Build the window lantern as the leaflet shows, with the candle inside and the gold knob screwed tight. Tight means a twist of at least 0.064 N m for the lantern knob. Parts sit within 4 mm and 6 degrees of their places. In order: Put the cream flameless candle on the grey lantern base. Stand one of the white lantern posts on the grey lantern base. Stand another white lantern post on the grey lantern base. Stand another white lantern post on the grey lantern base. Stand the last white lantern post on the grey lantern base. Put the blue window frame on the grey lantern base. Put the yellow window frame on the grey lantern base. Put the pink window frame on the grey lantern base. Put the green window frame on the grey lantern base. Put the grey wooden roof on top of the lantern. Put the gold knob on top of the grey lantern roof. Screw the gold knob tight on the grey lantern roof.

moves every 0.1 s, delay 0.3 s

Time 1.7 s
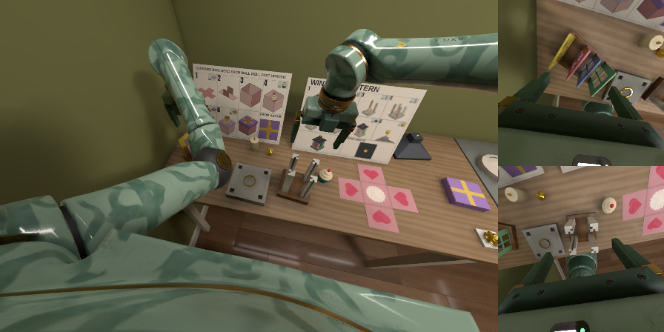C556 R543590330501600499598499480110e598519284 L449601358499600501598501482110e477575298

hold
R500499500 B501495500
B504484500
L502499499 B509469499
B512457499
B514449499
B514449499
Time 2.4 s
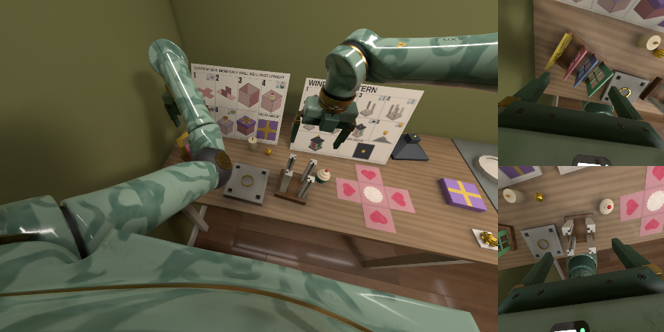C556 R544590330501600499598499480110e598519284 L450602358499600501598501482110e477576298

B513453499
B510463499
B507476499
hold
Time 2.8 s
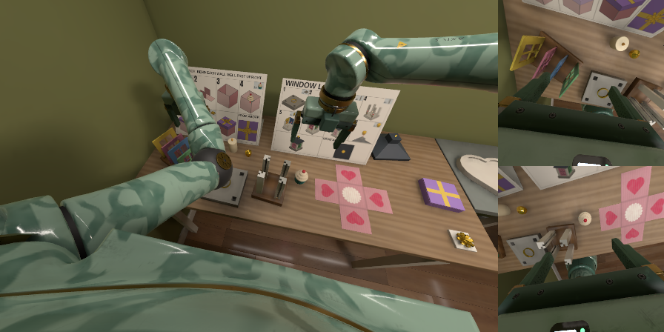C556 R543590330500600499598499480110e595519284 L449601358499600501598501482110e474575298

R496499499
hold
hold
hold
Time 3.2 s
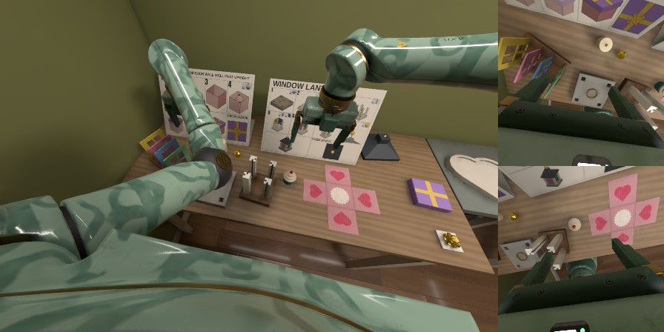C556 R543590330500600499598500480110e598519284 L449601357499600501598502482110e476575298

hold
hold
hold
L499499500500501501500
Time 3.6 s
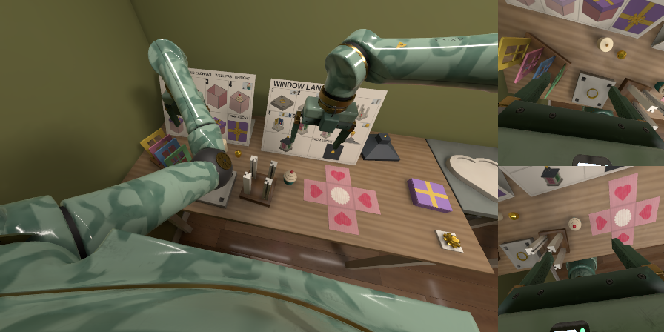C556 R543590330500600499598499480110e598519284 L449601358499600501598501482110e477575298

L494499502501504505500
L486498505502509510500
L479496509503515516500e489511499
L475494514503520522500e485514498
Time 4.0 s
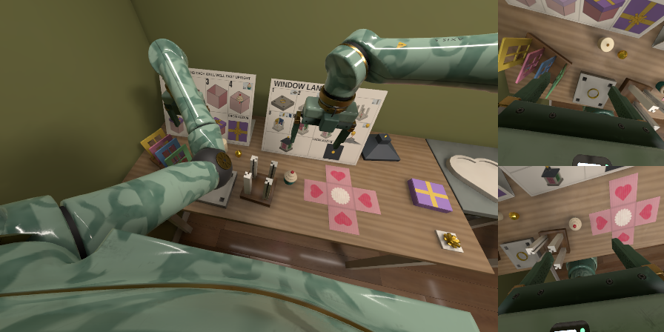C556 R543590330501600499598499480110e598519284 L449601358497600501598503480110e477575298

L473492519503525528500e481518496
L475490523503529532500e477522494
L482490527502533535500e474524491
L493492530501536537500e472525489
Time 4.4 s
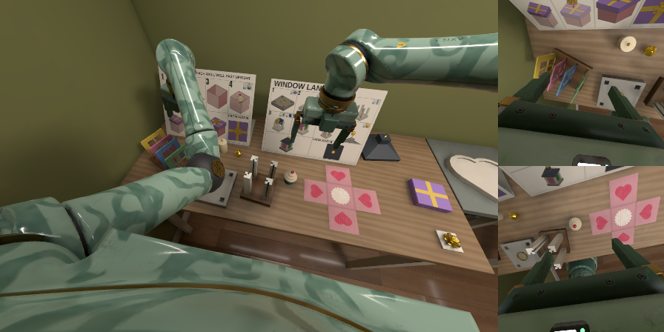C556 R543590330501600499598499480110e598519284 L440600362472596508586529458110e472580297

L506497531499538537500e471525486
L519506529498539536500e471524484
L530516524497539534500e471522482
L537525517495538530500e472520481
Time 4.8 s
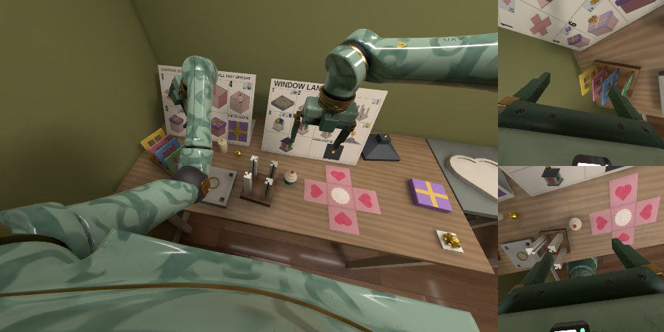C556 R543590330501600499598499480110e598519284 L434597374437571533532561428110e462589294

L538530509494534524500e475516483
L536533503494530519500e478513484
L529530498495523514500e482510487
L520523496497516510500e487507491
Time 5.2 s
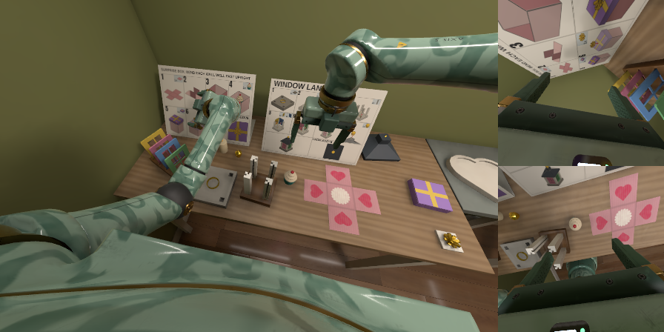C556 R543590330501600499598499480110e598519284 L446604383437543565461554426110e450598288

L511512497498509505500e492504495
hold
hold
hold
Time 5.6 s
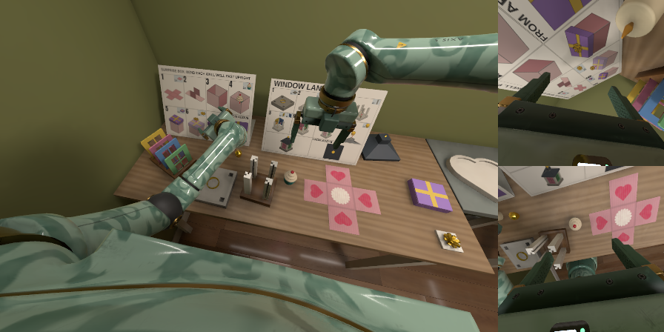C556 R543590330501600499598499480110e598519284 L457616383451537579431539439110e443602283

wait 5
L501499500
L501497502501502501500
L501494507503505504500
L501490513504509507500
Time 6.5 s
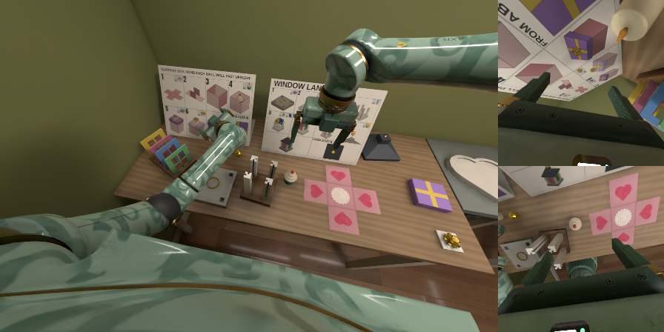C556 R543590330501600499598499480110e598519284 L457616383452538579430538440110e442602282

L502486518505513509500
L504483522506516511500
L507481524507520514500
L511480524508524516500
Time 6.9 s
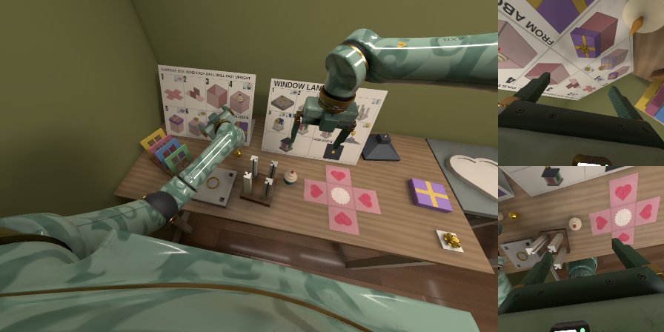C556 R543590330501600499598499480110e598519284 L458613387457531585422535448110e440602283

L514482521508527518500
L516485517507529519500
L517489512506530519500
L515494506505530518500
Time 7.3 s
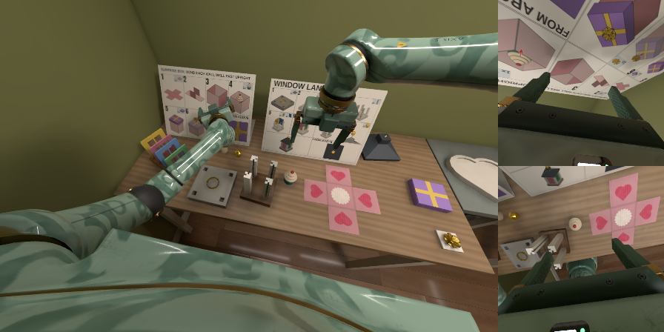C556 R543590330501600499598499480110e598519284 L461605397481515597405520478110e431599287

L513500499504531518500
L509505492503531518500
L504509486501529517500
L499510482500527515500
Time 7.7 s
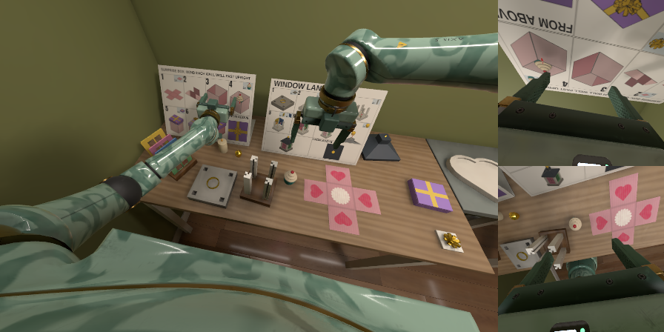C556 R543590330500600499598499480110e598519284 L467601402520507598402493521110e418593290

L495511479498525513500
L492512477498523512500
L490511478498520510500
L489509480497516508500e483485499
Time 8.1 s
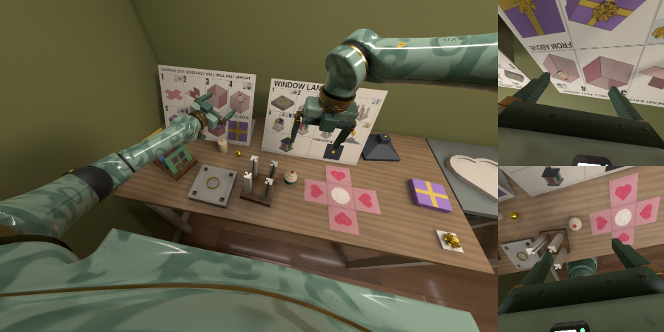C556 R543590330501600499598499480110e598519284 L469605397555514582423471557110e404585291

L489506483498512506500e485485500
L492504487499509504500
L495503492499506502500
hold
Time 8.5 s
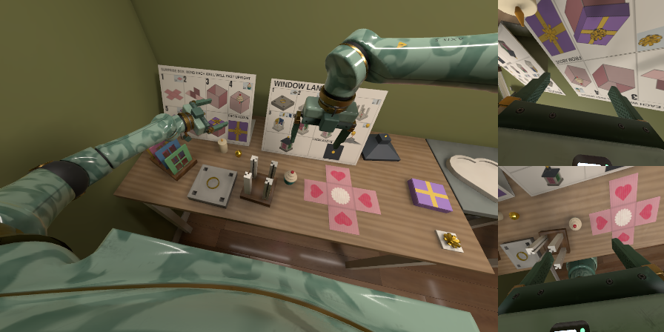C556 R543590330501600499598499480110e598519284 L464609389571526565444465575110e395578290

hold
hold
L502499498500501501500
L511499495501505503500
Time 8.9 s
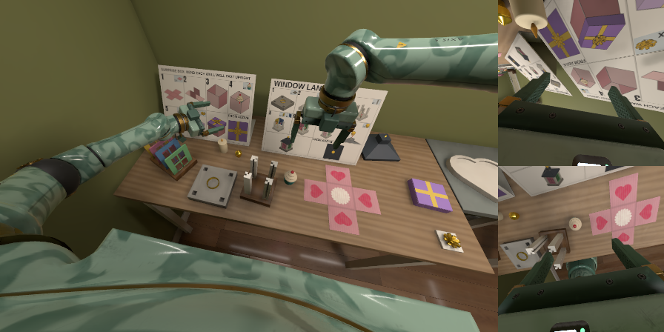C556 R543590330501600499598499480110e598519284 L463610386575528560451464579110e392576290

L525499490504513506500
L540501482507522511500
L549503474510530516500
L549506467512537522500
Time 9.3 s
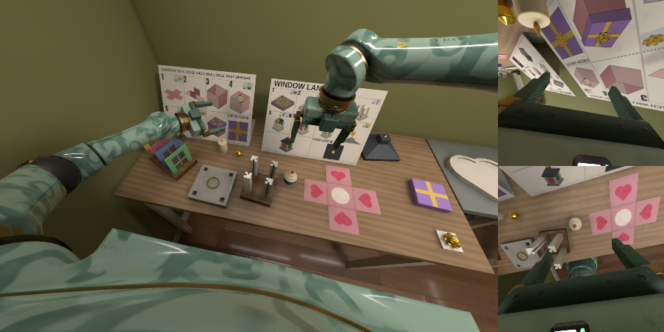C556 R543590330501600499598499480110e598519284 L466610385577530556456461581110e392575291

L541511463513542528500e526475532
L525515466515544534500e528467534
L504515474516544539500e530464532
L482511487516541542500e530461528
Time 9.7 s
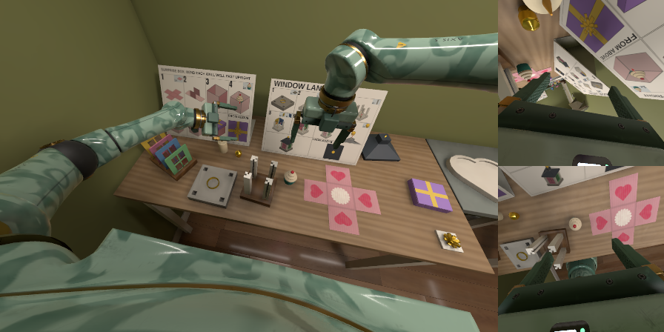C556 R543590330501600499598499480110e598519284 L486612373586546522509444582110e400572300

L466502501515536543500e528460523
L457493513514529541500e525462518
L456485519512522536500e521466513
L462481519509516529500
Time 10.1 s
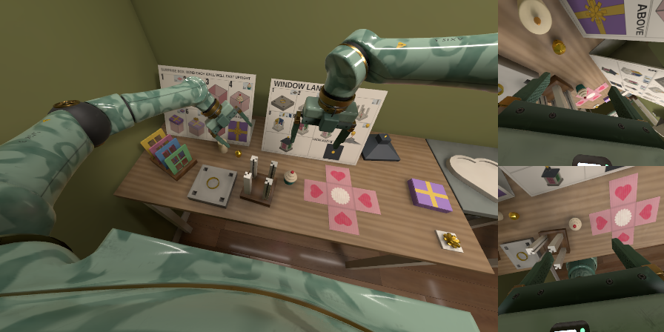C556 R543590330501600499598499480110e598519284 L486618365551586493580456541110e412558312

L474484514506510520500
L488491507503504510500
L496497502
hold
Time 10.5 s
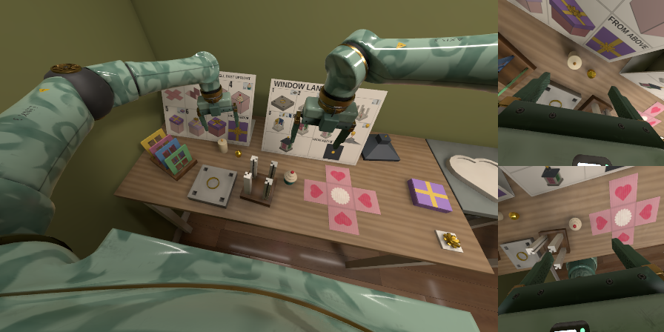C556 R543590330501600499598499480110e598519284 L470612372504600499599496509110e420544318

hold
R501499499 L500498499500500500460
R504499499 L500494499500500500460
R508499498 L500488499500500500460
R516499496 L500483499
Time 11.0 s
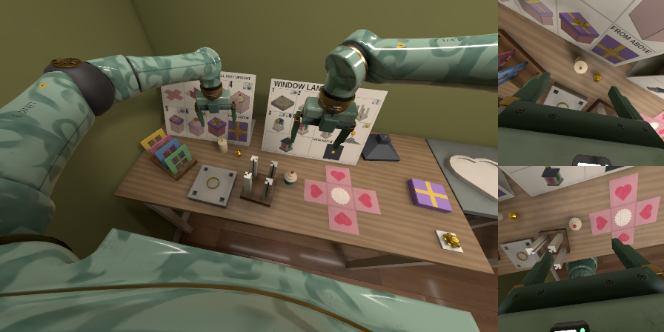C556 R543590330501600499598499480110e598519284 L468611373499600500600501508110e422542319

R524499494 L500483500
R530499492 L501494500
R534499492 L501509500500500500479
R536499492 L500526500
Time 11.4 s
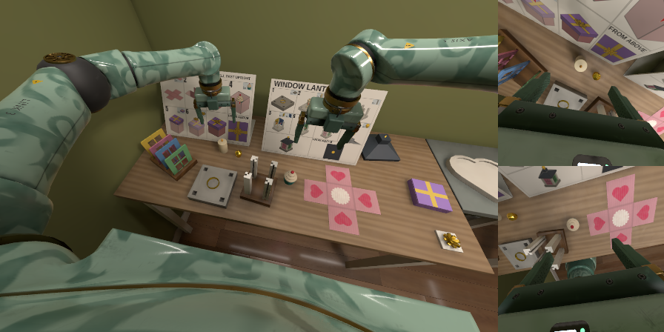C556 R547590329501600499598499480110e601519282 L468607372499600501600501508110e421540319

R536499493 L500536499
R533500493 L501542499
R527500494 L501540499
R519500495 L500530500
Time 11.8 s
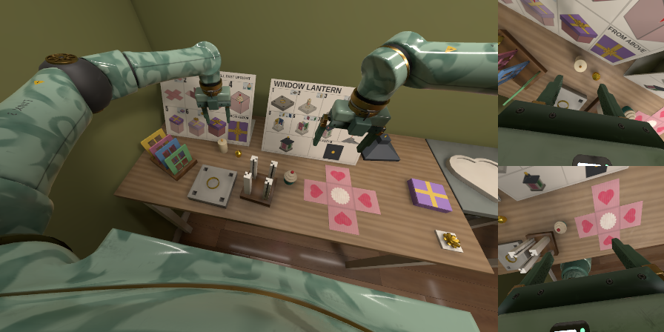C556 R561590327500600499598500480110e611518275 L469610373499600500600501508066e422542319

R512500497 L500518500
R506500498 L499508500
L500502500
L500500499
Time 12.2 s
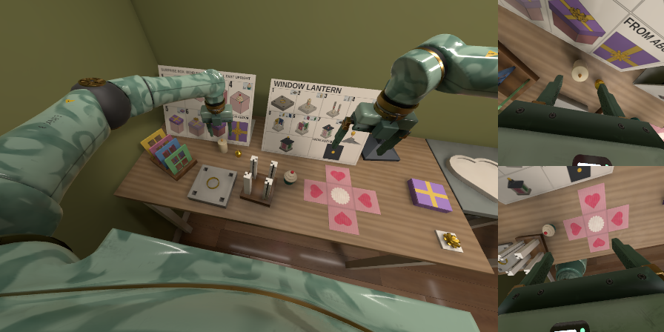C556 R573590324500600499598500480110e617519268 L469626373499600500600501508066e425551318

hold
hold
hold
hold
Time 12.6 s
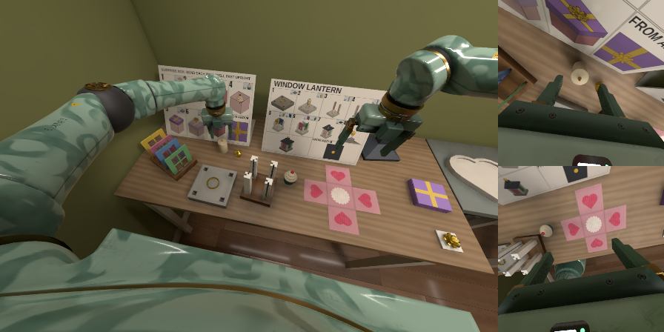C556 R575590324500600499598499480110e618519267 L469628373499600500600501508066e426552318

hold
R500499499
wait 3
L499504500
L499509499
L499517499
L499523499
L500524499
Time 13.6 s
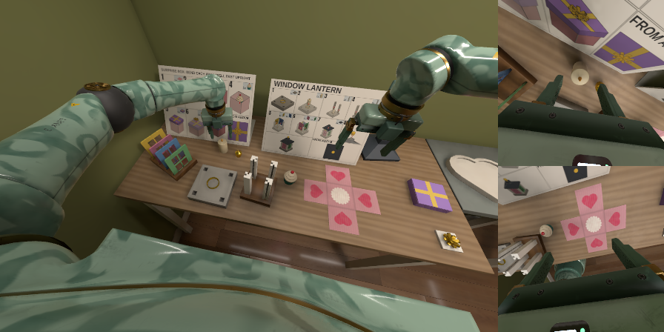C556 R575590324501600499598499480110e618519267 L469629373499600501600501508066e426552318

L499522499
L500516499
L500509500
L500503500
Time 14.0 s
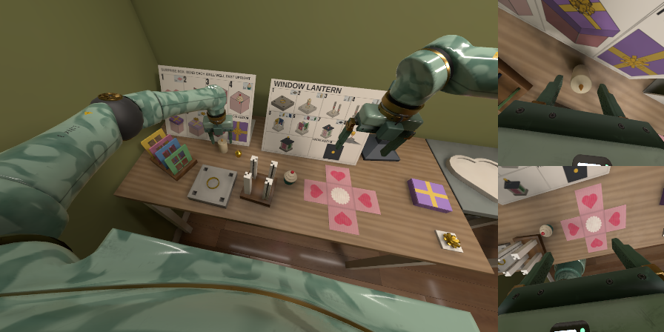C556 R575590324501600499598499480110e618519267 L468638372499600500600501508066e429558317

hold
hold
L500499500500500500460
L500500500500500500460
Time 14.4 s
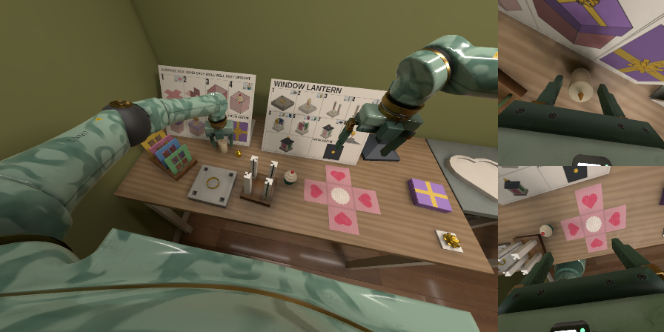C556 R575590324501600499598499480110e618519267 L468643372499600500600501508066e431561316

L500500500500500500460
L500500499500500500490
L500498499500500500490e498495502
L500493499500500500490
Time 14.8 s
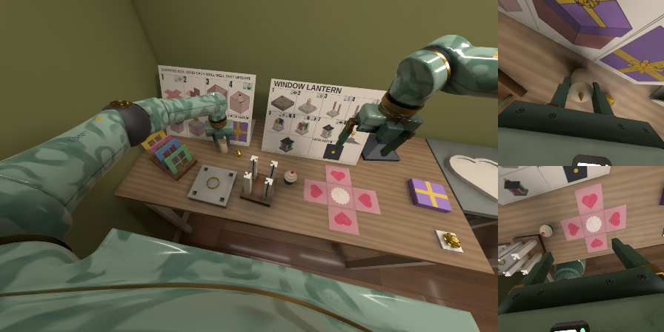C556 R575590324501600499598499480110e618519267 L468643373499600500600501508039e432561316

L500486499
L500482499
L500484499
L500490500
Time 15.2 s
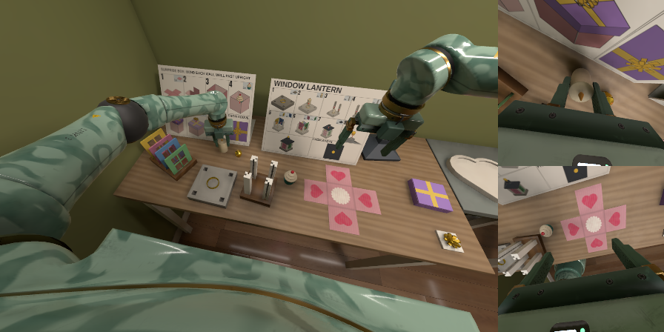C556 R575589324501600499598499480110e618518267 L468640372499600500600501508039e431559317

L500496500
hold
hold
L500495498
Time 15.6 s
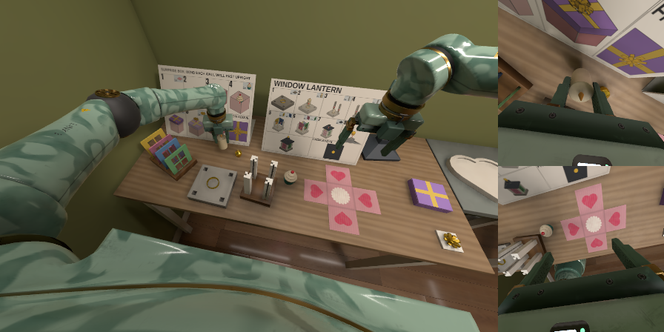C556 R575589324501600499598499480110e618518267 L469635372499600501600501508039e428555318

L500489496
L498484487
L497482475
L496486461
L496493452
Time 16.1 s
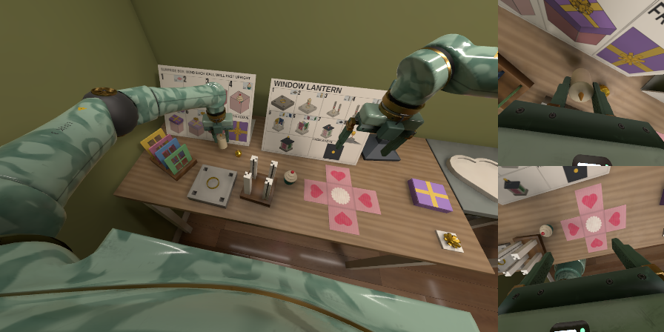C556 R575589324501600499598499480110e618518267 L468633371499600501600501508039e426554318

L495498448
L494499448
L494500447e476493490
L494500447
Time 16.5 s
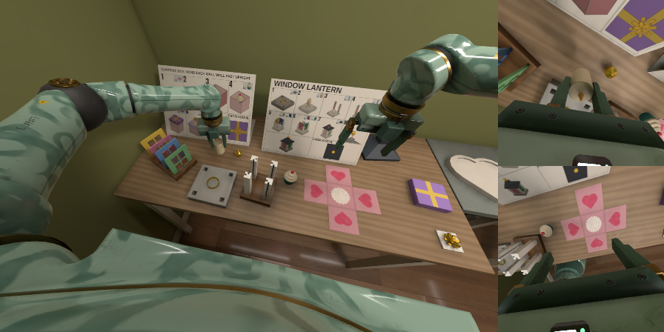C556 R575589324500600499598499480110e618518267 L467628357499600501600501508039e412549315

L495501454
L495504464
L496508477
L498509488
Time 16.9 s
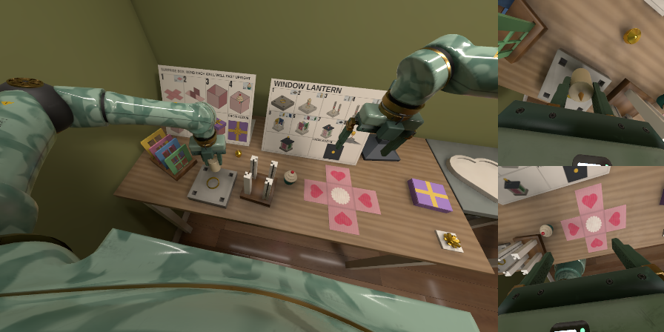C556 R575590324500600499598499480110e618519267 L465628335499600501600501508039e401546311

L500506495
hold
hold
hold
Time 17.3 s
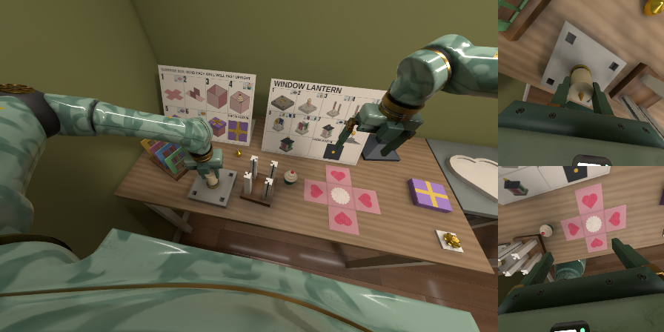C556 R575590324501600499598499480110e618519267 L463631324499600500600501508039e398548308

L499501500
L499503500501500500500
L499505500
L500506500
L500506500
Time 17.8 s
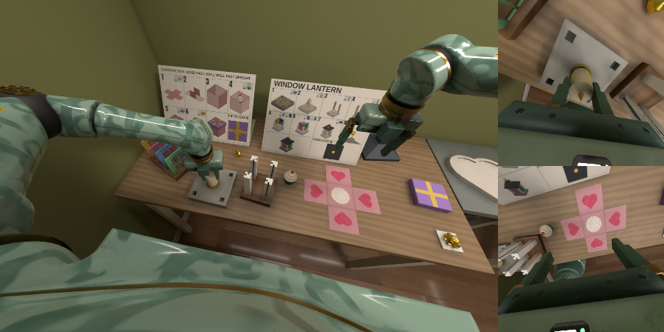C556 R575590324501600499598499480110e618519267 L464631324499600500600501508039e398548308

L499505500
hold
hold
L500501500
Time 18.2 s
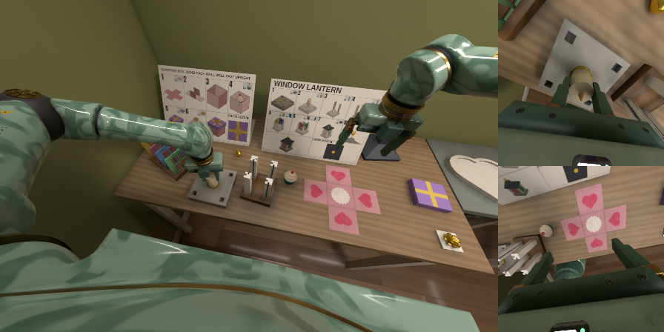C556 R575590324501600499598499480110e618518267 L463634324499600501600501508039e399550308

hold
L500501500500500500517
hold
hold
hold
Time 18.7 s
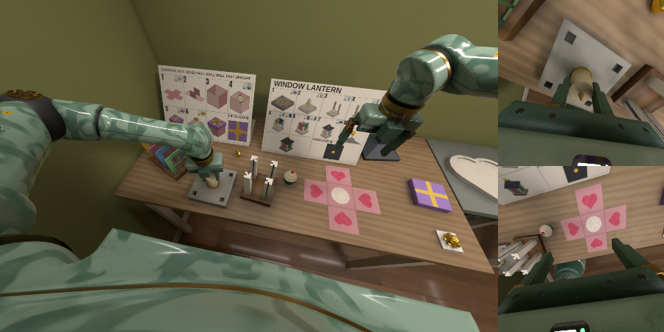C556 R575590324501600499598499480110e618519267 L463634324499600501600501508039e399550308

L500499499
L500494500
L500488500
L500478500
L500468500500501500486
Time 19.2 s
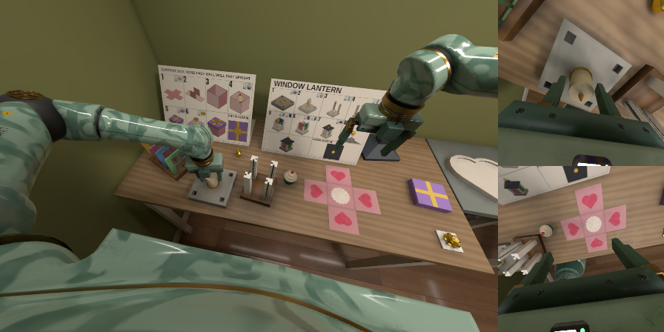C556 R575590324501600499598499480110e618518267 L463635324499600501600501508056e399550308

L503459501
L509456502500502500500
L521462504500506501500
L533471506499509501500
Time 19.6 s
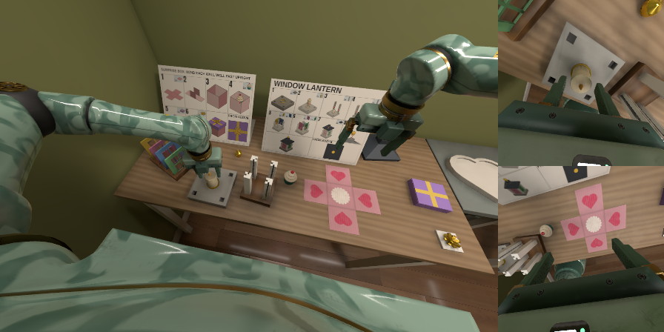C556 R575590324501600499598499480110e618518267 L463626324499600501600501507041e397545308

L542481509499511500500
L547490509500512500500
L550496509500513500500
L549498508500513500500
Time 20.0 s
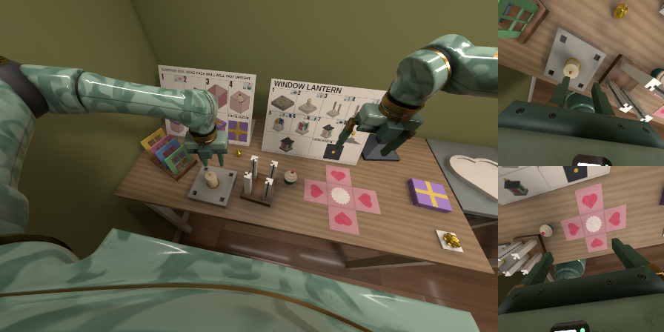C556 R575590324501600499598499480110e618519267 L472610326499600501600501499042e402537312

L542501508500512500500
L534503507500510499500
L522506504501506499500
L511508502501503500500
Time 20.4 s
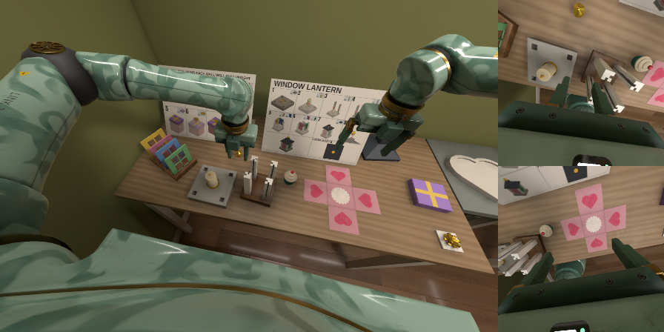C556 R575590324501600499598499480110e618518267 L492607330498600500598502481042e422536319

L504505501
hold
hold
hold
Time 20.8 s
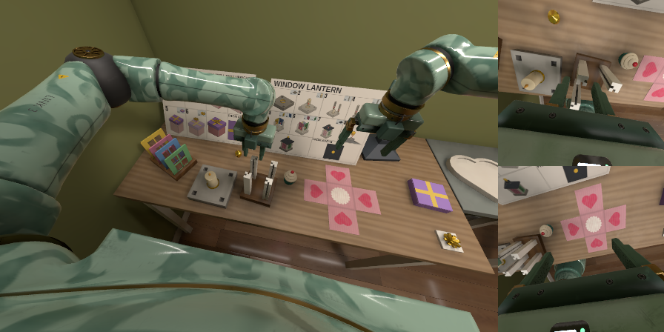C556 R575590324501600499598499480110e618518267 L502610332498600501596502471042e432539321

hold
L500506499500500499500
L500514499
L499523499
L500528499
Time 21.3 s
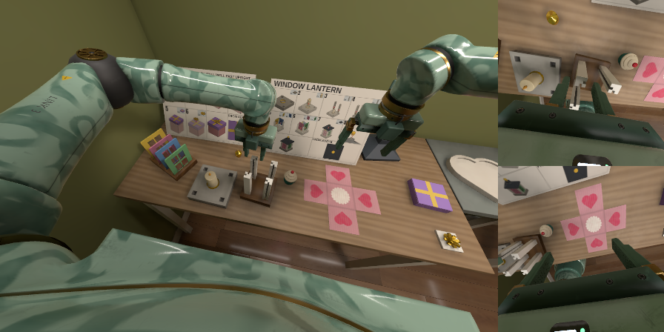C556 R575590324501600499598499480110e618518267 L503610332498600501596502471042e433539321

L500524499
L500514499
L500506499
hold
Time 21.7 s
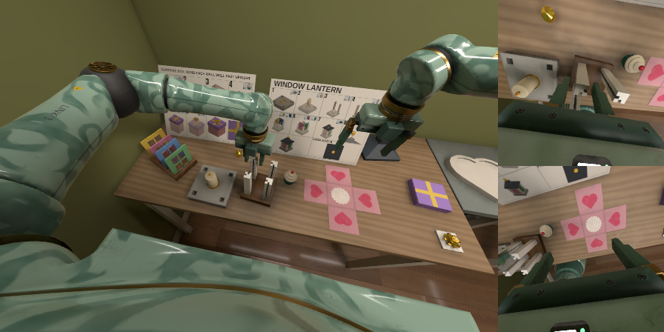C556 R575590324501600499598499480110e618519267 L503619332499600501596501471042e433545320

hold
L500499500500500500460
L500499500500500500460
L500499499500500500460
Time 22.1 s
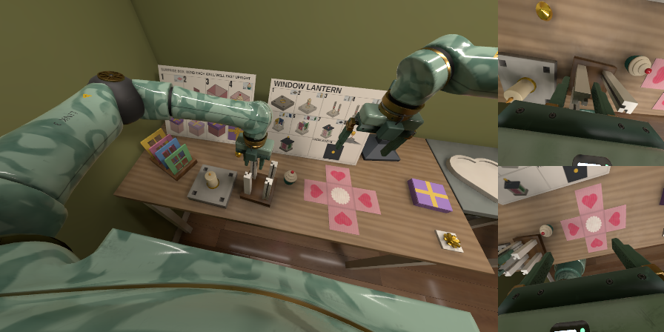C556 R575590324501600499598499480110e618519267 L503623332499600501596501471042e434548320

L500499499500500499490
L500499500500500500490
L500495500500500500490
L500490500
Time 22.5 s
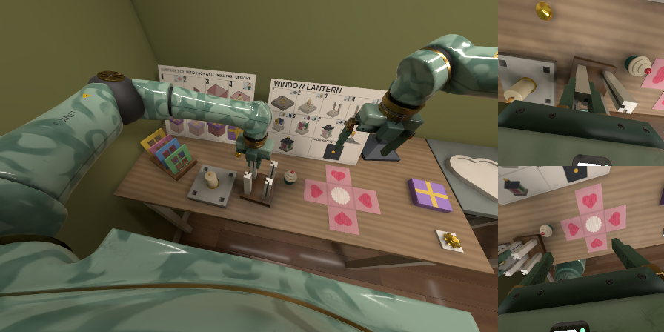C556 R575590324501600499598499480110e618518267 L503623332499600501596501471021e434548320

L500482499
L500477499
L500479500
L499486500
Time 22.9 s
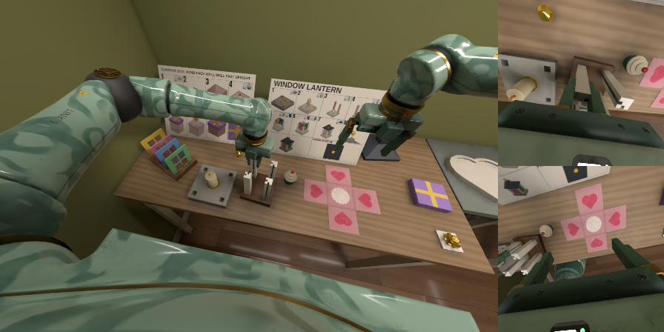C556 R575590324501600499598499480110e618518267 L503620332500600501596501471021e433547320

L499493500
hold
hold
L499495500
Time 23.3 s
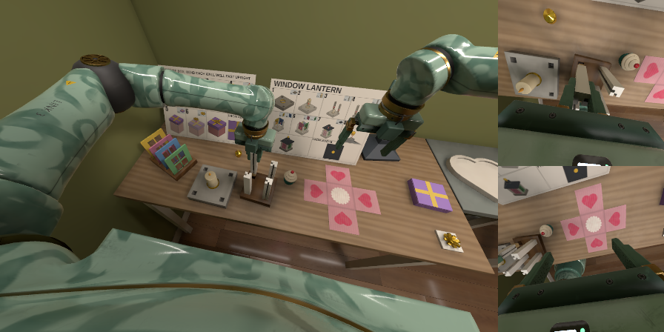C556 R575590324501600499598499480110e618519267 L503613332500600501596501471021e432541321

L496490501
L485486503500499500500
L473486504
L460493506500498500500
L451500508
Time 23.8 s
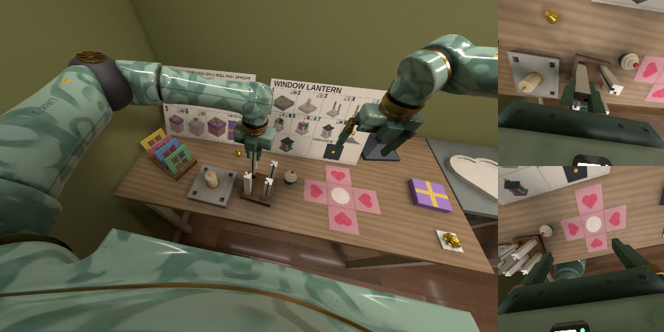C556 R575590324501600499598499480110e618518267 L502611332500600501596501471021e431540321

L448505508500498501500
L448506508500498501500
L449507508500498501500
L450507507500498501500
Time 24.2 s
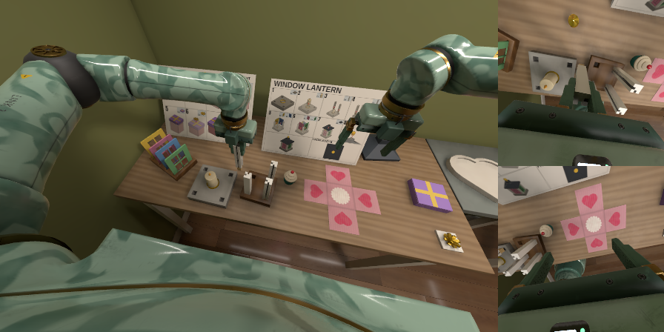C556 R575590324500600499598499480110e618519267 L486608335500600501596500473021e416538318

L455508506500498501500
L463509505
L477509503
L488509502500499500500
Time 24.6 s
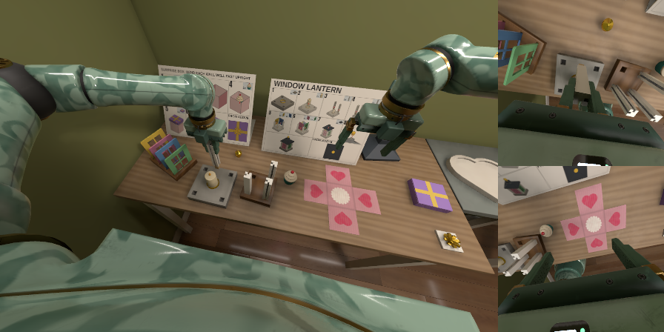C556 R575590324500600499598499480110e618519267 L464611338499600501597501476021e399539310

hold
L499501500
hold
hold
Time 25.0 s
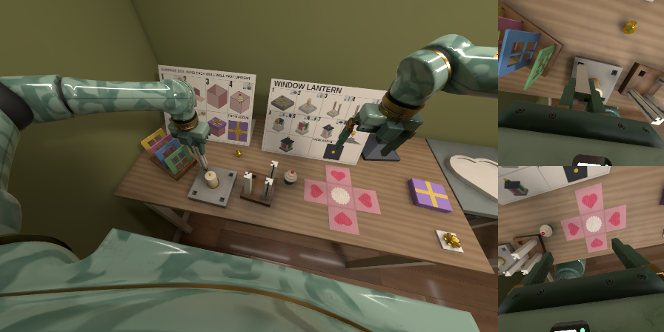C556 R575590324501600499598499480110e618519267 L453615340499600501597501477021e392541305

L500501500
L500503500
L501506500
L501509500
L501511499
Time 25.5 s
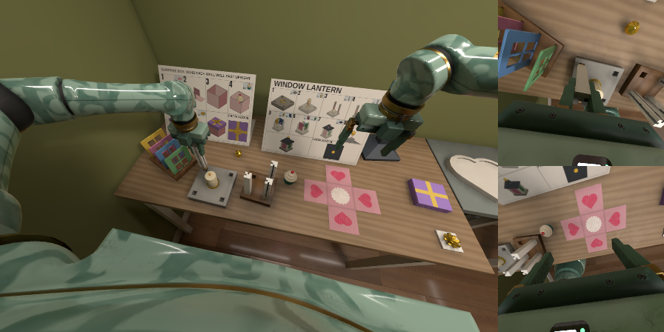C556 R575590324501600499598499480110e618519267 L453616340499600501597501477021e392541305

L500512499
L500510499
L500508499
hold
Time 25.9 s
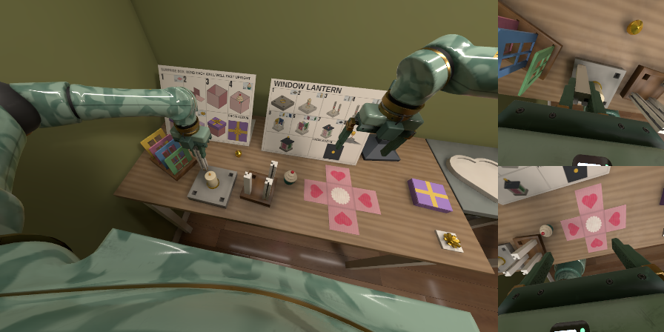C556 R575590324501600499598499480110e618518267 L453620340499600501597501477021e393543306

L500501500
hold
hold
L500501499500500500518
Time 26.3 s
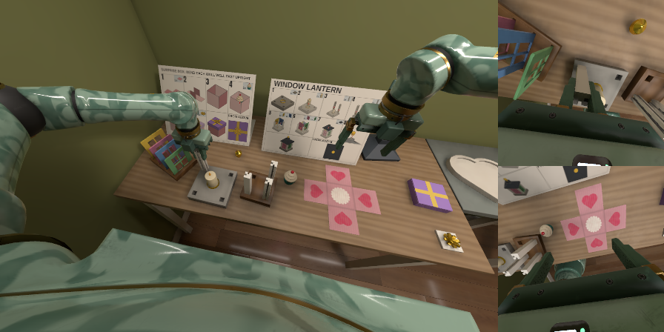C556 R575590324501600499598499480110e618519267 L453622340499600501597501477021e393545306

hold
hold
hold
L500499500
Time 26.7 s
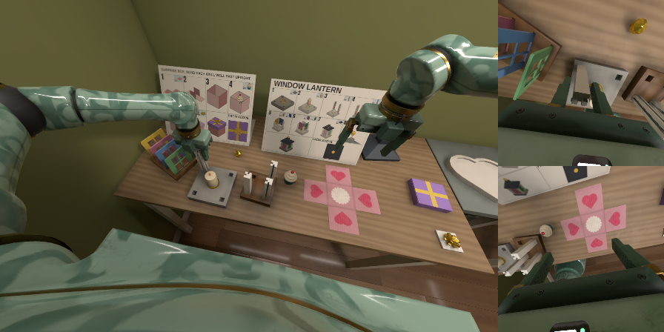C556 R575590324501600499598499480110e618519267 L453622340499600501597502477040e394545306

L500494500
L501488500
L501477500
L501468499500500500505
L506465499
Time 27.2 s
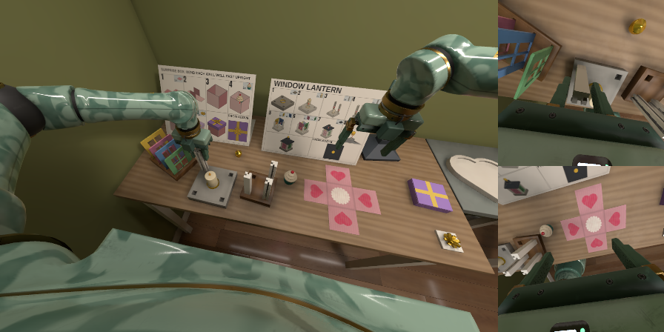C556 R575590324501600499598499480110e618518267 L453621340499600501597501477039e393545306

L513469498500501500497
L527478494
L539487491499501500500
L546495489499502500500
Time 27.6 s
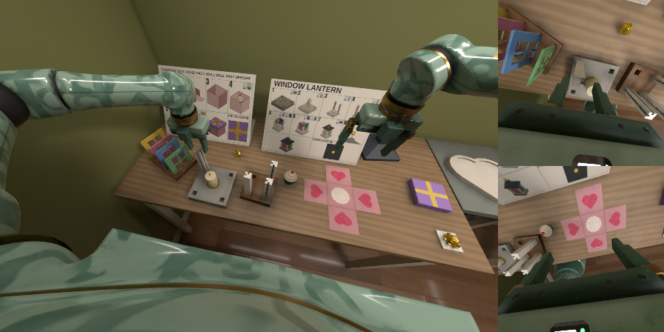C556 R575590324501600499598499480110e618519267 L455608340499600501597501477044e392539306

L549499489500502500500
L551501488
L553501489500501500500
L552501489500502500500
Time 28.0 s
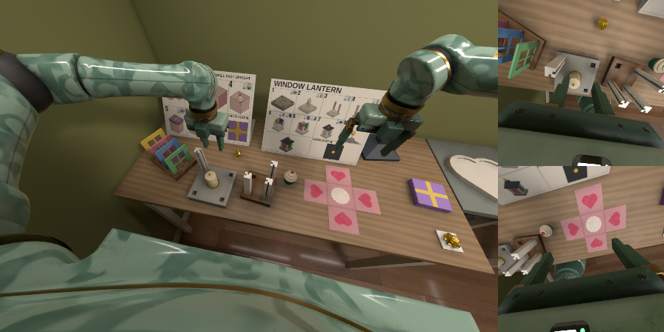C556 R575590324501600499598499480110e618518267 L472604336499600501597501475042e402535312

L552501488500502499500
L551502489500502499500
L550504489
L545506490501501499500
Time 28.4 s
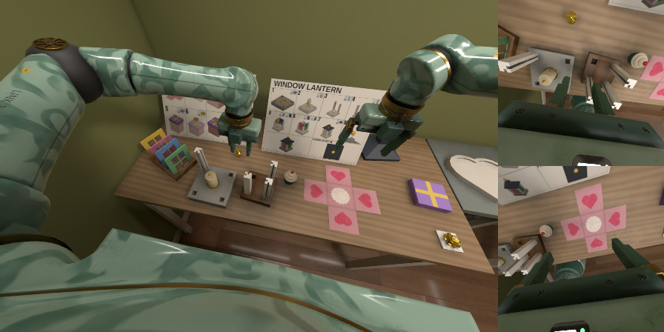C556 R575590324501600499598499480110e618518267 L494604332498600501596502473042e422535319

L537508491501501499500
L524509495500501499500
L512509498
L504505499
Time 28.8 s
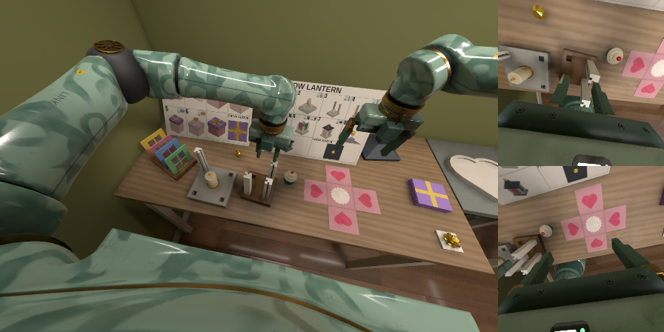C556 R575590324501600499598499480110e618518267 L514606328498600501596502471042e442537321

hold
L499500500
hold
hold
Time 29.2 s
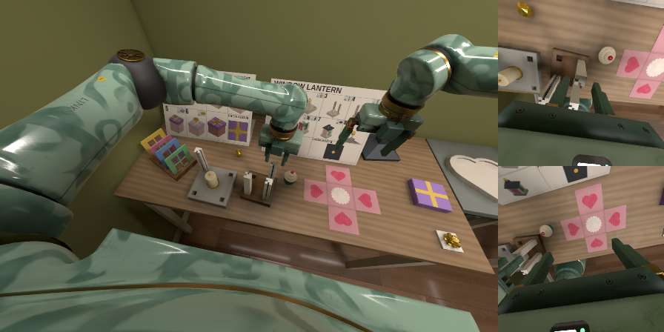C556 R575590324501600499598499480110e618518267 L520609327499600500595501470042e449539320

hold
L500504500
L500509500
L500516500
L500521500501500500500
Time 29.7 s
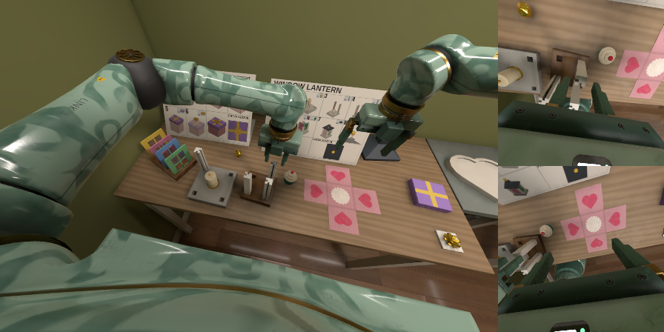C556 R575590324501600499598499480110e618518267 L519609327499600501595501470042e448539320

L500523499
L499521499
L499515500
L500508500
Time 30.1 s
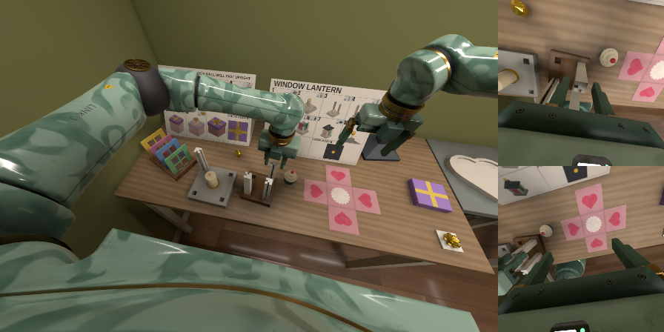C556 R575590324501600499598499480110e618518267 L520616327499600501595501470042e449544320

L500503500
hold
hold
L500500499500500500460
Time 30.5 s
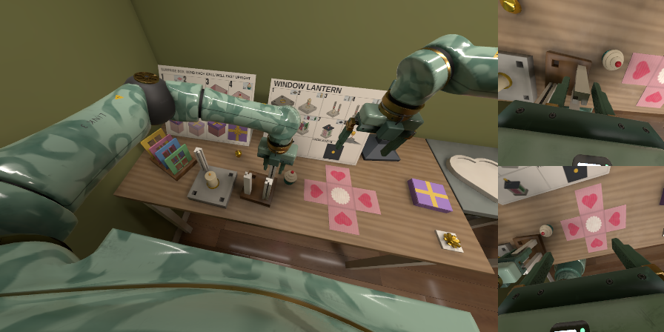C556 R575590324501600499598499480110e618518267 L519623327499600501595502470042e450548319

L500500499500500500460
L500499500500500500462
L500499500
hold
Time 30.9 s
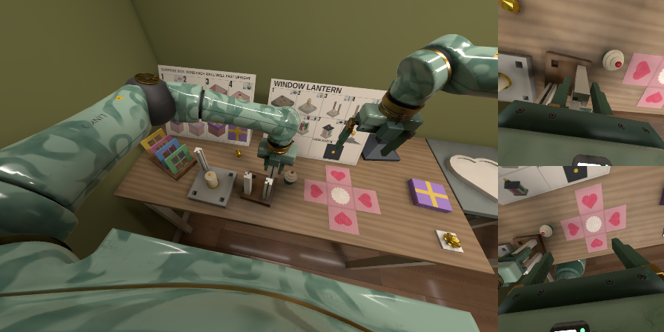C556 R575590324501600499598499480110e618518267 L519623327499600501595501470023e450548319

L500495499
L500490499
L499482500
L499477500
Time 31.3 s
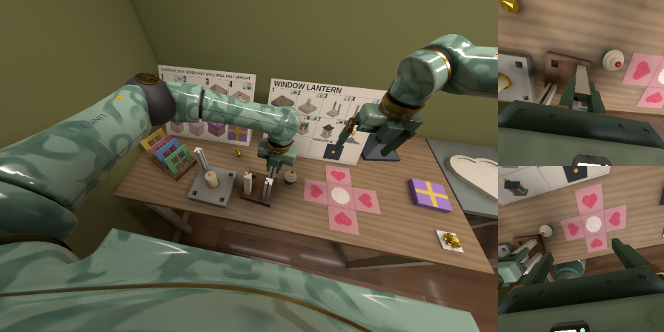C556 R575590324501600499598499480110e618518267 L519623327499600501595501470021e450548319

L500479500
L501486499
L500493499
hold
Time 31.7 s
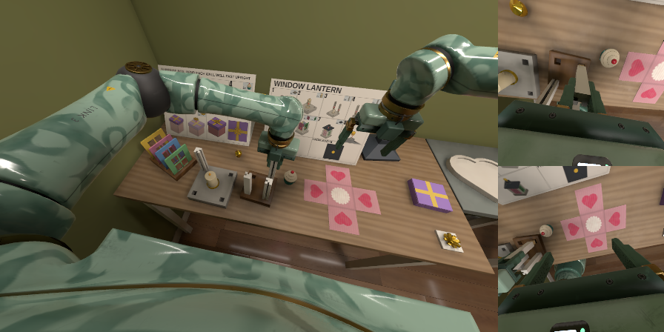C556 R575590324501600499598499480110e618519267 L519615327499600502595501470021e449544320

hold
hold
L499494500
L496489500
L484486502500499500500
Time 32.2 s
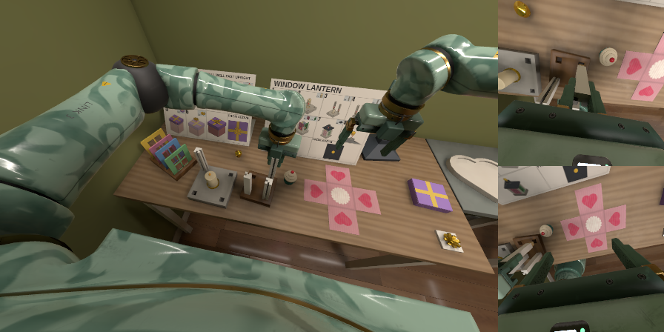C556 R575590324501600499598499480110e618519267 L519613327499600501595501470021e449541320

L470487505500498500500
L458493507500498500500
L451500508499497500500
L449506508499497500500
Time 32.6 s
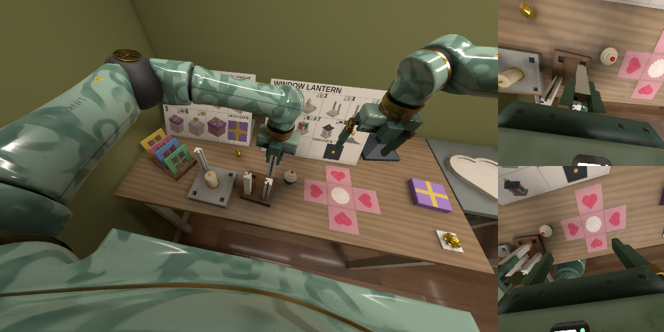C556 R575590324500600499598499480110e617518267 L516609327499600502596501471021e445539321

L449508507500497500500
L454511506
L462512506500498501500
L475511505
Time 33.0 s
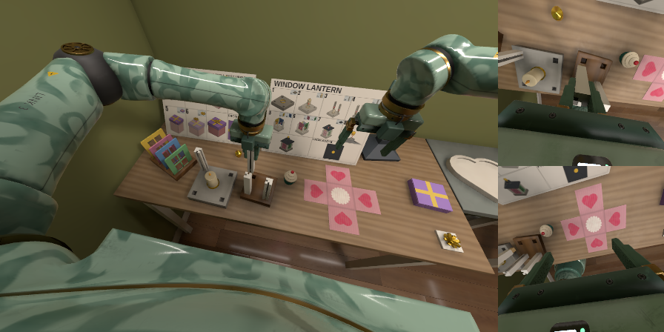C556 R575590324500600499598499480110e618519267 L497608331500600501597500474021e427537320

L487510502
L495506501
hold
hold
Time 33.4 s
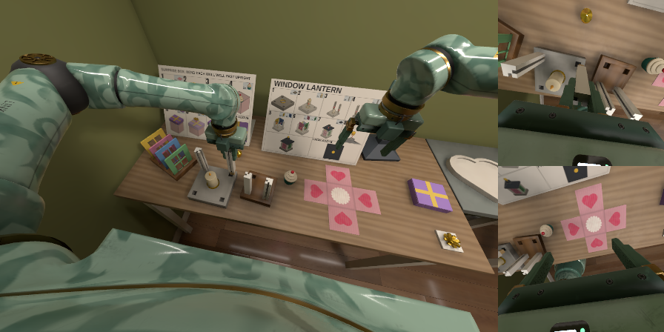C556 R575590324501600499598499480110e618519267 L481613333500600501597501477021e413540316

hold
L499501500
L499503500
L499506500
L499509500
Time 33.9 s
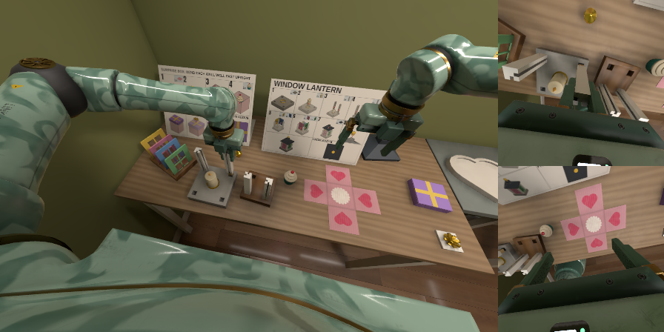C556 R575590324501600499598499480110e618519267 L480615334499600501597501477021e412541316

L500511500
L500511500
L500510500
L499508500
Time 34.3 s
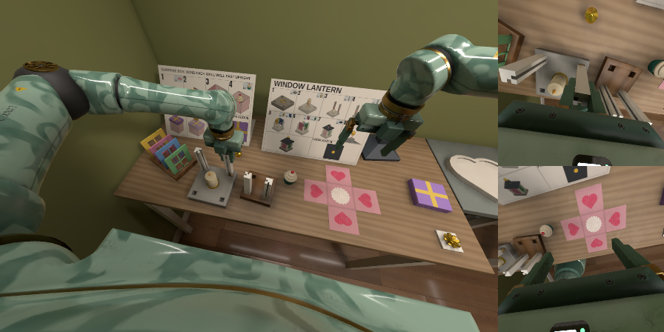C556 R575590324501600499598499480110e618519267 L480617334499600501597501477021e412542316

L499505500
hold
hold
L499500500501500500518
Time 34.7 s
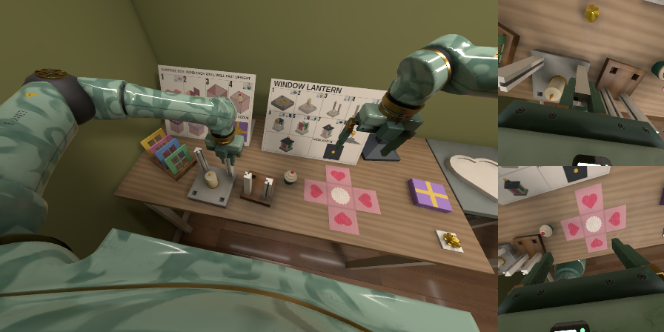C556 R575590324501600499598499480110e618518267 L480622334499600501597501477021e412545316

hold
hold
hold
L501499499
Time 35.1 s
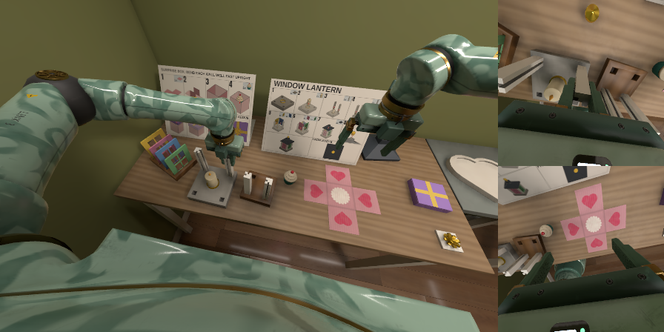C556 R575590324501600499598499480110e618519267 L479622334500600502597501477038e412545316

L500495500
L500489500
L500478500
L501470499499500500505
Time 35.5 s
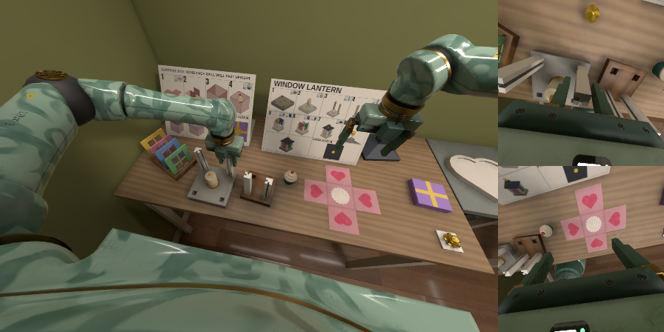C556 R575590324501600499598499480110e618518267 L480622334499600502597501477039e412545316

L503467497
L508470492500500500497
L519478485500501500500
L530488478500502501500
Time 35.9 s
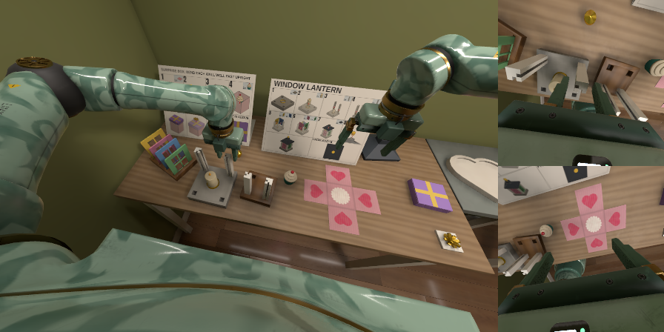C556 R575590324501600499598499480110e618519267 L480612334500600501597501477044e411540316

L538496474500502501500
L541501471500502500500
L541503470499502500500
L539503471499503500500
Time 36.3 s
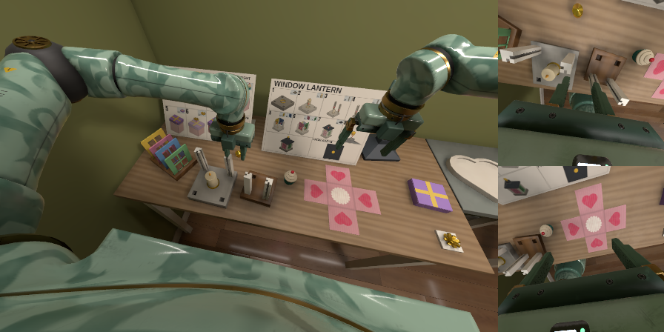C556 R575590324501600499598499480110e618519267 L489604327499600502597502475042e417534318

L534505474
L529508478
L519509486500501499500
L509509493
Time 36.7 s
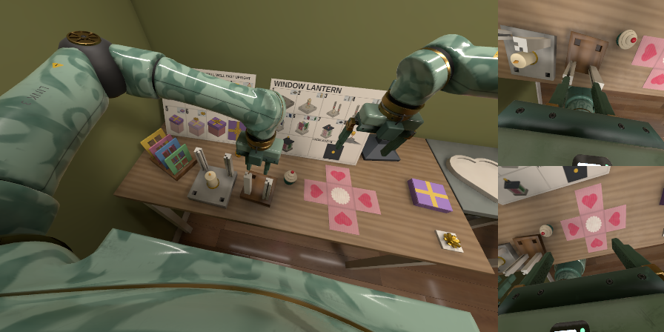C556 R575590324501600499598499480110e618518267 L507606315498600501596502472042e434534321

L503506498
hold
hold
hold
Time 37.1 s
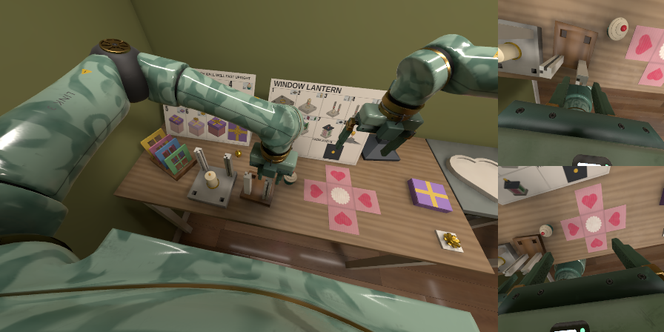C556 R575590324501600499598499480110e618518267 L514610310499600501596502471042e444536321

L500506501
L501514502500501500500
L501524501e503521498
L501528500e503524498
L500523499
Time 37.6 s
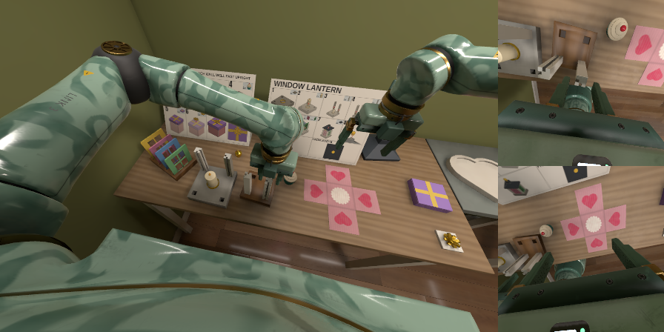C556 R575590324501600499598499480110e618518267 L514611310499600501596501471042e444537321

L500514500
L500506500
hold
hold
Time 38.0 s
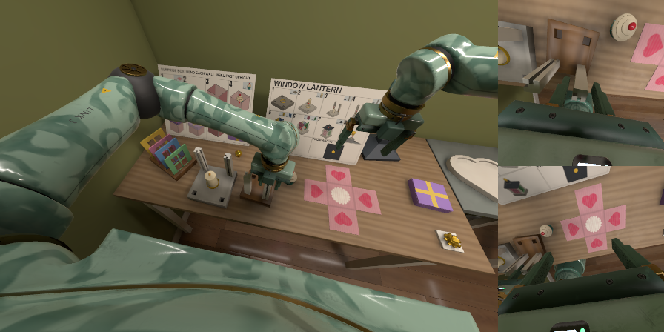C556 R575589324501600499598499480110e618518267 L514621310499600501595501470042e445545320

L500500500500500500460
L500500500500500500460
L500499499500500500466
hold
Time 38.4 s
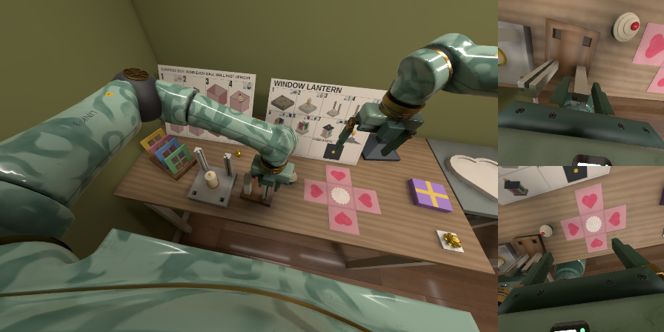C556 R575589324501600499598499480110e618518267 L514623310499600501595501470042e445547320

hold
L500495500
L500489500
L500481499
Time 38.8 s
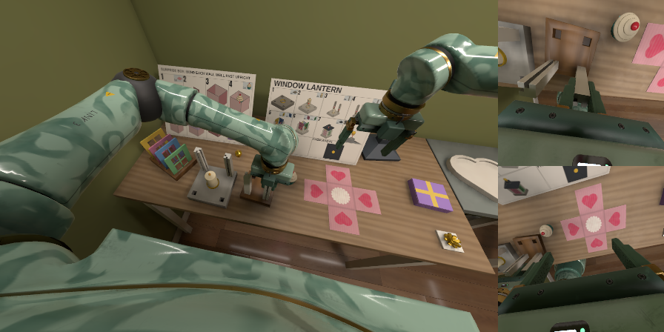C556 R575589324501600499598499480110e618518267 L514623310499600501595501470021e445546320

L500476498
L500479499
L500486500
L500493500
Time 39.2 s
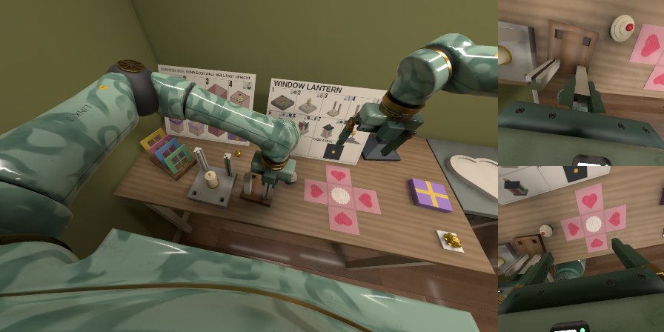C556 R575589324501600499598499480110e618518267 L514617310499600501595501470021e445543320

hold
hold
hold
L499494499500501500500
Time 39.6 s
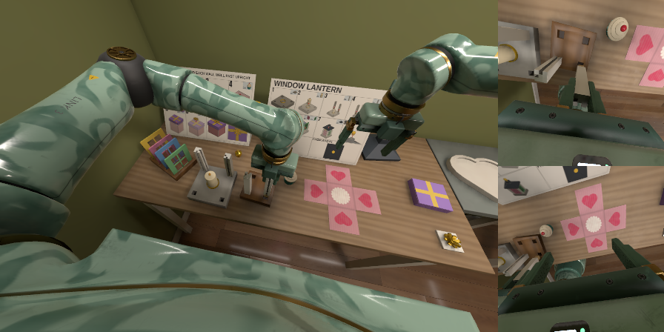C556 R575589324501600499598499480110e618518267 L514612310499600501595501470021e445539321

L497488498500503500500
L491485495500510500500
L483486491500518500500
L474492488500526500500
L469499485500532501500
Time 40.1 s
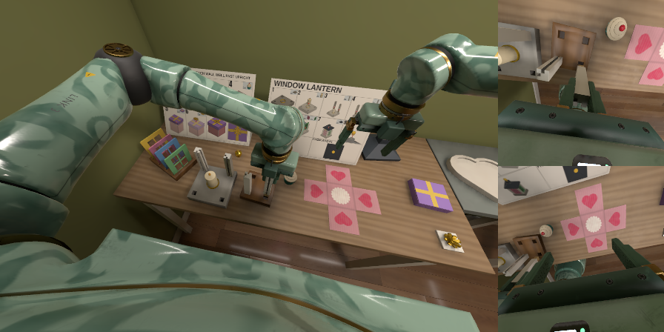C556 R575589324501600499598499480110e618518267 L514609310499600501595501468021e444537321

L466503487500535501500
L465505490500536501500e465514495
L465506495499537501500
L465506499500537501500
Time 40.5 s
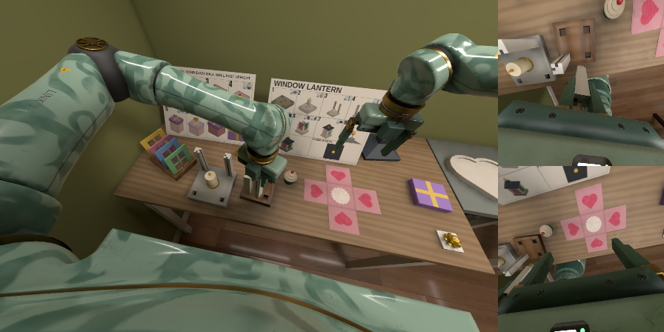C556 R575589324500600499598499480110e618518267 L504606305500600502577501437021e434536321

L464506504500536500500
L465505508500535500500
L468507509500532501500
L472510508500528501500
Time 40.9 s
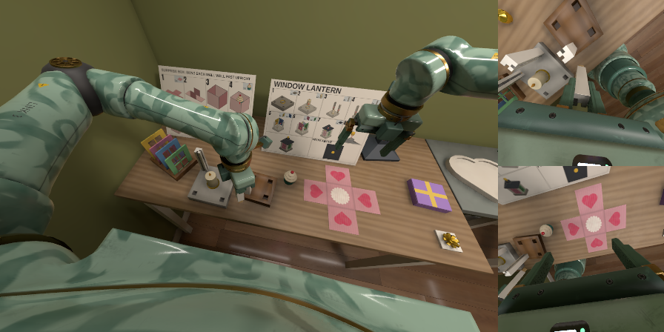C556 R575590324500600499598499480110e618519267 L489609303500600502534501406021e419542318

L481511506500519500500
L489510504500510500500
L496506502
L499502500500501500500
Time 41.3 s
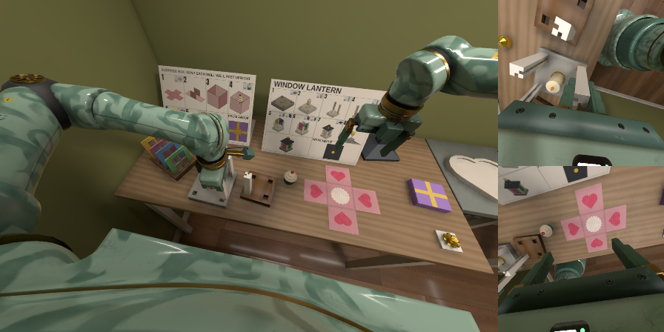C556 R575590324500600499598499480110e618519267 L475612306501600501487501401021e404546312

hold
hold
L501501499
L503503499
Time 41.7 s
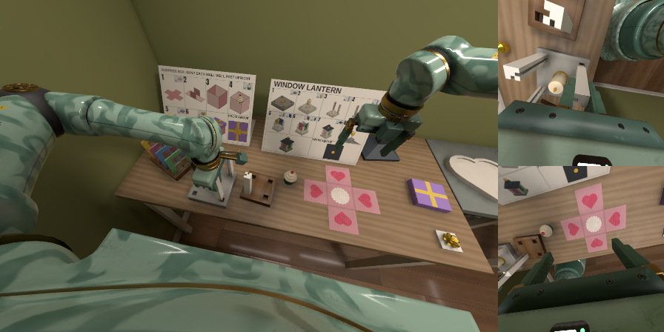C556 R575590324501600499598499480110e618519267 L471615307501600501478501403021e401548310

L503505498501501500500
L502507498
L501510499
L500513500
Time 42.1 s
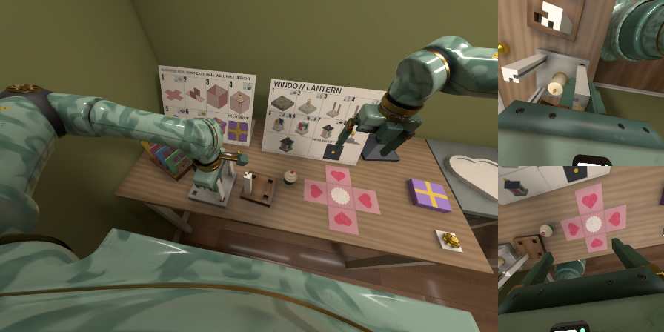C556 R575590324501600499598499480110e618519267 L472616307501600501477501403021e401549310

L500513500
L500510500
L500505500
hold
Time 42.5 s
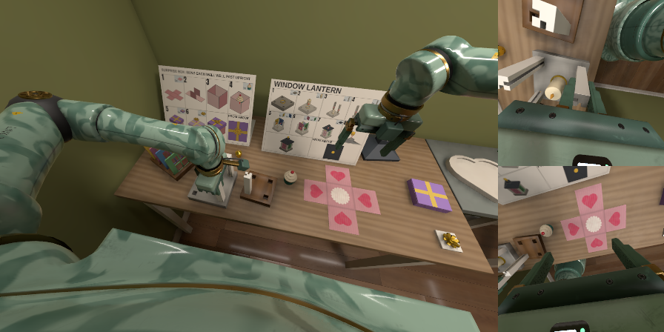C556 R575590324501600499598499480110e618519267 L473621307501600501477502403021e402551310

hold
L500502500500500500518
hold
hold
hold
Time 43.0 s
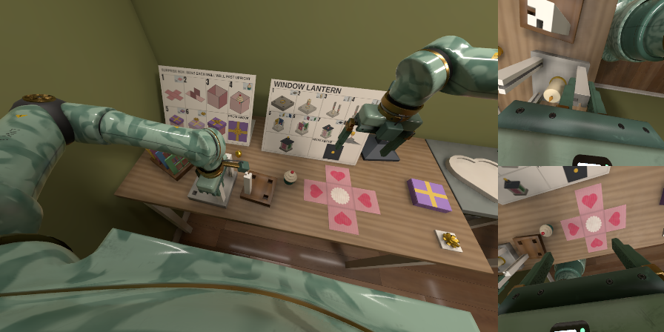C556 R575590324501600499598499480110e618519267 L473623307501600501477501403021e402553310

L500498499
L500493499
L500486499
L500476499
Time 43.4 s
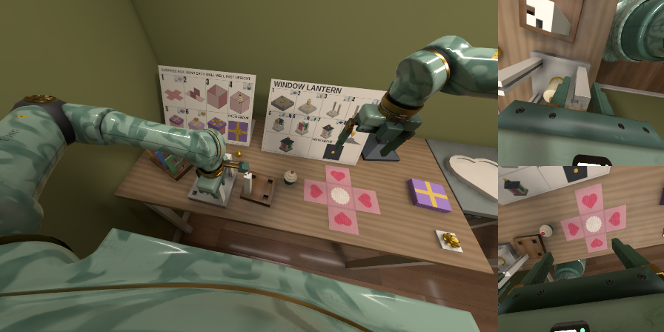C556 R575590324501600499598499480110e618519267 L473623307501600501477501403039e403553310

L502468499500500500505
L508467502
L516472505500501501497
L530484511500503501500
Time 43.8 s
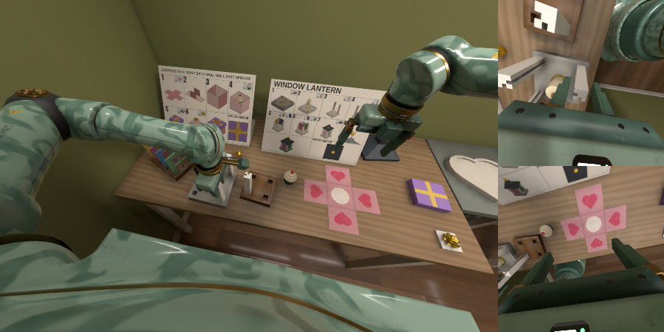C556 R575590324501600499598499480110e618519267 L473618307501600501477502403039e402550310

L541496516500504501500
L543505516499504500500e542509513
L538509513500503499500
L525511508
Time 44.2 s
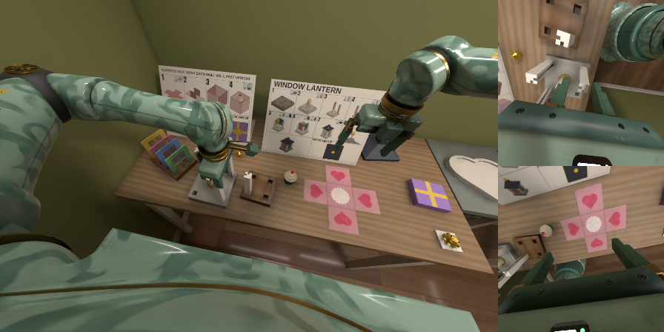C556 R575590324501600499598499480110e618519267 L480606309501600502475502403042e409542315

L513509505501501500500
L505506502
hold
L500501499500500499500
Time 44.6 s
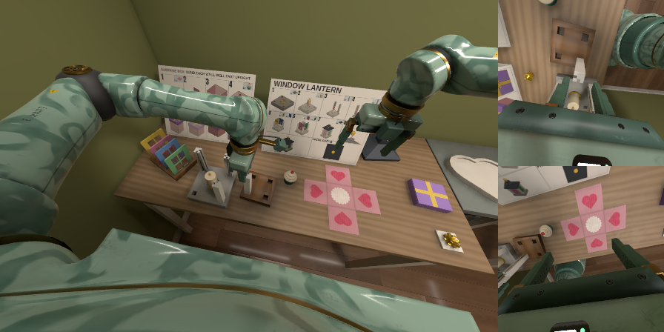C556 R575590324501600499598499480110e618519267 L495609315500600501471501404042e424545319

hold
hold
L499505500
L499512499500500499500
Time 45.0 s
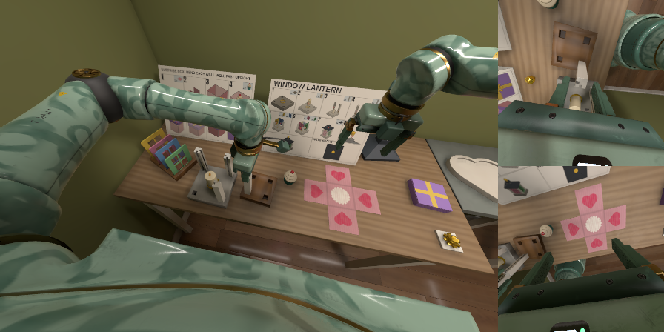C556 R575590324501600499598499480110e618519267 L496611316500600501470501405042e426547319

L498521499
L498527500
L499523500
L500513499
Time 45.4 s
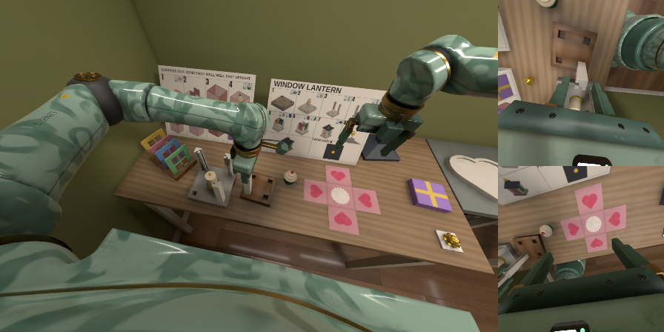C556 R575590324501600499598499480110e618519267 L496613315501600501470501405042e425549319

L500505500
hold
hold
L500500499500500500460
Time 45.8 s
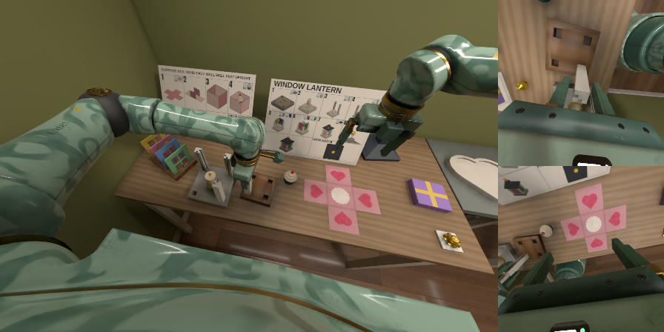C556 R575590324501600499598499480110e618519267 L496622315501600501470501405042e425555317

L500500499500500500460
L500499499500500500462
hold
hold
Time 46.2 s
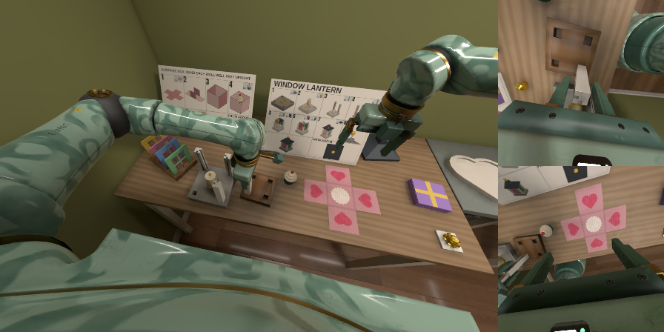C556 R575590324501600499598499480110e618519267 L496623316501600501470501405038e425555317

L500495500
L500489500
L500482500
L500477500
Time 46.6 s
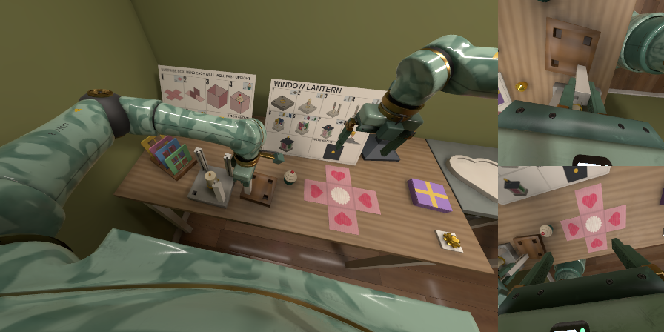C556 R575590324501600499598499480110e618519267 L496623315501600501470501405021e425555317

L500479500
L500485500
hold
L500497499
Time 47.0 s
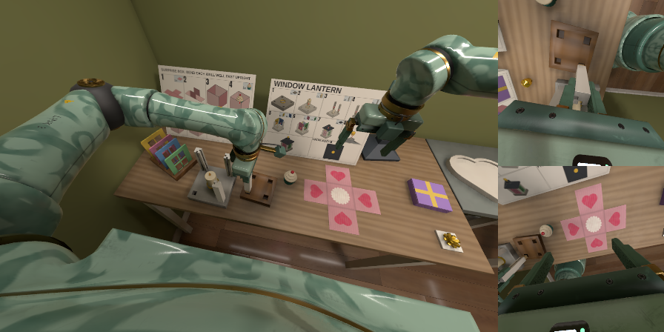C556 R575590324501600499598499480110e618519267 L496616316502600501470502405021e425550318

hold
hold
L499495500
L499488500
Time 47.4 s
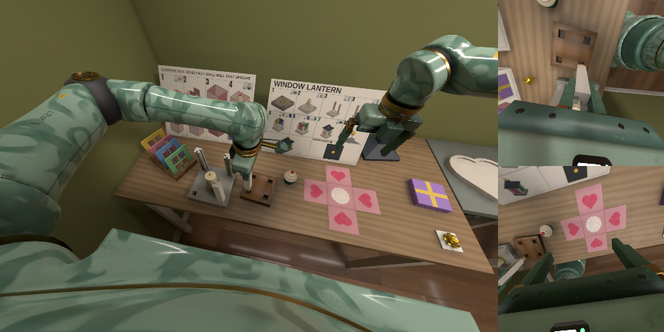C556 R575590324501600499598499480110e618519267 L496612316501600501470501405021e425548319

L497476501500502500500
L494466503500504500500
L487461505500510500500
L479462506500517501500
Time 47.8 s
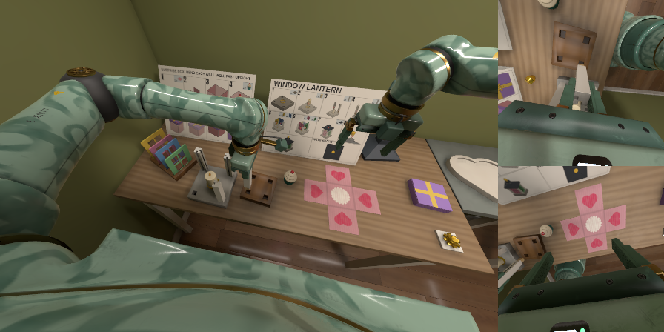C556 R575590324501600499598499480110e618519267 L495609316502600501470501405021e424546319

L471473508500525501500e472492493
L464486509500530501500
L460496508499533500500
L459499506499535500500
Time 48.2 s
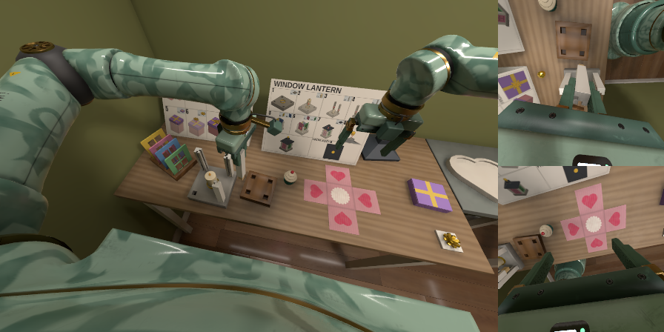C556 R575590324500600499598499480110e618519267 L489593318502600501452502412021e418536318

L459501501500535501500
L460501497501534501500
L460501492500534501500
L459503488499534501500
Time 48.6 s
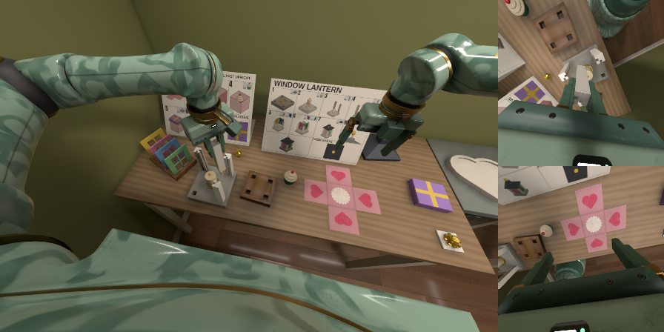C556 R575589324500600499598499480110e618518267 L472591321502600499416502446021e403539312

L462511487500532500500
L468521488500528500500
L477530491500520501500
L485535494500513501500
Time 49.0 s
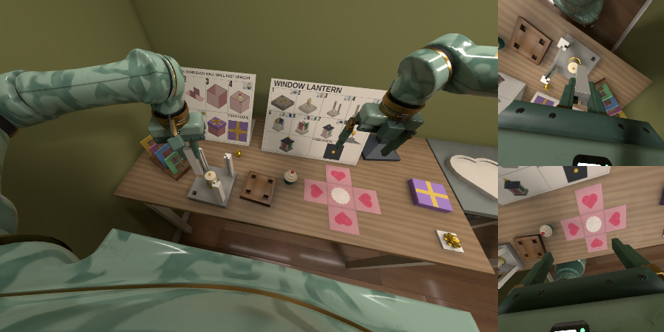C556 R575589324500600499598499480110e618518267 L455592318501600499400501493021e388542301

L491536496500508500500
L495534497500504500500
L498525498
L500515499
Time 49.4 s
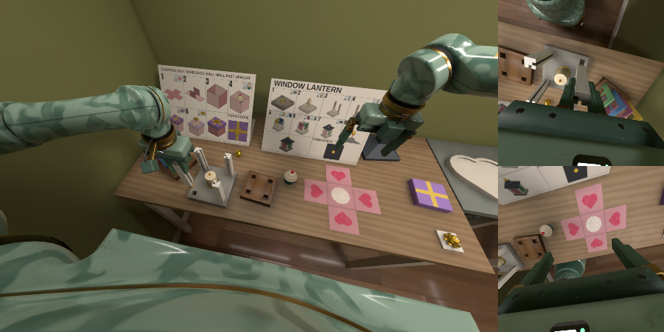C556 R575589324500600499598499480110e618518267 L446605315500600498402501520021e379548292

L500506499
L500502499
hold
hold
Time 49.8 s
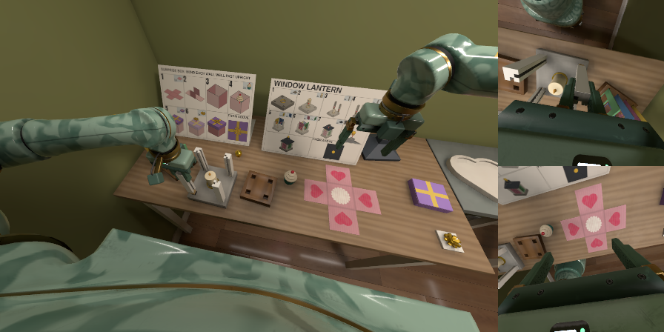C556 R575589324501600499598499480110e618518267 L445615314500600498403501522021e379553289

L500502501500501499500
L501506502
L500509501
L500511500
L501511500
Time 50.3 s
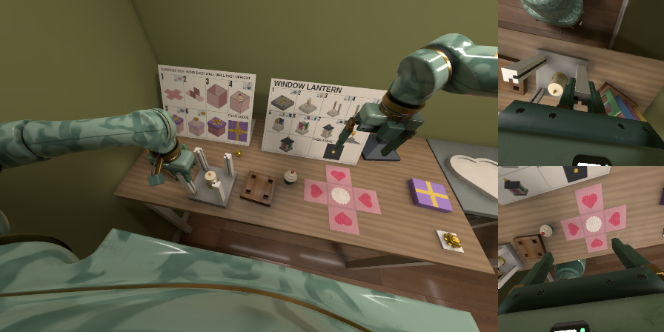C556 R575589324501600499598499480110e618518267 L445616315501600498403501523021e378553289

L501509500
L500505500
L500502500
hold
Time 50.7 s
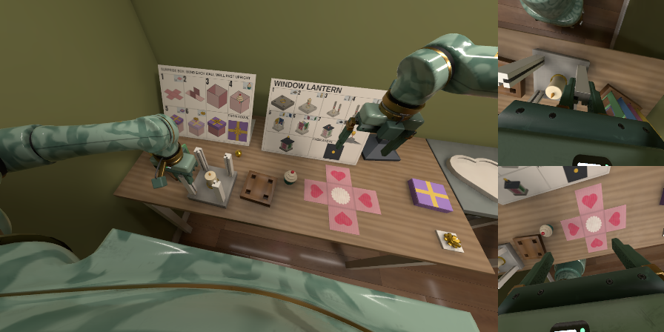C556 R575589324501600499598499480110e618518267 L445620315501600498403501523021e379555289

hold
L500500499501500500518
hold
hold
hold
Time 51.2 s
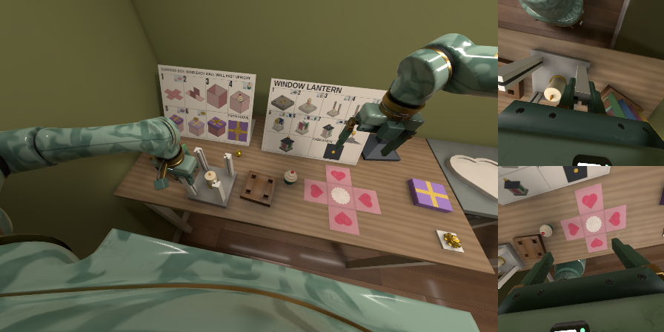C556 R575589324501600499598499480110e618518267 L445622315501600498403501523021e379556289

L500496500
L500491500
L500481500
L500470500
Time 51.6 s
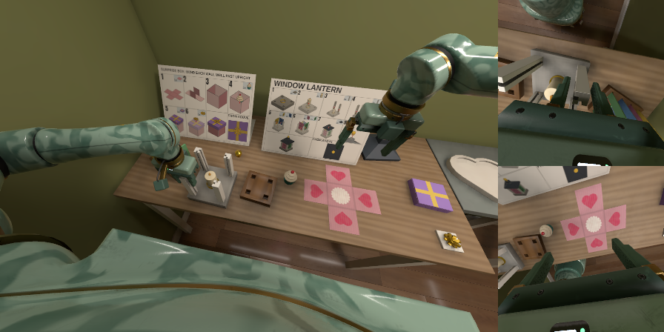C556 R575589324501600499598499480110e618518267 L445622315501600499403501523039e379556289

L497467504500501500487
L493471509499503500500
L485480518499505500500
L477492530500508500500
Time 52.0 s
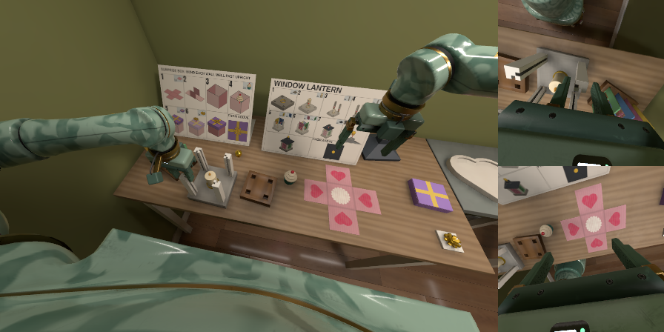C556 R575589324501600499598499480110e618518267 L445612315501600499403501523039e378552289

L471501538500511500500
L469505541501513500500
L467508542501513500500
L467509543501512500500
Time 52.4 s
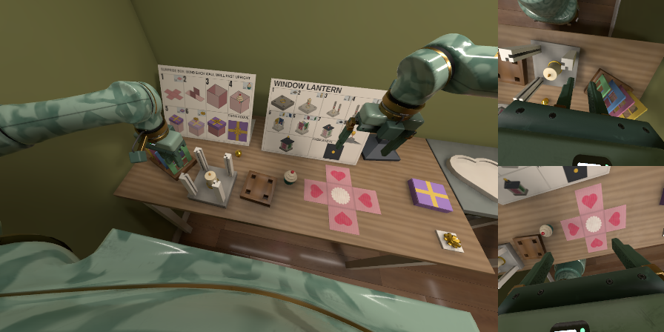C556 R575589324501600499598499480110e618518267 L438606325501600499405502532026e376548288

L470511540501511500500
L475514535501510501500
L482514526502508501500
L490513514502505500500
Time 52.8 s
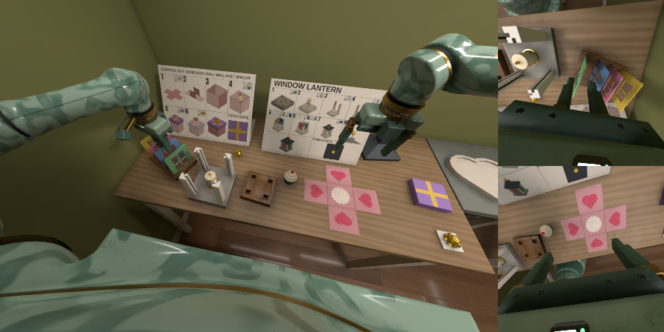C556 R575589324501600499598499480110e618518267 L424609343502600498413502549026e376549288

L496509506501502500500
L499504502
hold
hold
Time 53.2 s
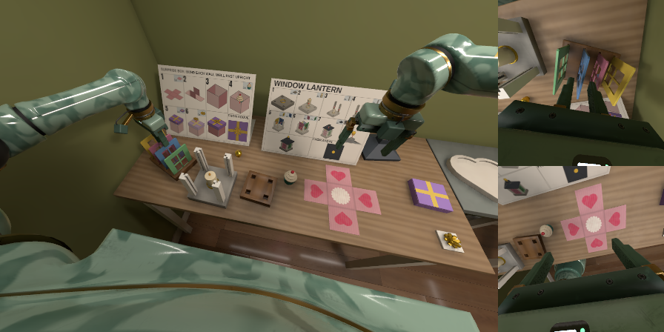C556 R575589324501600499598499480110e618518267 L417615352501600499418502558026e379552290

hold
L501504500
L502510500
L503518499500500501500
L502522499
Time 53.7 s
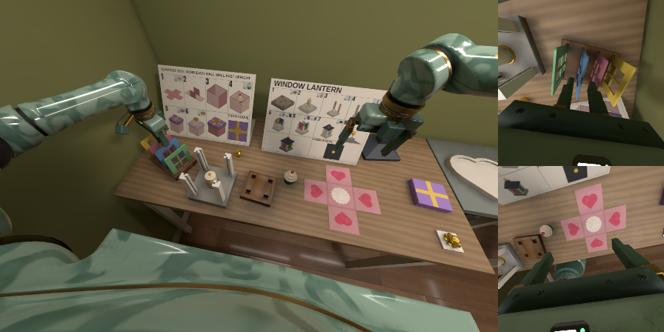C556 R575589324501600499598499480110e618518267 L417615353501600499418501558026e379553290

L502518499
L501511498
hold
L500501499
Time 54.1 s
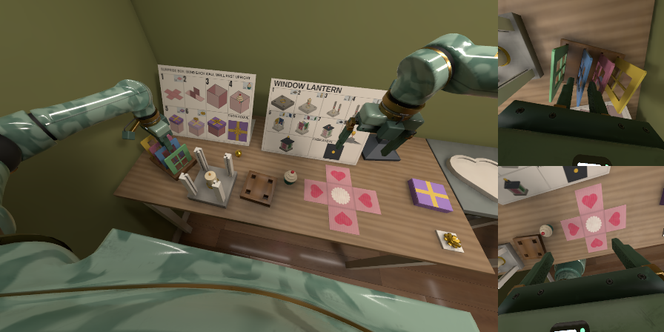C556 R575589324501600499598499480110e618518267 L418622353500600499418501558026e381556291

hold
L500500499500500500473
hold
hold
L500499500
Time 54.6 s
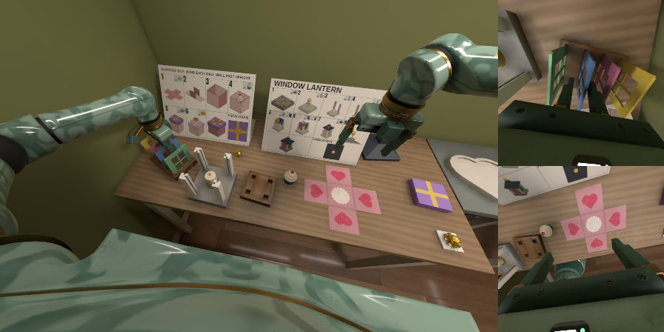C556 R575589324501600499598499480110e618518267 L418625352500600499418501558026e381557291

hold
hold
L500496500
L500490500
L500479499
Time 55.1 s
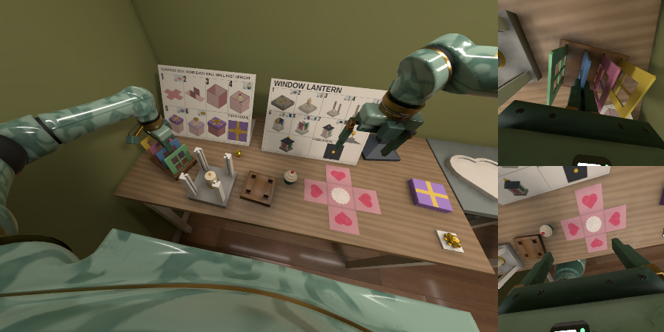C556 R575589324501600499598499480110e618518267 L418625352500600499418500558004e381557291

L500466500
L500457500
L500455500
L500461500
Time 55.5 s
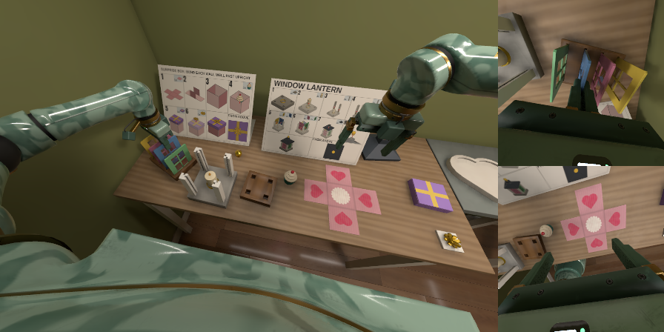C556 R575589324501600499598499480110e618518267 L418619352500600500418500558004e381555291

L500472500
L500484500
hold
hold
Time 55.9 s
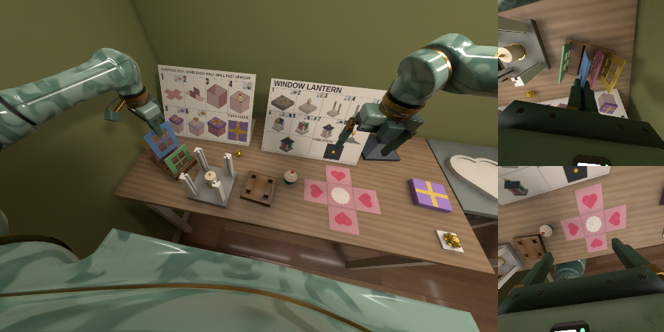C556 R575589324501600499598499480110e618518267 L418602353500600500418500558004e379549291

hold
L500493499500499500500
L502486499500498500500
L507477498500493500500
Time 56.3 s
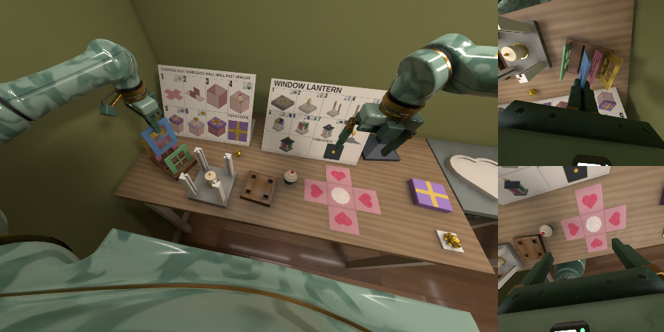C556 R575589324501600499598499480110e618518267 L418599353500600499418501558004e379547291

L513472496500486500500
L519473493500477500500
L525479491500470499500
L528487490499466499500
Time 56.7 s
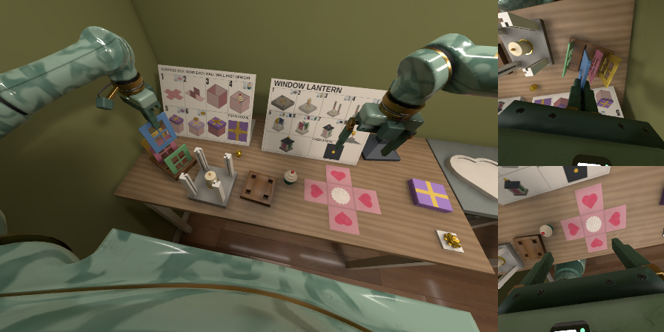C556 R575589324501600499598499480110e618518267 L420592352500600499414501551004e379545292

L529493491499465500500e509489511
L529496491500464500500
L529497491500464499500
L528497491500465499500
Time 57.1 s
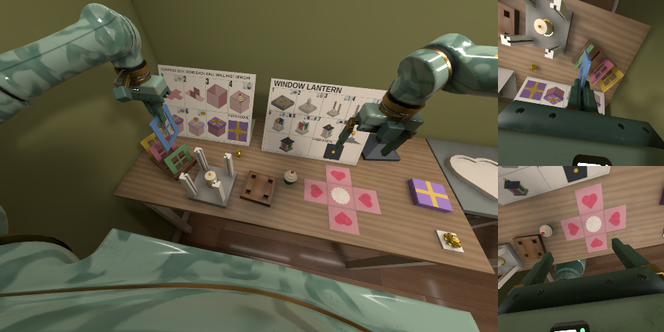C556 R575589324501600499598499480110e618518267 L429585349501600500401501515004e381541295

L529497490500465500500
L530497490500464500500
L531498490500464500500
L530499490500465499500
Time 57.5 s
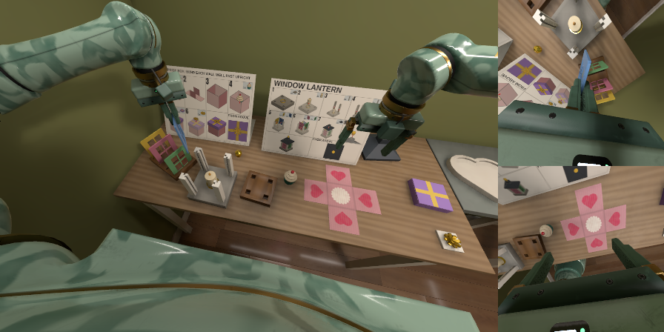C556 R575589324501600499598499480110e618518267 L443583344501600501410501457004e386537300

L529500490500465499500
L526501491500468500500
L522503492500473500500
L515506494500481499500
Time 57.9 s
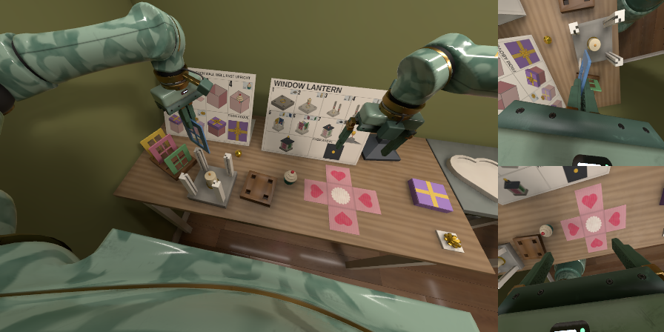C556 R575589324501600499598499480110e618518267 L456583340501600501444502417004e392533306

L508507496499489499500
L503504498
L501501500500499500500
hold
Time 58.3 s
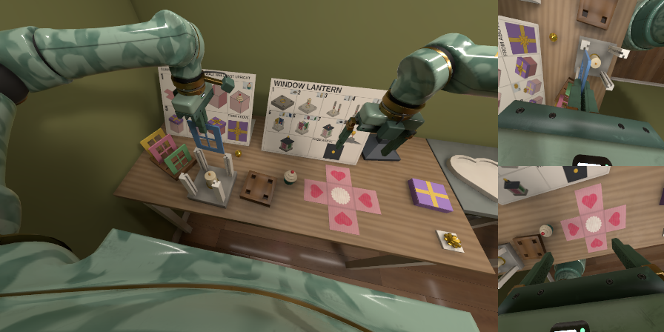C556 R575589324501600499598499480110e618518267 L465585337501600501475502403004e398530309

hold
L499501499
L499503500501501500500
L499504500
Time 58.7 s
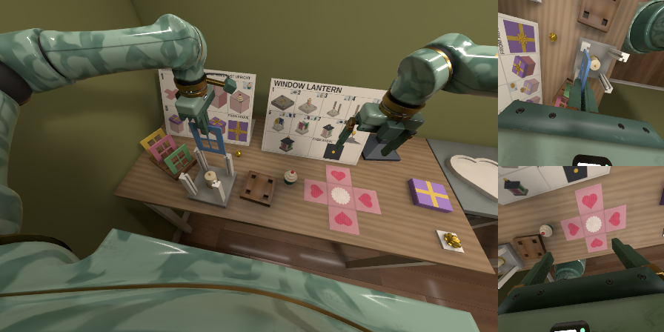C556 R575589324501600499598499480110e618518267 L465586337501600501478501403004e399531310

L500505499
L500505499
L500504500
L499502500
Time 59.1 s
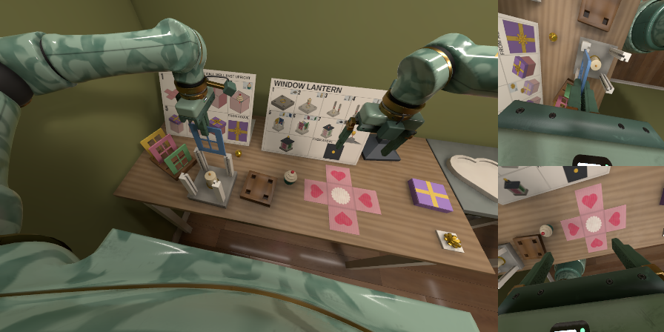C556 R575589324501600499598499480110e618518267 L465587337501600502477502403004e399532310

hold
hold
hold
L501505499
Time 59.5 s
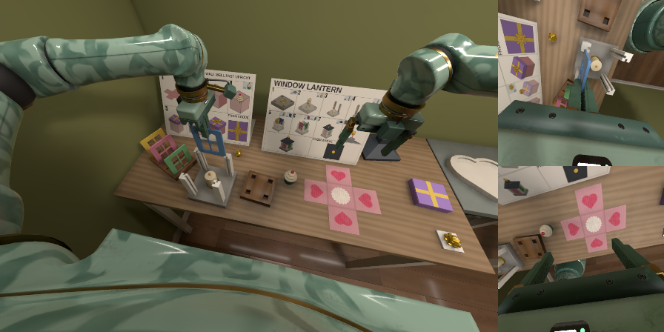C556 R575589324501600499598499480110e618518267 L465589337501600502477502403004e398533310

L501512499
L500522499
L500532500
L500541501
L500544501
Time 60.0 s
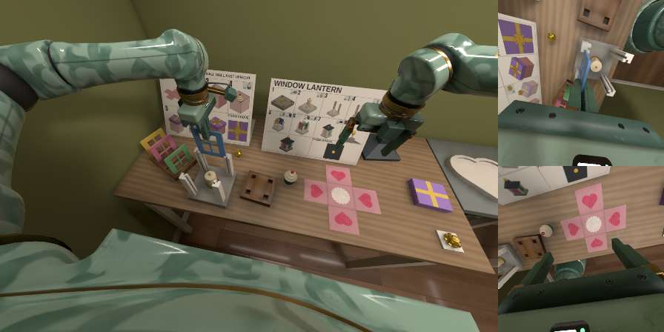C556 R575589324501600499598499480110e618518267 L465592337501600502477502403004e399534310

L500541500
L500534500
L500522499
L500512499
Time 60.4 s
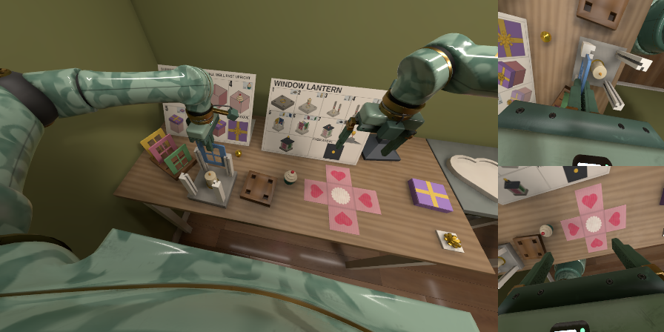C556 R575589324501600499598499480110e618518267 L465605337501600501477501403004e400543310

L500505499500499500500
L500502500
hold
hold
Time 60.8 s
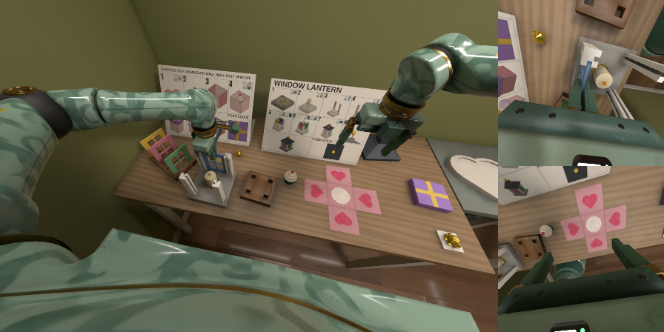C556 R575589324501600499598499480110e618518267 L465619337501600502477502403004e401549310

L500502499500500500518
hold
hold
hold
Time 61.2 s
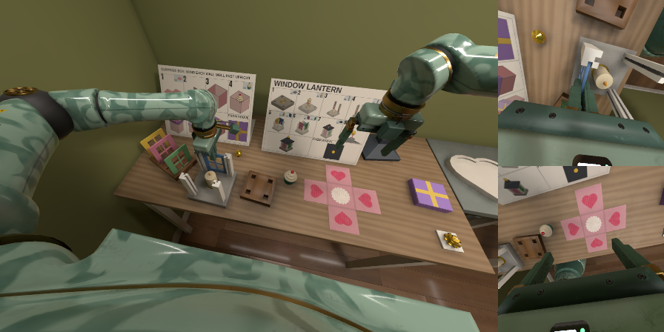C556 R575589324501600499598499480110e618518267 L465619337501600501478502403004e401549310

L500498500
L500494500
L500488500
L499478499
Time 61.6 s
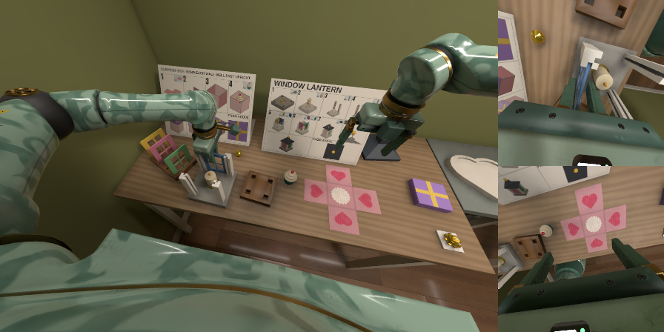C556 R575589324501600499598499480110e618518267 L465619337501600501477502403022e401550310

L496470500500498500505
L487472504500494500500
L477479509500488500500
L465489515500482500500
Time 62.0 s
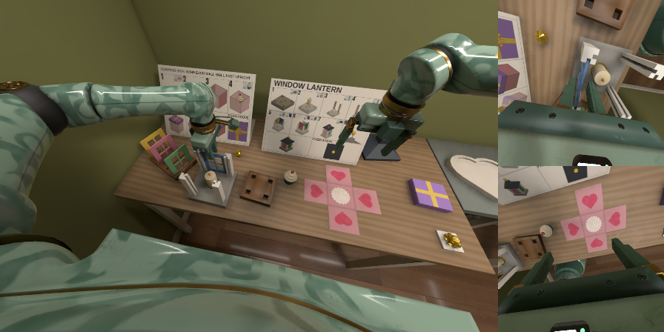C556 R575589324501600499598499480110e618518267 L465612337501600502478502403022e400547310

L455497519500478500500
L452502520500476500500
L451505519500475500500
L452507519500475500500
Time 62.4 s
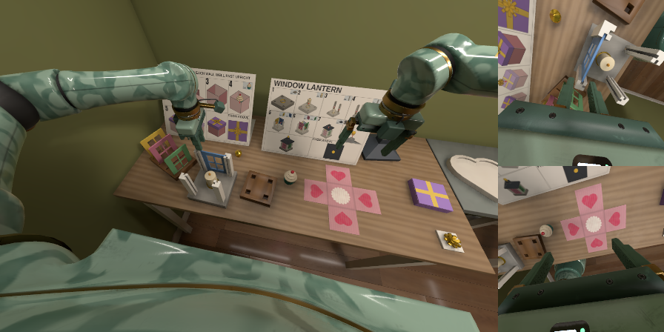C556 R575589324500600499598499480110e618518267 L454605342501600502498502400027e393541306

L452507519500475500500
L452507520500475500500
L452507521500475501500
L452506520500475501500e496498496
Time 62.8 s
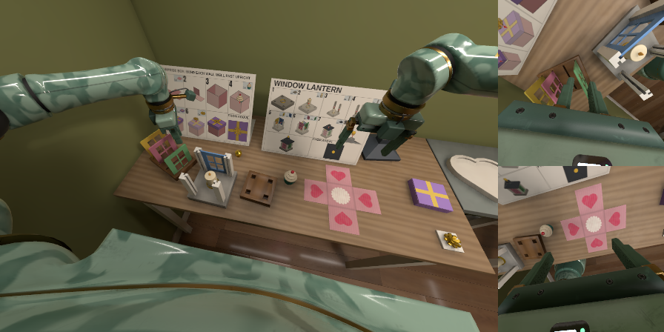C556 R575589324500600499598499480110e618518267 L433608350500600502535501406027e385541299

L454507519500476501500e498498498
L459508517501479500500e501501500
L466511514501483500500e503505502
L478511509501489501500
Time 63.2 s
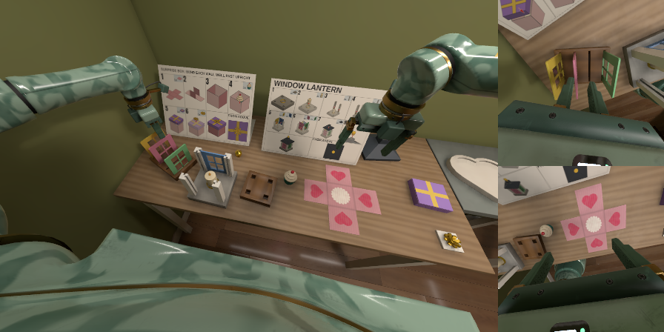C556 R575589324501600499598499480110e618518267 L413611358500600501567501425027e382542296

L490510505500494501500
L497505503
hold
hold
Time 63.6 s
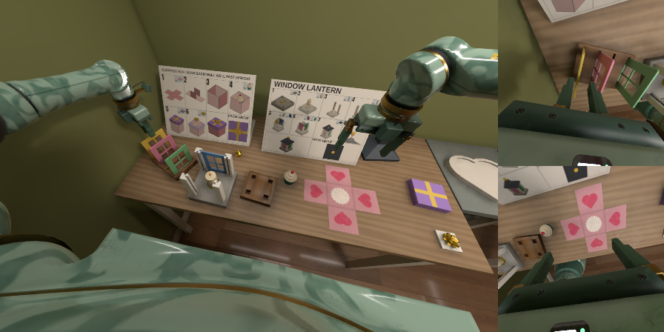C556 R575590324501600499598499480110e618519267 L401616364499600501581501442027e383544297

hold
hold
hold
hold
hold
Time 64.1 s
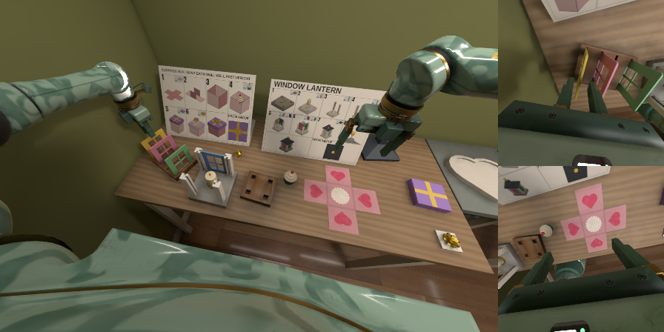C556 R575590324501600499598499480110e618519267 L400617364499600501582501443027e384544297

L501504500
L502510500
L502517499501501500500
L501520499
L500516499
L500509499
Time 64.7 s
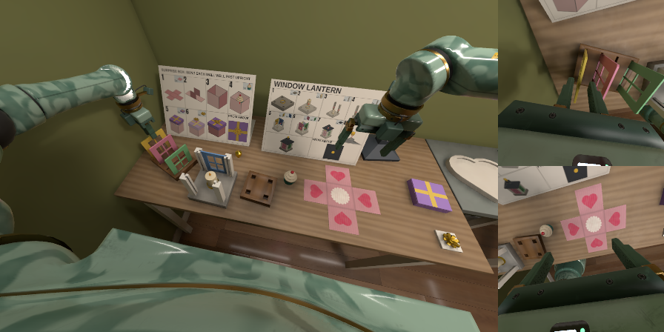C556 R575590324501600499598499480110e618519267 L401620365499600501582501443027e384545298

L501504499
hold
hold
L500499500500500500473
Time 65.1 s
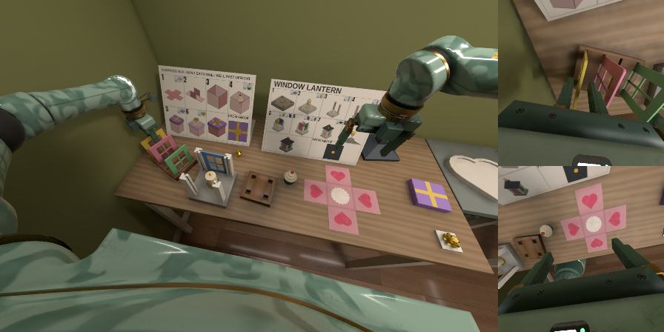C556 R575590324501600499598499480110e618519267 L401626364499600502581502442027e385548298

hold
hold
hold
L500498499
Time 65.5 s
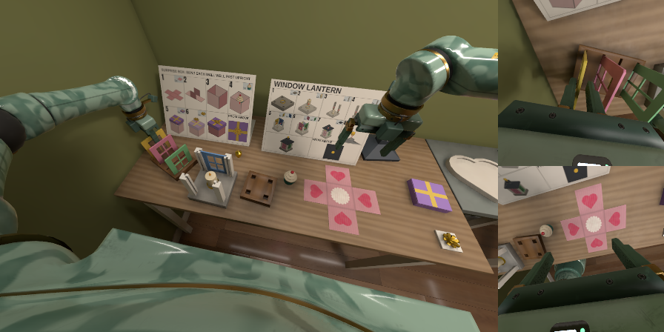C556 R575590324501600499598499480110e618519267 L401626364499600502581502442005e385548298

L500493499
L499485500
L499472500
L500459500
L500454500
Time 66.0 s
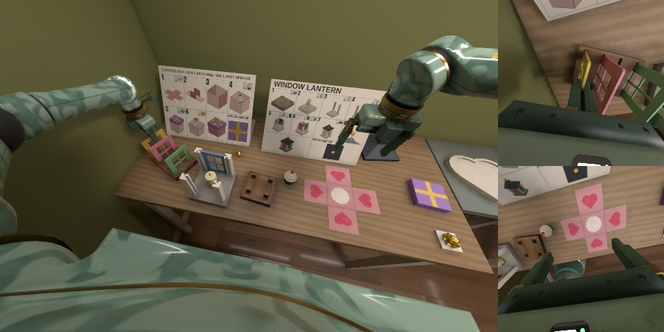C556 R575590324501600499598499480110e618519267 L401625364499600502581502442004e385548298

L500455500
L501465500
L501479499
L501490499
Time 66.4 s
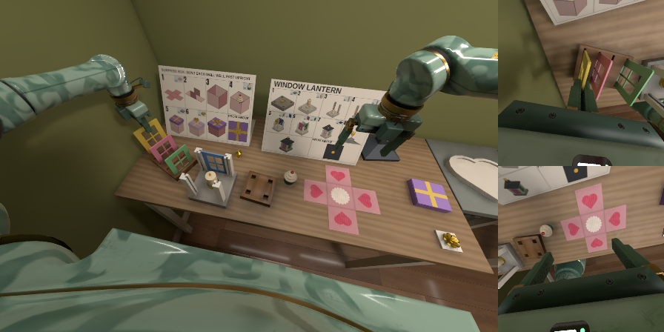C556 R575590324501600499598499480110e618519267 L401610364499600502581502442004e382542296

hold
L500499500
hold
hold
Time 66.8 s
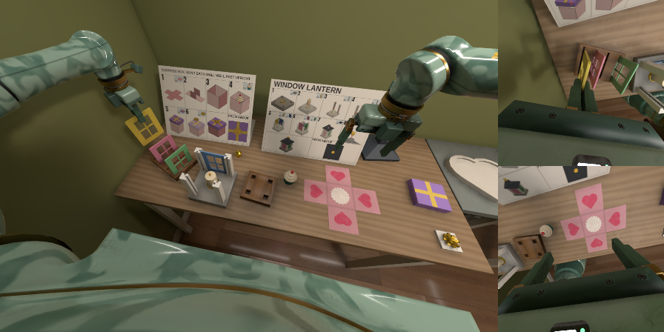C556 R575590324501600499598499480110e618519267 L401600364499600502581502442004e381539295

hold
hold
L499500499
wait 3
L501494499
L503488497500499500500
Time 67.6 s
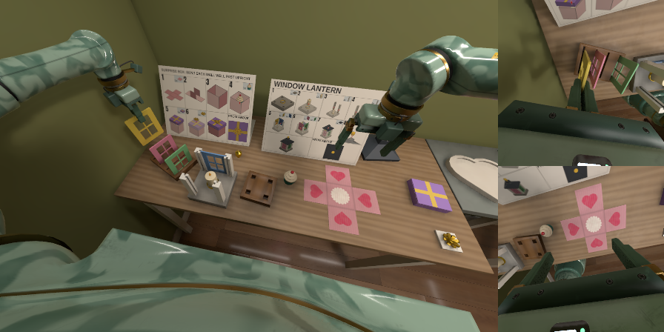C556 R575590324501600499598499480110e618519267 L401600364499600502581502442004e381539295

L511482491500497499500
L521479484500495499500
L531481477500493500500e494488494
L537486472499492500500
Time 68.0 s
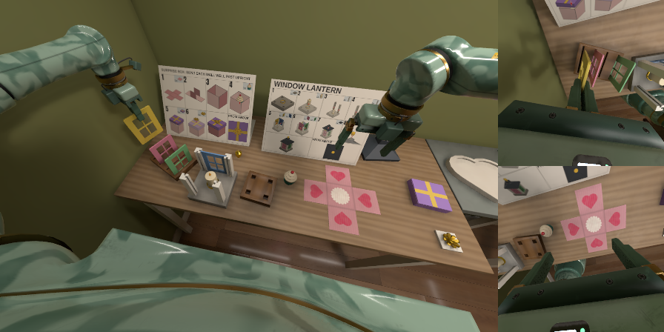C556 R575590324501600499598499480110e618519267 L402597363499600502582502443004e381538295

L540490469499491500500
L540491468499490499500
L541492467499490499500
L542492466499490500500
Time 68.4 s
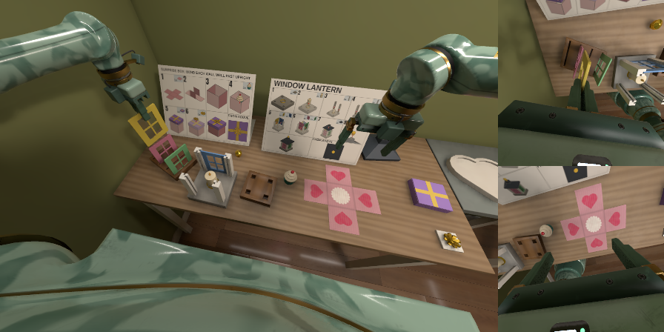C556 R575589324501600499598499480110e618518267 L415589354499600502588502452004e378533292

L543493466499491500500
L542494466499491499500
L538497469499492499500
L532500474499493499500
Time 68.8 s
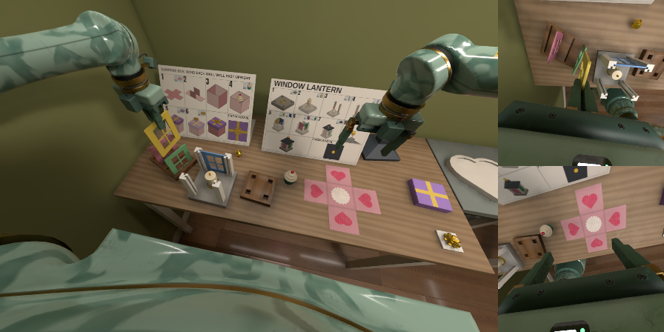C556 R575589324501600499598499480110e618518267 L433586340498600502594502465004e378531292

L521504483499495500500
L511505491500497500500
L504504496
hold
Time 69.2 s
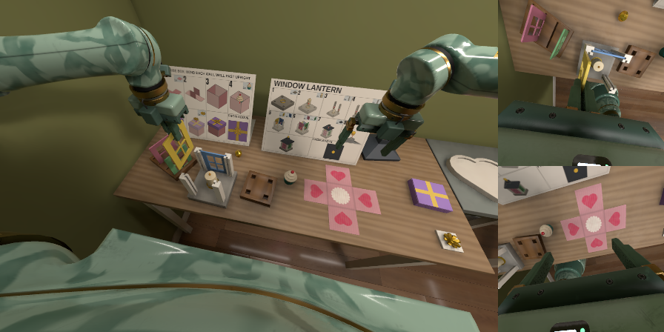C556 R575589324501600499598499480110e618518267 L448585328499600501597501476004e382528296

hold
hold
L501501500
L501502500
L501504500
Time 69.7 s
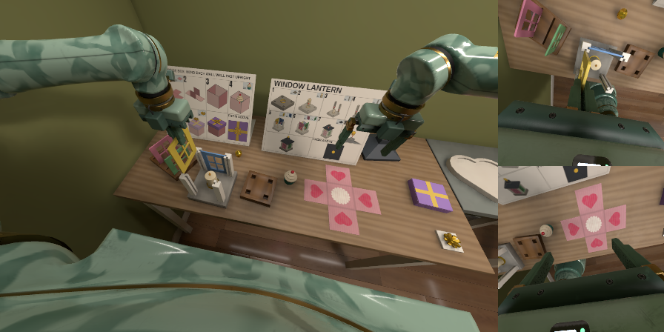C556 R575589324501600499598499480110e618518267 L450586327499600501597502477004e383529298

L500505500
L500505500
L500504499
L500502499
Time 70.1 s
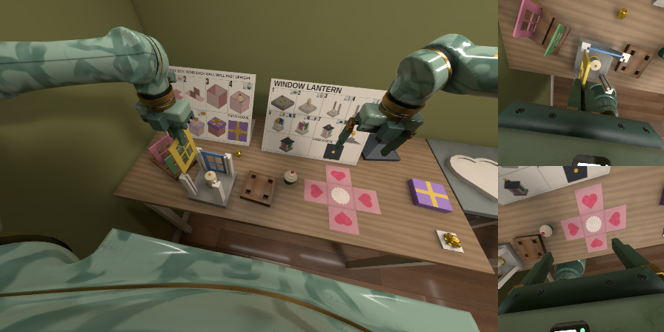C556 R575589324501600499598499480110e618518267 L450588327499600501597501477004e384529298

hold
hold
L500505500
L500511499
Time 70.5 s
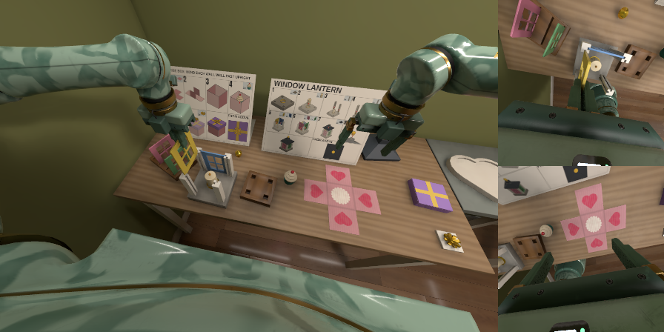C556 R575589324501600499598499480110e618518267 L450589327499600501597502477004e384530298

L500522499
L500533499
L500541501500500500500
L501543501
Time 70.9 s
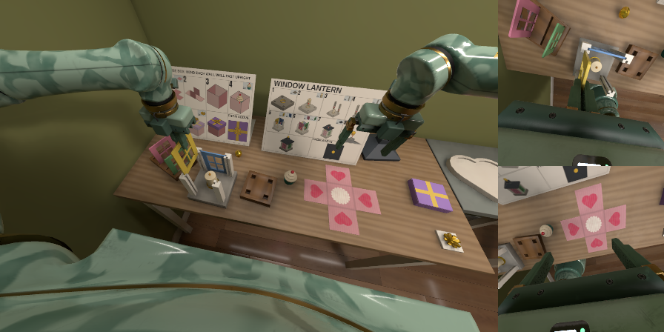C556 R575589324501600499598499480110e618518267 L450591327499600501597502477004e384531298

L500540501
L500533501
L500522500
L500513499
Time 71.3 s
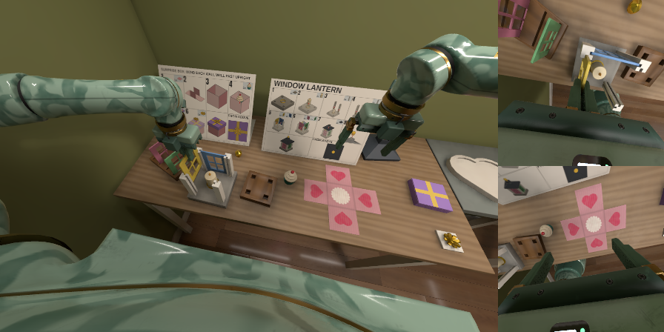C556 R575589324501600499598499480110e618518267 L450608327498600501597502477004e385539300

hold
L500501499
hold
hold
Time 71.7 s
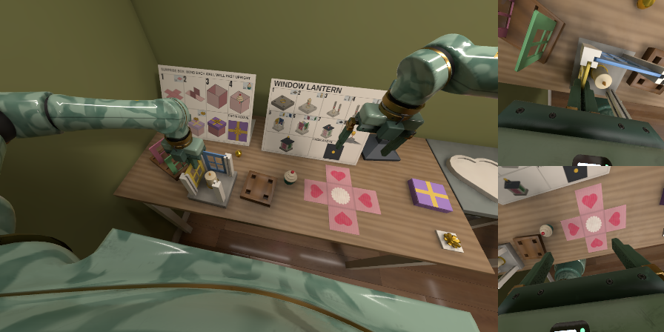C556 R575589324501600499598499480110e618518267 L450619328498600501597502477004e386544300

L500501499500500500518
hold
hold
hold
L499496500
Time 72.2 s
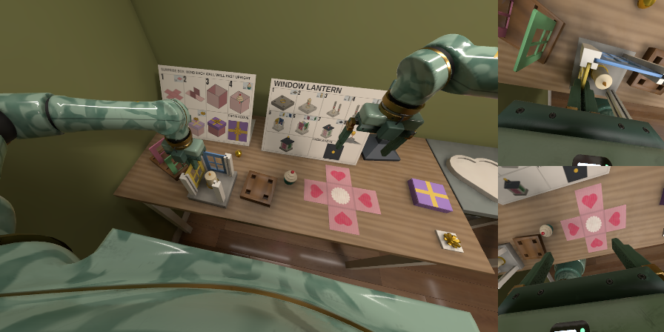C556 R575589324501600499598499480110e618518267 L450619327498600501597502477011e386544300

L499491500
L500483500
L500474500
L495471504500502500505
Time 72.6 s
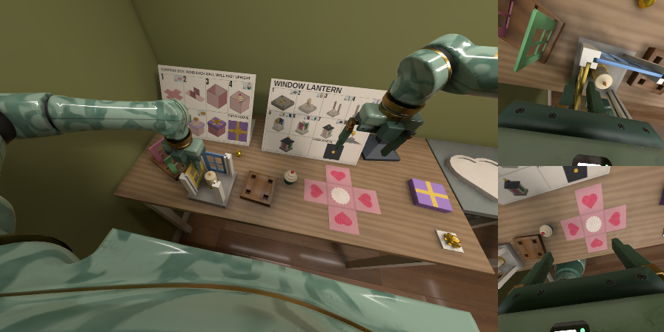C556 R575589324501600499598499480110e618518267 L450618327498600501597502477022e386544300

L486476511500504500500
L475486518499507500500
L465497525499510500500
L460504530500511500500e490499489
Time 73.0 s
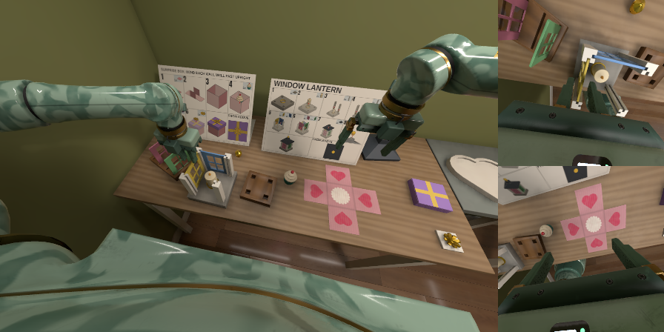C556 R575589324501600499598499480110e618518267 L449608329499600502597502475027e384540299

L458507532500511500500
L458508532500512501500
L457509532500512501500
L460510530501511500500
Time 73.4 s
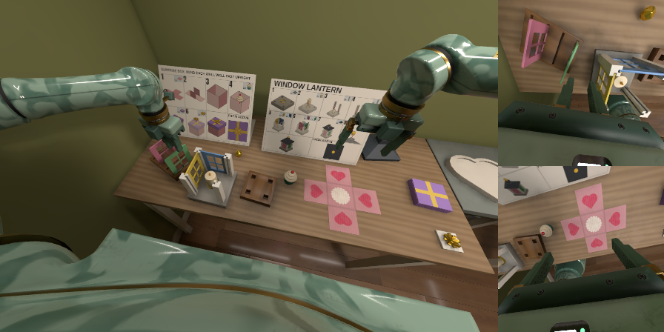C556 R575590324501600499598499480110e618519267 L434607340499600501592501462027e380538294

L466512525501509500500
L475512518501506501500
L486512510501504501500
L494509505
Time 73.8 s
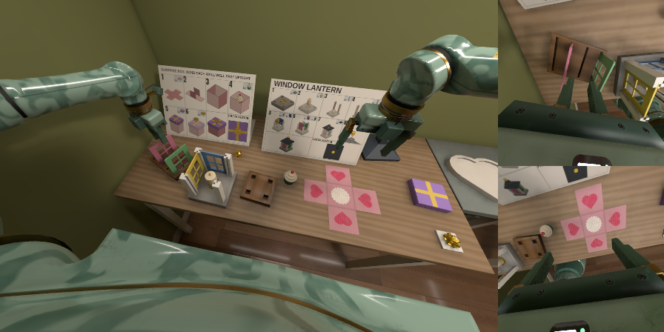C556 R575590324501600499598499480110e618519267 L416612353500600500585500447027e379540293

hold
hold
hold
L501505500
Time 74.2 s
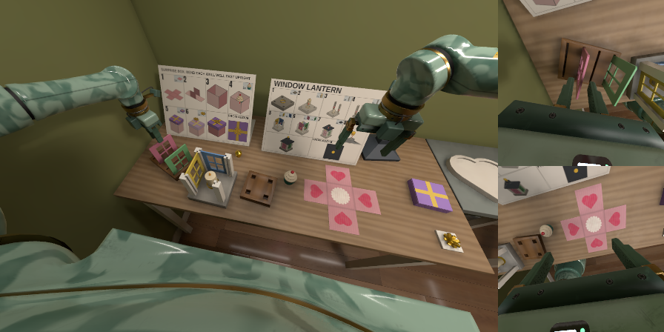C556 R575590324501600499598499480110e618519267 L410616357499600501582501443027e381543294

L501511501
L500518501
L499521500
L499517500
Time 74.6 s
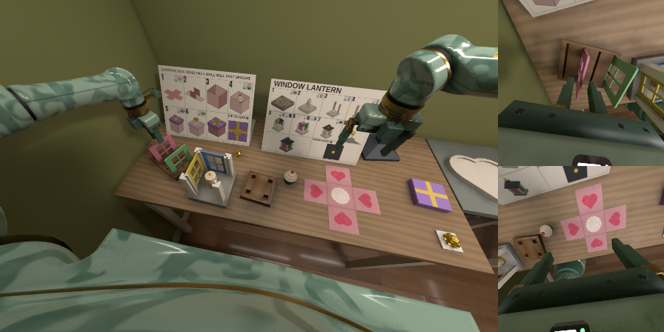C556 R575590324501600499598499480110e618519267 L411618357499600501582501443027e381543295

L499510501
hold
L500501500
hold
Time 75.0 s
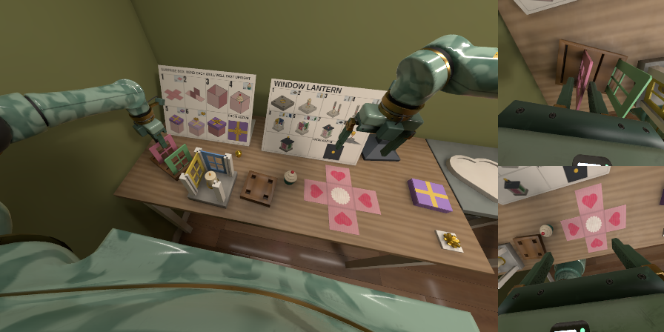C556 R575590324501600499598499480110e618519267 L410625357499600501582501443027e383546296

L500500499500500500473
hold
hold
hold
L500496500
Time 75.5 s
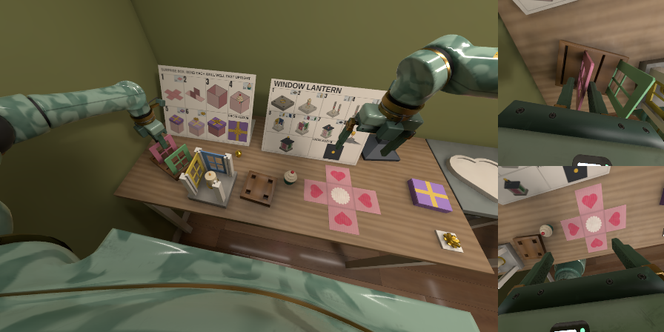C556 R575590324501600499598499480110e618519267 L410626358499600501582502443013e383547296

L500490500
L499478500
L499464499
L499455499
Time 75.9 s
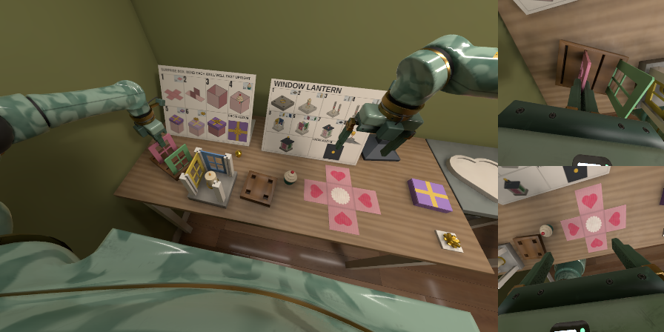C556 R575590324501600499598499480110e618519267 L410625358499600501582502443004e383547296

L500454498e494481495
L500461499e496483497
L500474499
L500486500
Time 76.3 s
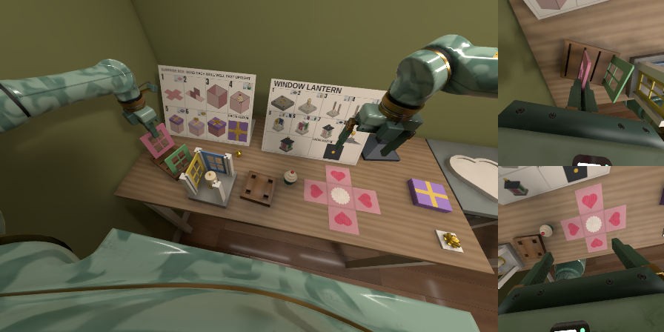C556 R575590324501600499598499480110e618519267 L410610358499600502582502443004e380542294

L500494500
hold
hold
L500494499
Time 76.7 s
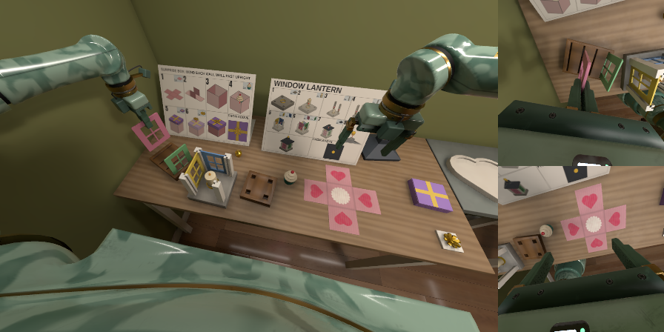C556 R575589324501600499598499480110e618518267 L410600357499600501582501443004e379537293

L501487499500501500500
L504477495500504499500
L509471490500507500500
L520471481500514500500
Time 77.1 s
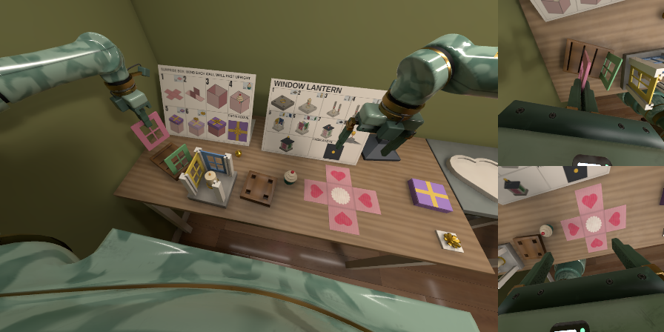C556 R575589324501600499598499480110e618518267 L410598357499600501582502443004e379536293

L530477472500520500500
L536487465500524500500
L538494462499526500500
L538498461499527500500
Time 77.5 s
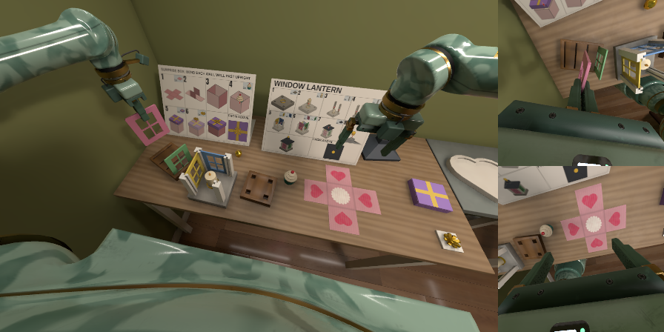C556 R575589324501600499598499480110e618518267 L416587351499600502572502431004e377533291

L540499462499527500500
L539499462499527499500
L538499463499527499500
L539499462499527500500
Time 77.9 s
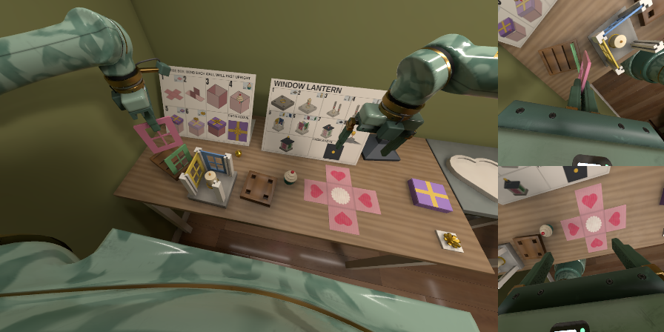C556 R575589324501600499598499480110e618518267 L432584336500600503541503409004e376532290

L539499462499526500500
L536501466499523500500
L529503472499520500500
L519506481499514499500e513500511
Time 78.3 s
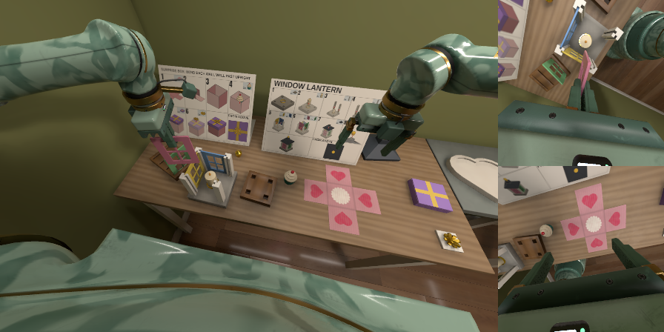C556 R575589324501600499598499480110e618518267 L448584320500600502503502400004e380532294

L510508489499507499500
L504506495
hold
hold
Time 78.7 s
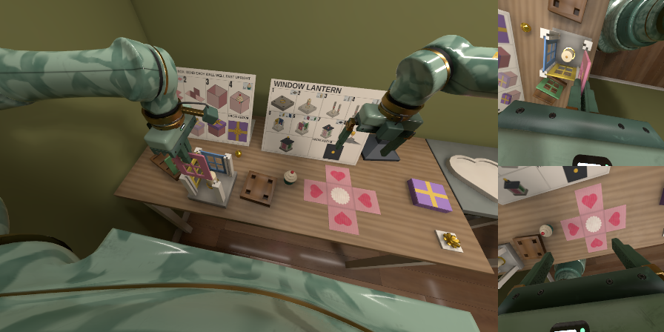C556 R575590324501600499598499480110e618519267 L458586311501600501478501402004e387532301

hold
L500502500501500500500
L500505500
L500507500501500501500
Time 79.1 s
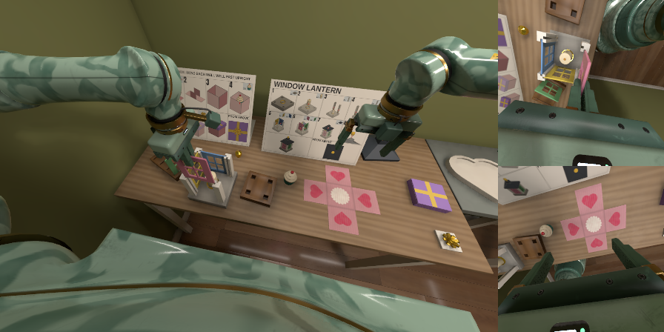C556 R575590324501600499598499480110e618519267 L459588310501600501477501403004e388533302

L500507500
L500504500
hold
hold
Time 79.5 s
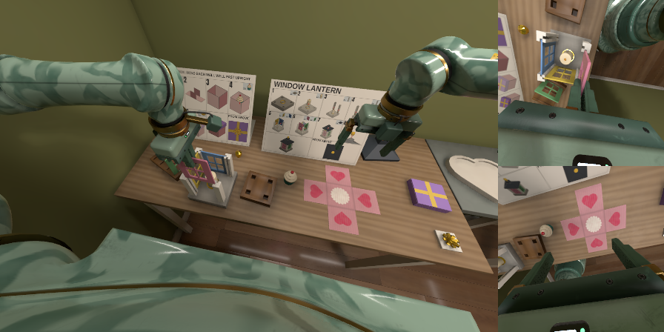C556 R575590324501600499598499480110e618519267 L459590310500600502477502403004e388534302

L500504499
L501511499
L501521499
L500531499
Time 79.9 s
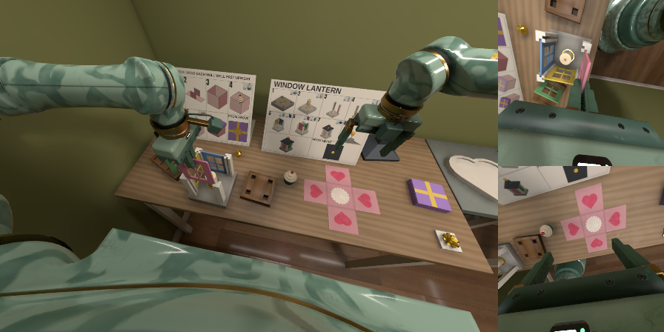C556 R575590324501600499598499480110e618519267 L459591311500600502477502403004e388535303

L500539499
L500542498
L501539498
L501533499
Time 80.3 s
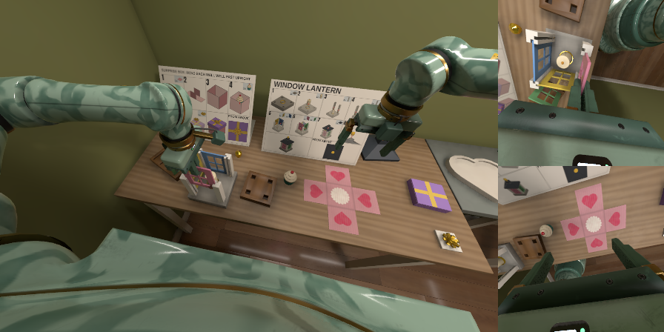C556 R575590324501600499598499480110e618519267 L459602310500600502477502403004e389540303

L500523500
L500514500500500499500
L500506500
hold
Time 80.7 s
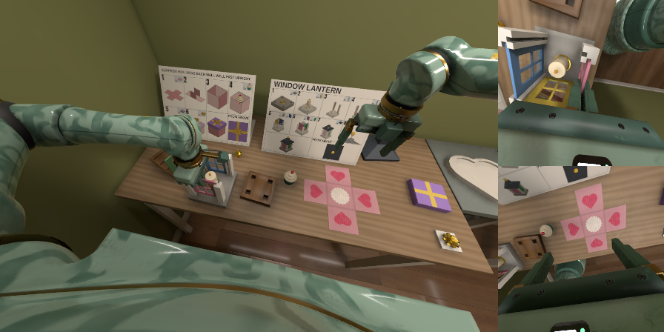C556 R575590324501600499598499480110e618519267 L459617310500600502477502403004e390550302

hold
L500500499500500500518
hold
hold
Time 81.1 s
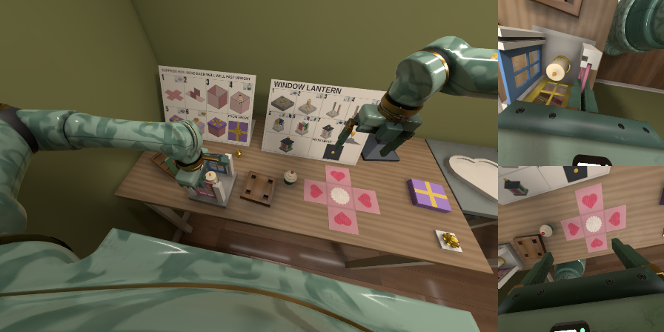C556 R575590324501600499598499480110e618519267 L459620310500600502477502403004e390552302

hold
L500498500
L500494500
L500488501
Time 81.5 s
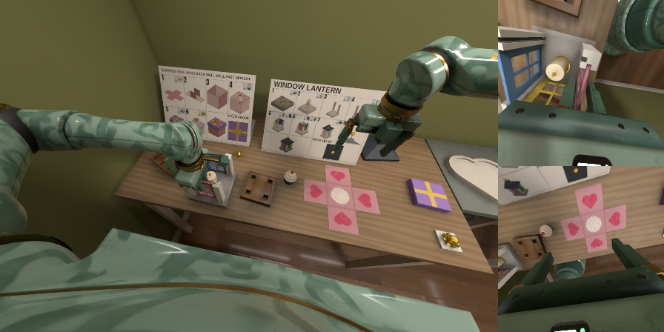C556 R575590324501600499598499480110e618519267 L459620310500600502477502403022e390552301

L499478501
L497470502500498500505
L491473509500490500500
L483482518500481500500
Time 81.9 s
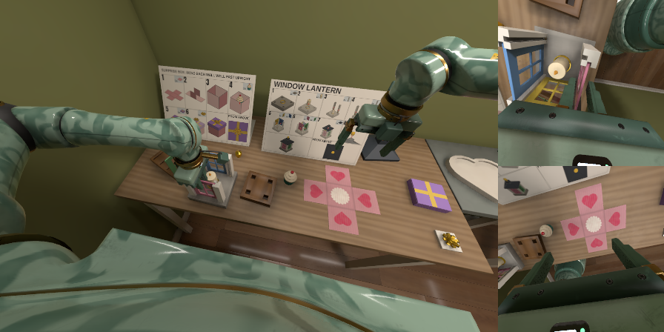C556 R575590324501600499598499480110e618519267 L459616310500600502477502403022e390550302

L476493527499473500500
L471501532500468499500
L468505533500466499500
L467507533500465500500
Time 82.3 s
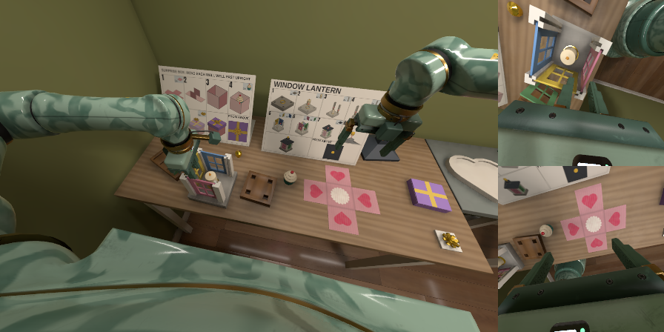C556 R575590324500600499598499480110e618519267 L454607316500600502497502400027e386544300

L467508534500465500500
L468509535500465500500
L471511531500469500500
L475513526501474501500
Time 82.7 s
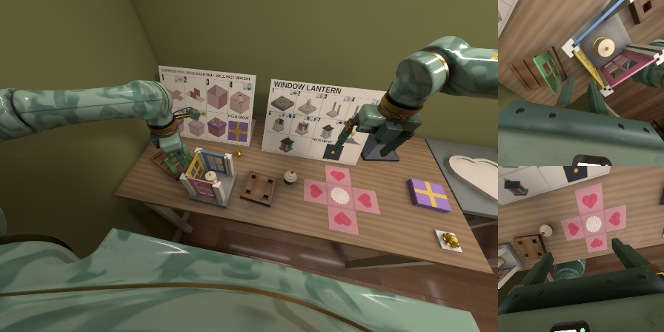C556 R575590324501600499598499480110e618519267 L441609330500600501546501411027e380542294

L483512517501482501500
L492510509501491500500
L497506503
hold
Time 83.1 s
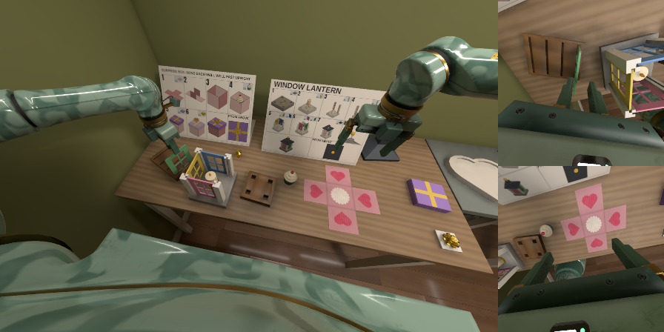C556 R575590324501600499598499480110e618519267 L430614343500600501579501439027e380543293

hold
L500499499500500500500
L500500500
L501504500
L502510500500500501500
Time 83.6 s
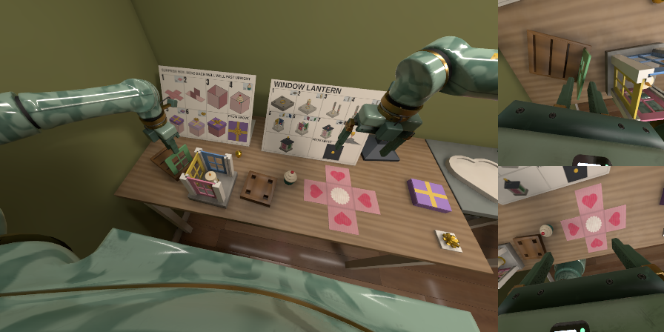C556 R575590324501600499598499480110e618519267 L428617344500600502582501443027e380544293

L501517500
L500520500
L499517500
L500511500
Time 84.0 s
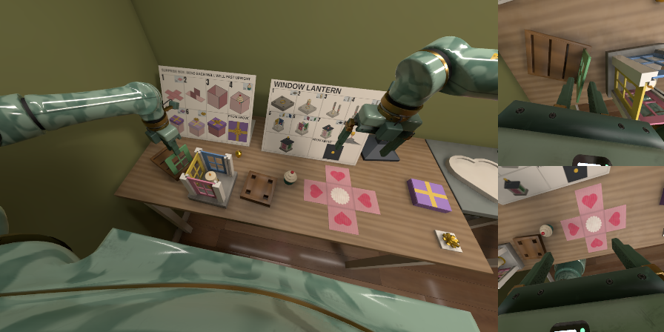C556 R575590324501600499598499480110e618519267 L429620344499600501582502443027e381545294

hold
hold
hold
L500500500500500500473
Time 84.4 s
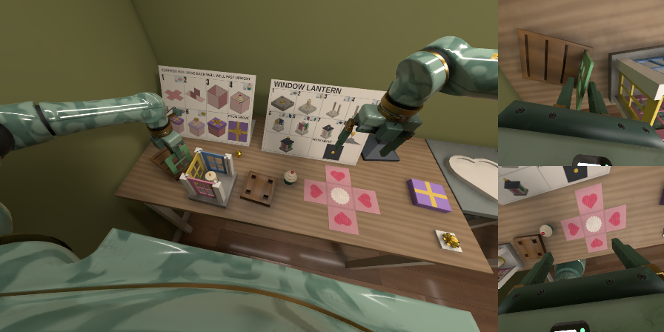C556 R575590324501600499598499480110e618519267 L429626345499600501582502443027e382548295

hold
hold
L500499499
L500496499
L500490500
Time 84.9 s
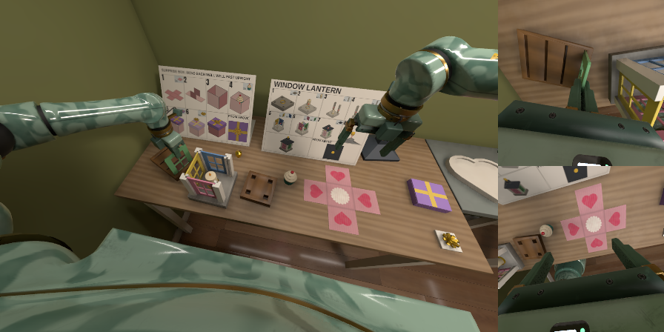C556 R575590324501600499598499480110e618519267 L429626345499600501582502443004e382548295

L500479500
L500466500
L500457500
L499454500
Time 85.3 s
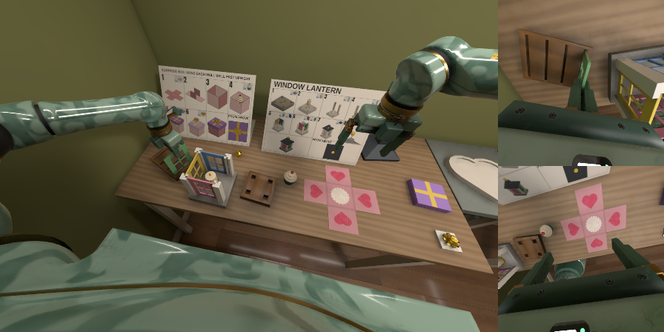C556 R575590324501600499598499480110e618519267 L429624345499600501582502443004e382548295

L499460499
L499473499
L500485500
L500494500
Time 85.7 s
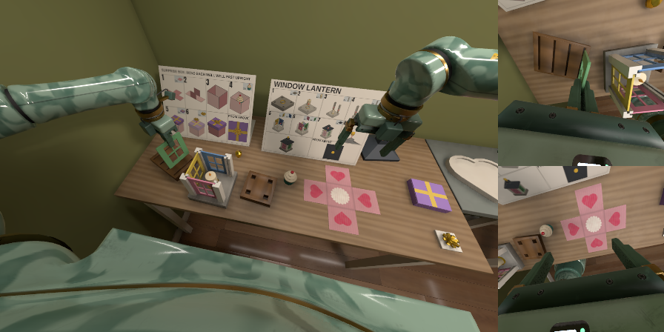C556 R575590324501600499598499480110e618519267 L429608345499600502582502443004e379542293

hold
hold
L500494499
L502487499
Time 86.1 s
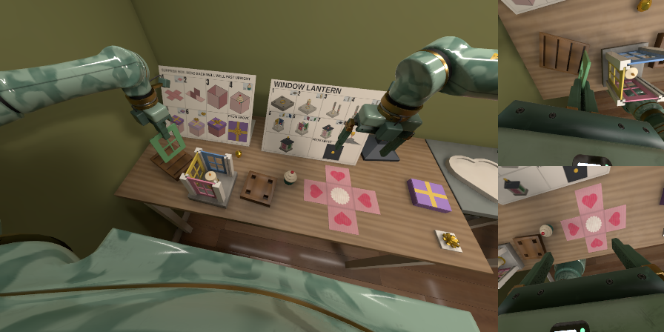C556 R575590324501600499598499480110e618519267 L428600345499600501582502443004e379539293

L506476497500499500500
L513468493500497500500
L526469486499494500500e506483508
L538475481499492500500
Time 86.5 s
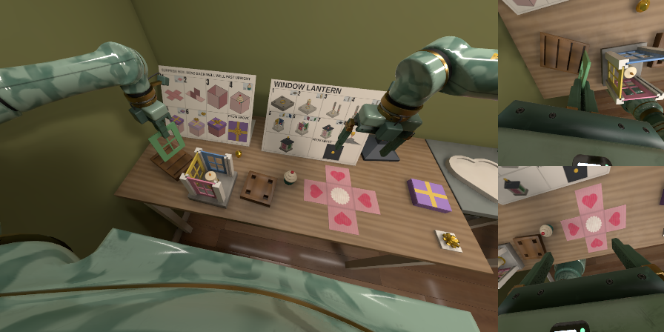C556 R575590324501600499598499480110e618519267 L429598345499600501582502443004e379538293

L545482478499490500500
L548486476500489500500
L548490474500489500500
L548491475500490499500
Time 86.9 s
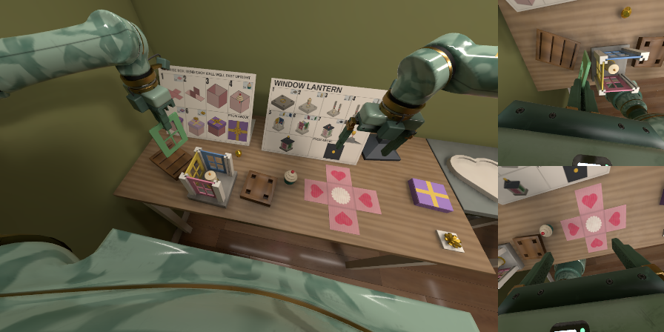C556 R575589323501600499598499480110e618518266 L439584339499600501586502449004e381530296

L547494476499490499500
L545498476499490500500
L537506481500491500500
L528513485500493499500
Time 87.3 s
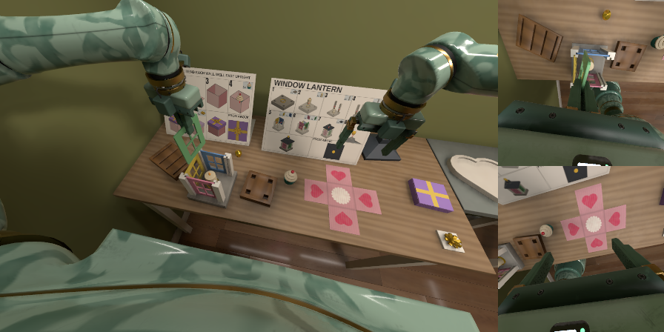C556 R575589323501600499598499480110e618518267 L459579329498600502593502464004e391524304

L516515491
L507513496500499499500
L502508499
hold
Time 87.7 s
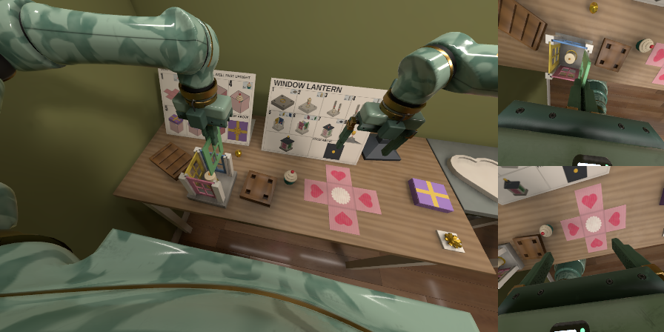C556 R575589323501600499598499480110e618518267 L475581321498600501597502476004e404521312

hold
hold
L499501500
L498503500
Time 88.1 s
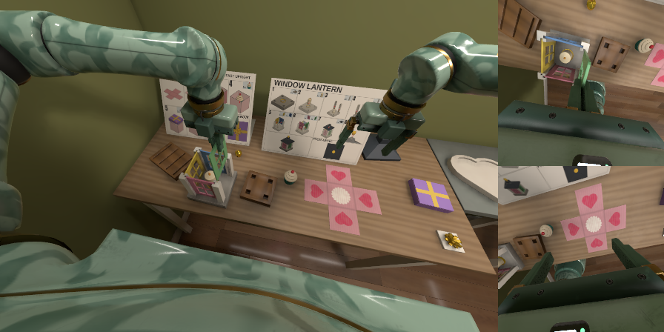C556 R575589323501600499598499480110e618518266 L477585321498600501597502477004e405524313

L498505499
L498506499
L499505500
L500505500
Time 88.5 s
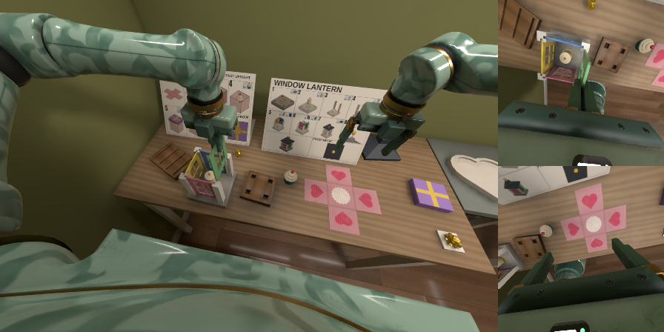C556 R575589323501600499598499480110e618518266 L477586321499600501597502477004e405524313

hold
hold
hold
L499505499
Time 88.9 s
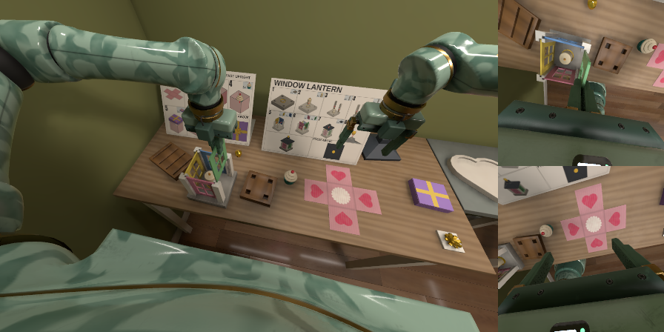C556 R575589323501600499598499480110e618518266 L477589321498600501597502477004e405526313

L499512499
L500522499
L500532499
L500540499501500500500
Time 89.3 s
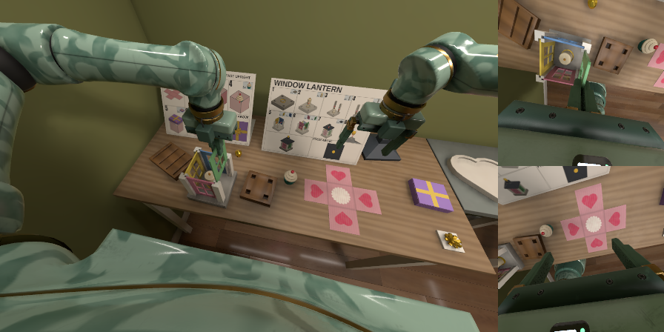C556 R575589323501600499598499480110e618518266 L476590321498600501597502477004e405526313

L501542499
L501538499e502528499
L500531500
L499522500
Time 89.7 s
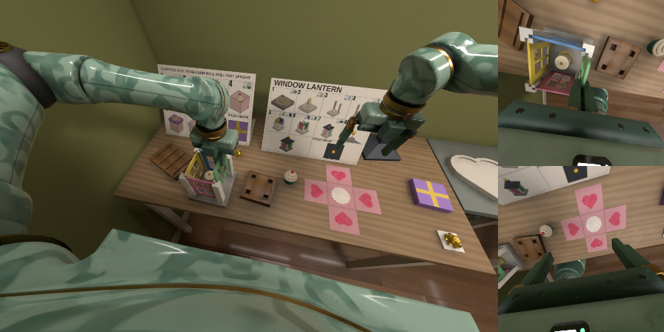C556 R575589323501600499598499480110e618518266 L477605320498600501597502477004e406534314

L499514500
L500506501
hold
hold
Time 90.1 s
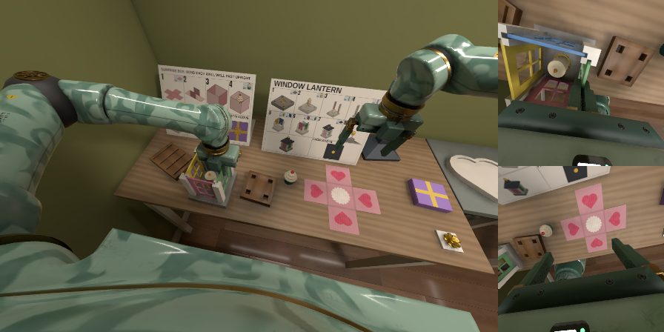C556 R575590324501600499598499480110e618518267 L477618321498600501597502477004e407545313

L499500500500500500518
hold
hold
L500499499
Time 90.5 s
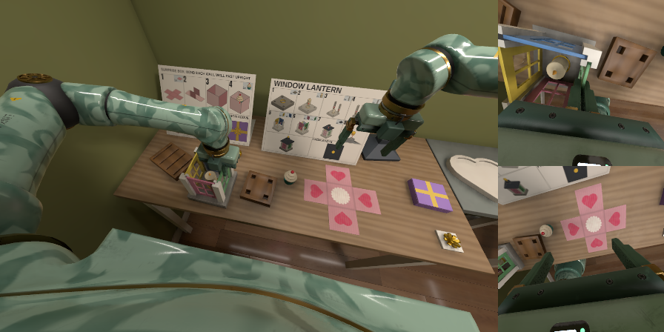C556 R575589324501600499598499480110e618518267 L477619321498600501597502477004e407546313

L500498499
L500494499
L500487500
L500476500
L499469500500500499500
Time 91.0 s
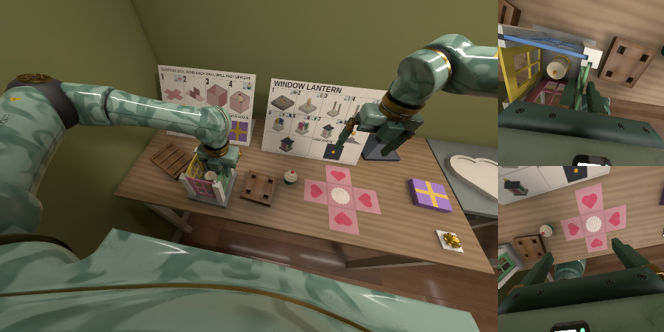C556 R575589324501600499598499480110e618518267 L476619321498600501597502477022e407546313

L499473499
L500482499
L500491499
hold
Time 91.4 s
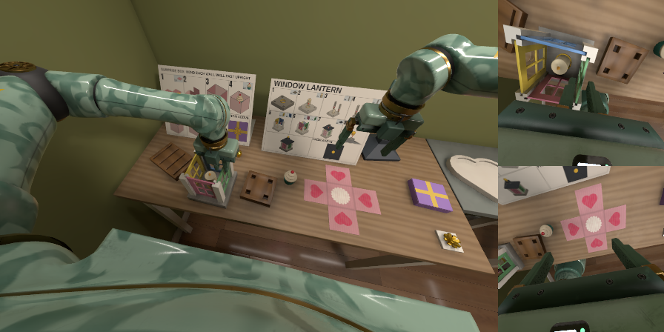C556 R575590324501600499598499480110e618518267 L476610321499600501597501477022e405540313

hold
hold
L500500500 B501499498
B503496494
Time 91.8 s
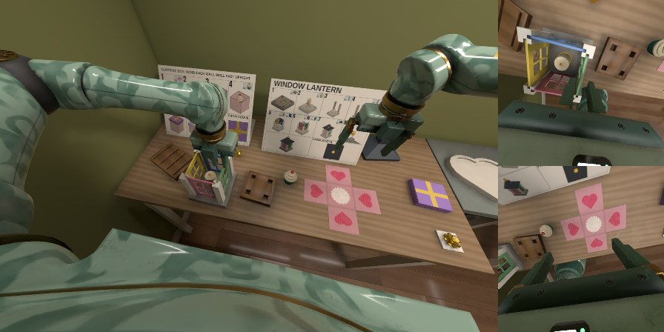C556 R575590324501600499598499480110e618518267 L476605321499600501597501477022e405537313

B506492487
B508488480
B511484473
B514480466
B517477460
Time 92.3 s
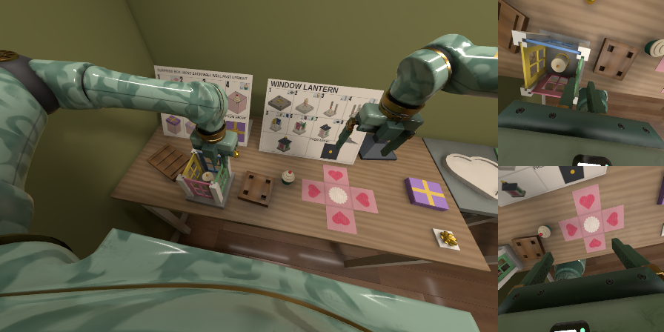C556 R575589324501600499598499480110e618518267 L476605321499600501597501477022e405537313

B519474455
B520470451
B522467446
B523466443
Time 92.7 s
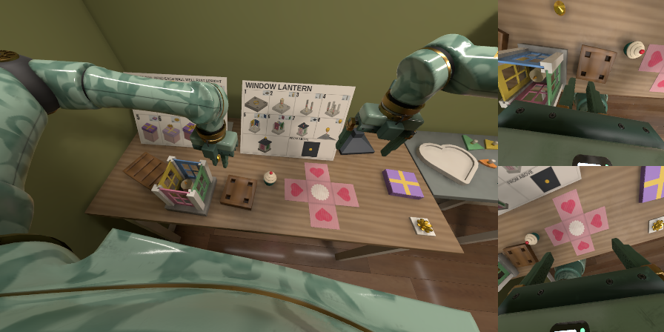C556 R575589324501600499598499480110e618518267 L476605321499600501597501477022e405537313

B524465441
B525463439
B526462437
B526462437
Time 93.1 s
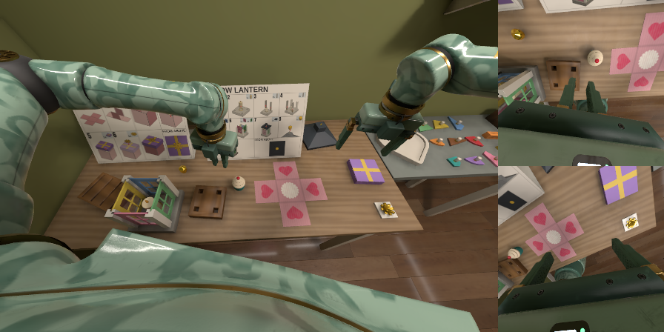C556 R575589324501600499598499480110e618518267 L476605321499600501597501477022e405537313

B525463438
B524464439
B523466442
B523467446
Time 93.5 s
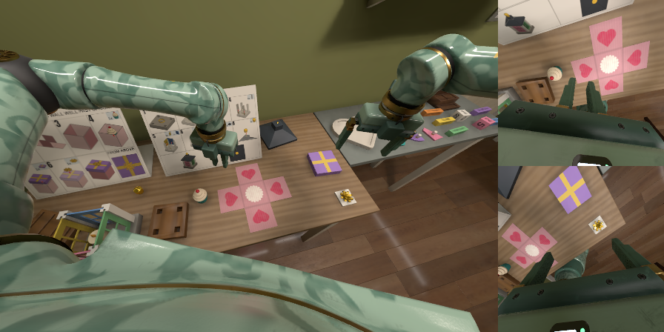C556 R575590324500600499598499480110e618518266 L476605321499600501597501477022e404537313

B522469449
B519473454
B517476459
B515479465
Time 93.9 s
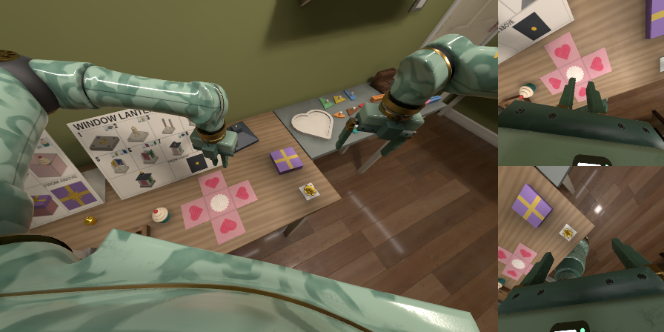C556 R575589324500600499598499480110e618518267 L476605321499600501597501477022e405537313

B512483471
B509487478
B507491485
B504495492
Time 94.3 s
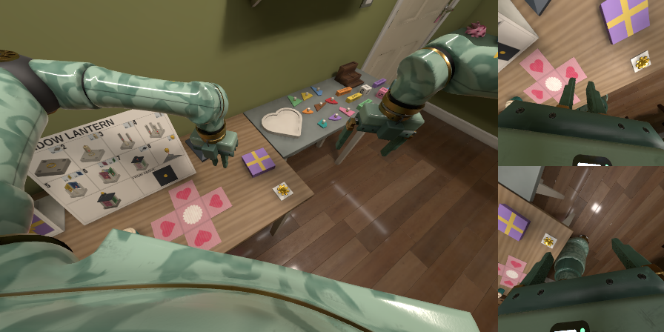C556 R575589324500600499598499480110e618518267 L476605321499600501597501477022e405537313

hold
hold
hold
hold
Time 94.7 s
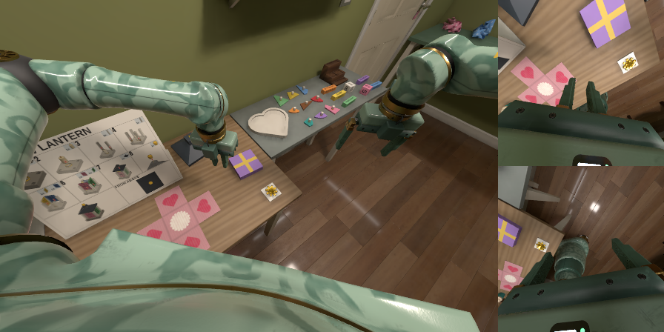C556 R575590324500600499598499480110e617518267 L476605321499600501597501477022e404537313

hold
L499494501500499500540
L496489503500498500540
L490489511500494500540
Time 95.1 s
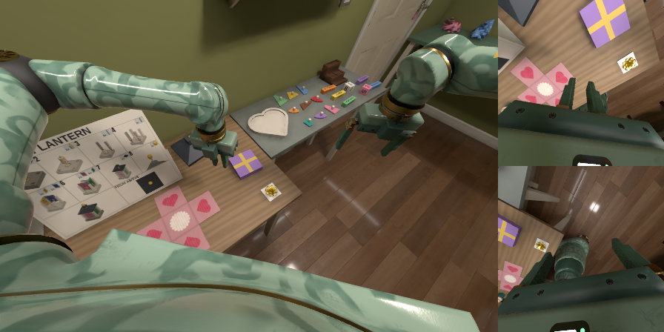C556 R575589324501600499598499480110e618518267 L476605321499600501597501477022e405537313

L484493520500489500513
L476503530500484500500
L470511536500481500500
L468516539500479500500
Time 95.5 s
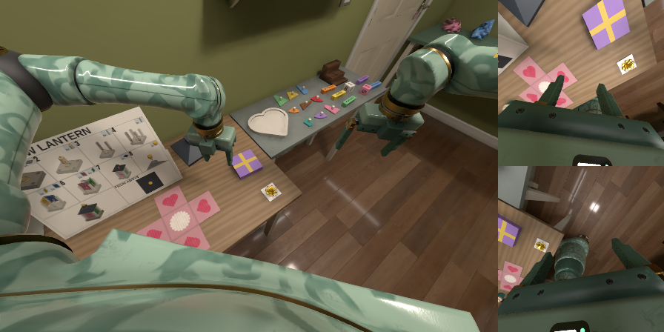C556 R575589324501600499598499480110e618518267 L474602323499600501598501481062e403535312

L468518540500479500500
L469519540501479501500
L469519540501479501500
L469519539501479500500
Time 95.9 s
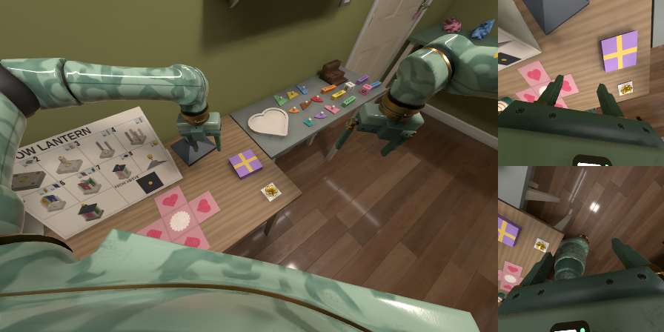C556 R575589324501600499598499480110e618518267 L463605338499600500600501508064e397537309

L469520538501479500500
L469520538501479500500
L471520538501479500500
L474520534501482500500
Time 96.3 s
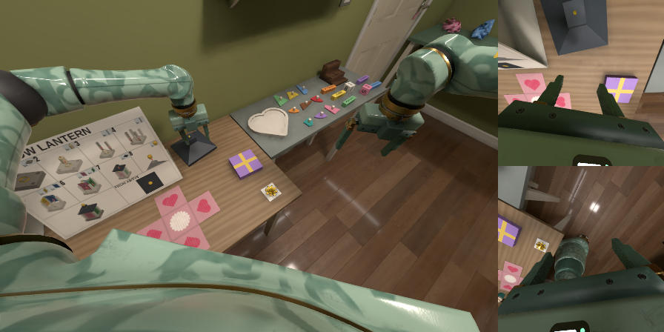C556 R575589324501600499598499480110e618518267 L449614355499600499592501539064e396541308

L478519528501485501500
L486515518501491501500
L493511509501495500500
L498506503
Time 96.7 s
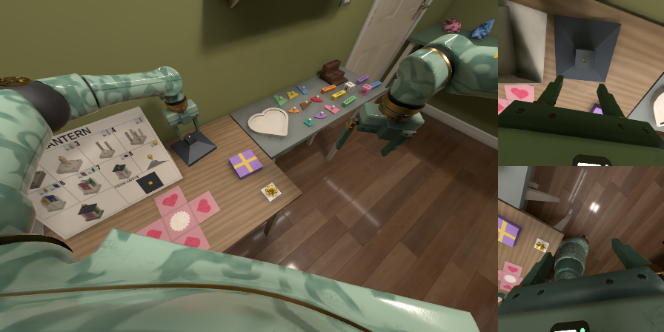C556 R575589324501600499598499480110e618518267 L436623371499600499577501564064e402546311

L500502501
hold
hold
L501504500
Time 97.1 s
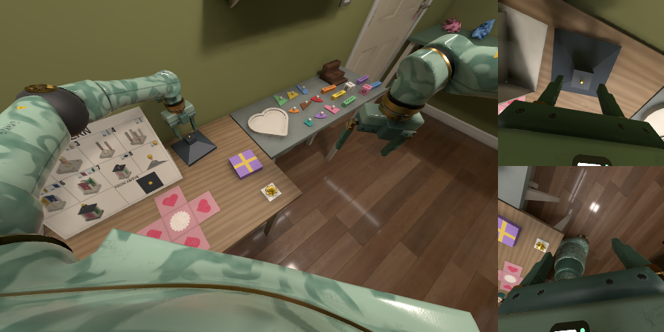C556 R575589324501600499598499480110e618518267 L432628376499600499570501571064e406550312

L501509500501501501500
L501516500
L501520500
L501517500
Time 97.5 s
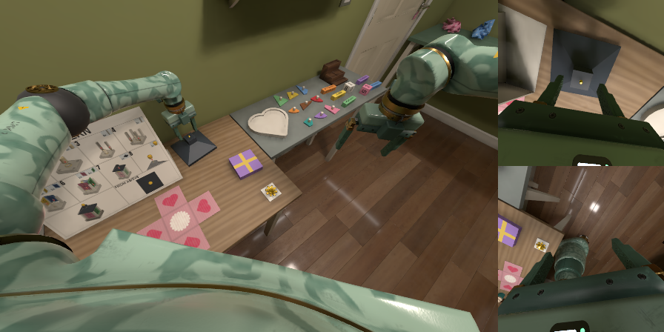C556 R575589324501600499598499480110e618518267 L432629376499600499570501571064e407550312

L500510500
L500504500
hold
hold
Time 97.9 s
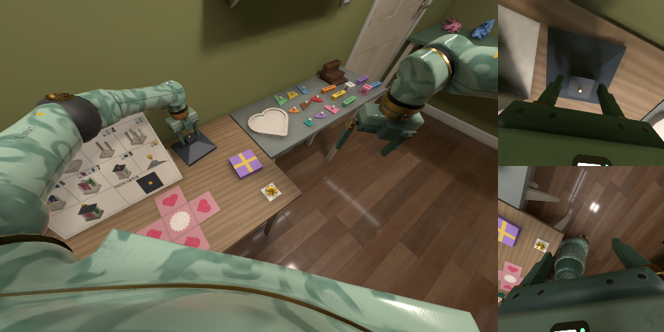C556 R575590324501600499598499480110e618518267 L433636377498600500571501571064e410555313

L499500499500500500460
L499500499500500500460
L500499499500500500460
L501499500500500500490
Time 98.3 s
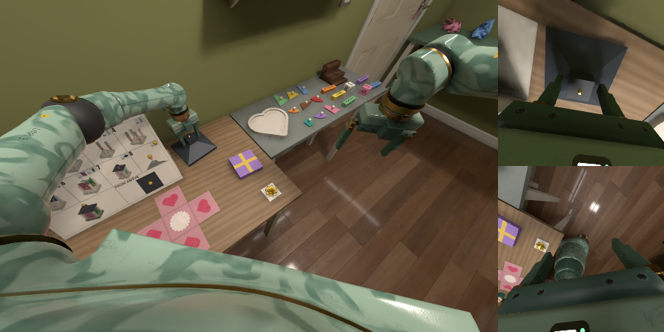C556 R575589324501600499598499480110e618518267 L433637377498600500571501571064e410555313

L500498500500500500490
L500495500500500500490
L500491499
L500484499
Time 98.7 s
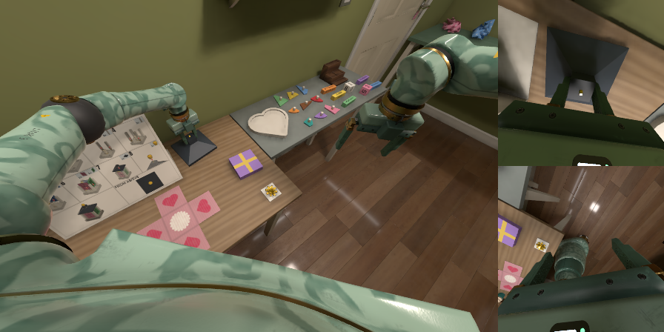C556 R575589324501600499598499480110e618518267 L433637377498600500571501571039e410555313

L500479500
L501481500
L501488499
L500494500
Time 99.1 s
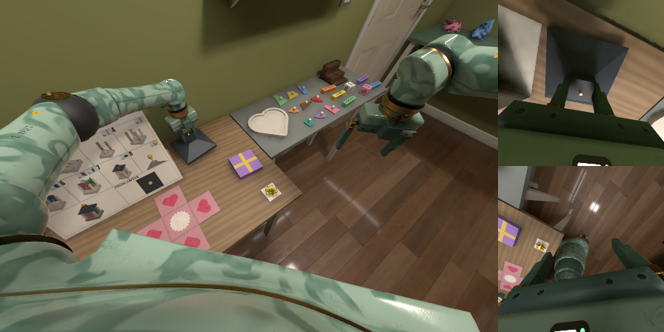C556 R575589324501600499598499480110e618518267 L433633377498600500571501571039e409553312

hold
hold
hold
L500494499
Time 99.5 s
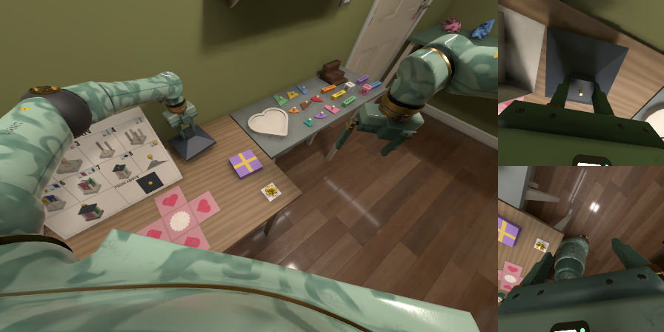C556 R575589324501600499598499480110e618518267 L433628377498600500571501571039e407551312

L500487499
L500476500e494485500
L500467500e492480500
L500457499e490477498
L500451498
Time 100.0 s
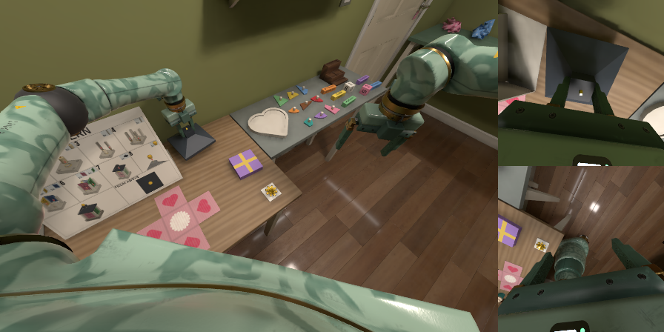C556 R575589324501600499598499480110e618518267 L433625377498600500571501571039e406549312

L500446499
L499446499
L500446498
L501446496
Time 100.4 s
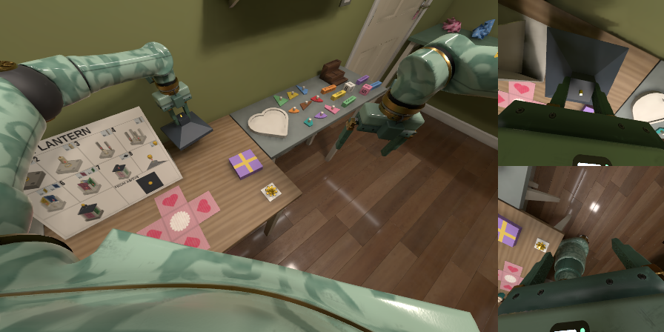C556 R575589324501600499598499480110e618518266 L433609376498600500571501571039e402540311

L502446495
L502446495
L502449494
L501453492
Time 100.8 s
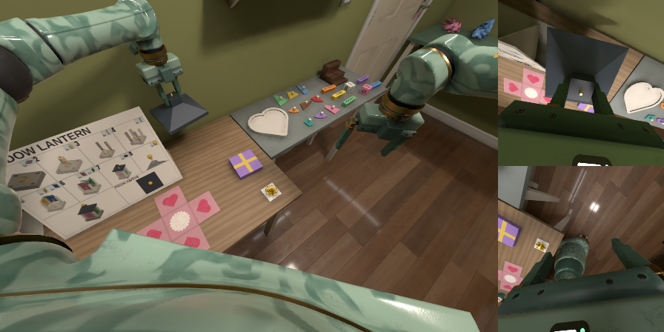C556 R575589324501600499598499480110e618518267 L433584375498600500571501571039e399530310

L500461489
L499470487
L499481483499500499500
L500490480
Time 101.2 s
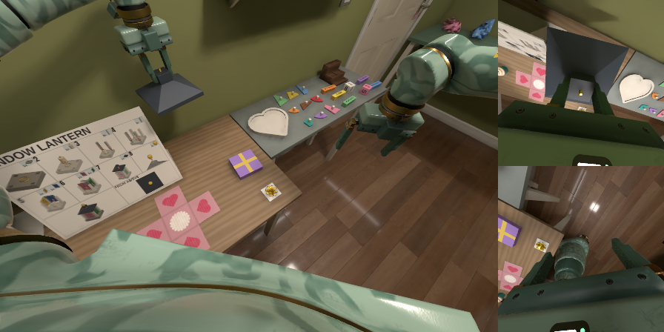C556 R575589324501600499598499480110e618518267 L433564373498600500571501571039e399520309

L500498484
L501504490
hold
hold
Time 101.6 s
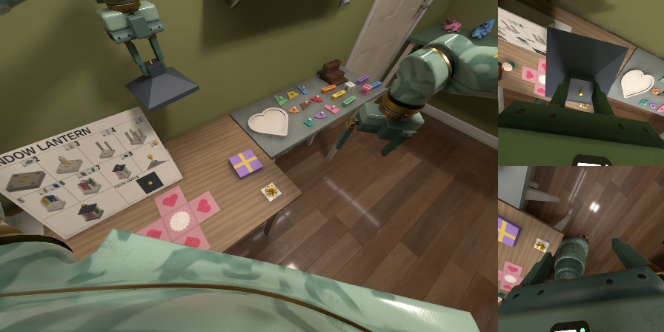C556 R575589324501600499598499480110e618518267 L433557366499600500571501570039e395516305

hold
hold
B499501502
B496504510
B492509521
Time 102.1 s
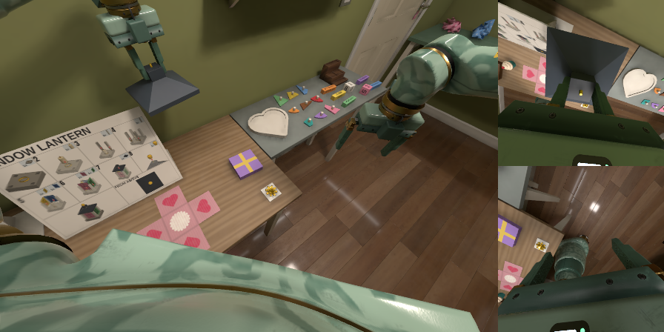C556 R575589324501600499598499480110e618518267 L434558364499600499571501571039e394516304

L497499498 B487513533
B482518544
B478521553
B475525561
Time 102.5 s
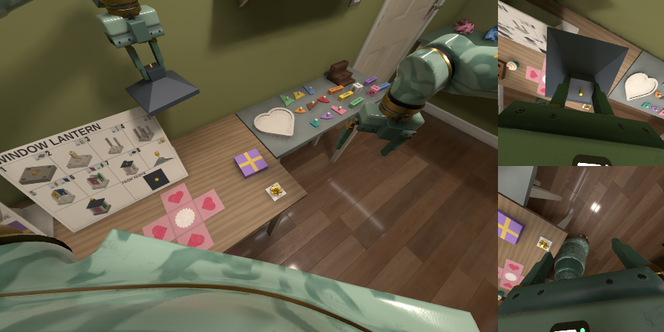C556 R574590324500600499598500480110e619518265 L433558364499600499571502571039e395516305

B472527568
B469529573
B467531578
B467531579
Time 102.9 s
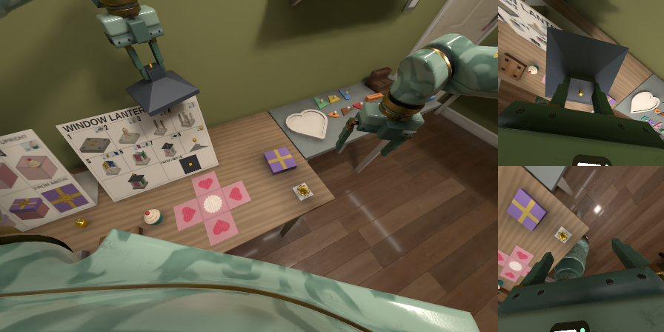C556 R575590324500600499598499480110e620518264 L433558364499600499571501571039e397516307

B466531581
B467531579
B469530574
B470528571
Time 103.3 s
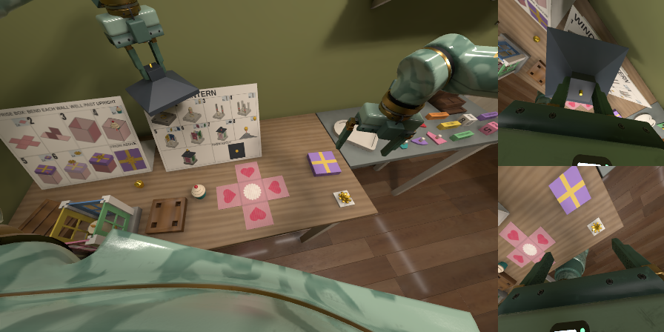C556 R575589324501600499598499480110e622518264 L433558364499600499571501571039e398516308

B474525564
B477523556
B481519546
B485515536
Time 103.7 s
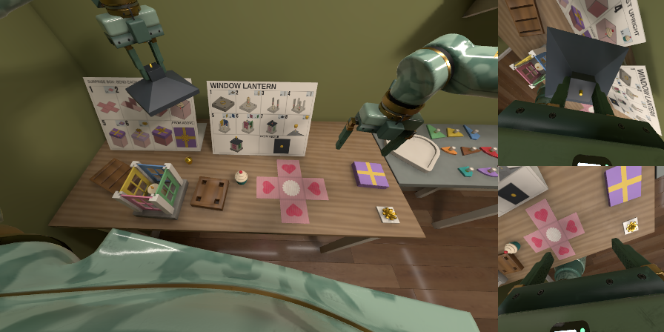C556 R575589324501600499598499480110e621518265 L434559364499600499571501571039e398516307

B490511526
B495506514
hold
hold
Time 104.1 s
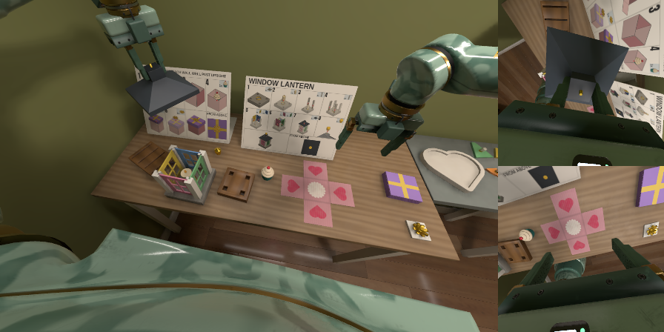C556 R575589324501600499598499480110e619518266 L434558364499600499571501571039e395516305

hold
hold
hold
hold
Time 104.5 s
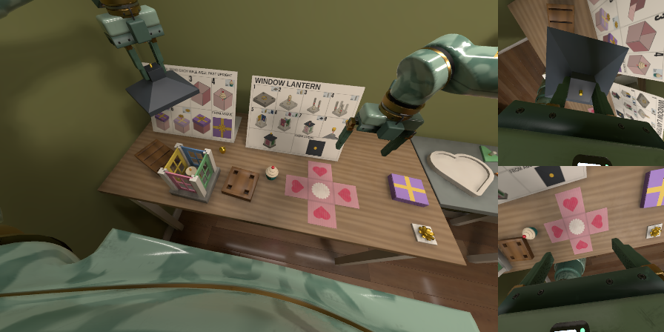C556 R575590324501600499598499480110e617518266 L433558364499600499571501571039e393516304

hold
hold
hold
hold
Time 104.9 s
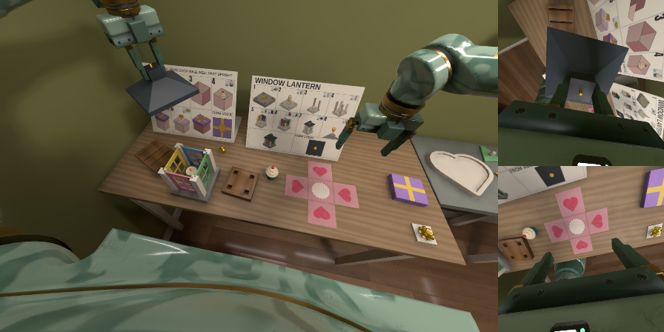C556 R575589324501600499598499480110e618518267 L433558364499600499571501571039e393516304

L501502496500503500500
L503506491500507500500
L505514484500513500500
L507522477500518500500
L509528470500524500500
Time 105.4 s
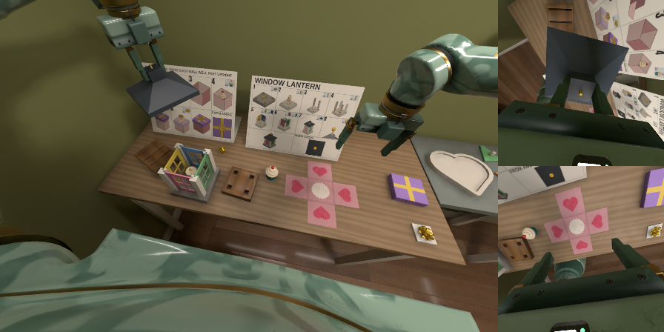C556 R575589324501600499598499480110e618518267 L434559363499600499573501568039e393516304

L511531466500528500500
L512534465500529500500
L511536464499529500500
L511535465499529500500
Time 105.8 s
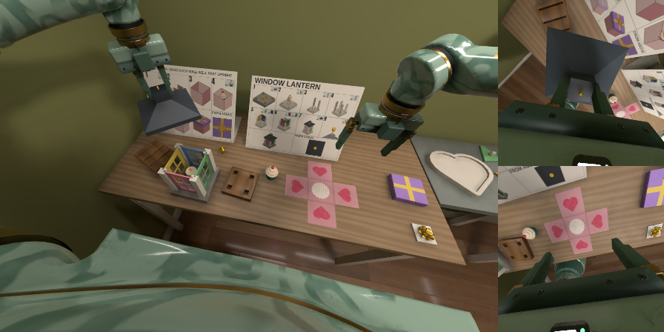C556 R575589324500600499598499480110e618518267 L437570352498600501590501544039e388522300

L512533466500528500500
L510529471500523500500
L507526477499518500500
L504520486499511500500
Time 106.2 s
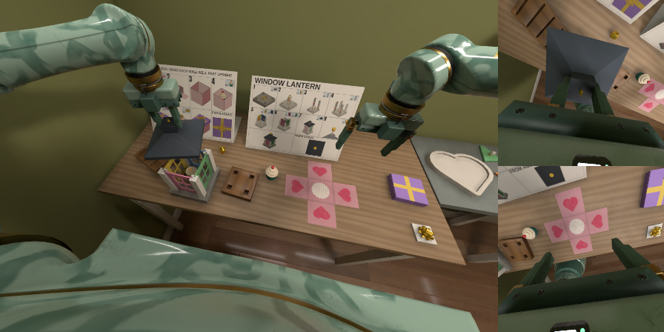C556 R575589324500600499598499480110e618518267 L442585337498600501600502502039e382530297

L502513493500505500500
L501505497
L500501499
hold
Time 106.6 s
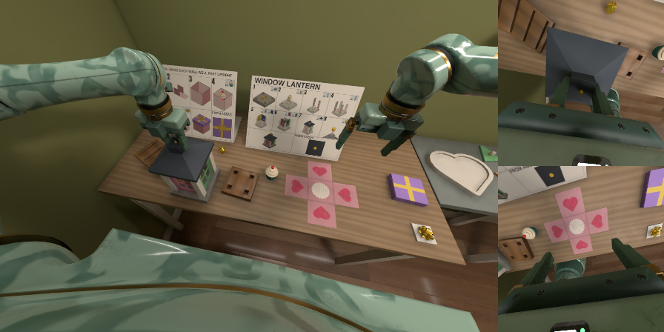C556 R575589324501600499598499480110e618518267 L445595329498600501598502479039e381536295

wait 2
L500499499500501500500
L500500499
L499502499
L499504500
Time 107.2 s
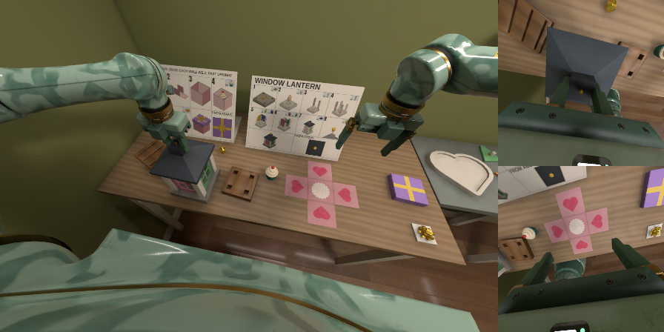C556 R575589324501600499598499480110e618518267 L445596329499600501598502478039e381536295

L500505499
L500506499
L500505499
L500503500
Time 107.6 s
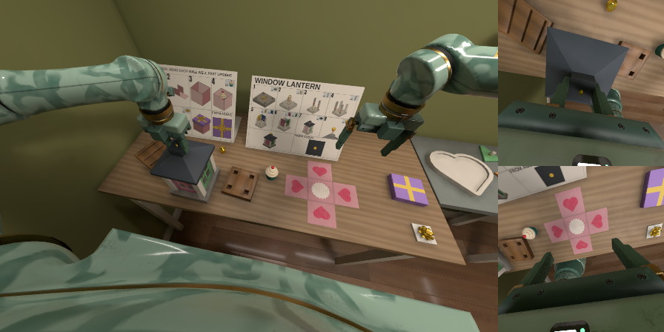C556 R575589324501600499598499480110e618518267 L445598329499600501597502477039e381537295

hold
hold
hold
hold
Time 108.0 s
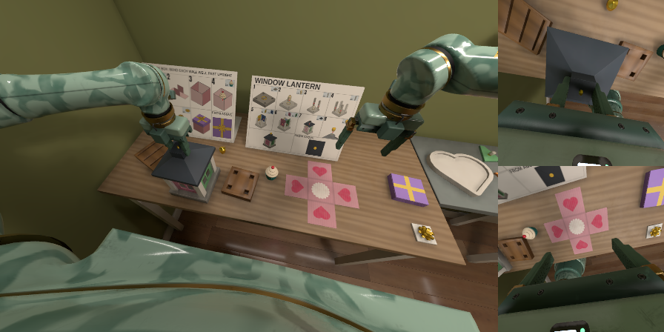C556 R575589324501600499598499480110e618518267 L445600329499600502597502477039e381538295

L500500499500500500518
hold
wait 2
L500497500
L500492500
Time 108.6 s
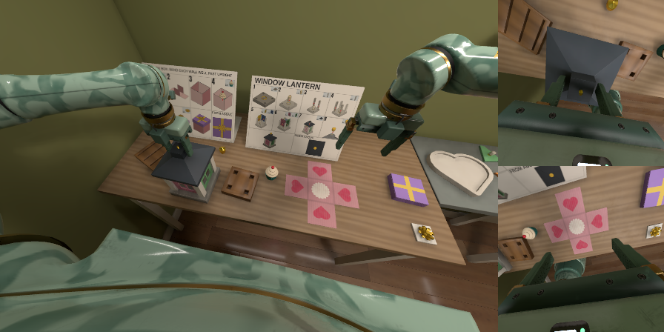C556 R575589324501600499598499480110e618518267 L445600329499600502597501477057e381538295

L500483500
L500474500
L501473505500498500496
L503480513500494500500
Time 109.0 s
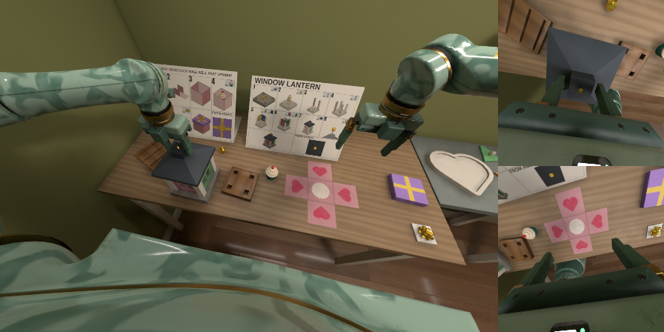C556 R575589324501600499598499480110e618518267 L445598329499600502597501477057e381537295

L505492524500488500500
L507505534500483500500
L510514540500479500500
L513519543500476500500
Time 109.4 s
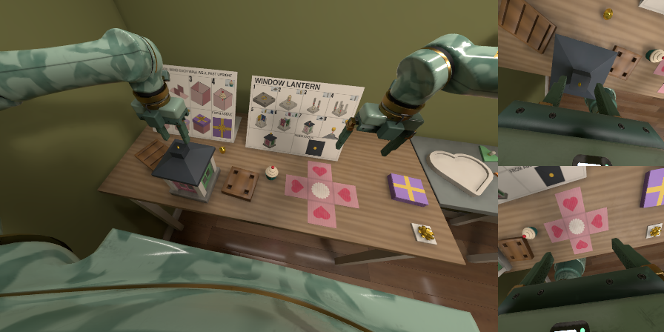C556 R575589324501600499598499480110e618518267 L446588333499600502599501483053e382533296

L519520542500476500500
L526521539501476499500
L529523534501477500500
L529528528501479500500
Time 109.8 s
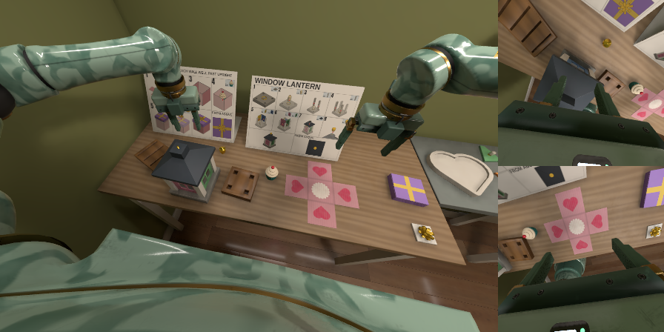C556 R575589324501600499598499480110e618518267 L451594350498600500599502515053e391534305

L526535522501483500500
L519543516502488500500
L513549510502492499500
L508552507501495499500
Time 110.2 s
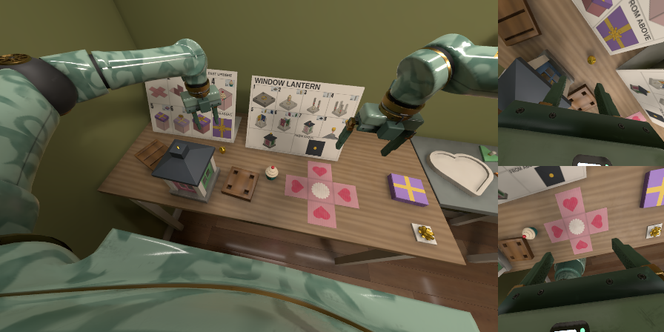C556 R575589324501600499598499480110e618518267 L462605365499600499589502546053e408539315

L504550505501497500500
L502544503
L500533501
L499522500
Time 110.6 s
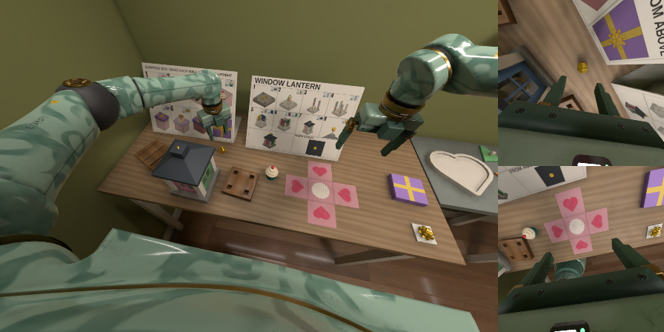C556 R575589324501600499598499480110e618518267 L468626369499600499583502555053e420550317

L500513500
hold
L500501499
hold
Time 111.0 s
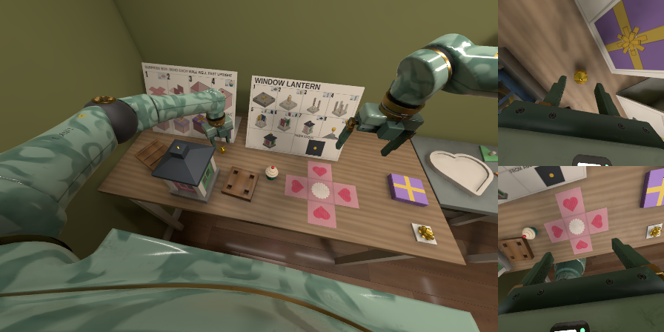C556 R575589324501600499598499480110e618518267 L468638370499600499583501556053e425558316

hold
hold
L500505500500499500500
L499510500
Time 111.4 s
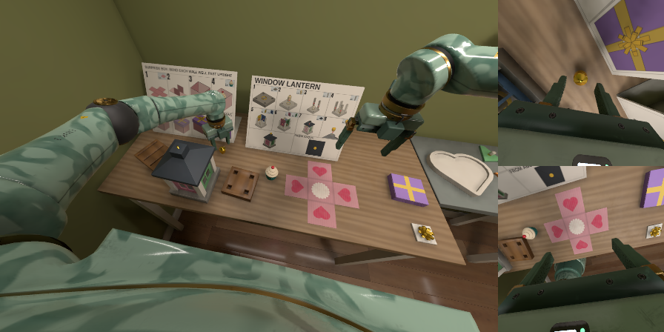C556 R575589324501600499598499480110e618518267 L468639370499600500583501556053e425559316

L499516500
L500518500
L500515499
L500508500
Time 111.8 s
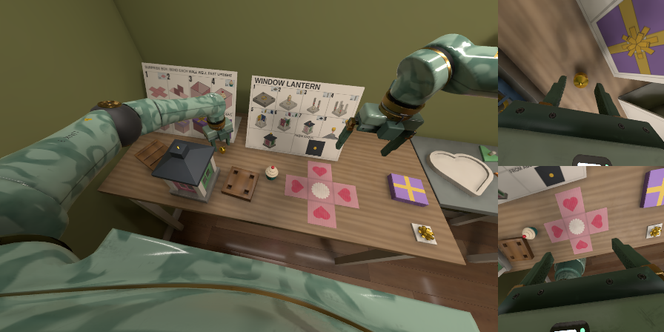C556 R575589324501600499598499480110e618518267 L467642370499600500582501557053e426560316

L500503500
L500501499
hold
L500500500500500500460
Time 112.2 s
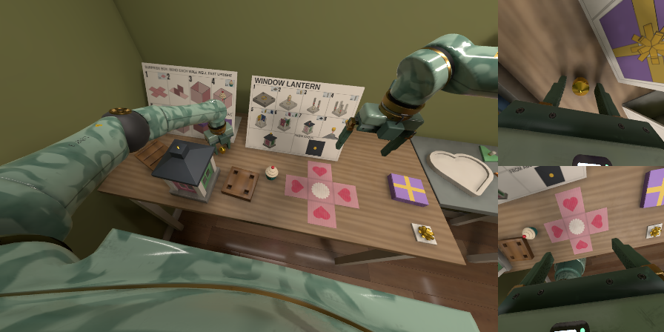C556 R575589324501600499598499480110e618518267 L467648370499600500582501557053e430564315

L500499500500500500460
L500499499500500500460
L500499500500500500490
L500498500500500500490
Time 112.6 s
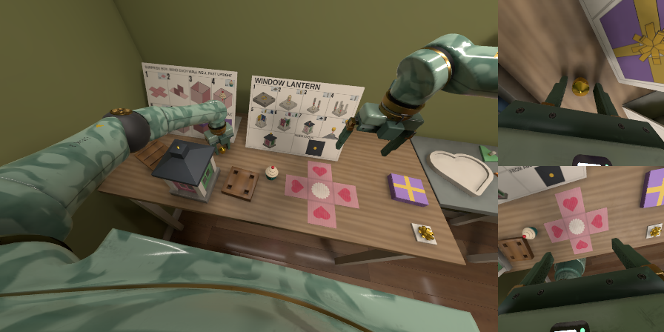C556 R575589324501600499598499480110e618518267 L468648370499600500582501557033e430564315

L500492499500500500490
L499486499e492489503
L499483500
L500484500
L501490499
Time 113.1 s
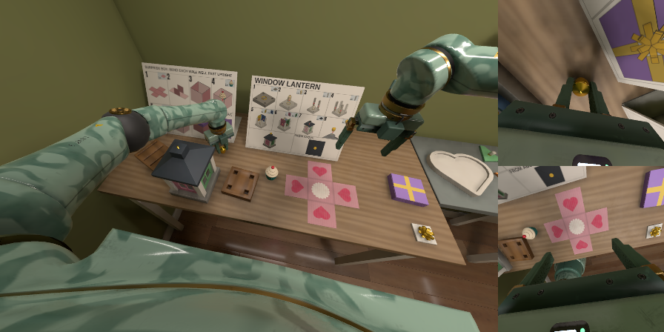C556 R575589324501600499598499480110e618518267 L468647370499600500582501557028e429563315

L500496500
L500499500
hold
L500498499
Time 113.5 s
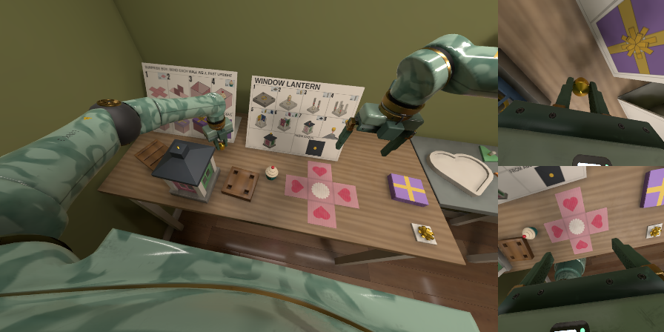C556 R575590324501600499598499480110e618518267 L468641370499600500582501557028e426559316

L500493499
L500486499
L498473497500499500500
L496461494
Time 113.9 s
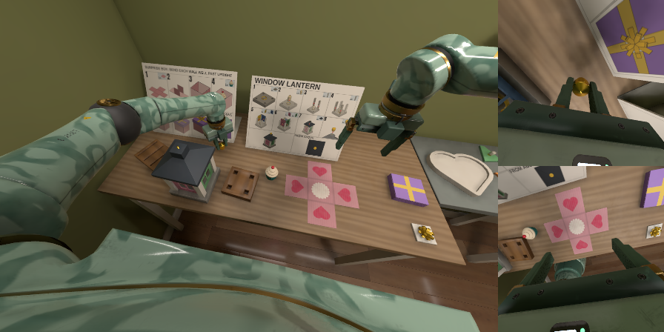C556 R575590324501600499598499480110e618518267 L468641370499600500582501557028e426559316

L494451490500498500500
L492447486499497500500
L489447480499496500500
L486449475499494500500e468467492
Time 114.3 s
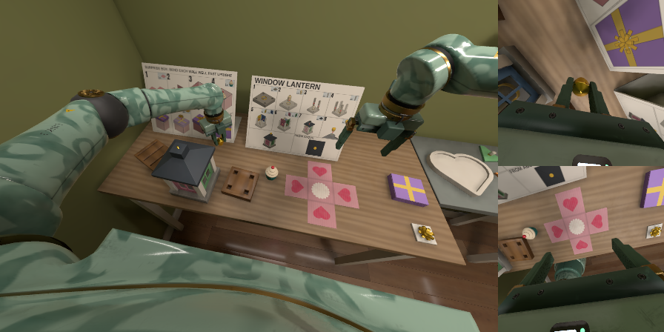C556 R575590324500600499598499480110e618518267 L467630369499600501582501557028e420553316

L483454469499493500500
L480459465498493500500
L478463461498492500500
L477466458499491500500
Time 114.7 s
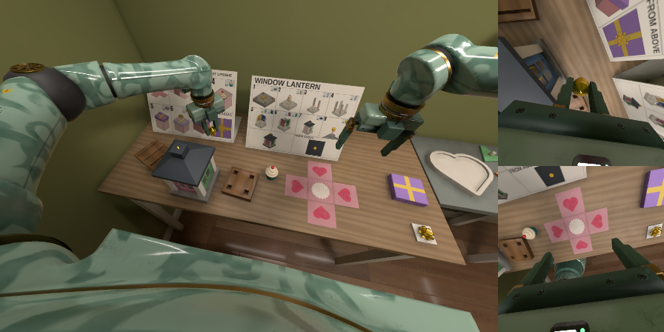C556 R575589324500600499598499480110e618518267 L463608361499600501578500562028e407540314

L477470458499491501500
L477475459498491501500
L481487465498492500500
L485498473499494500500
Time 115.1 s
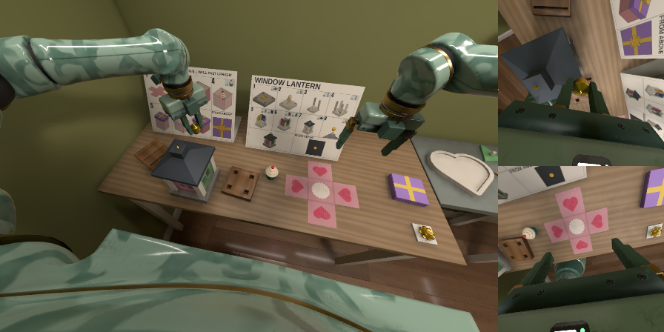C556 R575589324500600499598499480110e618518266 L454592345499600501571500571028e392530305

L491506484
L496510492
L499508497499499500500
hold
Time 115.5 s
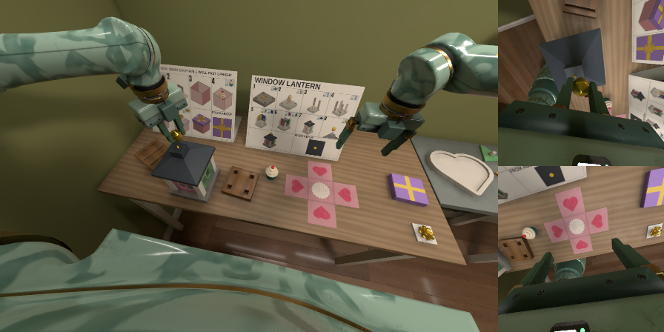C556 R575589324500600499598499480110e618518267 L446585331499600500562500578028e381527295

hold
hold
L500501500
L499503501
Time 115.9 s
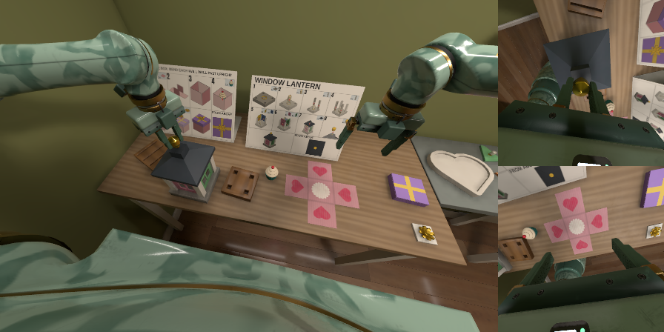C556 R575589324501600499598499480110e618518266 L445588329499600499561501579028e380528294

L499505501500501501500
L499506500
L500505500501500500500
L500503499
L500502499
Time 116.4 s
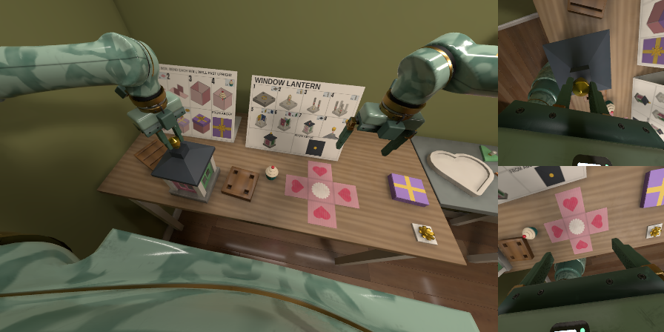C556 R575589324501600499598499480110e618518267 L445590329499600499561502579028e380529295

hold
L500502499
hold
L500502499500504500500
L500502499500521500500
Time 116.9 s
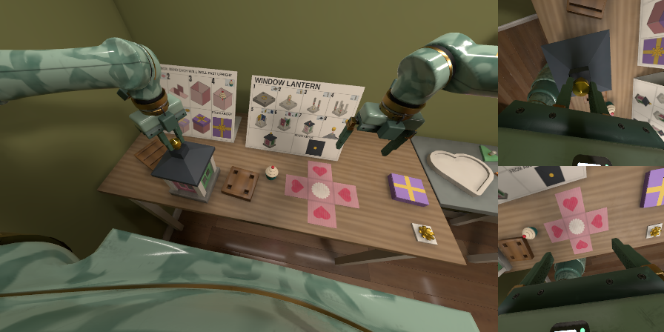C556 R575589324501600499598499480110e618518267 L445591330498600500561501579028e380529295

L500502499500540500500
L500502499500552500500
L500503499500557500500
L500503499500559501500
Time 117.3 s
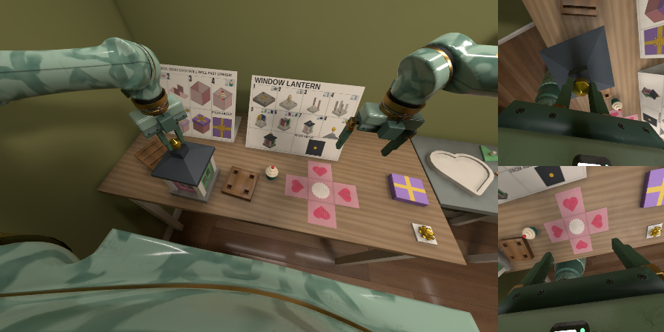C556 R575589324501600499598499480110e618518267 L445591329498600500576501565028e380530295

L499503499500560501500
L499503499500560501500
L499503499500560501500
L499503499500559501500
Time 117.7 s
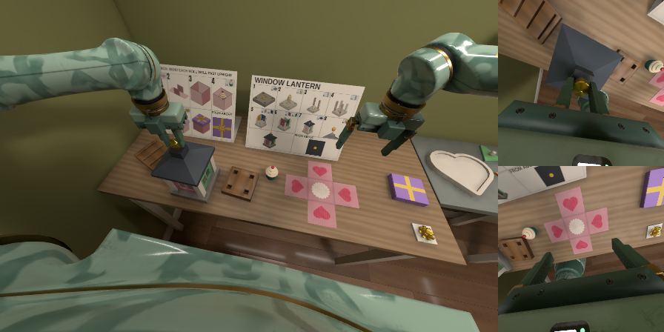C556 R575589324501600499598499480110e618518267 L445591329499600502599501487028e380533295

L498503499500559501500
L499503499500560501500
L499503499500560501500
L499503500500560501500
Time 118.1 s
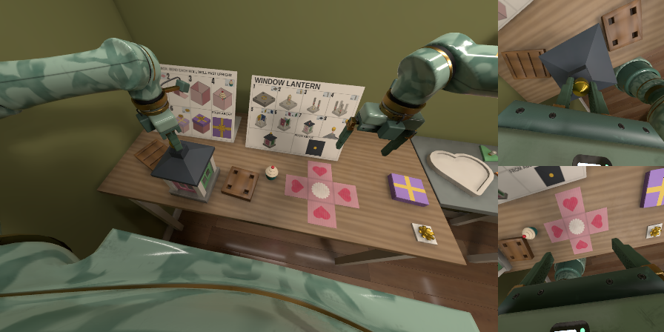C556 R575589324500600499598499480110e618518267 L444591328500600502554502416028e380536294

L499503500500560501500e500504500
L498503500500559501500
L498503500500559501500
L499503500500560501500
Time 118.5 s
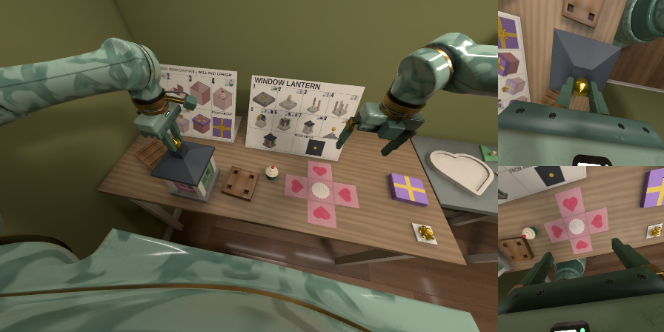C556 R575589324500600499598499480110e618518267 L443591328501600501469502405028e380539294

L499503500501560501500
L499502500500560500500
L499502500500560500500
L499502500500560501500
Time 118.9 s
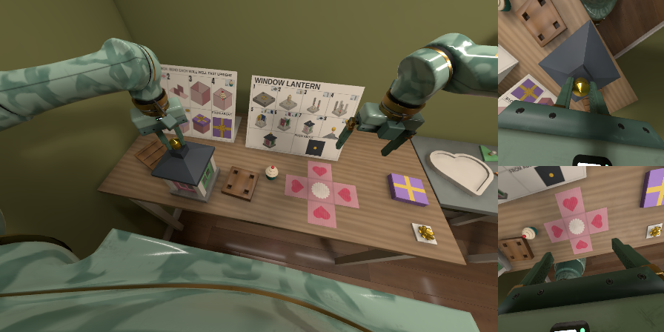C556 R575589324501600499598499480110e618518267 L443591329501600500407501463028e380541295

L499502500500559501500
L499502500500560501500
L500502500500559500500
L500502500500556500500
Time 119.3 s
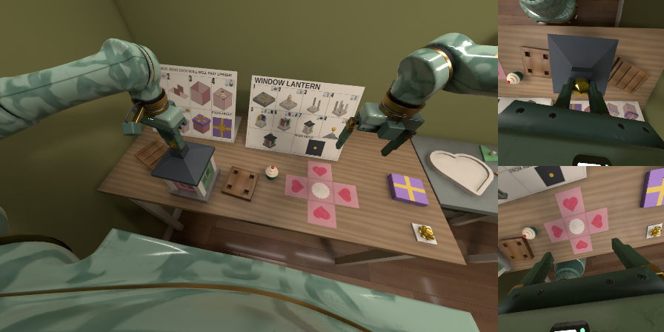C556 R575589324501600499598499480110e618518267 L443591330501600499412501548028e380544294

L500502500500549501500
L500502500500531501500
hold
L500502499500502500500
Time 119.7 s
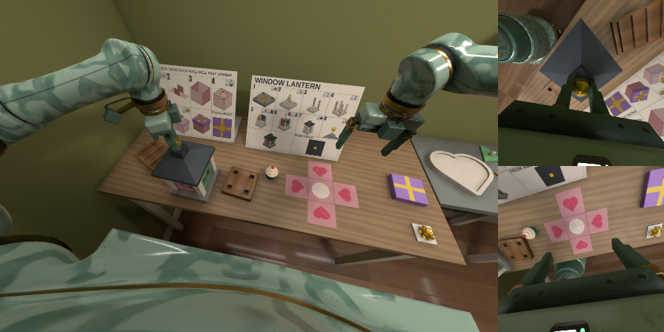C556 R575589324501600499598499480110e618518267 L444591330500600499476501597028e381548294

hold
hold
L500502500500500500514
L500502500500500500511
hold
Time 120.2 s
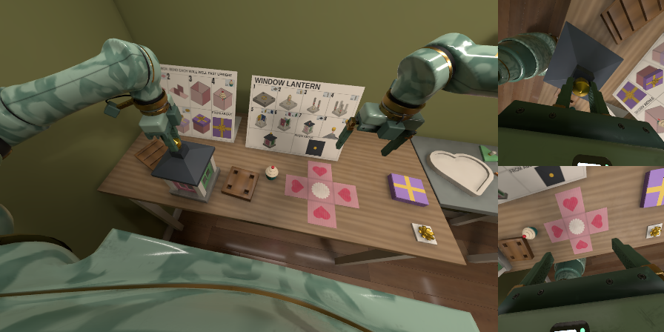C556 R575589324501600499598499480110e618518267 L444591330499600499494501600028e381549294

L500500499
L500500499500494500500
L500499499500476500500
L500499500500458500500
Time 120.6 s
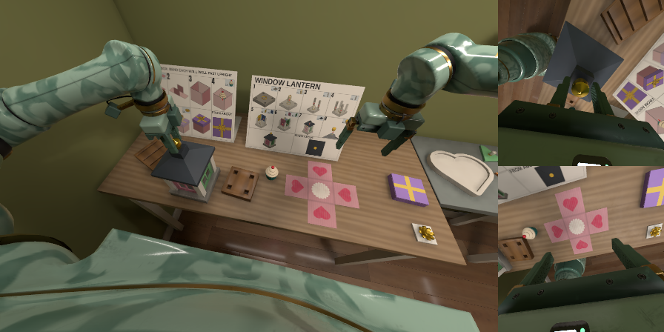C556 R575589324501600499598499480110e618518266 L444592330499600499494501600039e381549294

L500499500501448500500
L500499500501444500500
L500499499500442500500
L500500499500442499500
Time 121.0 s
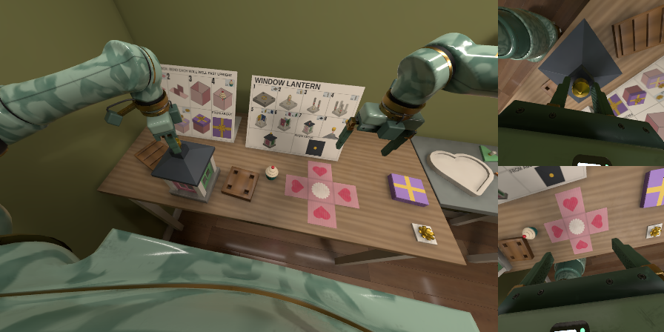C556 R575589324501600499598499480110e618518267 L444592330500600499453501588039e381547294

L500500500500441499500
L500500500500442500500
L500500499500443500500
L500500499500442500500
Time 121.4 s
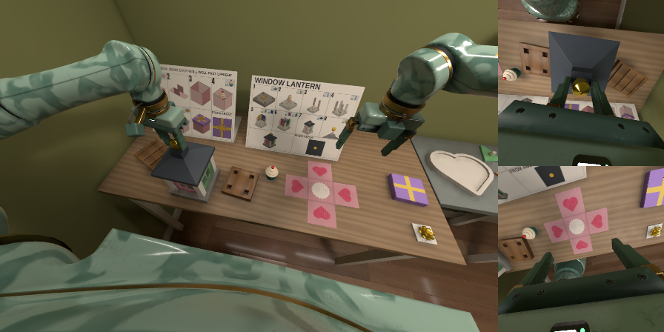C556 R575589324501600499598499480110e618518267 L443592329501600499402501522039e380544294

L499499500500442500500
L500499500500442500500
L500499500500442500500
L500499499500442500500
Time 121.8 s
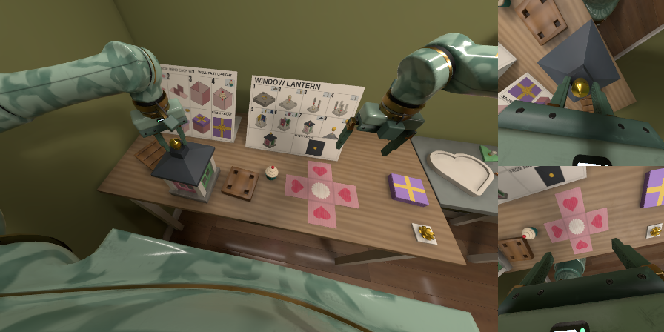C556 R575589324501600499598499480110e618518267 L443592329501600501420501440039e380541294

L500499499500442500500
L500499499500442500500
L500499500500442500500
L500500500500442500500
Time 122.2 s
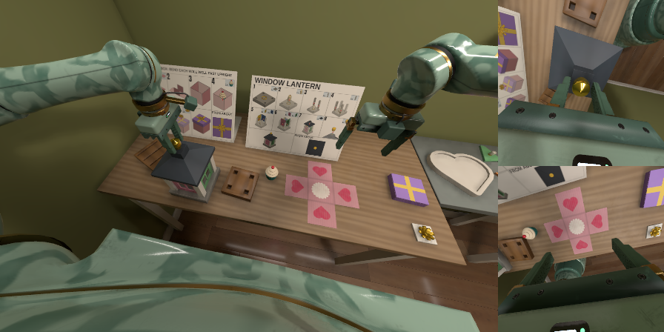C556 R575589324501600499598499480110e618518267 L443592328500600502493502400039e380538294

L500500499500442500500
L500499499501442499500
L500499499501443499500
L500499500500444500500
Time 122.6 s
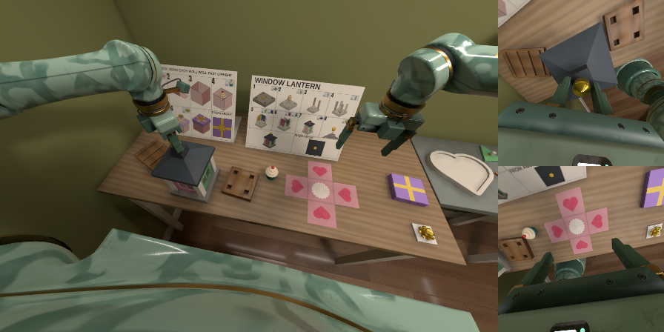C556 R575589324501600499598499480110e618518267 L444592328499600501572502430039e380536295

L499500500500446500500
L500500500500455499500e501492500
L500499499500475499500
hold
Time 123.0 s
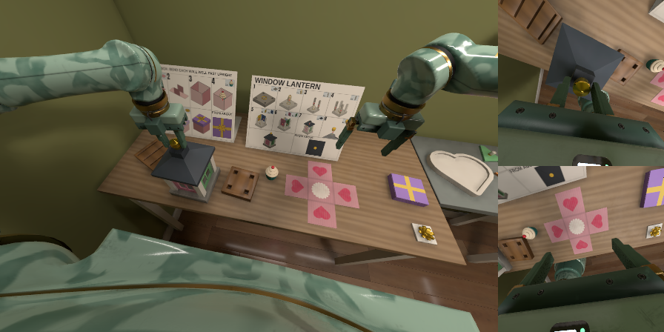C556 R575589324501600499598499480110e618518267 L445592329498600501600502507039e380533295

hold
L500500500
hold
L500500500500500500460
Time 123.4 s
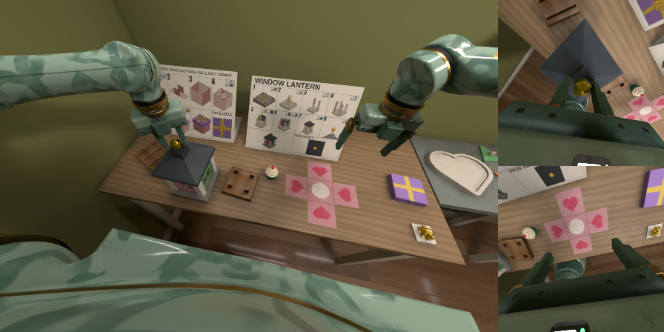C556 R575590324501600499598499480110e618518267 L445592329499600501592501538039e380532294

hold
hold
hold
hold
L500499499500515500500
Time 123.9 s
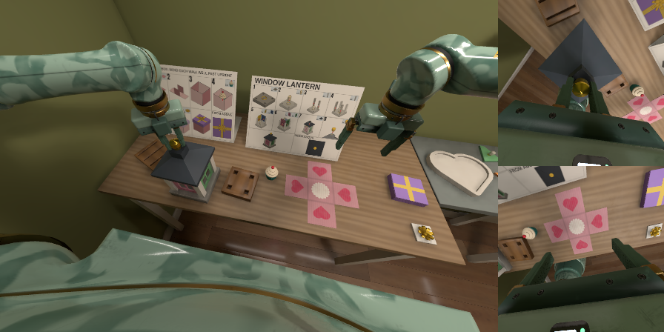C556 R575590324501600499598499480110e618518267 L445592329499600500593501538028e380532295

L500499499500535500500
L500499499500548501500
L500499499500554501500
L500500500500558500500
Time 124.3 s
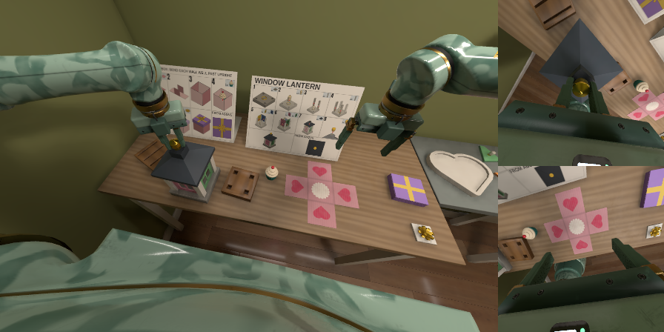C556 R575590324501600499598499480110e618518267 L445592329499600501597501523028e380532294

L500500500500558500500
L499499499500558501500
L500500499500559501500
L500500500500558501500
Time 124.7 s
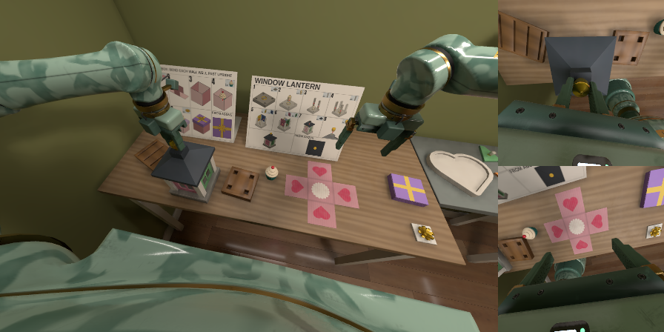C556 R575590324501600499598499480110e618518267 L444592328500600501584501446028e380535294

L500500500500558500500
L499500500501558500500
L500500500501558500500
L500500500500558501500
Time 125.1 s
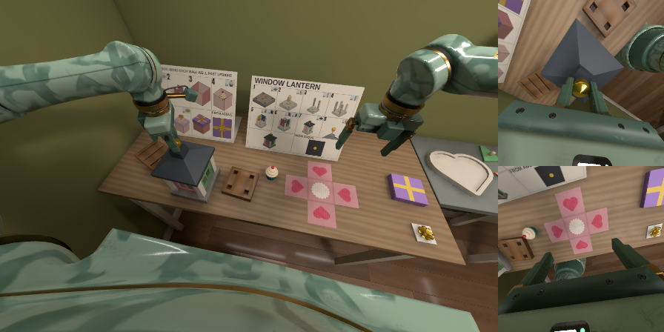C556 R575590324501600499598499480110e618518267 L443592328500600501513501401028e380537295

L500500500500558501500
L500500500501558500500
L500500499501558500500
L499500499500558500500
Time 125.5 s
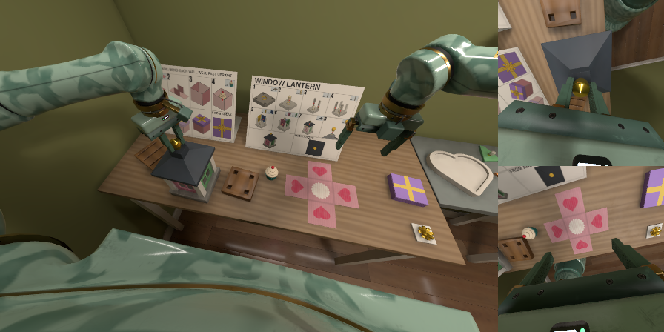C556 R575590324501600499598499480110e618518267 L443592329501600500433501426028e380540294

L499500500500558500500
L500500500500558500500
L500500499500558500500e501504500
L500500499500558500500
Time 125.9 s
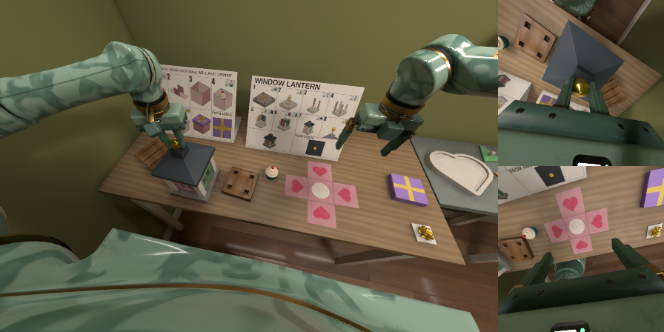C556 R575590324501600499598499480110e618518267 L443592330501600500400501502028e380543294

L500500499500558500500
L500500499500555501500
L500500500500551501500
L500500500500536500500
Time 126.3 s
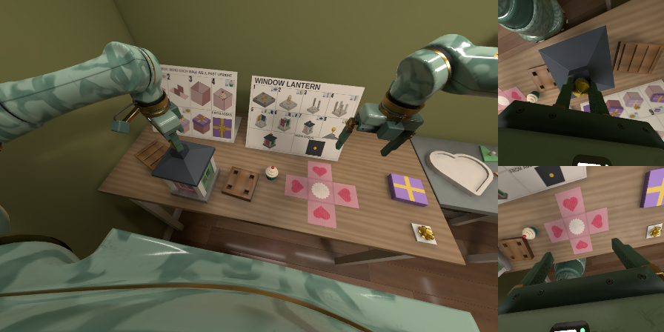C556 R575590324501600499598499480110e618518267 L443592330501600499437501577028e381546294

L500500500500516500500
hold
hold
L499500499500500500515
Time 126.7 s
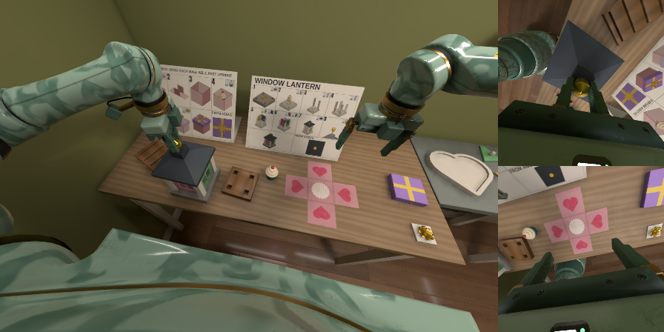C556 R575590324501600499598499480110e618518267 L444592330500600499493501600028e381549294

L500500499500500500510
L500499500
L500499500
L500499500500494500500
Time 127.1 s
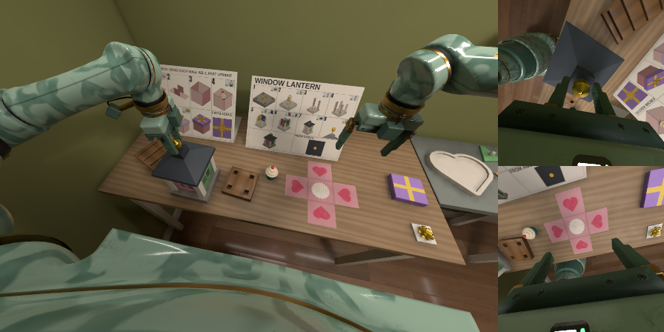C556 R575590324501600499598499480110e618518267 L444593330499600499495501600043e381549294

L500500499500475500500
L500500499500457500500
L500500500501447500500
L500499500501444500500
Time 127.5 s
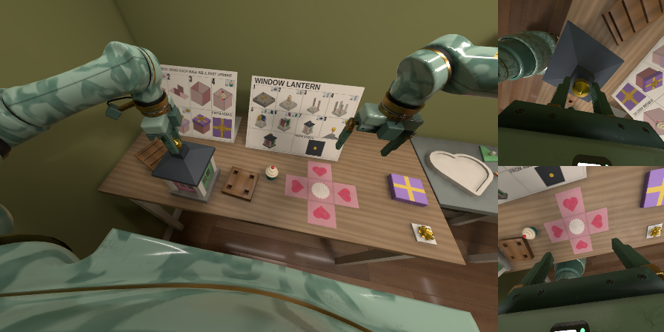C556 R575590324501600499598499480110e618518267 L444592330500600499487501599038e381549294

L500499499500443500500
L500499499500442500500
L500499500500442500500
L500500500500442499500
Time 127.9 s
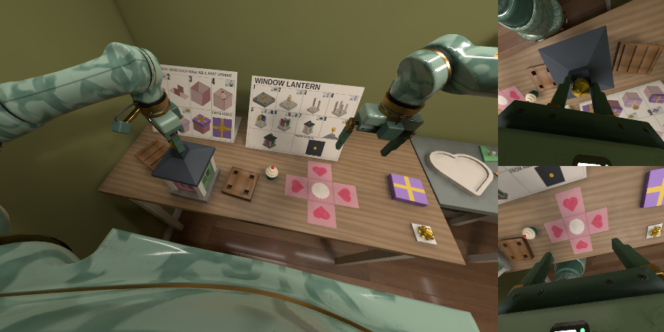C556 R575590324501600499598499480110e618518267 L443593330500600499421501561038e381546294

L500500500500442499500
L500499499500442500500
L500499499500442500500
L501499499500442500500
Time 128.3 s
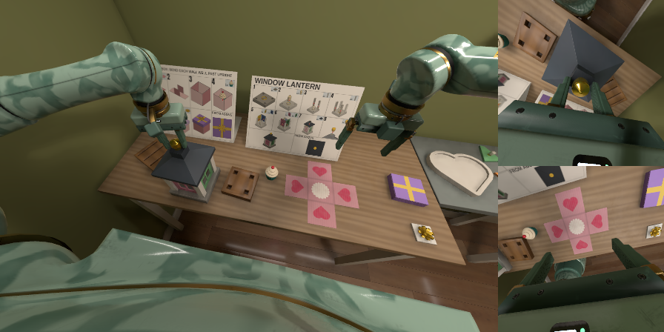C556 R575590324501600499598499480110e618518267 L443593329502600500402501479038e380543294

L500500500500443500500
L500500500500443500500
L500500499500442500500
L500499499500442500500
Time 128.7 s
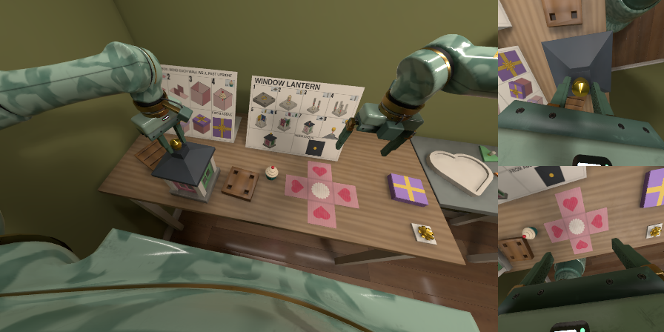C556 R575590324501600499598499480110e618518267 L443592328501600501452502412038e380540294

L500499499500442500500
L500499500500442500500
L500499500500442499500
L499500499500442499500
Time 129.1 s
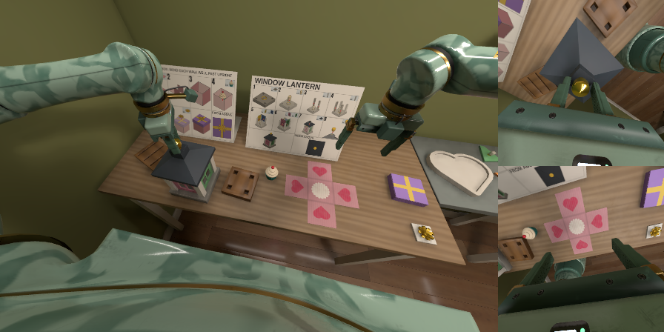C556 R575590324501600499598499480110e618518267 L444592328500600502535502406038e380537295

L499500499500442500500
L500500500500444500500
L501500500500446500500
L501500500500455500500
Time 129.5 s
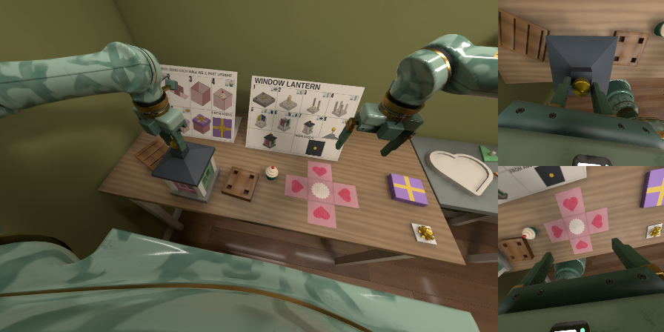C556 R575590324501600499598499480110e618518267 L444593328499600501590501456038e380535294

L500500500500474500500
hold
hold
hold
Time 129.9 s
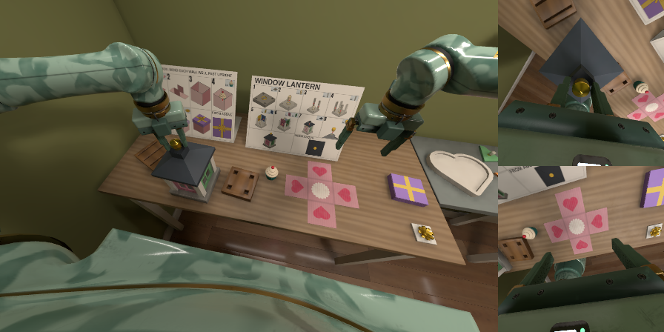C556 R575590324501600499598499480110e618518267 L445593329498600500593502536038e380533295

hold
L500499499500500500461
hold
hold
hold
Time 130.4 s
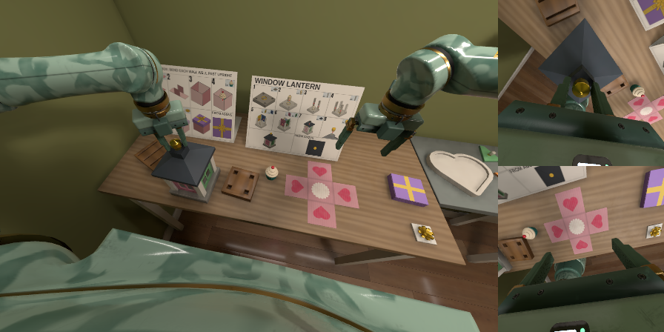C556 R575590324501600499598499480110e618518267 L445593329498600500592502538038e380533295

L500499500500506500500
L500499500500525500500
L500499500500543500500e500501500
L500499499500553500500
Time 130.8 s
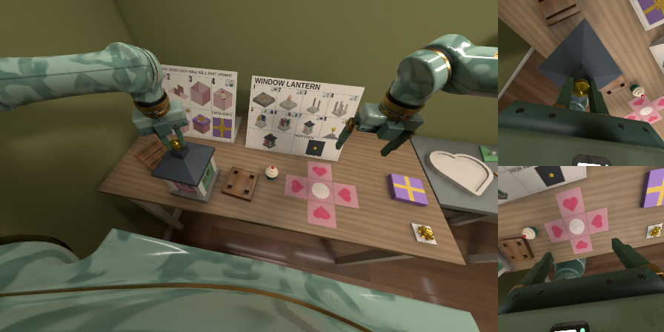C556 R575590324501600499598499480110e618518267 L445593329498600500593502537028e380533295

L500499499500556500500
L500499499500557500500
L500499500500558500500
L499499500500558500500
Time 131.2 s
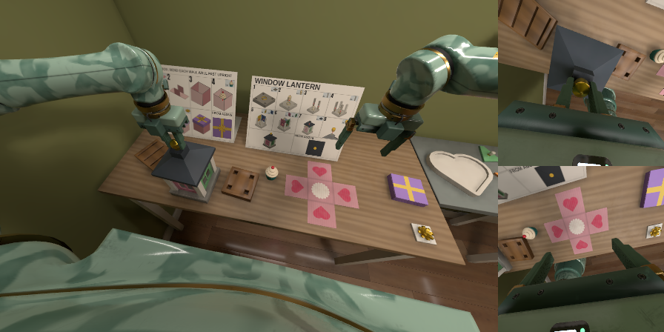C556 R575590324501600499598499480110e618519267 L445593329499600501599501485028e380534295

L499499499500558501500
L500499499501558501500
L500499499500558500500
L500499500500558500500
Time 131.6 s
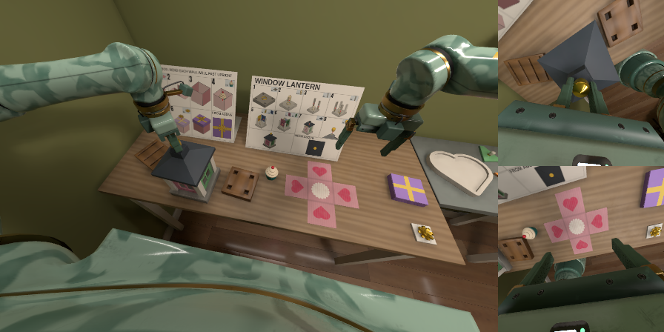C556 R575590324501600499598499480110e618519267 L444593328500600501544501410028e380537294

L500500500500558500500
L500500499500558500500
L500499499500558500500
L500499499501558501500
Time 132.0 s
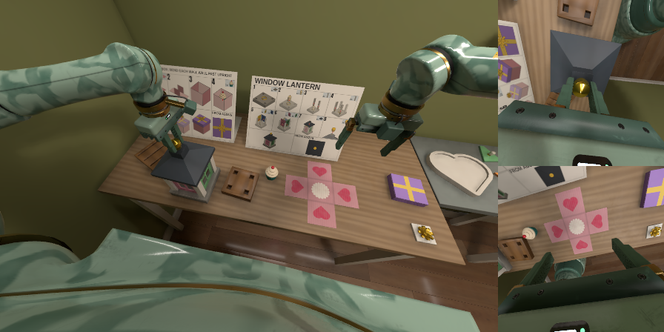C556 R575590324501600499598499480110e618519267 L443593329501600501460502408028e380539294

L501499500501558501500
L500500500500558500500
L500500500500558500500
L499499499500558500500
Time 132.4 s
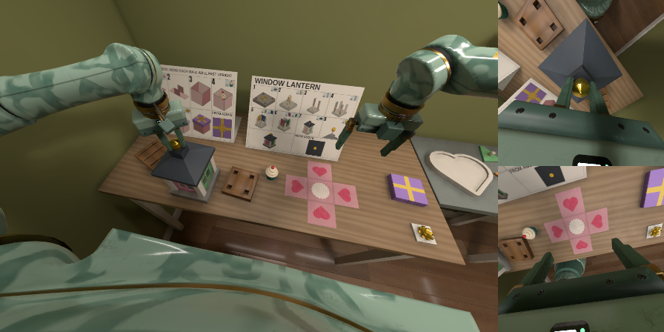C556 R575590324501600499598499480110e618519267 L443593329501600500405501470028e380542294

L500499499500558501500e500503500
L500499500500558501500
L500499500500557500500
L500500500500554500500
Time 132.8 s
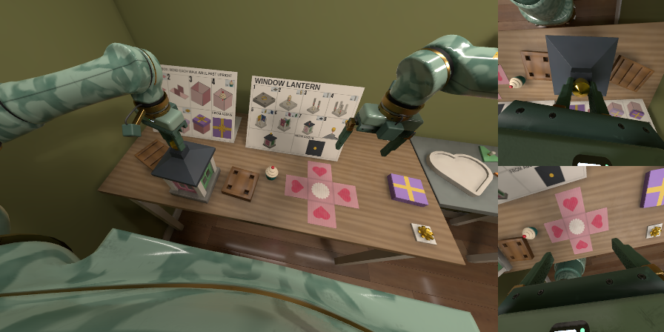C556 R575590324501600499598499480110e618519267 L443593330501600499415501553028e381546294

L500500499500545500500
L500500499501525500500
L500499499501508500500
hold
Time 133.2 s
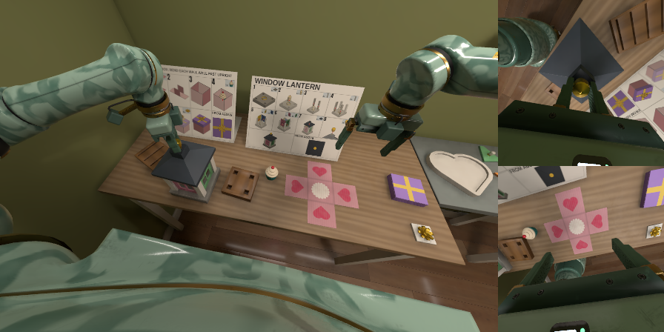C556 R575590324501600499598499480110e618519267 L444593330500600498481501598028e381548294

hold
hold
L500500500500500500515
L500500500500500500511
L500499499500499500500
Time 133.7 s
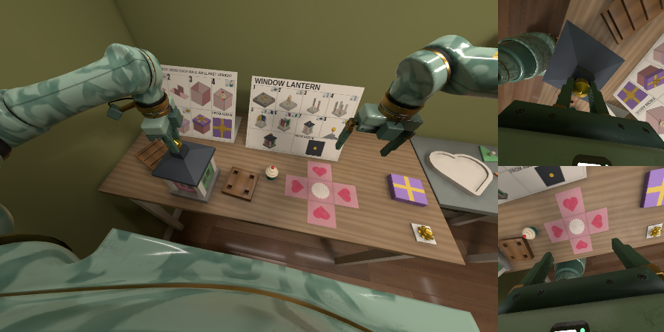C556 R575590324501600499598499480110e618519267 L444593330500600499494501600028e381549294

L500499499500485500500
L499500500500466500500
L499500500500452500500
L500499499500445500500
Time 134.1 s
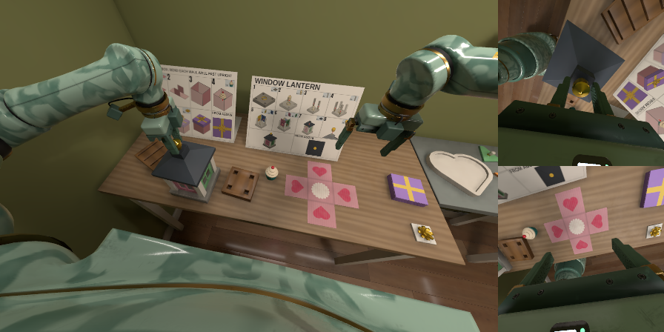C556 R575590324501600499598499480110e618519267 L444593330500600499491501600039e381549294

L500499499500442500500
L500500500500442500500
L500500500500442500500
L500500499500442500500
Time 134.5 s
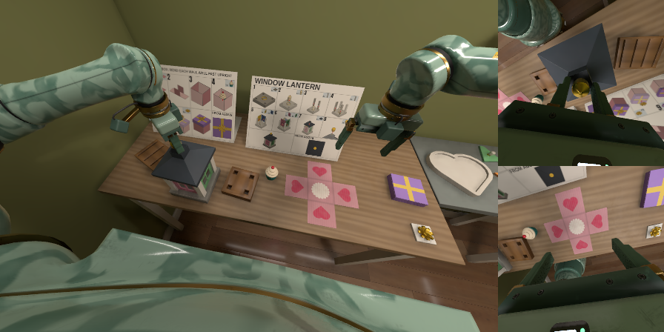C556 R575590324501600499598499480110e618519267 L443593330501600499428501569039e381546294

L500499499500442500500
L500499499500443500500
L500499500500442500500
L500500500500442500500
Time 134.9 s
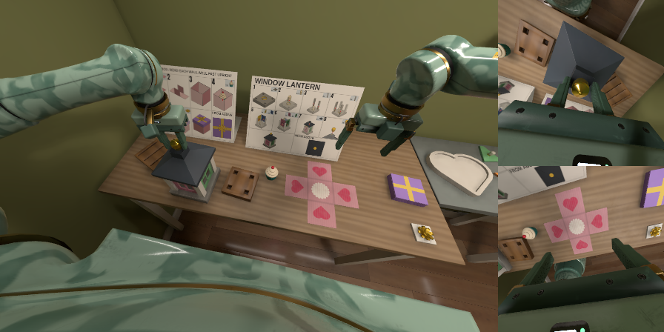C556 R575590324501600499598499480110e618519267 L443593329501600500401501490039e380543294

L500500500500442500500
L500499499500442500500
L500499499500442500500
L500499499500443500500
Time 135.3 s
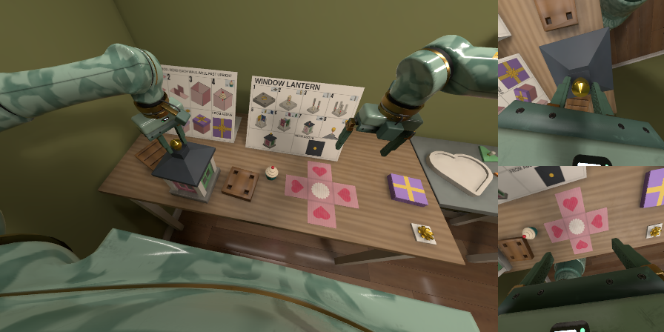C556 R575590324501600499598499480110e618519267 L443593329501600501443501418039e380541294

L500499500500442500500
L500500500500442500500
L500500499500442500500
L500499499501442500500
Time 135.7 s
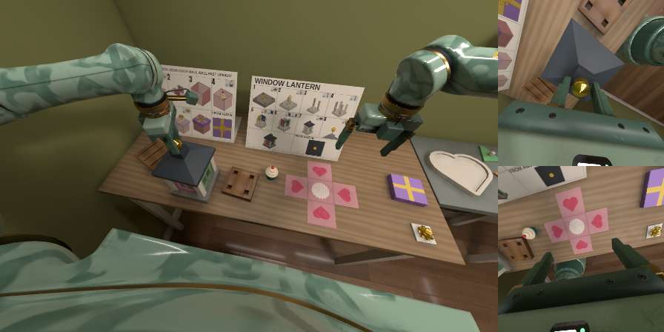C556 R575590324501600499598499480110e618519267 L444593328500600502525502403039e380538294

L500499500500442500500
L500499500500442499500
L500499500500444499500
L500500499500449500500
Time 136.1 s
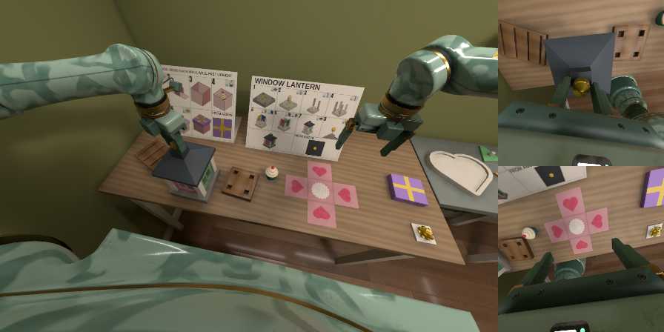C556 R575590324501600499598499480110e618519267 L444593328498600502590502456039e380535295

L500500499500465500500
L500499500500485500500
L500499500
hold
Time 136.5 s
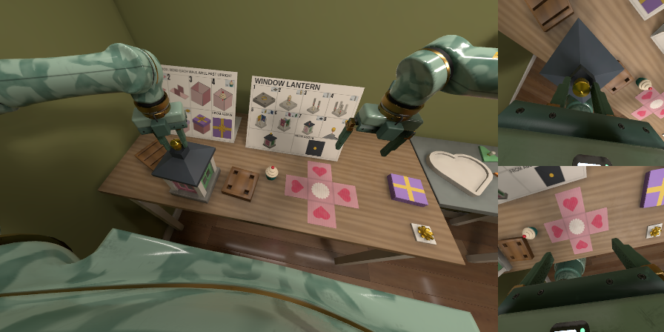C556 R575590324501600499598499480110e618519267 L445593329498600500595502532039e380533295

hold
hold
L500499499500500500461
hold
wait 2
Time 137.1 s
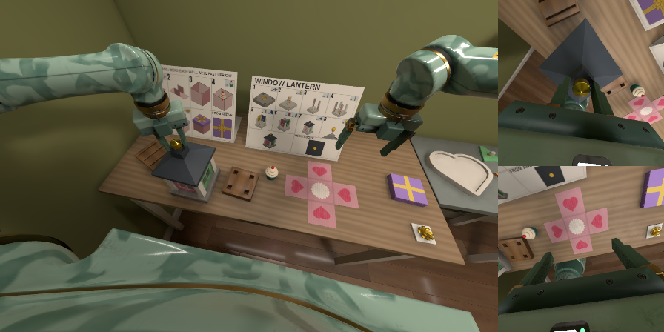C556 R575590324501600499598499480110e618519267 L445593329498600500593502538039e380533295

L500500500500506500500
L500500500500524500500
L500500500500542500500
L499500500500553500500
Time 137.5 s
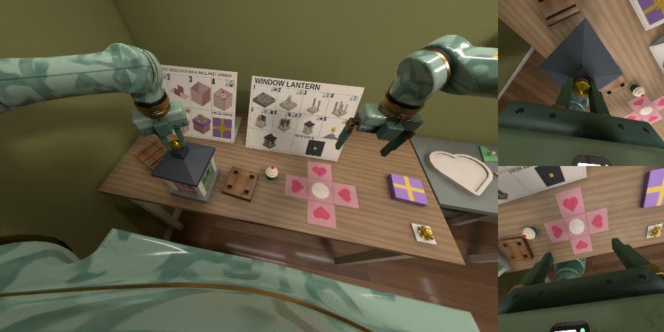C556 R575590324501600499598499480110e618519267 L445593329498600500593502537029e380533295

L499500499500557500500e499503499
L500500499500558500500
L500500500500557500500
L500500500500558500500
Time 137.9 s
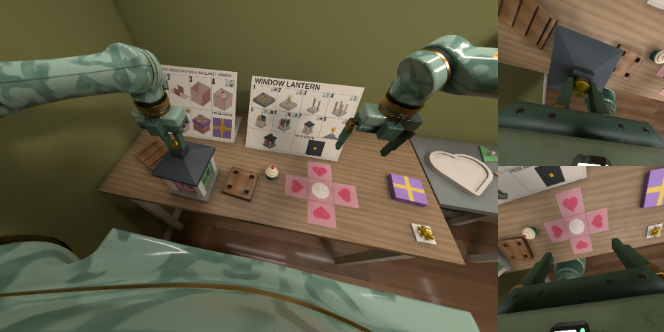C556 R575590324501600499598499480110e618519267 L444593329499600501597501474029e380535295

L500500499500558501500
L500500499500558501500
L500500500500559500500
L499500500500559500500
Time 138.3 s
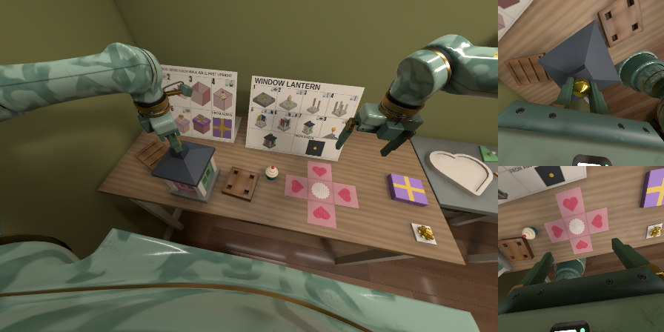C556 R575590324501600499598499480110e618519267 L444593328500600502544502410029e380536294

L500500500500558500500
L500500499500557501500
L500500499500558501500
L500500499500558500500
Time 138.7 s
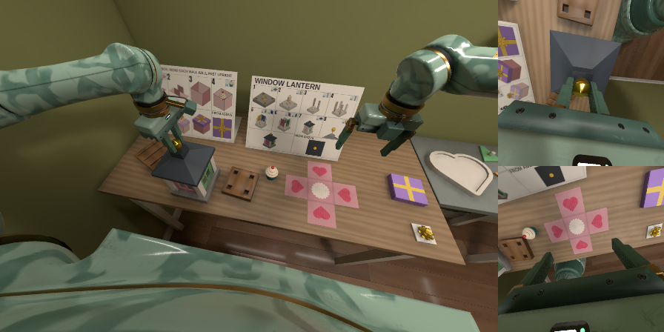C556 R575590324501600499598499480110e618519267 L443593329501600501460502408029e380539294

L500501500500558500500
L500501500500558501500
L500501500500558501500
L499501500500558500500
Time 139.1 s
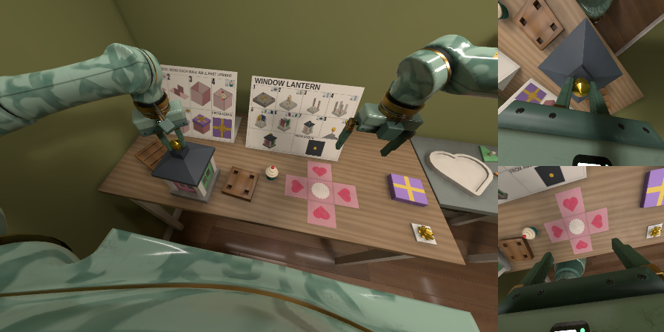C556 R575590324501600499598499480110e618519267 L443593329502600500405502470029e380542294

L499500500500558500500
L499500499500558501500e500504500
L500501499500557501500
L500501499500554500500
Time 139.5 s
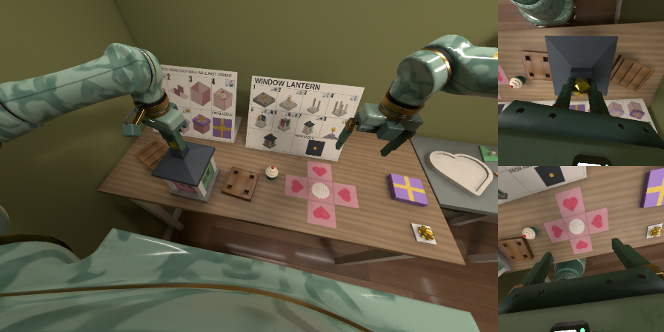C556 R575590324501600499598499480110e618519267 L443593330501600499415501553029e381546294

L500501499500545500500
L500501499500525500500
L500501499500508500500
hold
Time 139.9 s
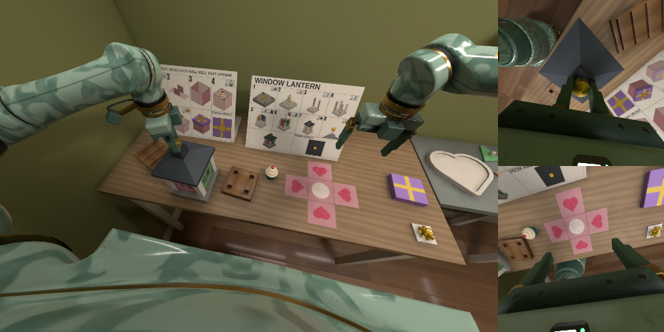C556 R575589324501600499598499480110e618518267 L444593330500600499480501598029e381548294

hold
L500501500500499500515
L500501500500499500510
hold
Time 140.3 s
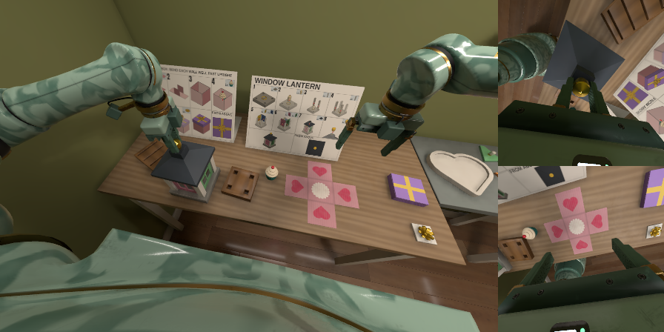C556 R575589324501600499598499480110e618518267 L444593330499600499495501600029e381549294

L500499499
L500499499500494500500
L500499500500476500500
L500499500500458500500
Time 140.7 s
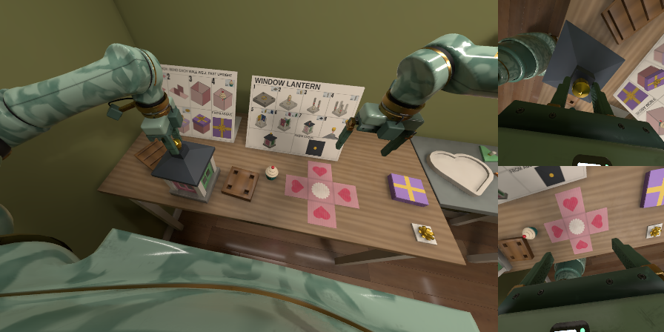C556 R575589324501600499598499480110e618518267 L444593330499600499494501600039e381549294

L500499499500447500500
L500500499500443500500
L499500500501442500500
L499499500501442500500
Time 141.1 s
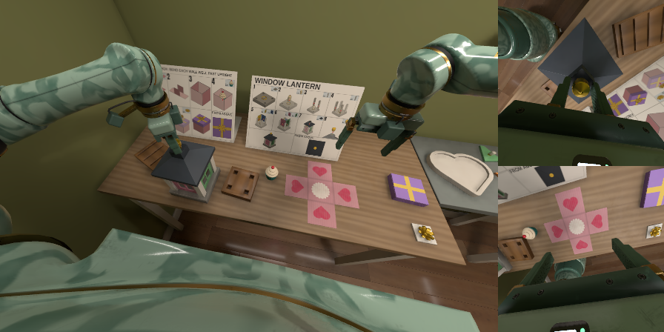C556 R575589324501600499598499480110e618518267 L444593330500600499453501588039e381547294

L500499499500442500500
L500500499500442500500
L500500500500442500500
L500499500500442500500
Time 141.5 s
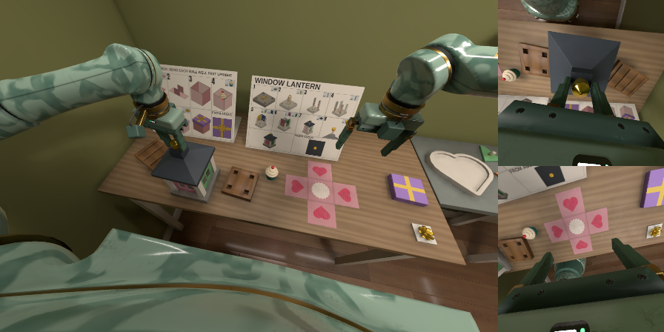C556 R575589324501600499598499480110e618518267 L443593330501600500402501522039e380544294

L500499499500442499500
L500500499500442499500
L500499500500442500500
L500499500500442500500
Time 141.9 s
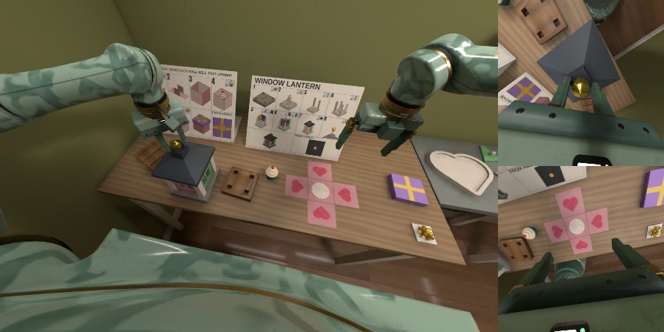C556 R575589324501600499598499480110e618518267 L443593329501600500420501440039e380541294

L500499500500442500500
L500500500500442500500
L500500499500442500500
L500500499500442500500
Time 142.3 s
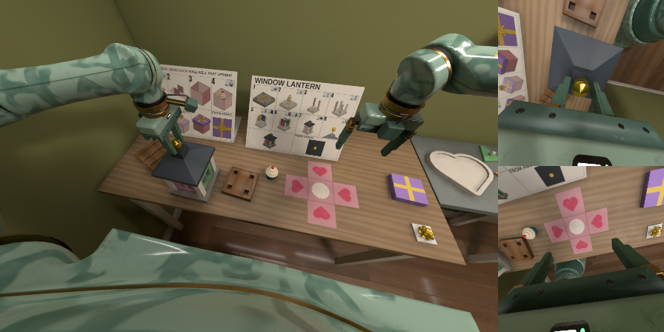C556 R575589324501600499598499480110e618518267 L443593328501600502493502400039e380539294

L500499499500442500500
L500499500500442500500
L500499500500443499500
L500499500500443499500
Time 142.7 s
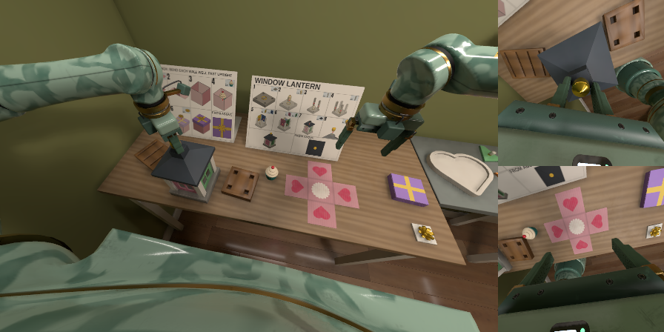C556 R575589324501600499598499480110e618518267 L444593328499600502571502430039e380536294

L500500500500446500500
L500500500500455500500
L500499499500475500500
L500499499
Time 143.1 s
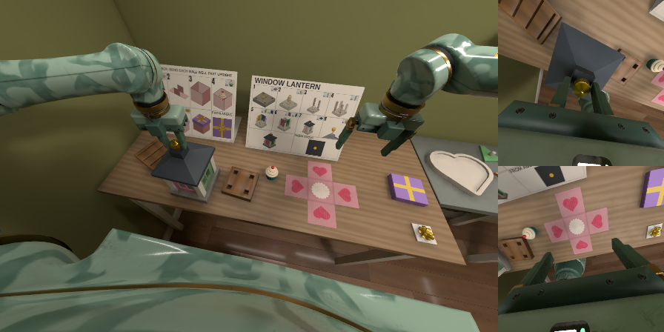C556 R575589324501600499598499480110e618518267 L445593329499600501600501507039e380534295

hold
hold
L500500500500500500494
hold
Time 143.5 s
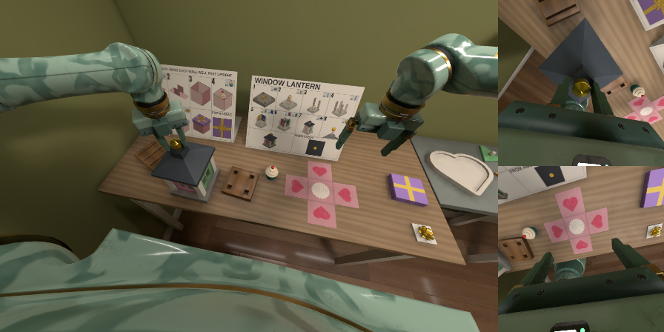C556 R575589324501600499598499480110e618518267 L445593329498600500592502538039e380533295

L500499499500500500494
L500499499
L500499500501500500494
hold
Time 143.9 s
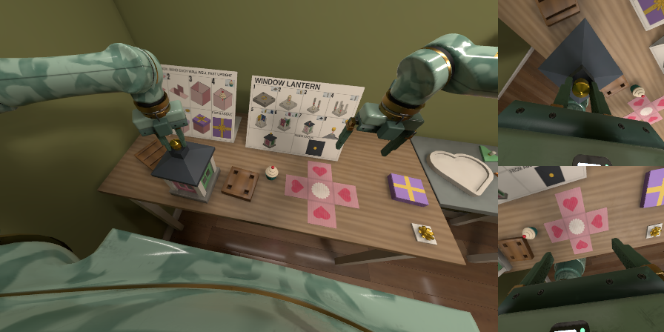C556 R575589324501600499598499480110e618518267 L445593329498600500592502538029e380533295

L500499499500506500494
L500500499500525500500e500499500
L500500500500543500500
L500500500500552500500
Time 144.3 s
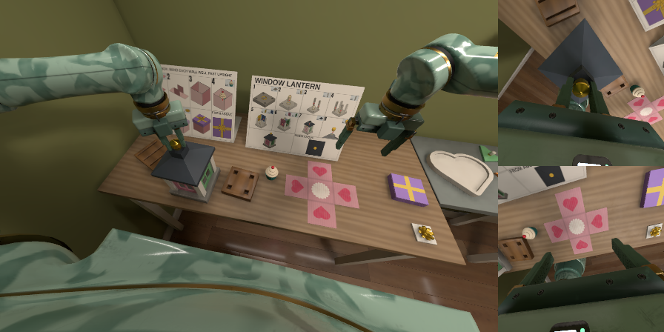C556 R575589324501600499598499480110e618518267 L445593329498600501593501537029e380533295

L499500499500556500500
L499500499500557501500
L500500500500558501500
L500500500500559501500
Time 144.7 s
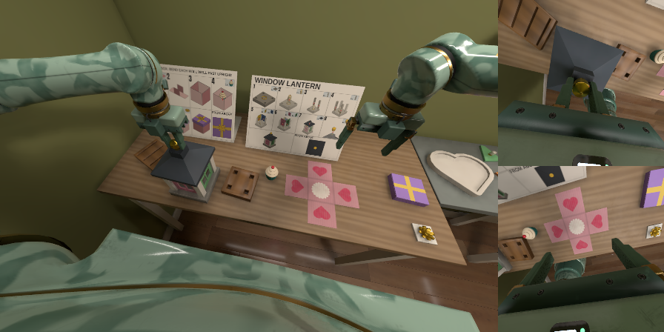C556 R575589324501600499598499480110e618518266 L444593328499600502597501475029e380533295

L499500500500559501500
L499500499500558501500
L500500499500558501500
L500500499500558500500
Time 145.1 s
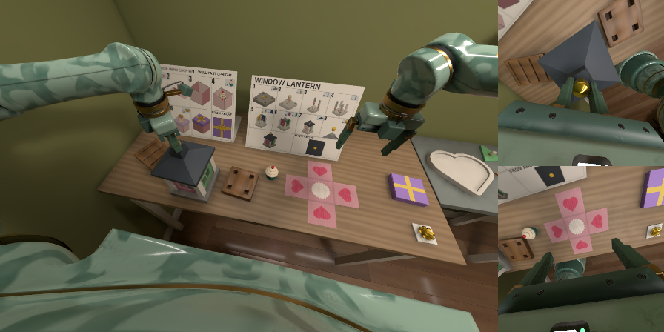C556 R575589324501600499598499480110e618518266 L444593328500600502544502410029e380536294

L500500500500558500500
L500500500500558500500
L500500500500558500500
L500500499500558500500
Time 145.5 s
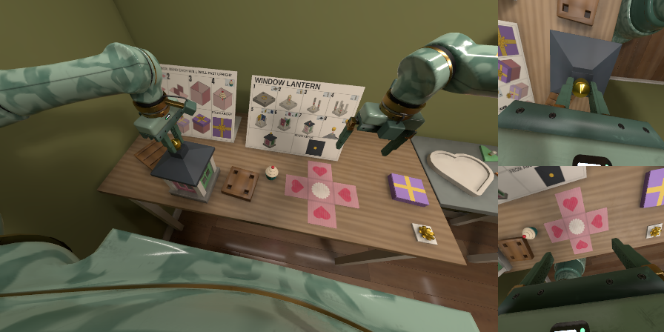C556 R575589324501600499598499480110e618518266 L443593328501600501460502408029e380539294

L500500499500557501500
L500500499500558501500
L500500499500558500500e501503499
L500500500500558500500
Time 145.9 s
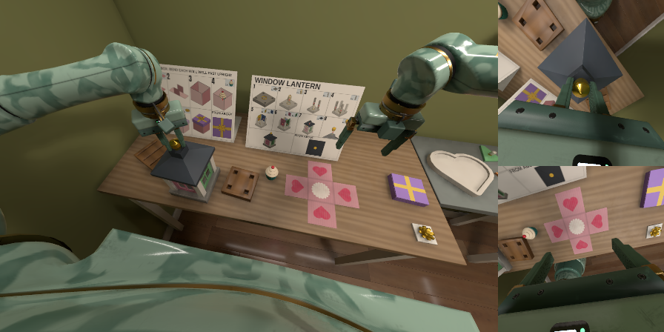C556 R575589324501600499598499480110e618518267 L443593329502600500404502470029e380542294

L500500500500558500500
L500500499500557500500
L500500499500557501500
L500500500500554501500
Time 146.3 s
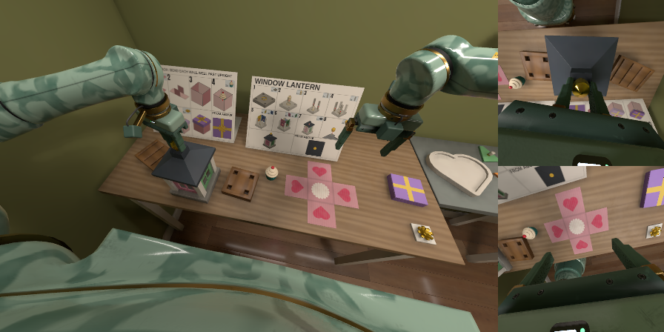C556 R575590324501600499598499480110e618519267 L443594330501600499415501553029e381545294

L500500500500546500500
L500500499500527500500
hold
hold
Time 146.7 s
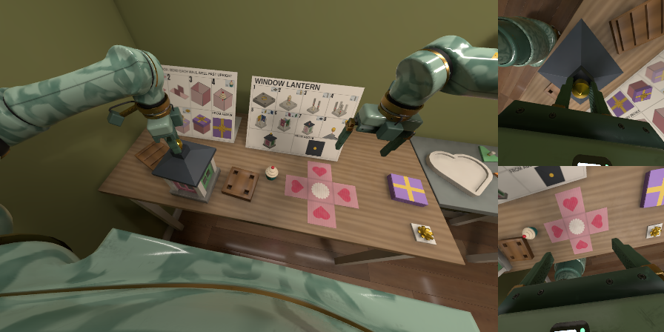C556 R575590324501600499598499480110e618519267 L444594330499600499471501596030e381548294

L500500500500500500527
hold
hold
L500499499
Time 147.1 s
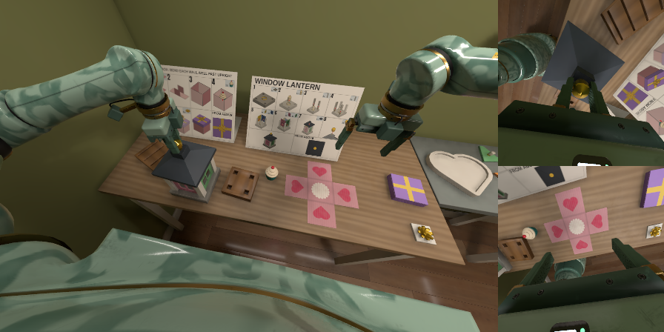C556 R575590324501600499598499480110e618519267 L444594330499600499494501600030e381549294

L500499499500500500514
L500495500
L501489500
L501479498
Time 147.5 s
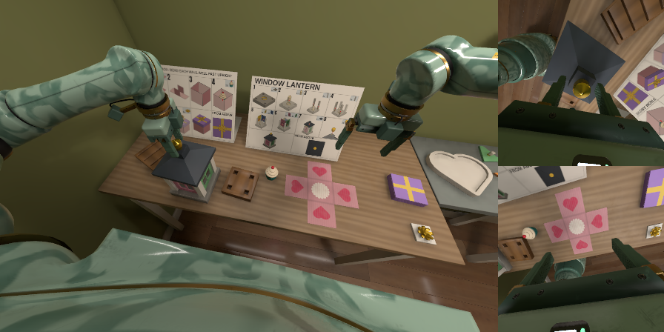C556 R575590324501600499598499480110e618519267 L444594330499600499494501600068e381549294

L502470497
L506467491
L511470483
L512477482
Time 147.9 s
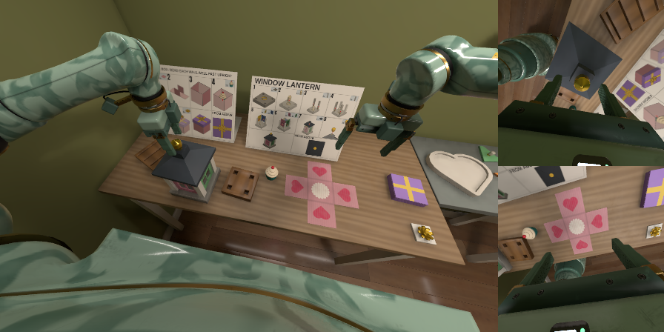C556 R575590324501600499598499480110e618519267 L444587330499600499494501600070e381547295

L509485486
L504492493
L501497497
hold
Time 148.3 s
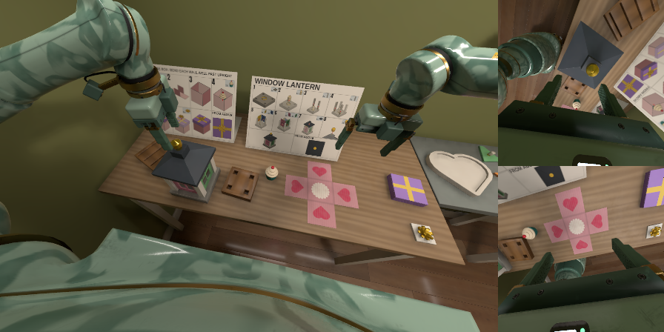C556 R575590324501600499598499480110e618519267 L449576324499600499494500600070e383540297

hold
hold
hold
hold
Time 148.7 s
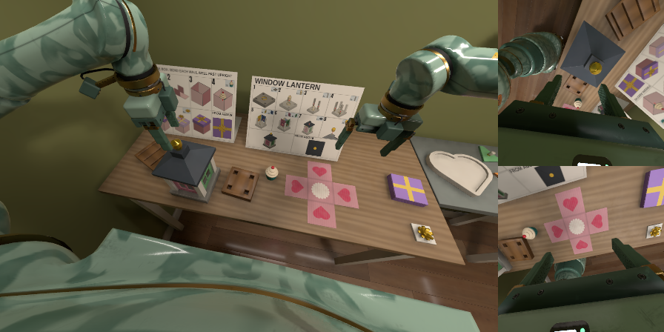C556 R575590324501600499598499480110e618519267 L449575323499600499494501600070e383538298

hold
hold
hold
hold
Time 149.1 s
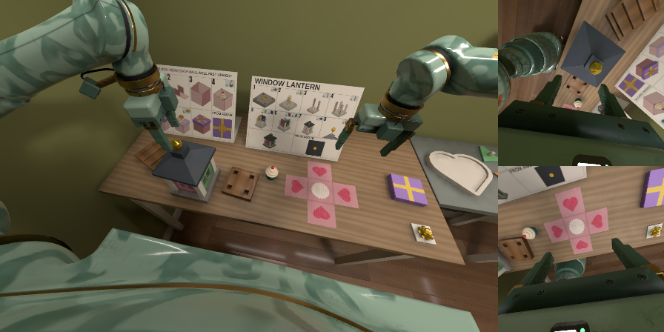C556 R575590324501600499598499480110e618519267 L449575323499600499494501600070e383538298

hold
hold
hold
hold
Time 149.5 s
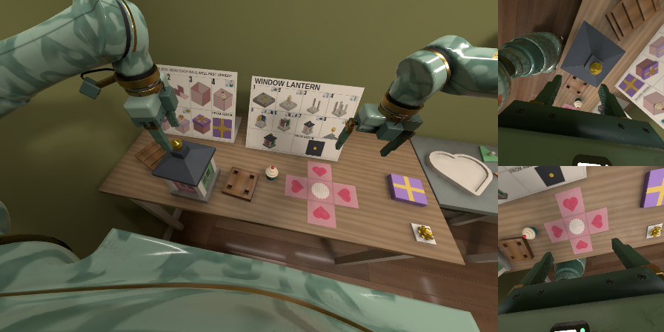C556 R575590324501600499598499480110e618519267 L449575323499600499494501600070e383538298

done
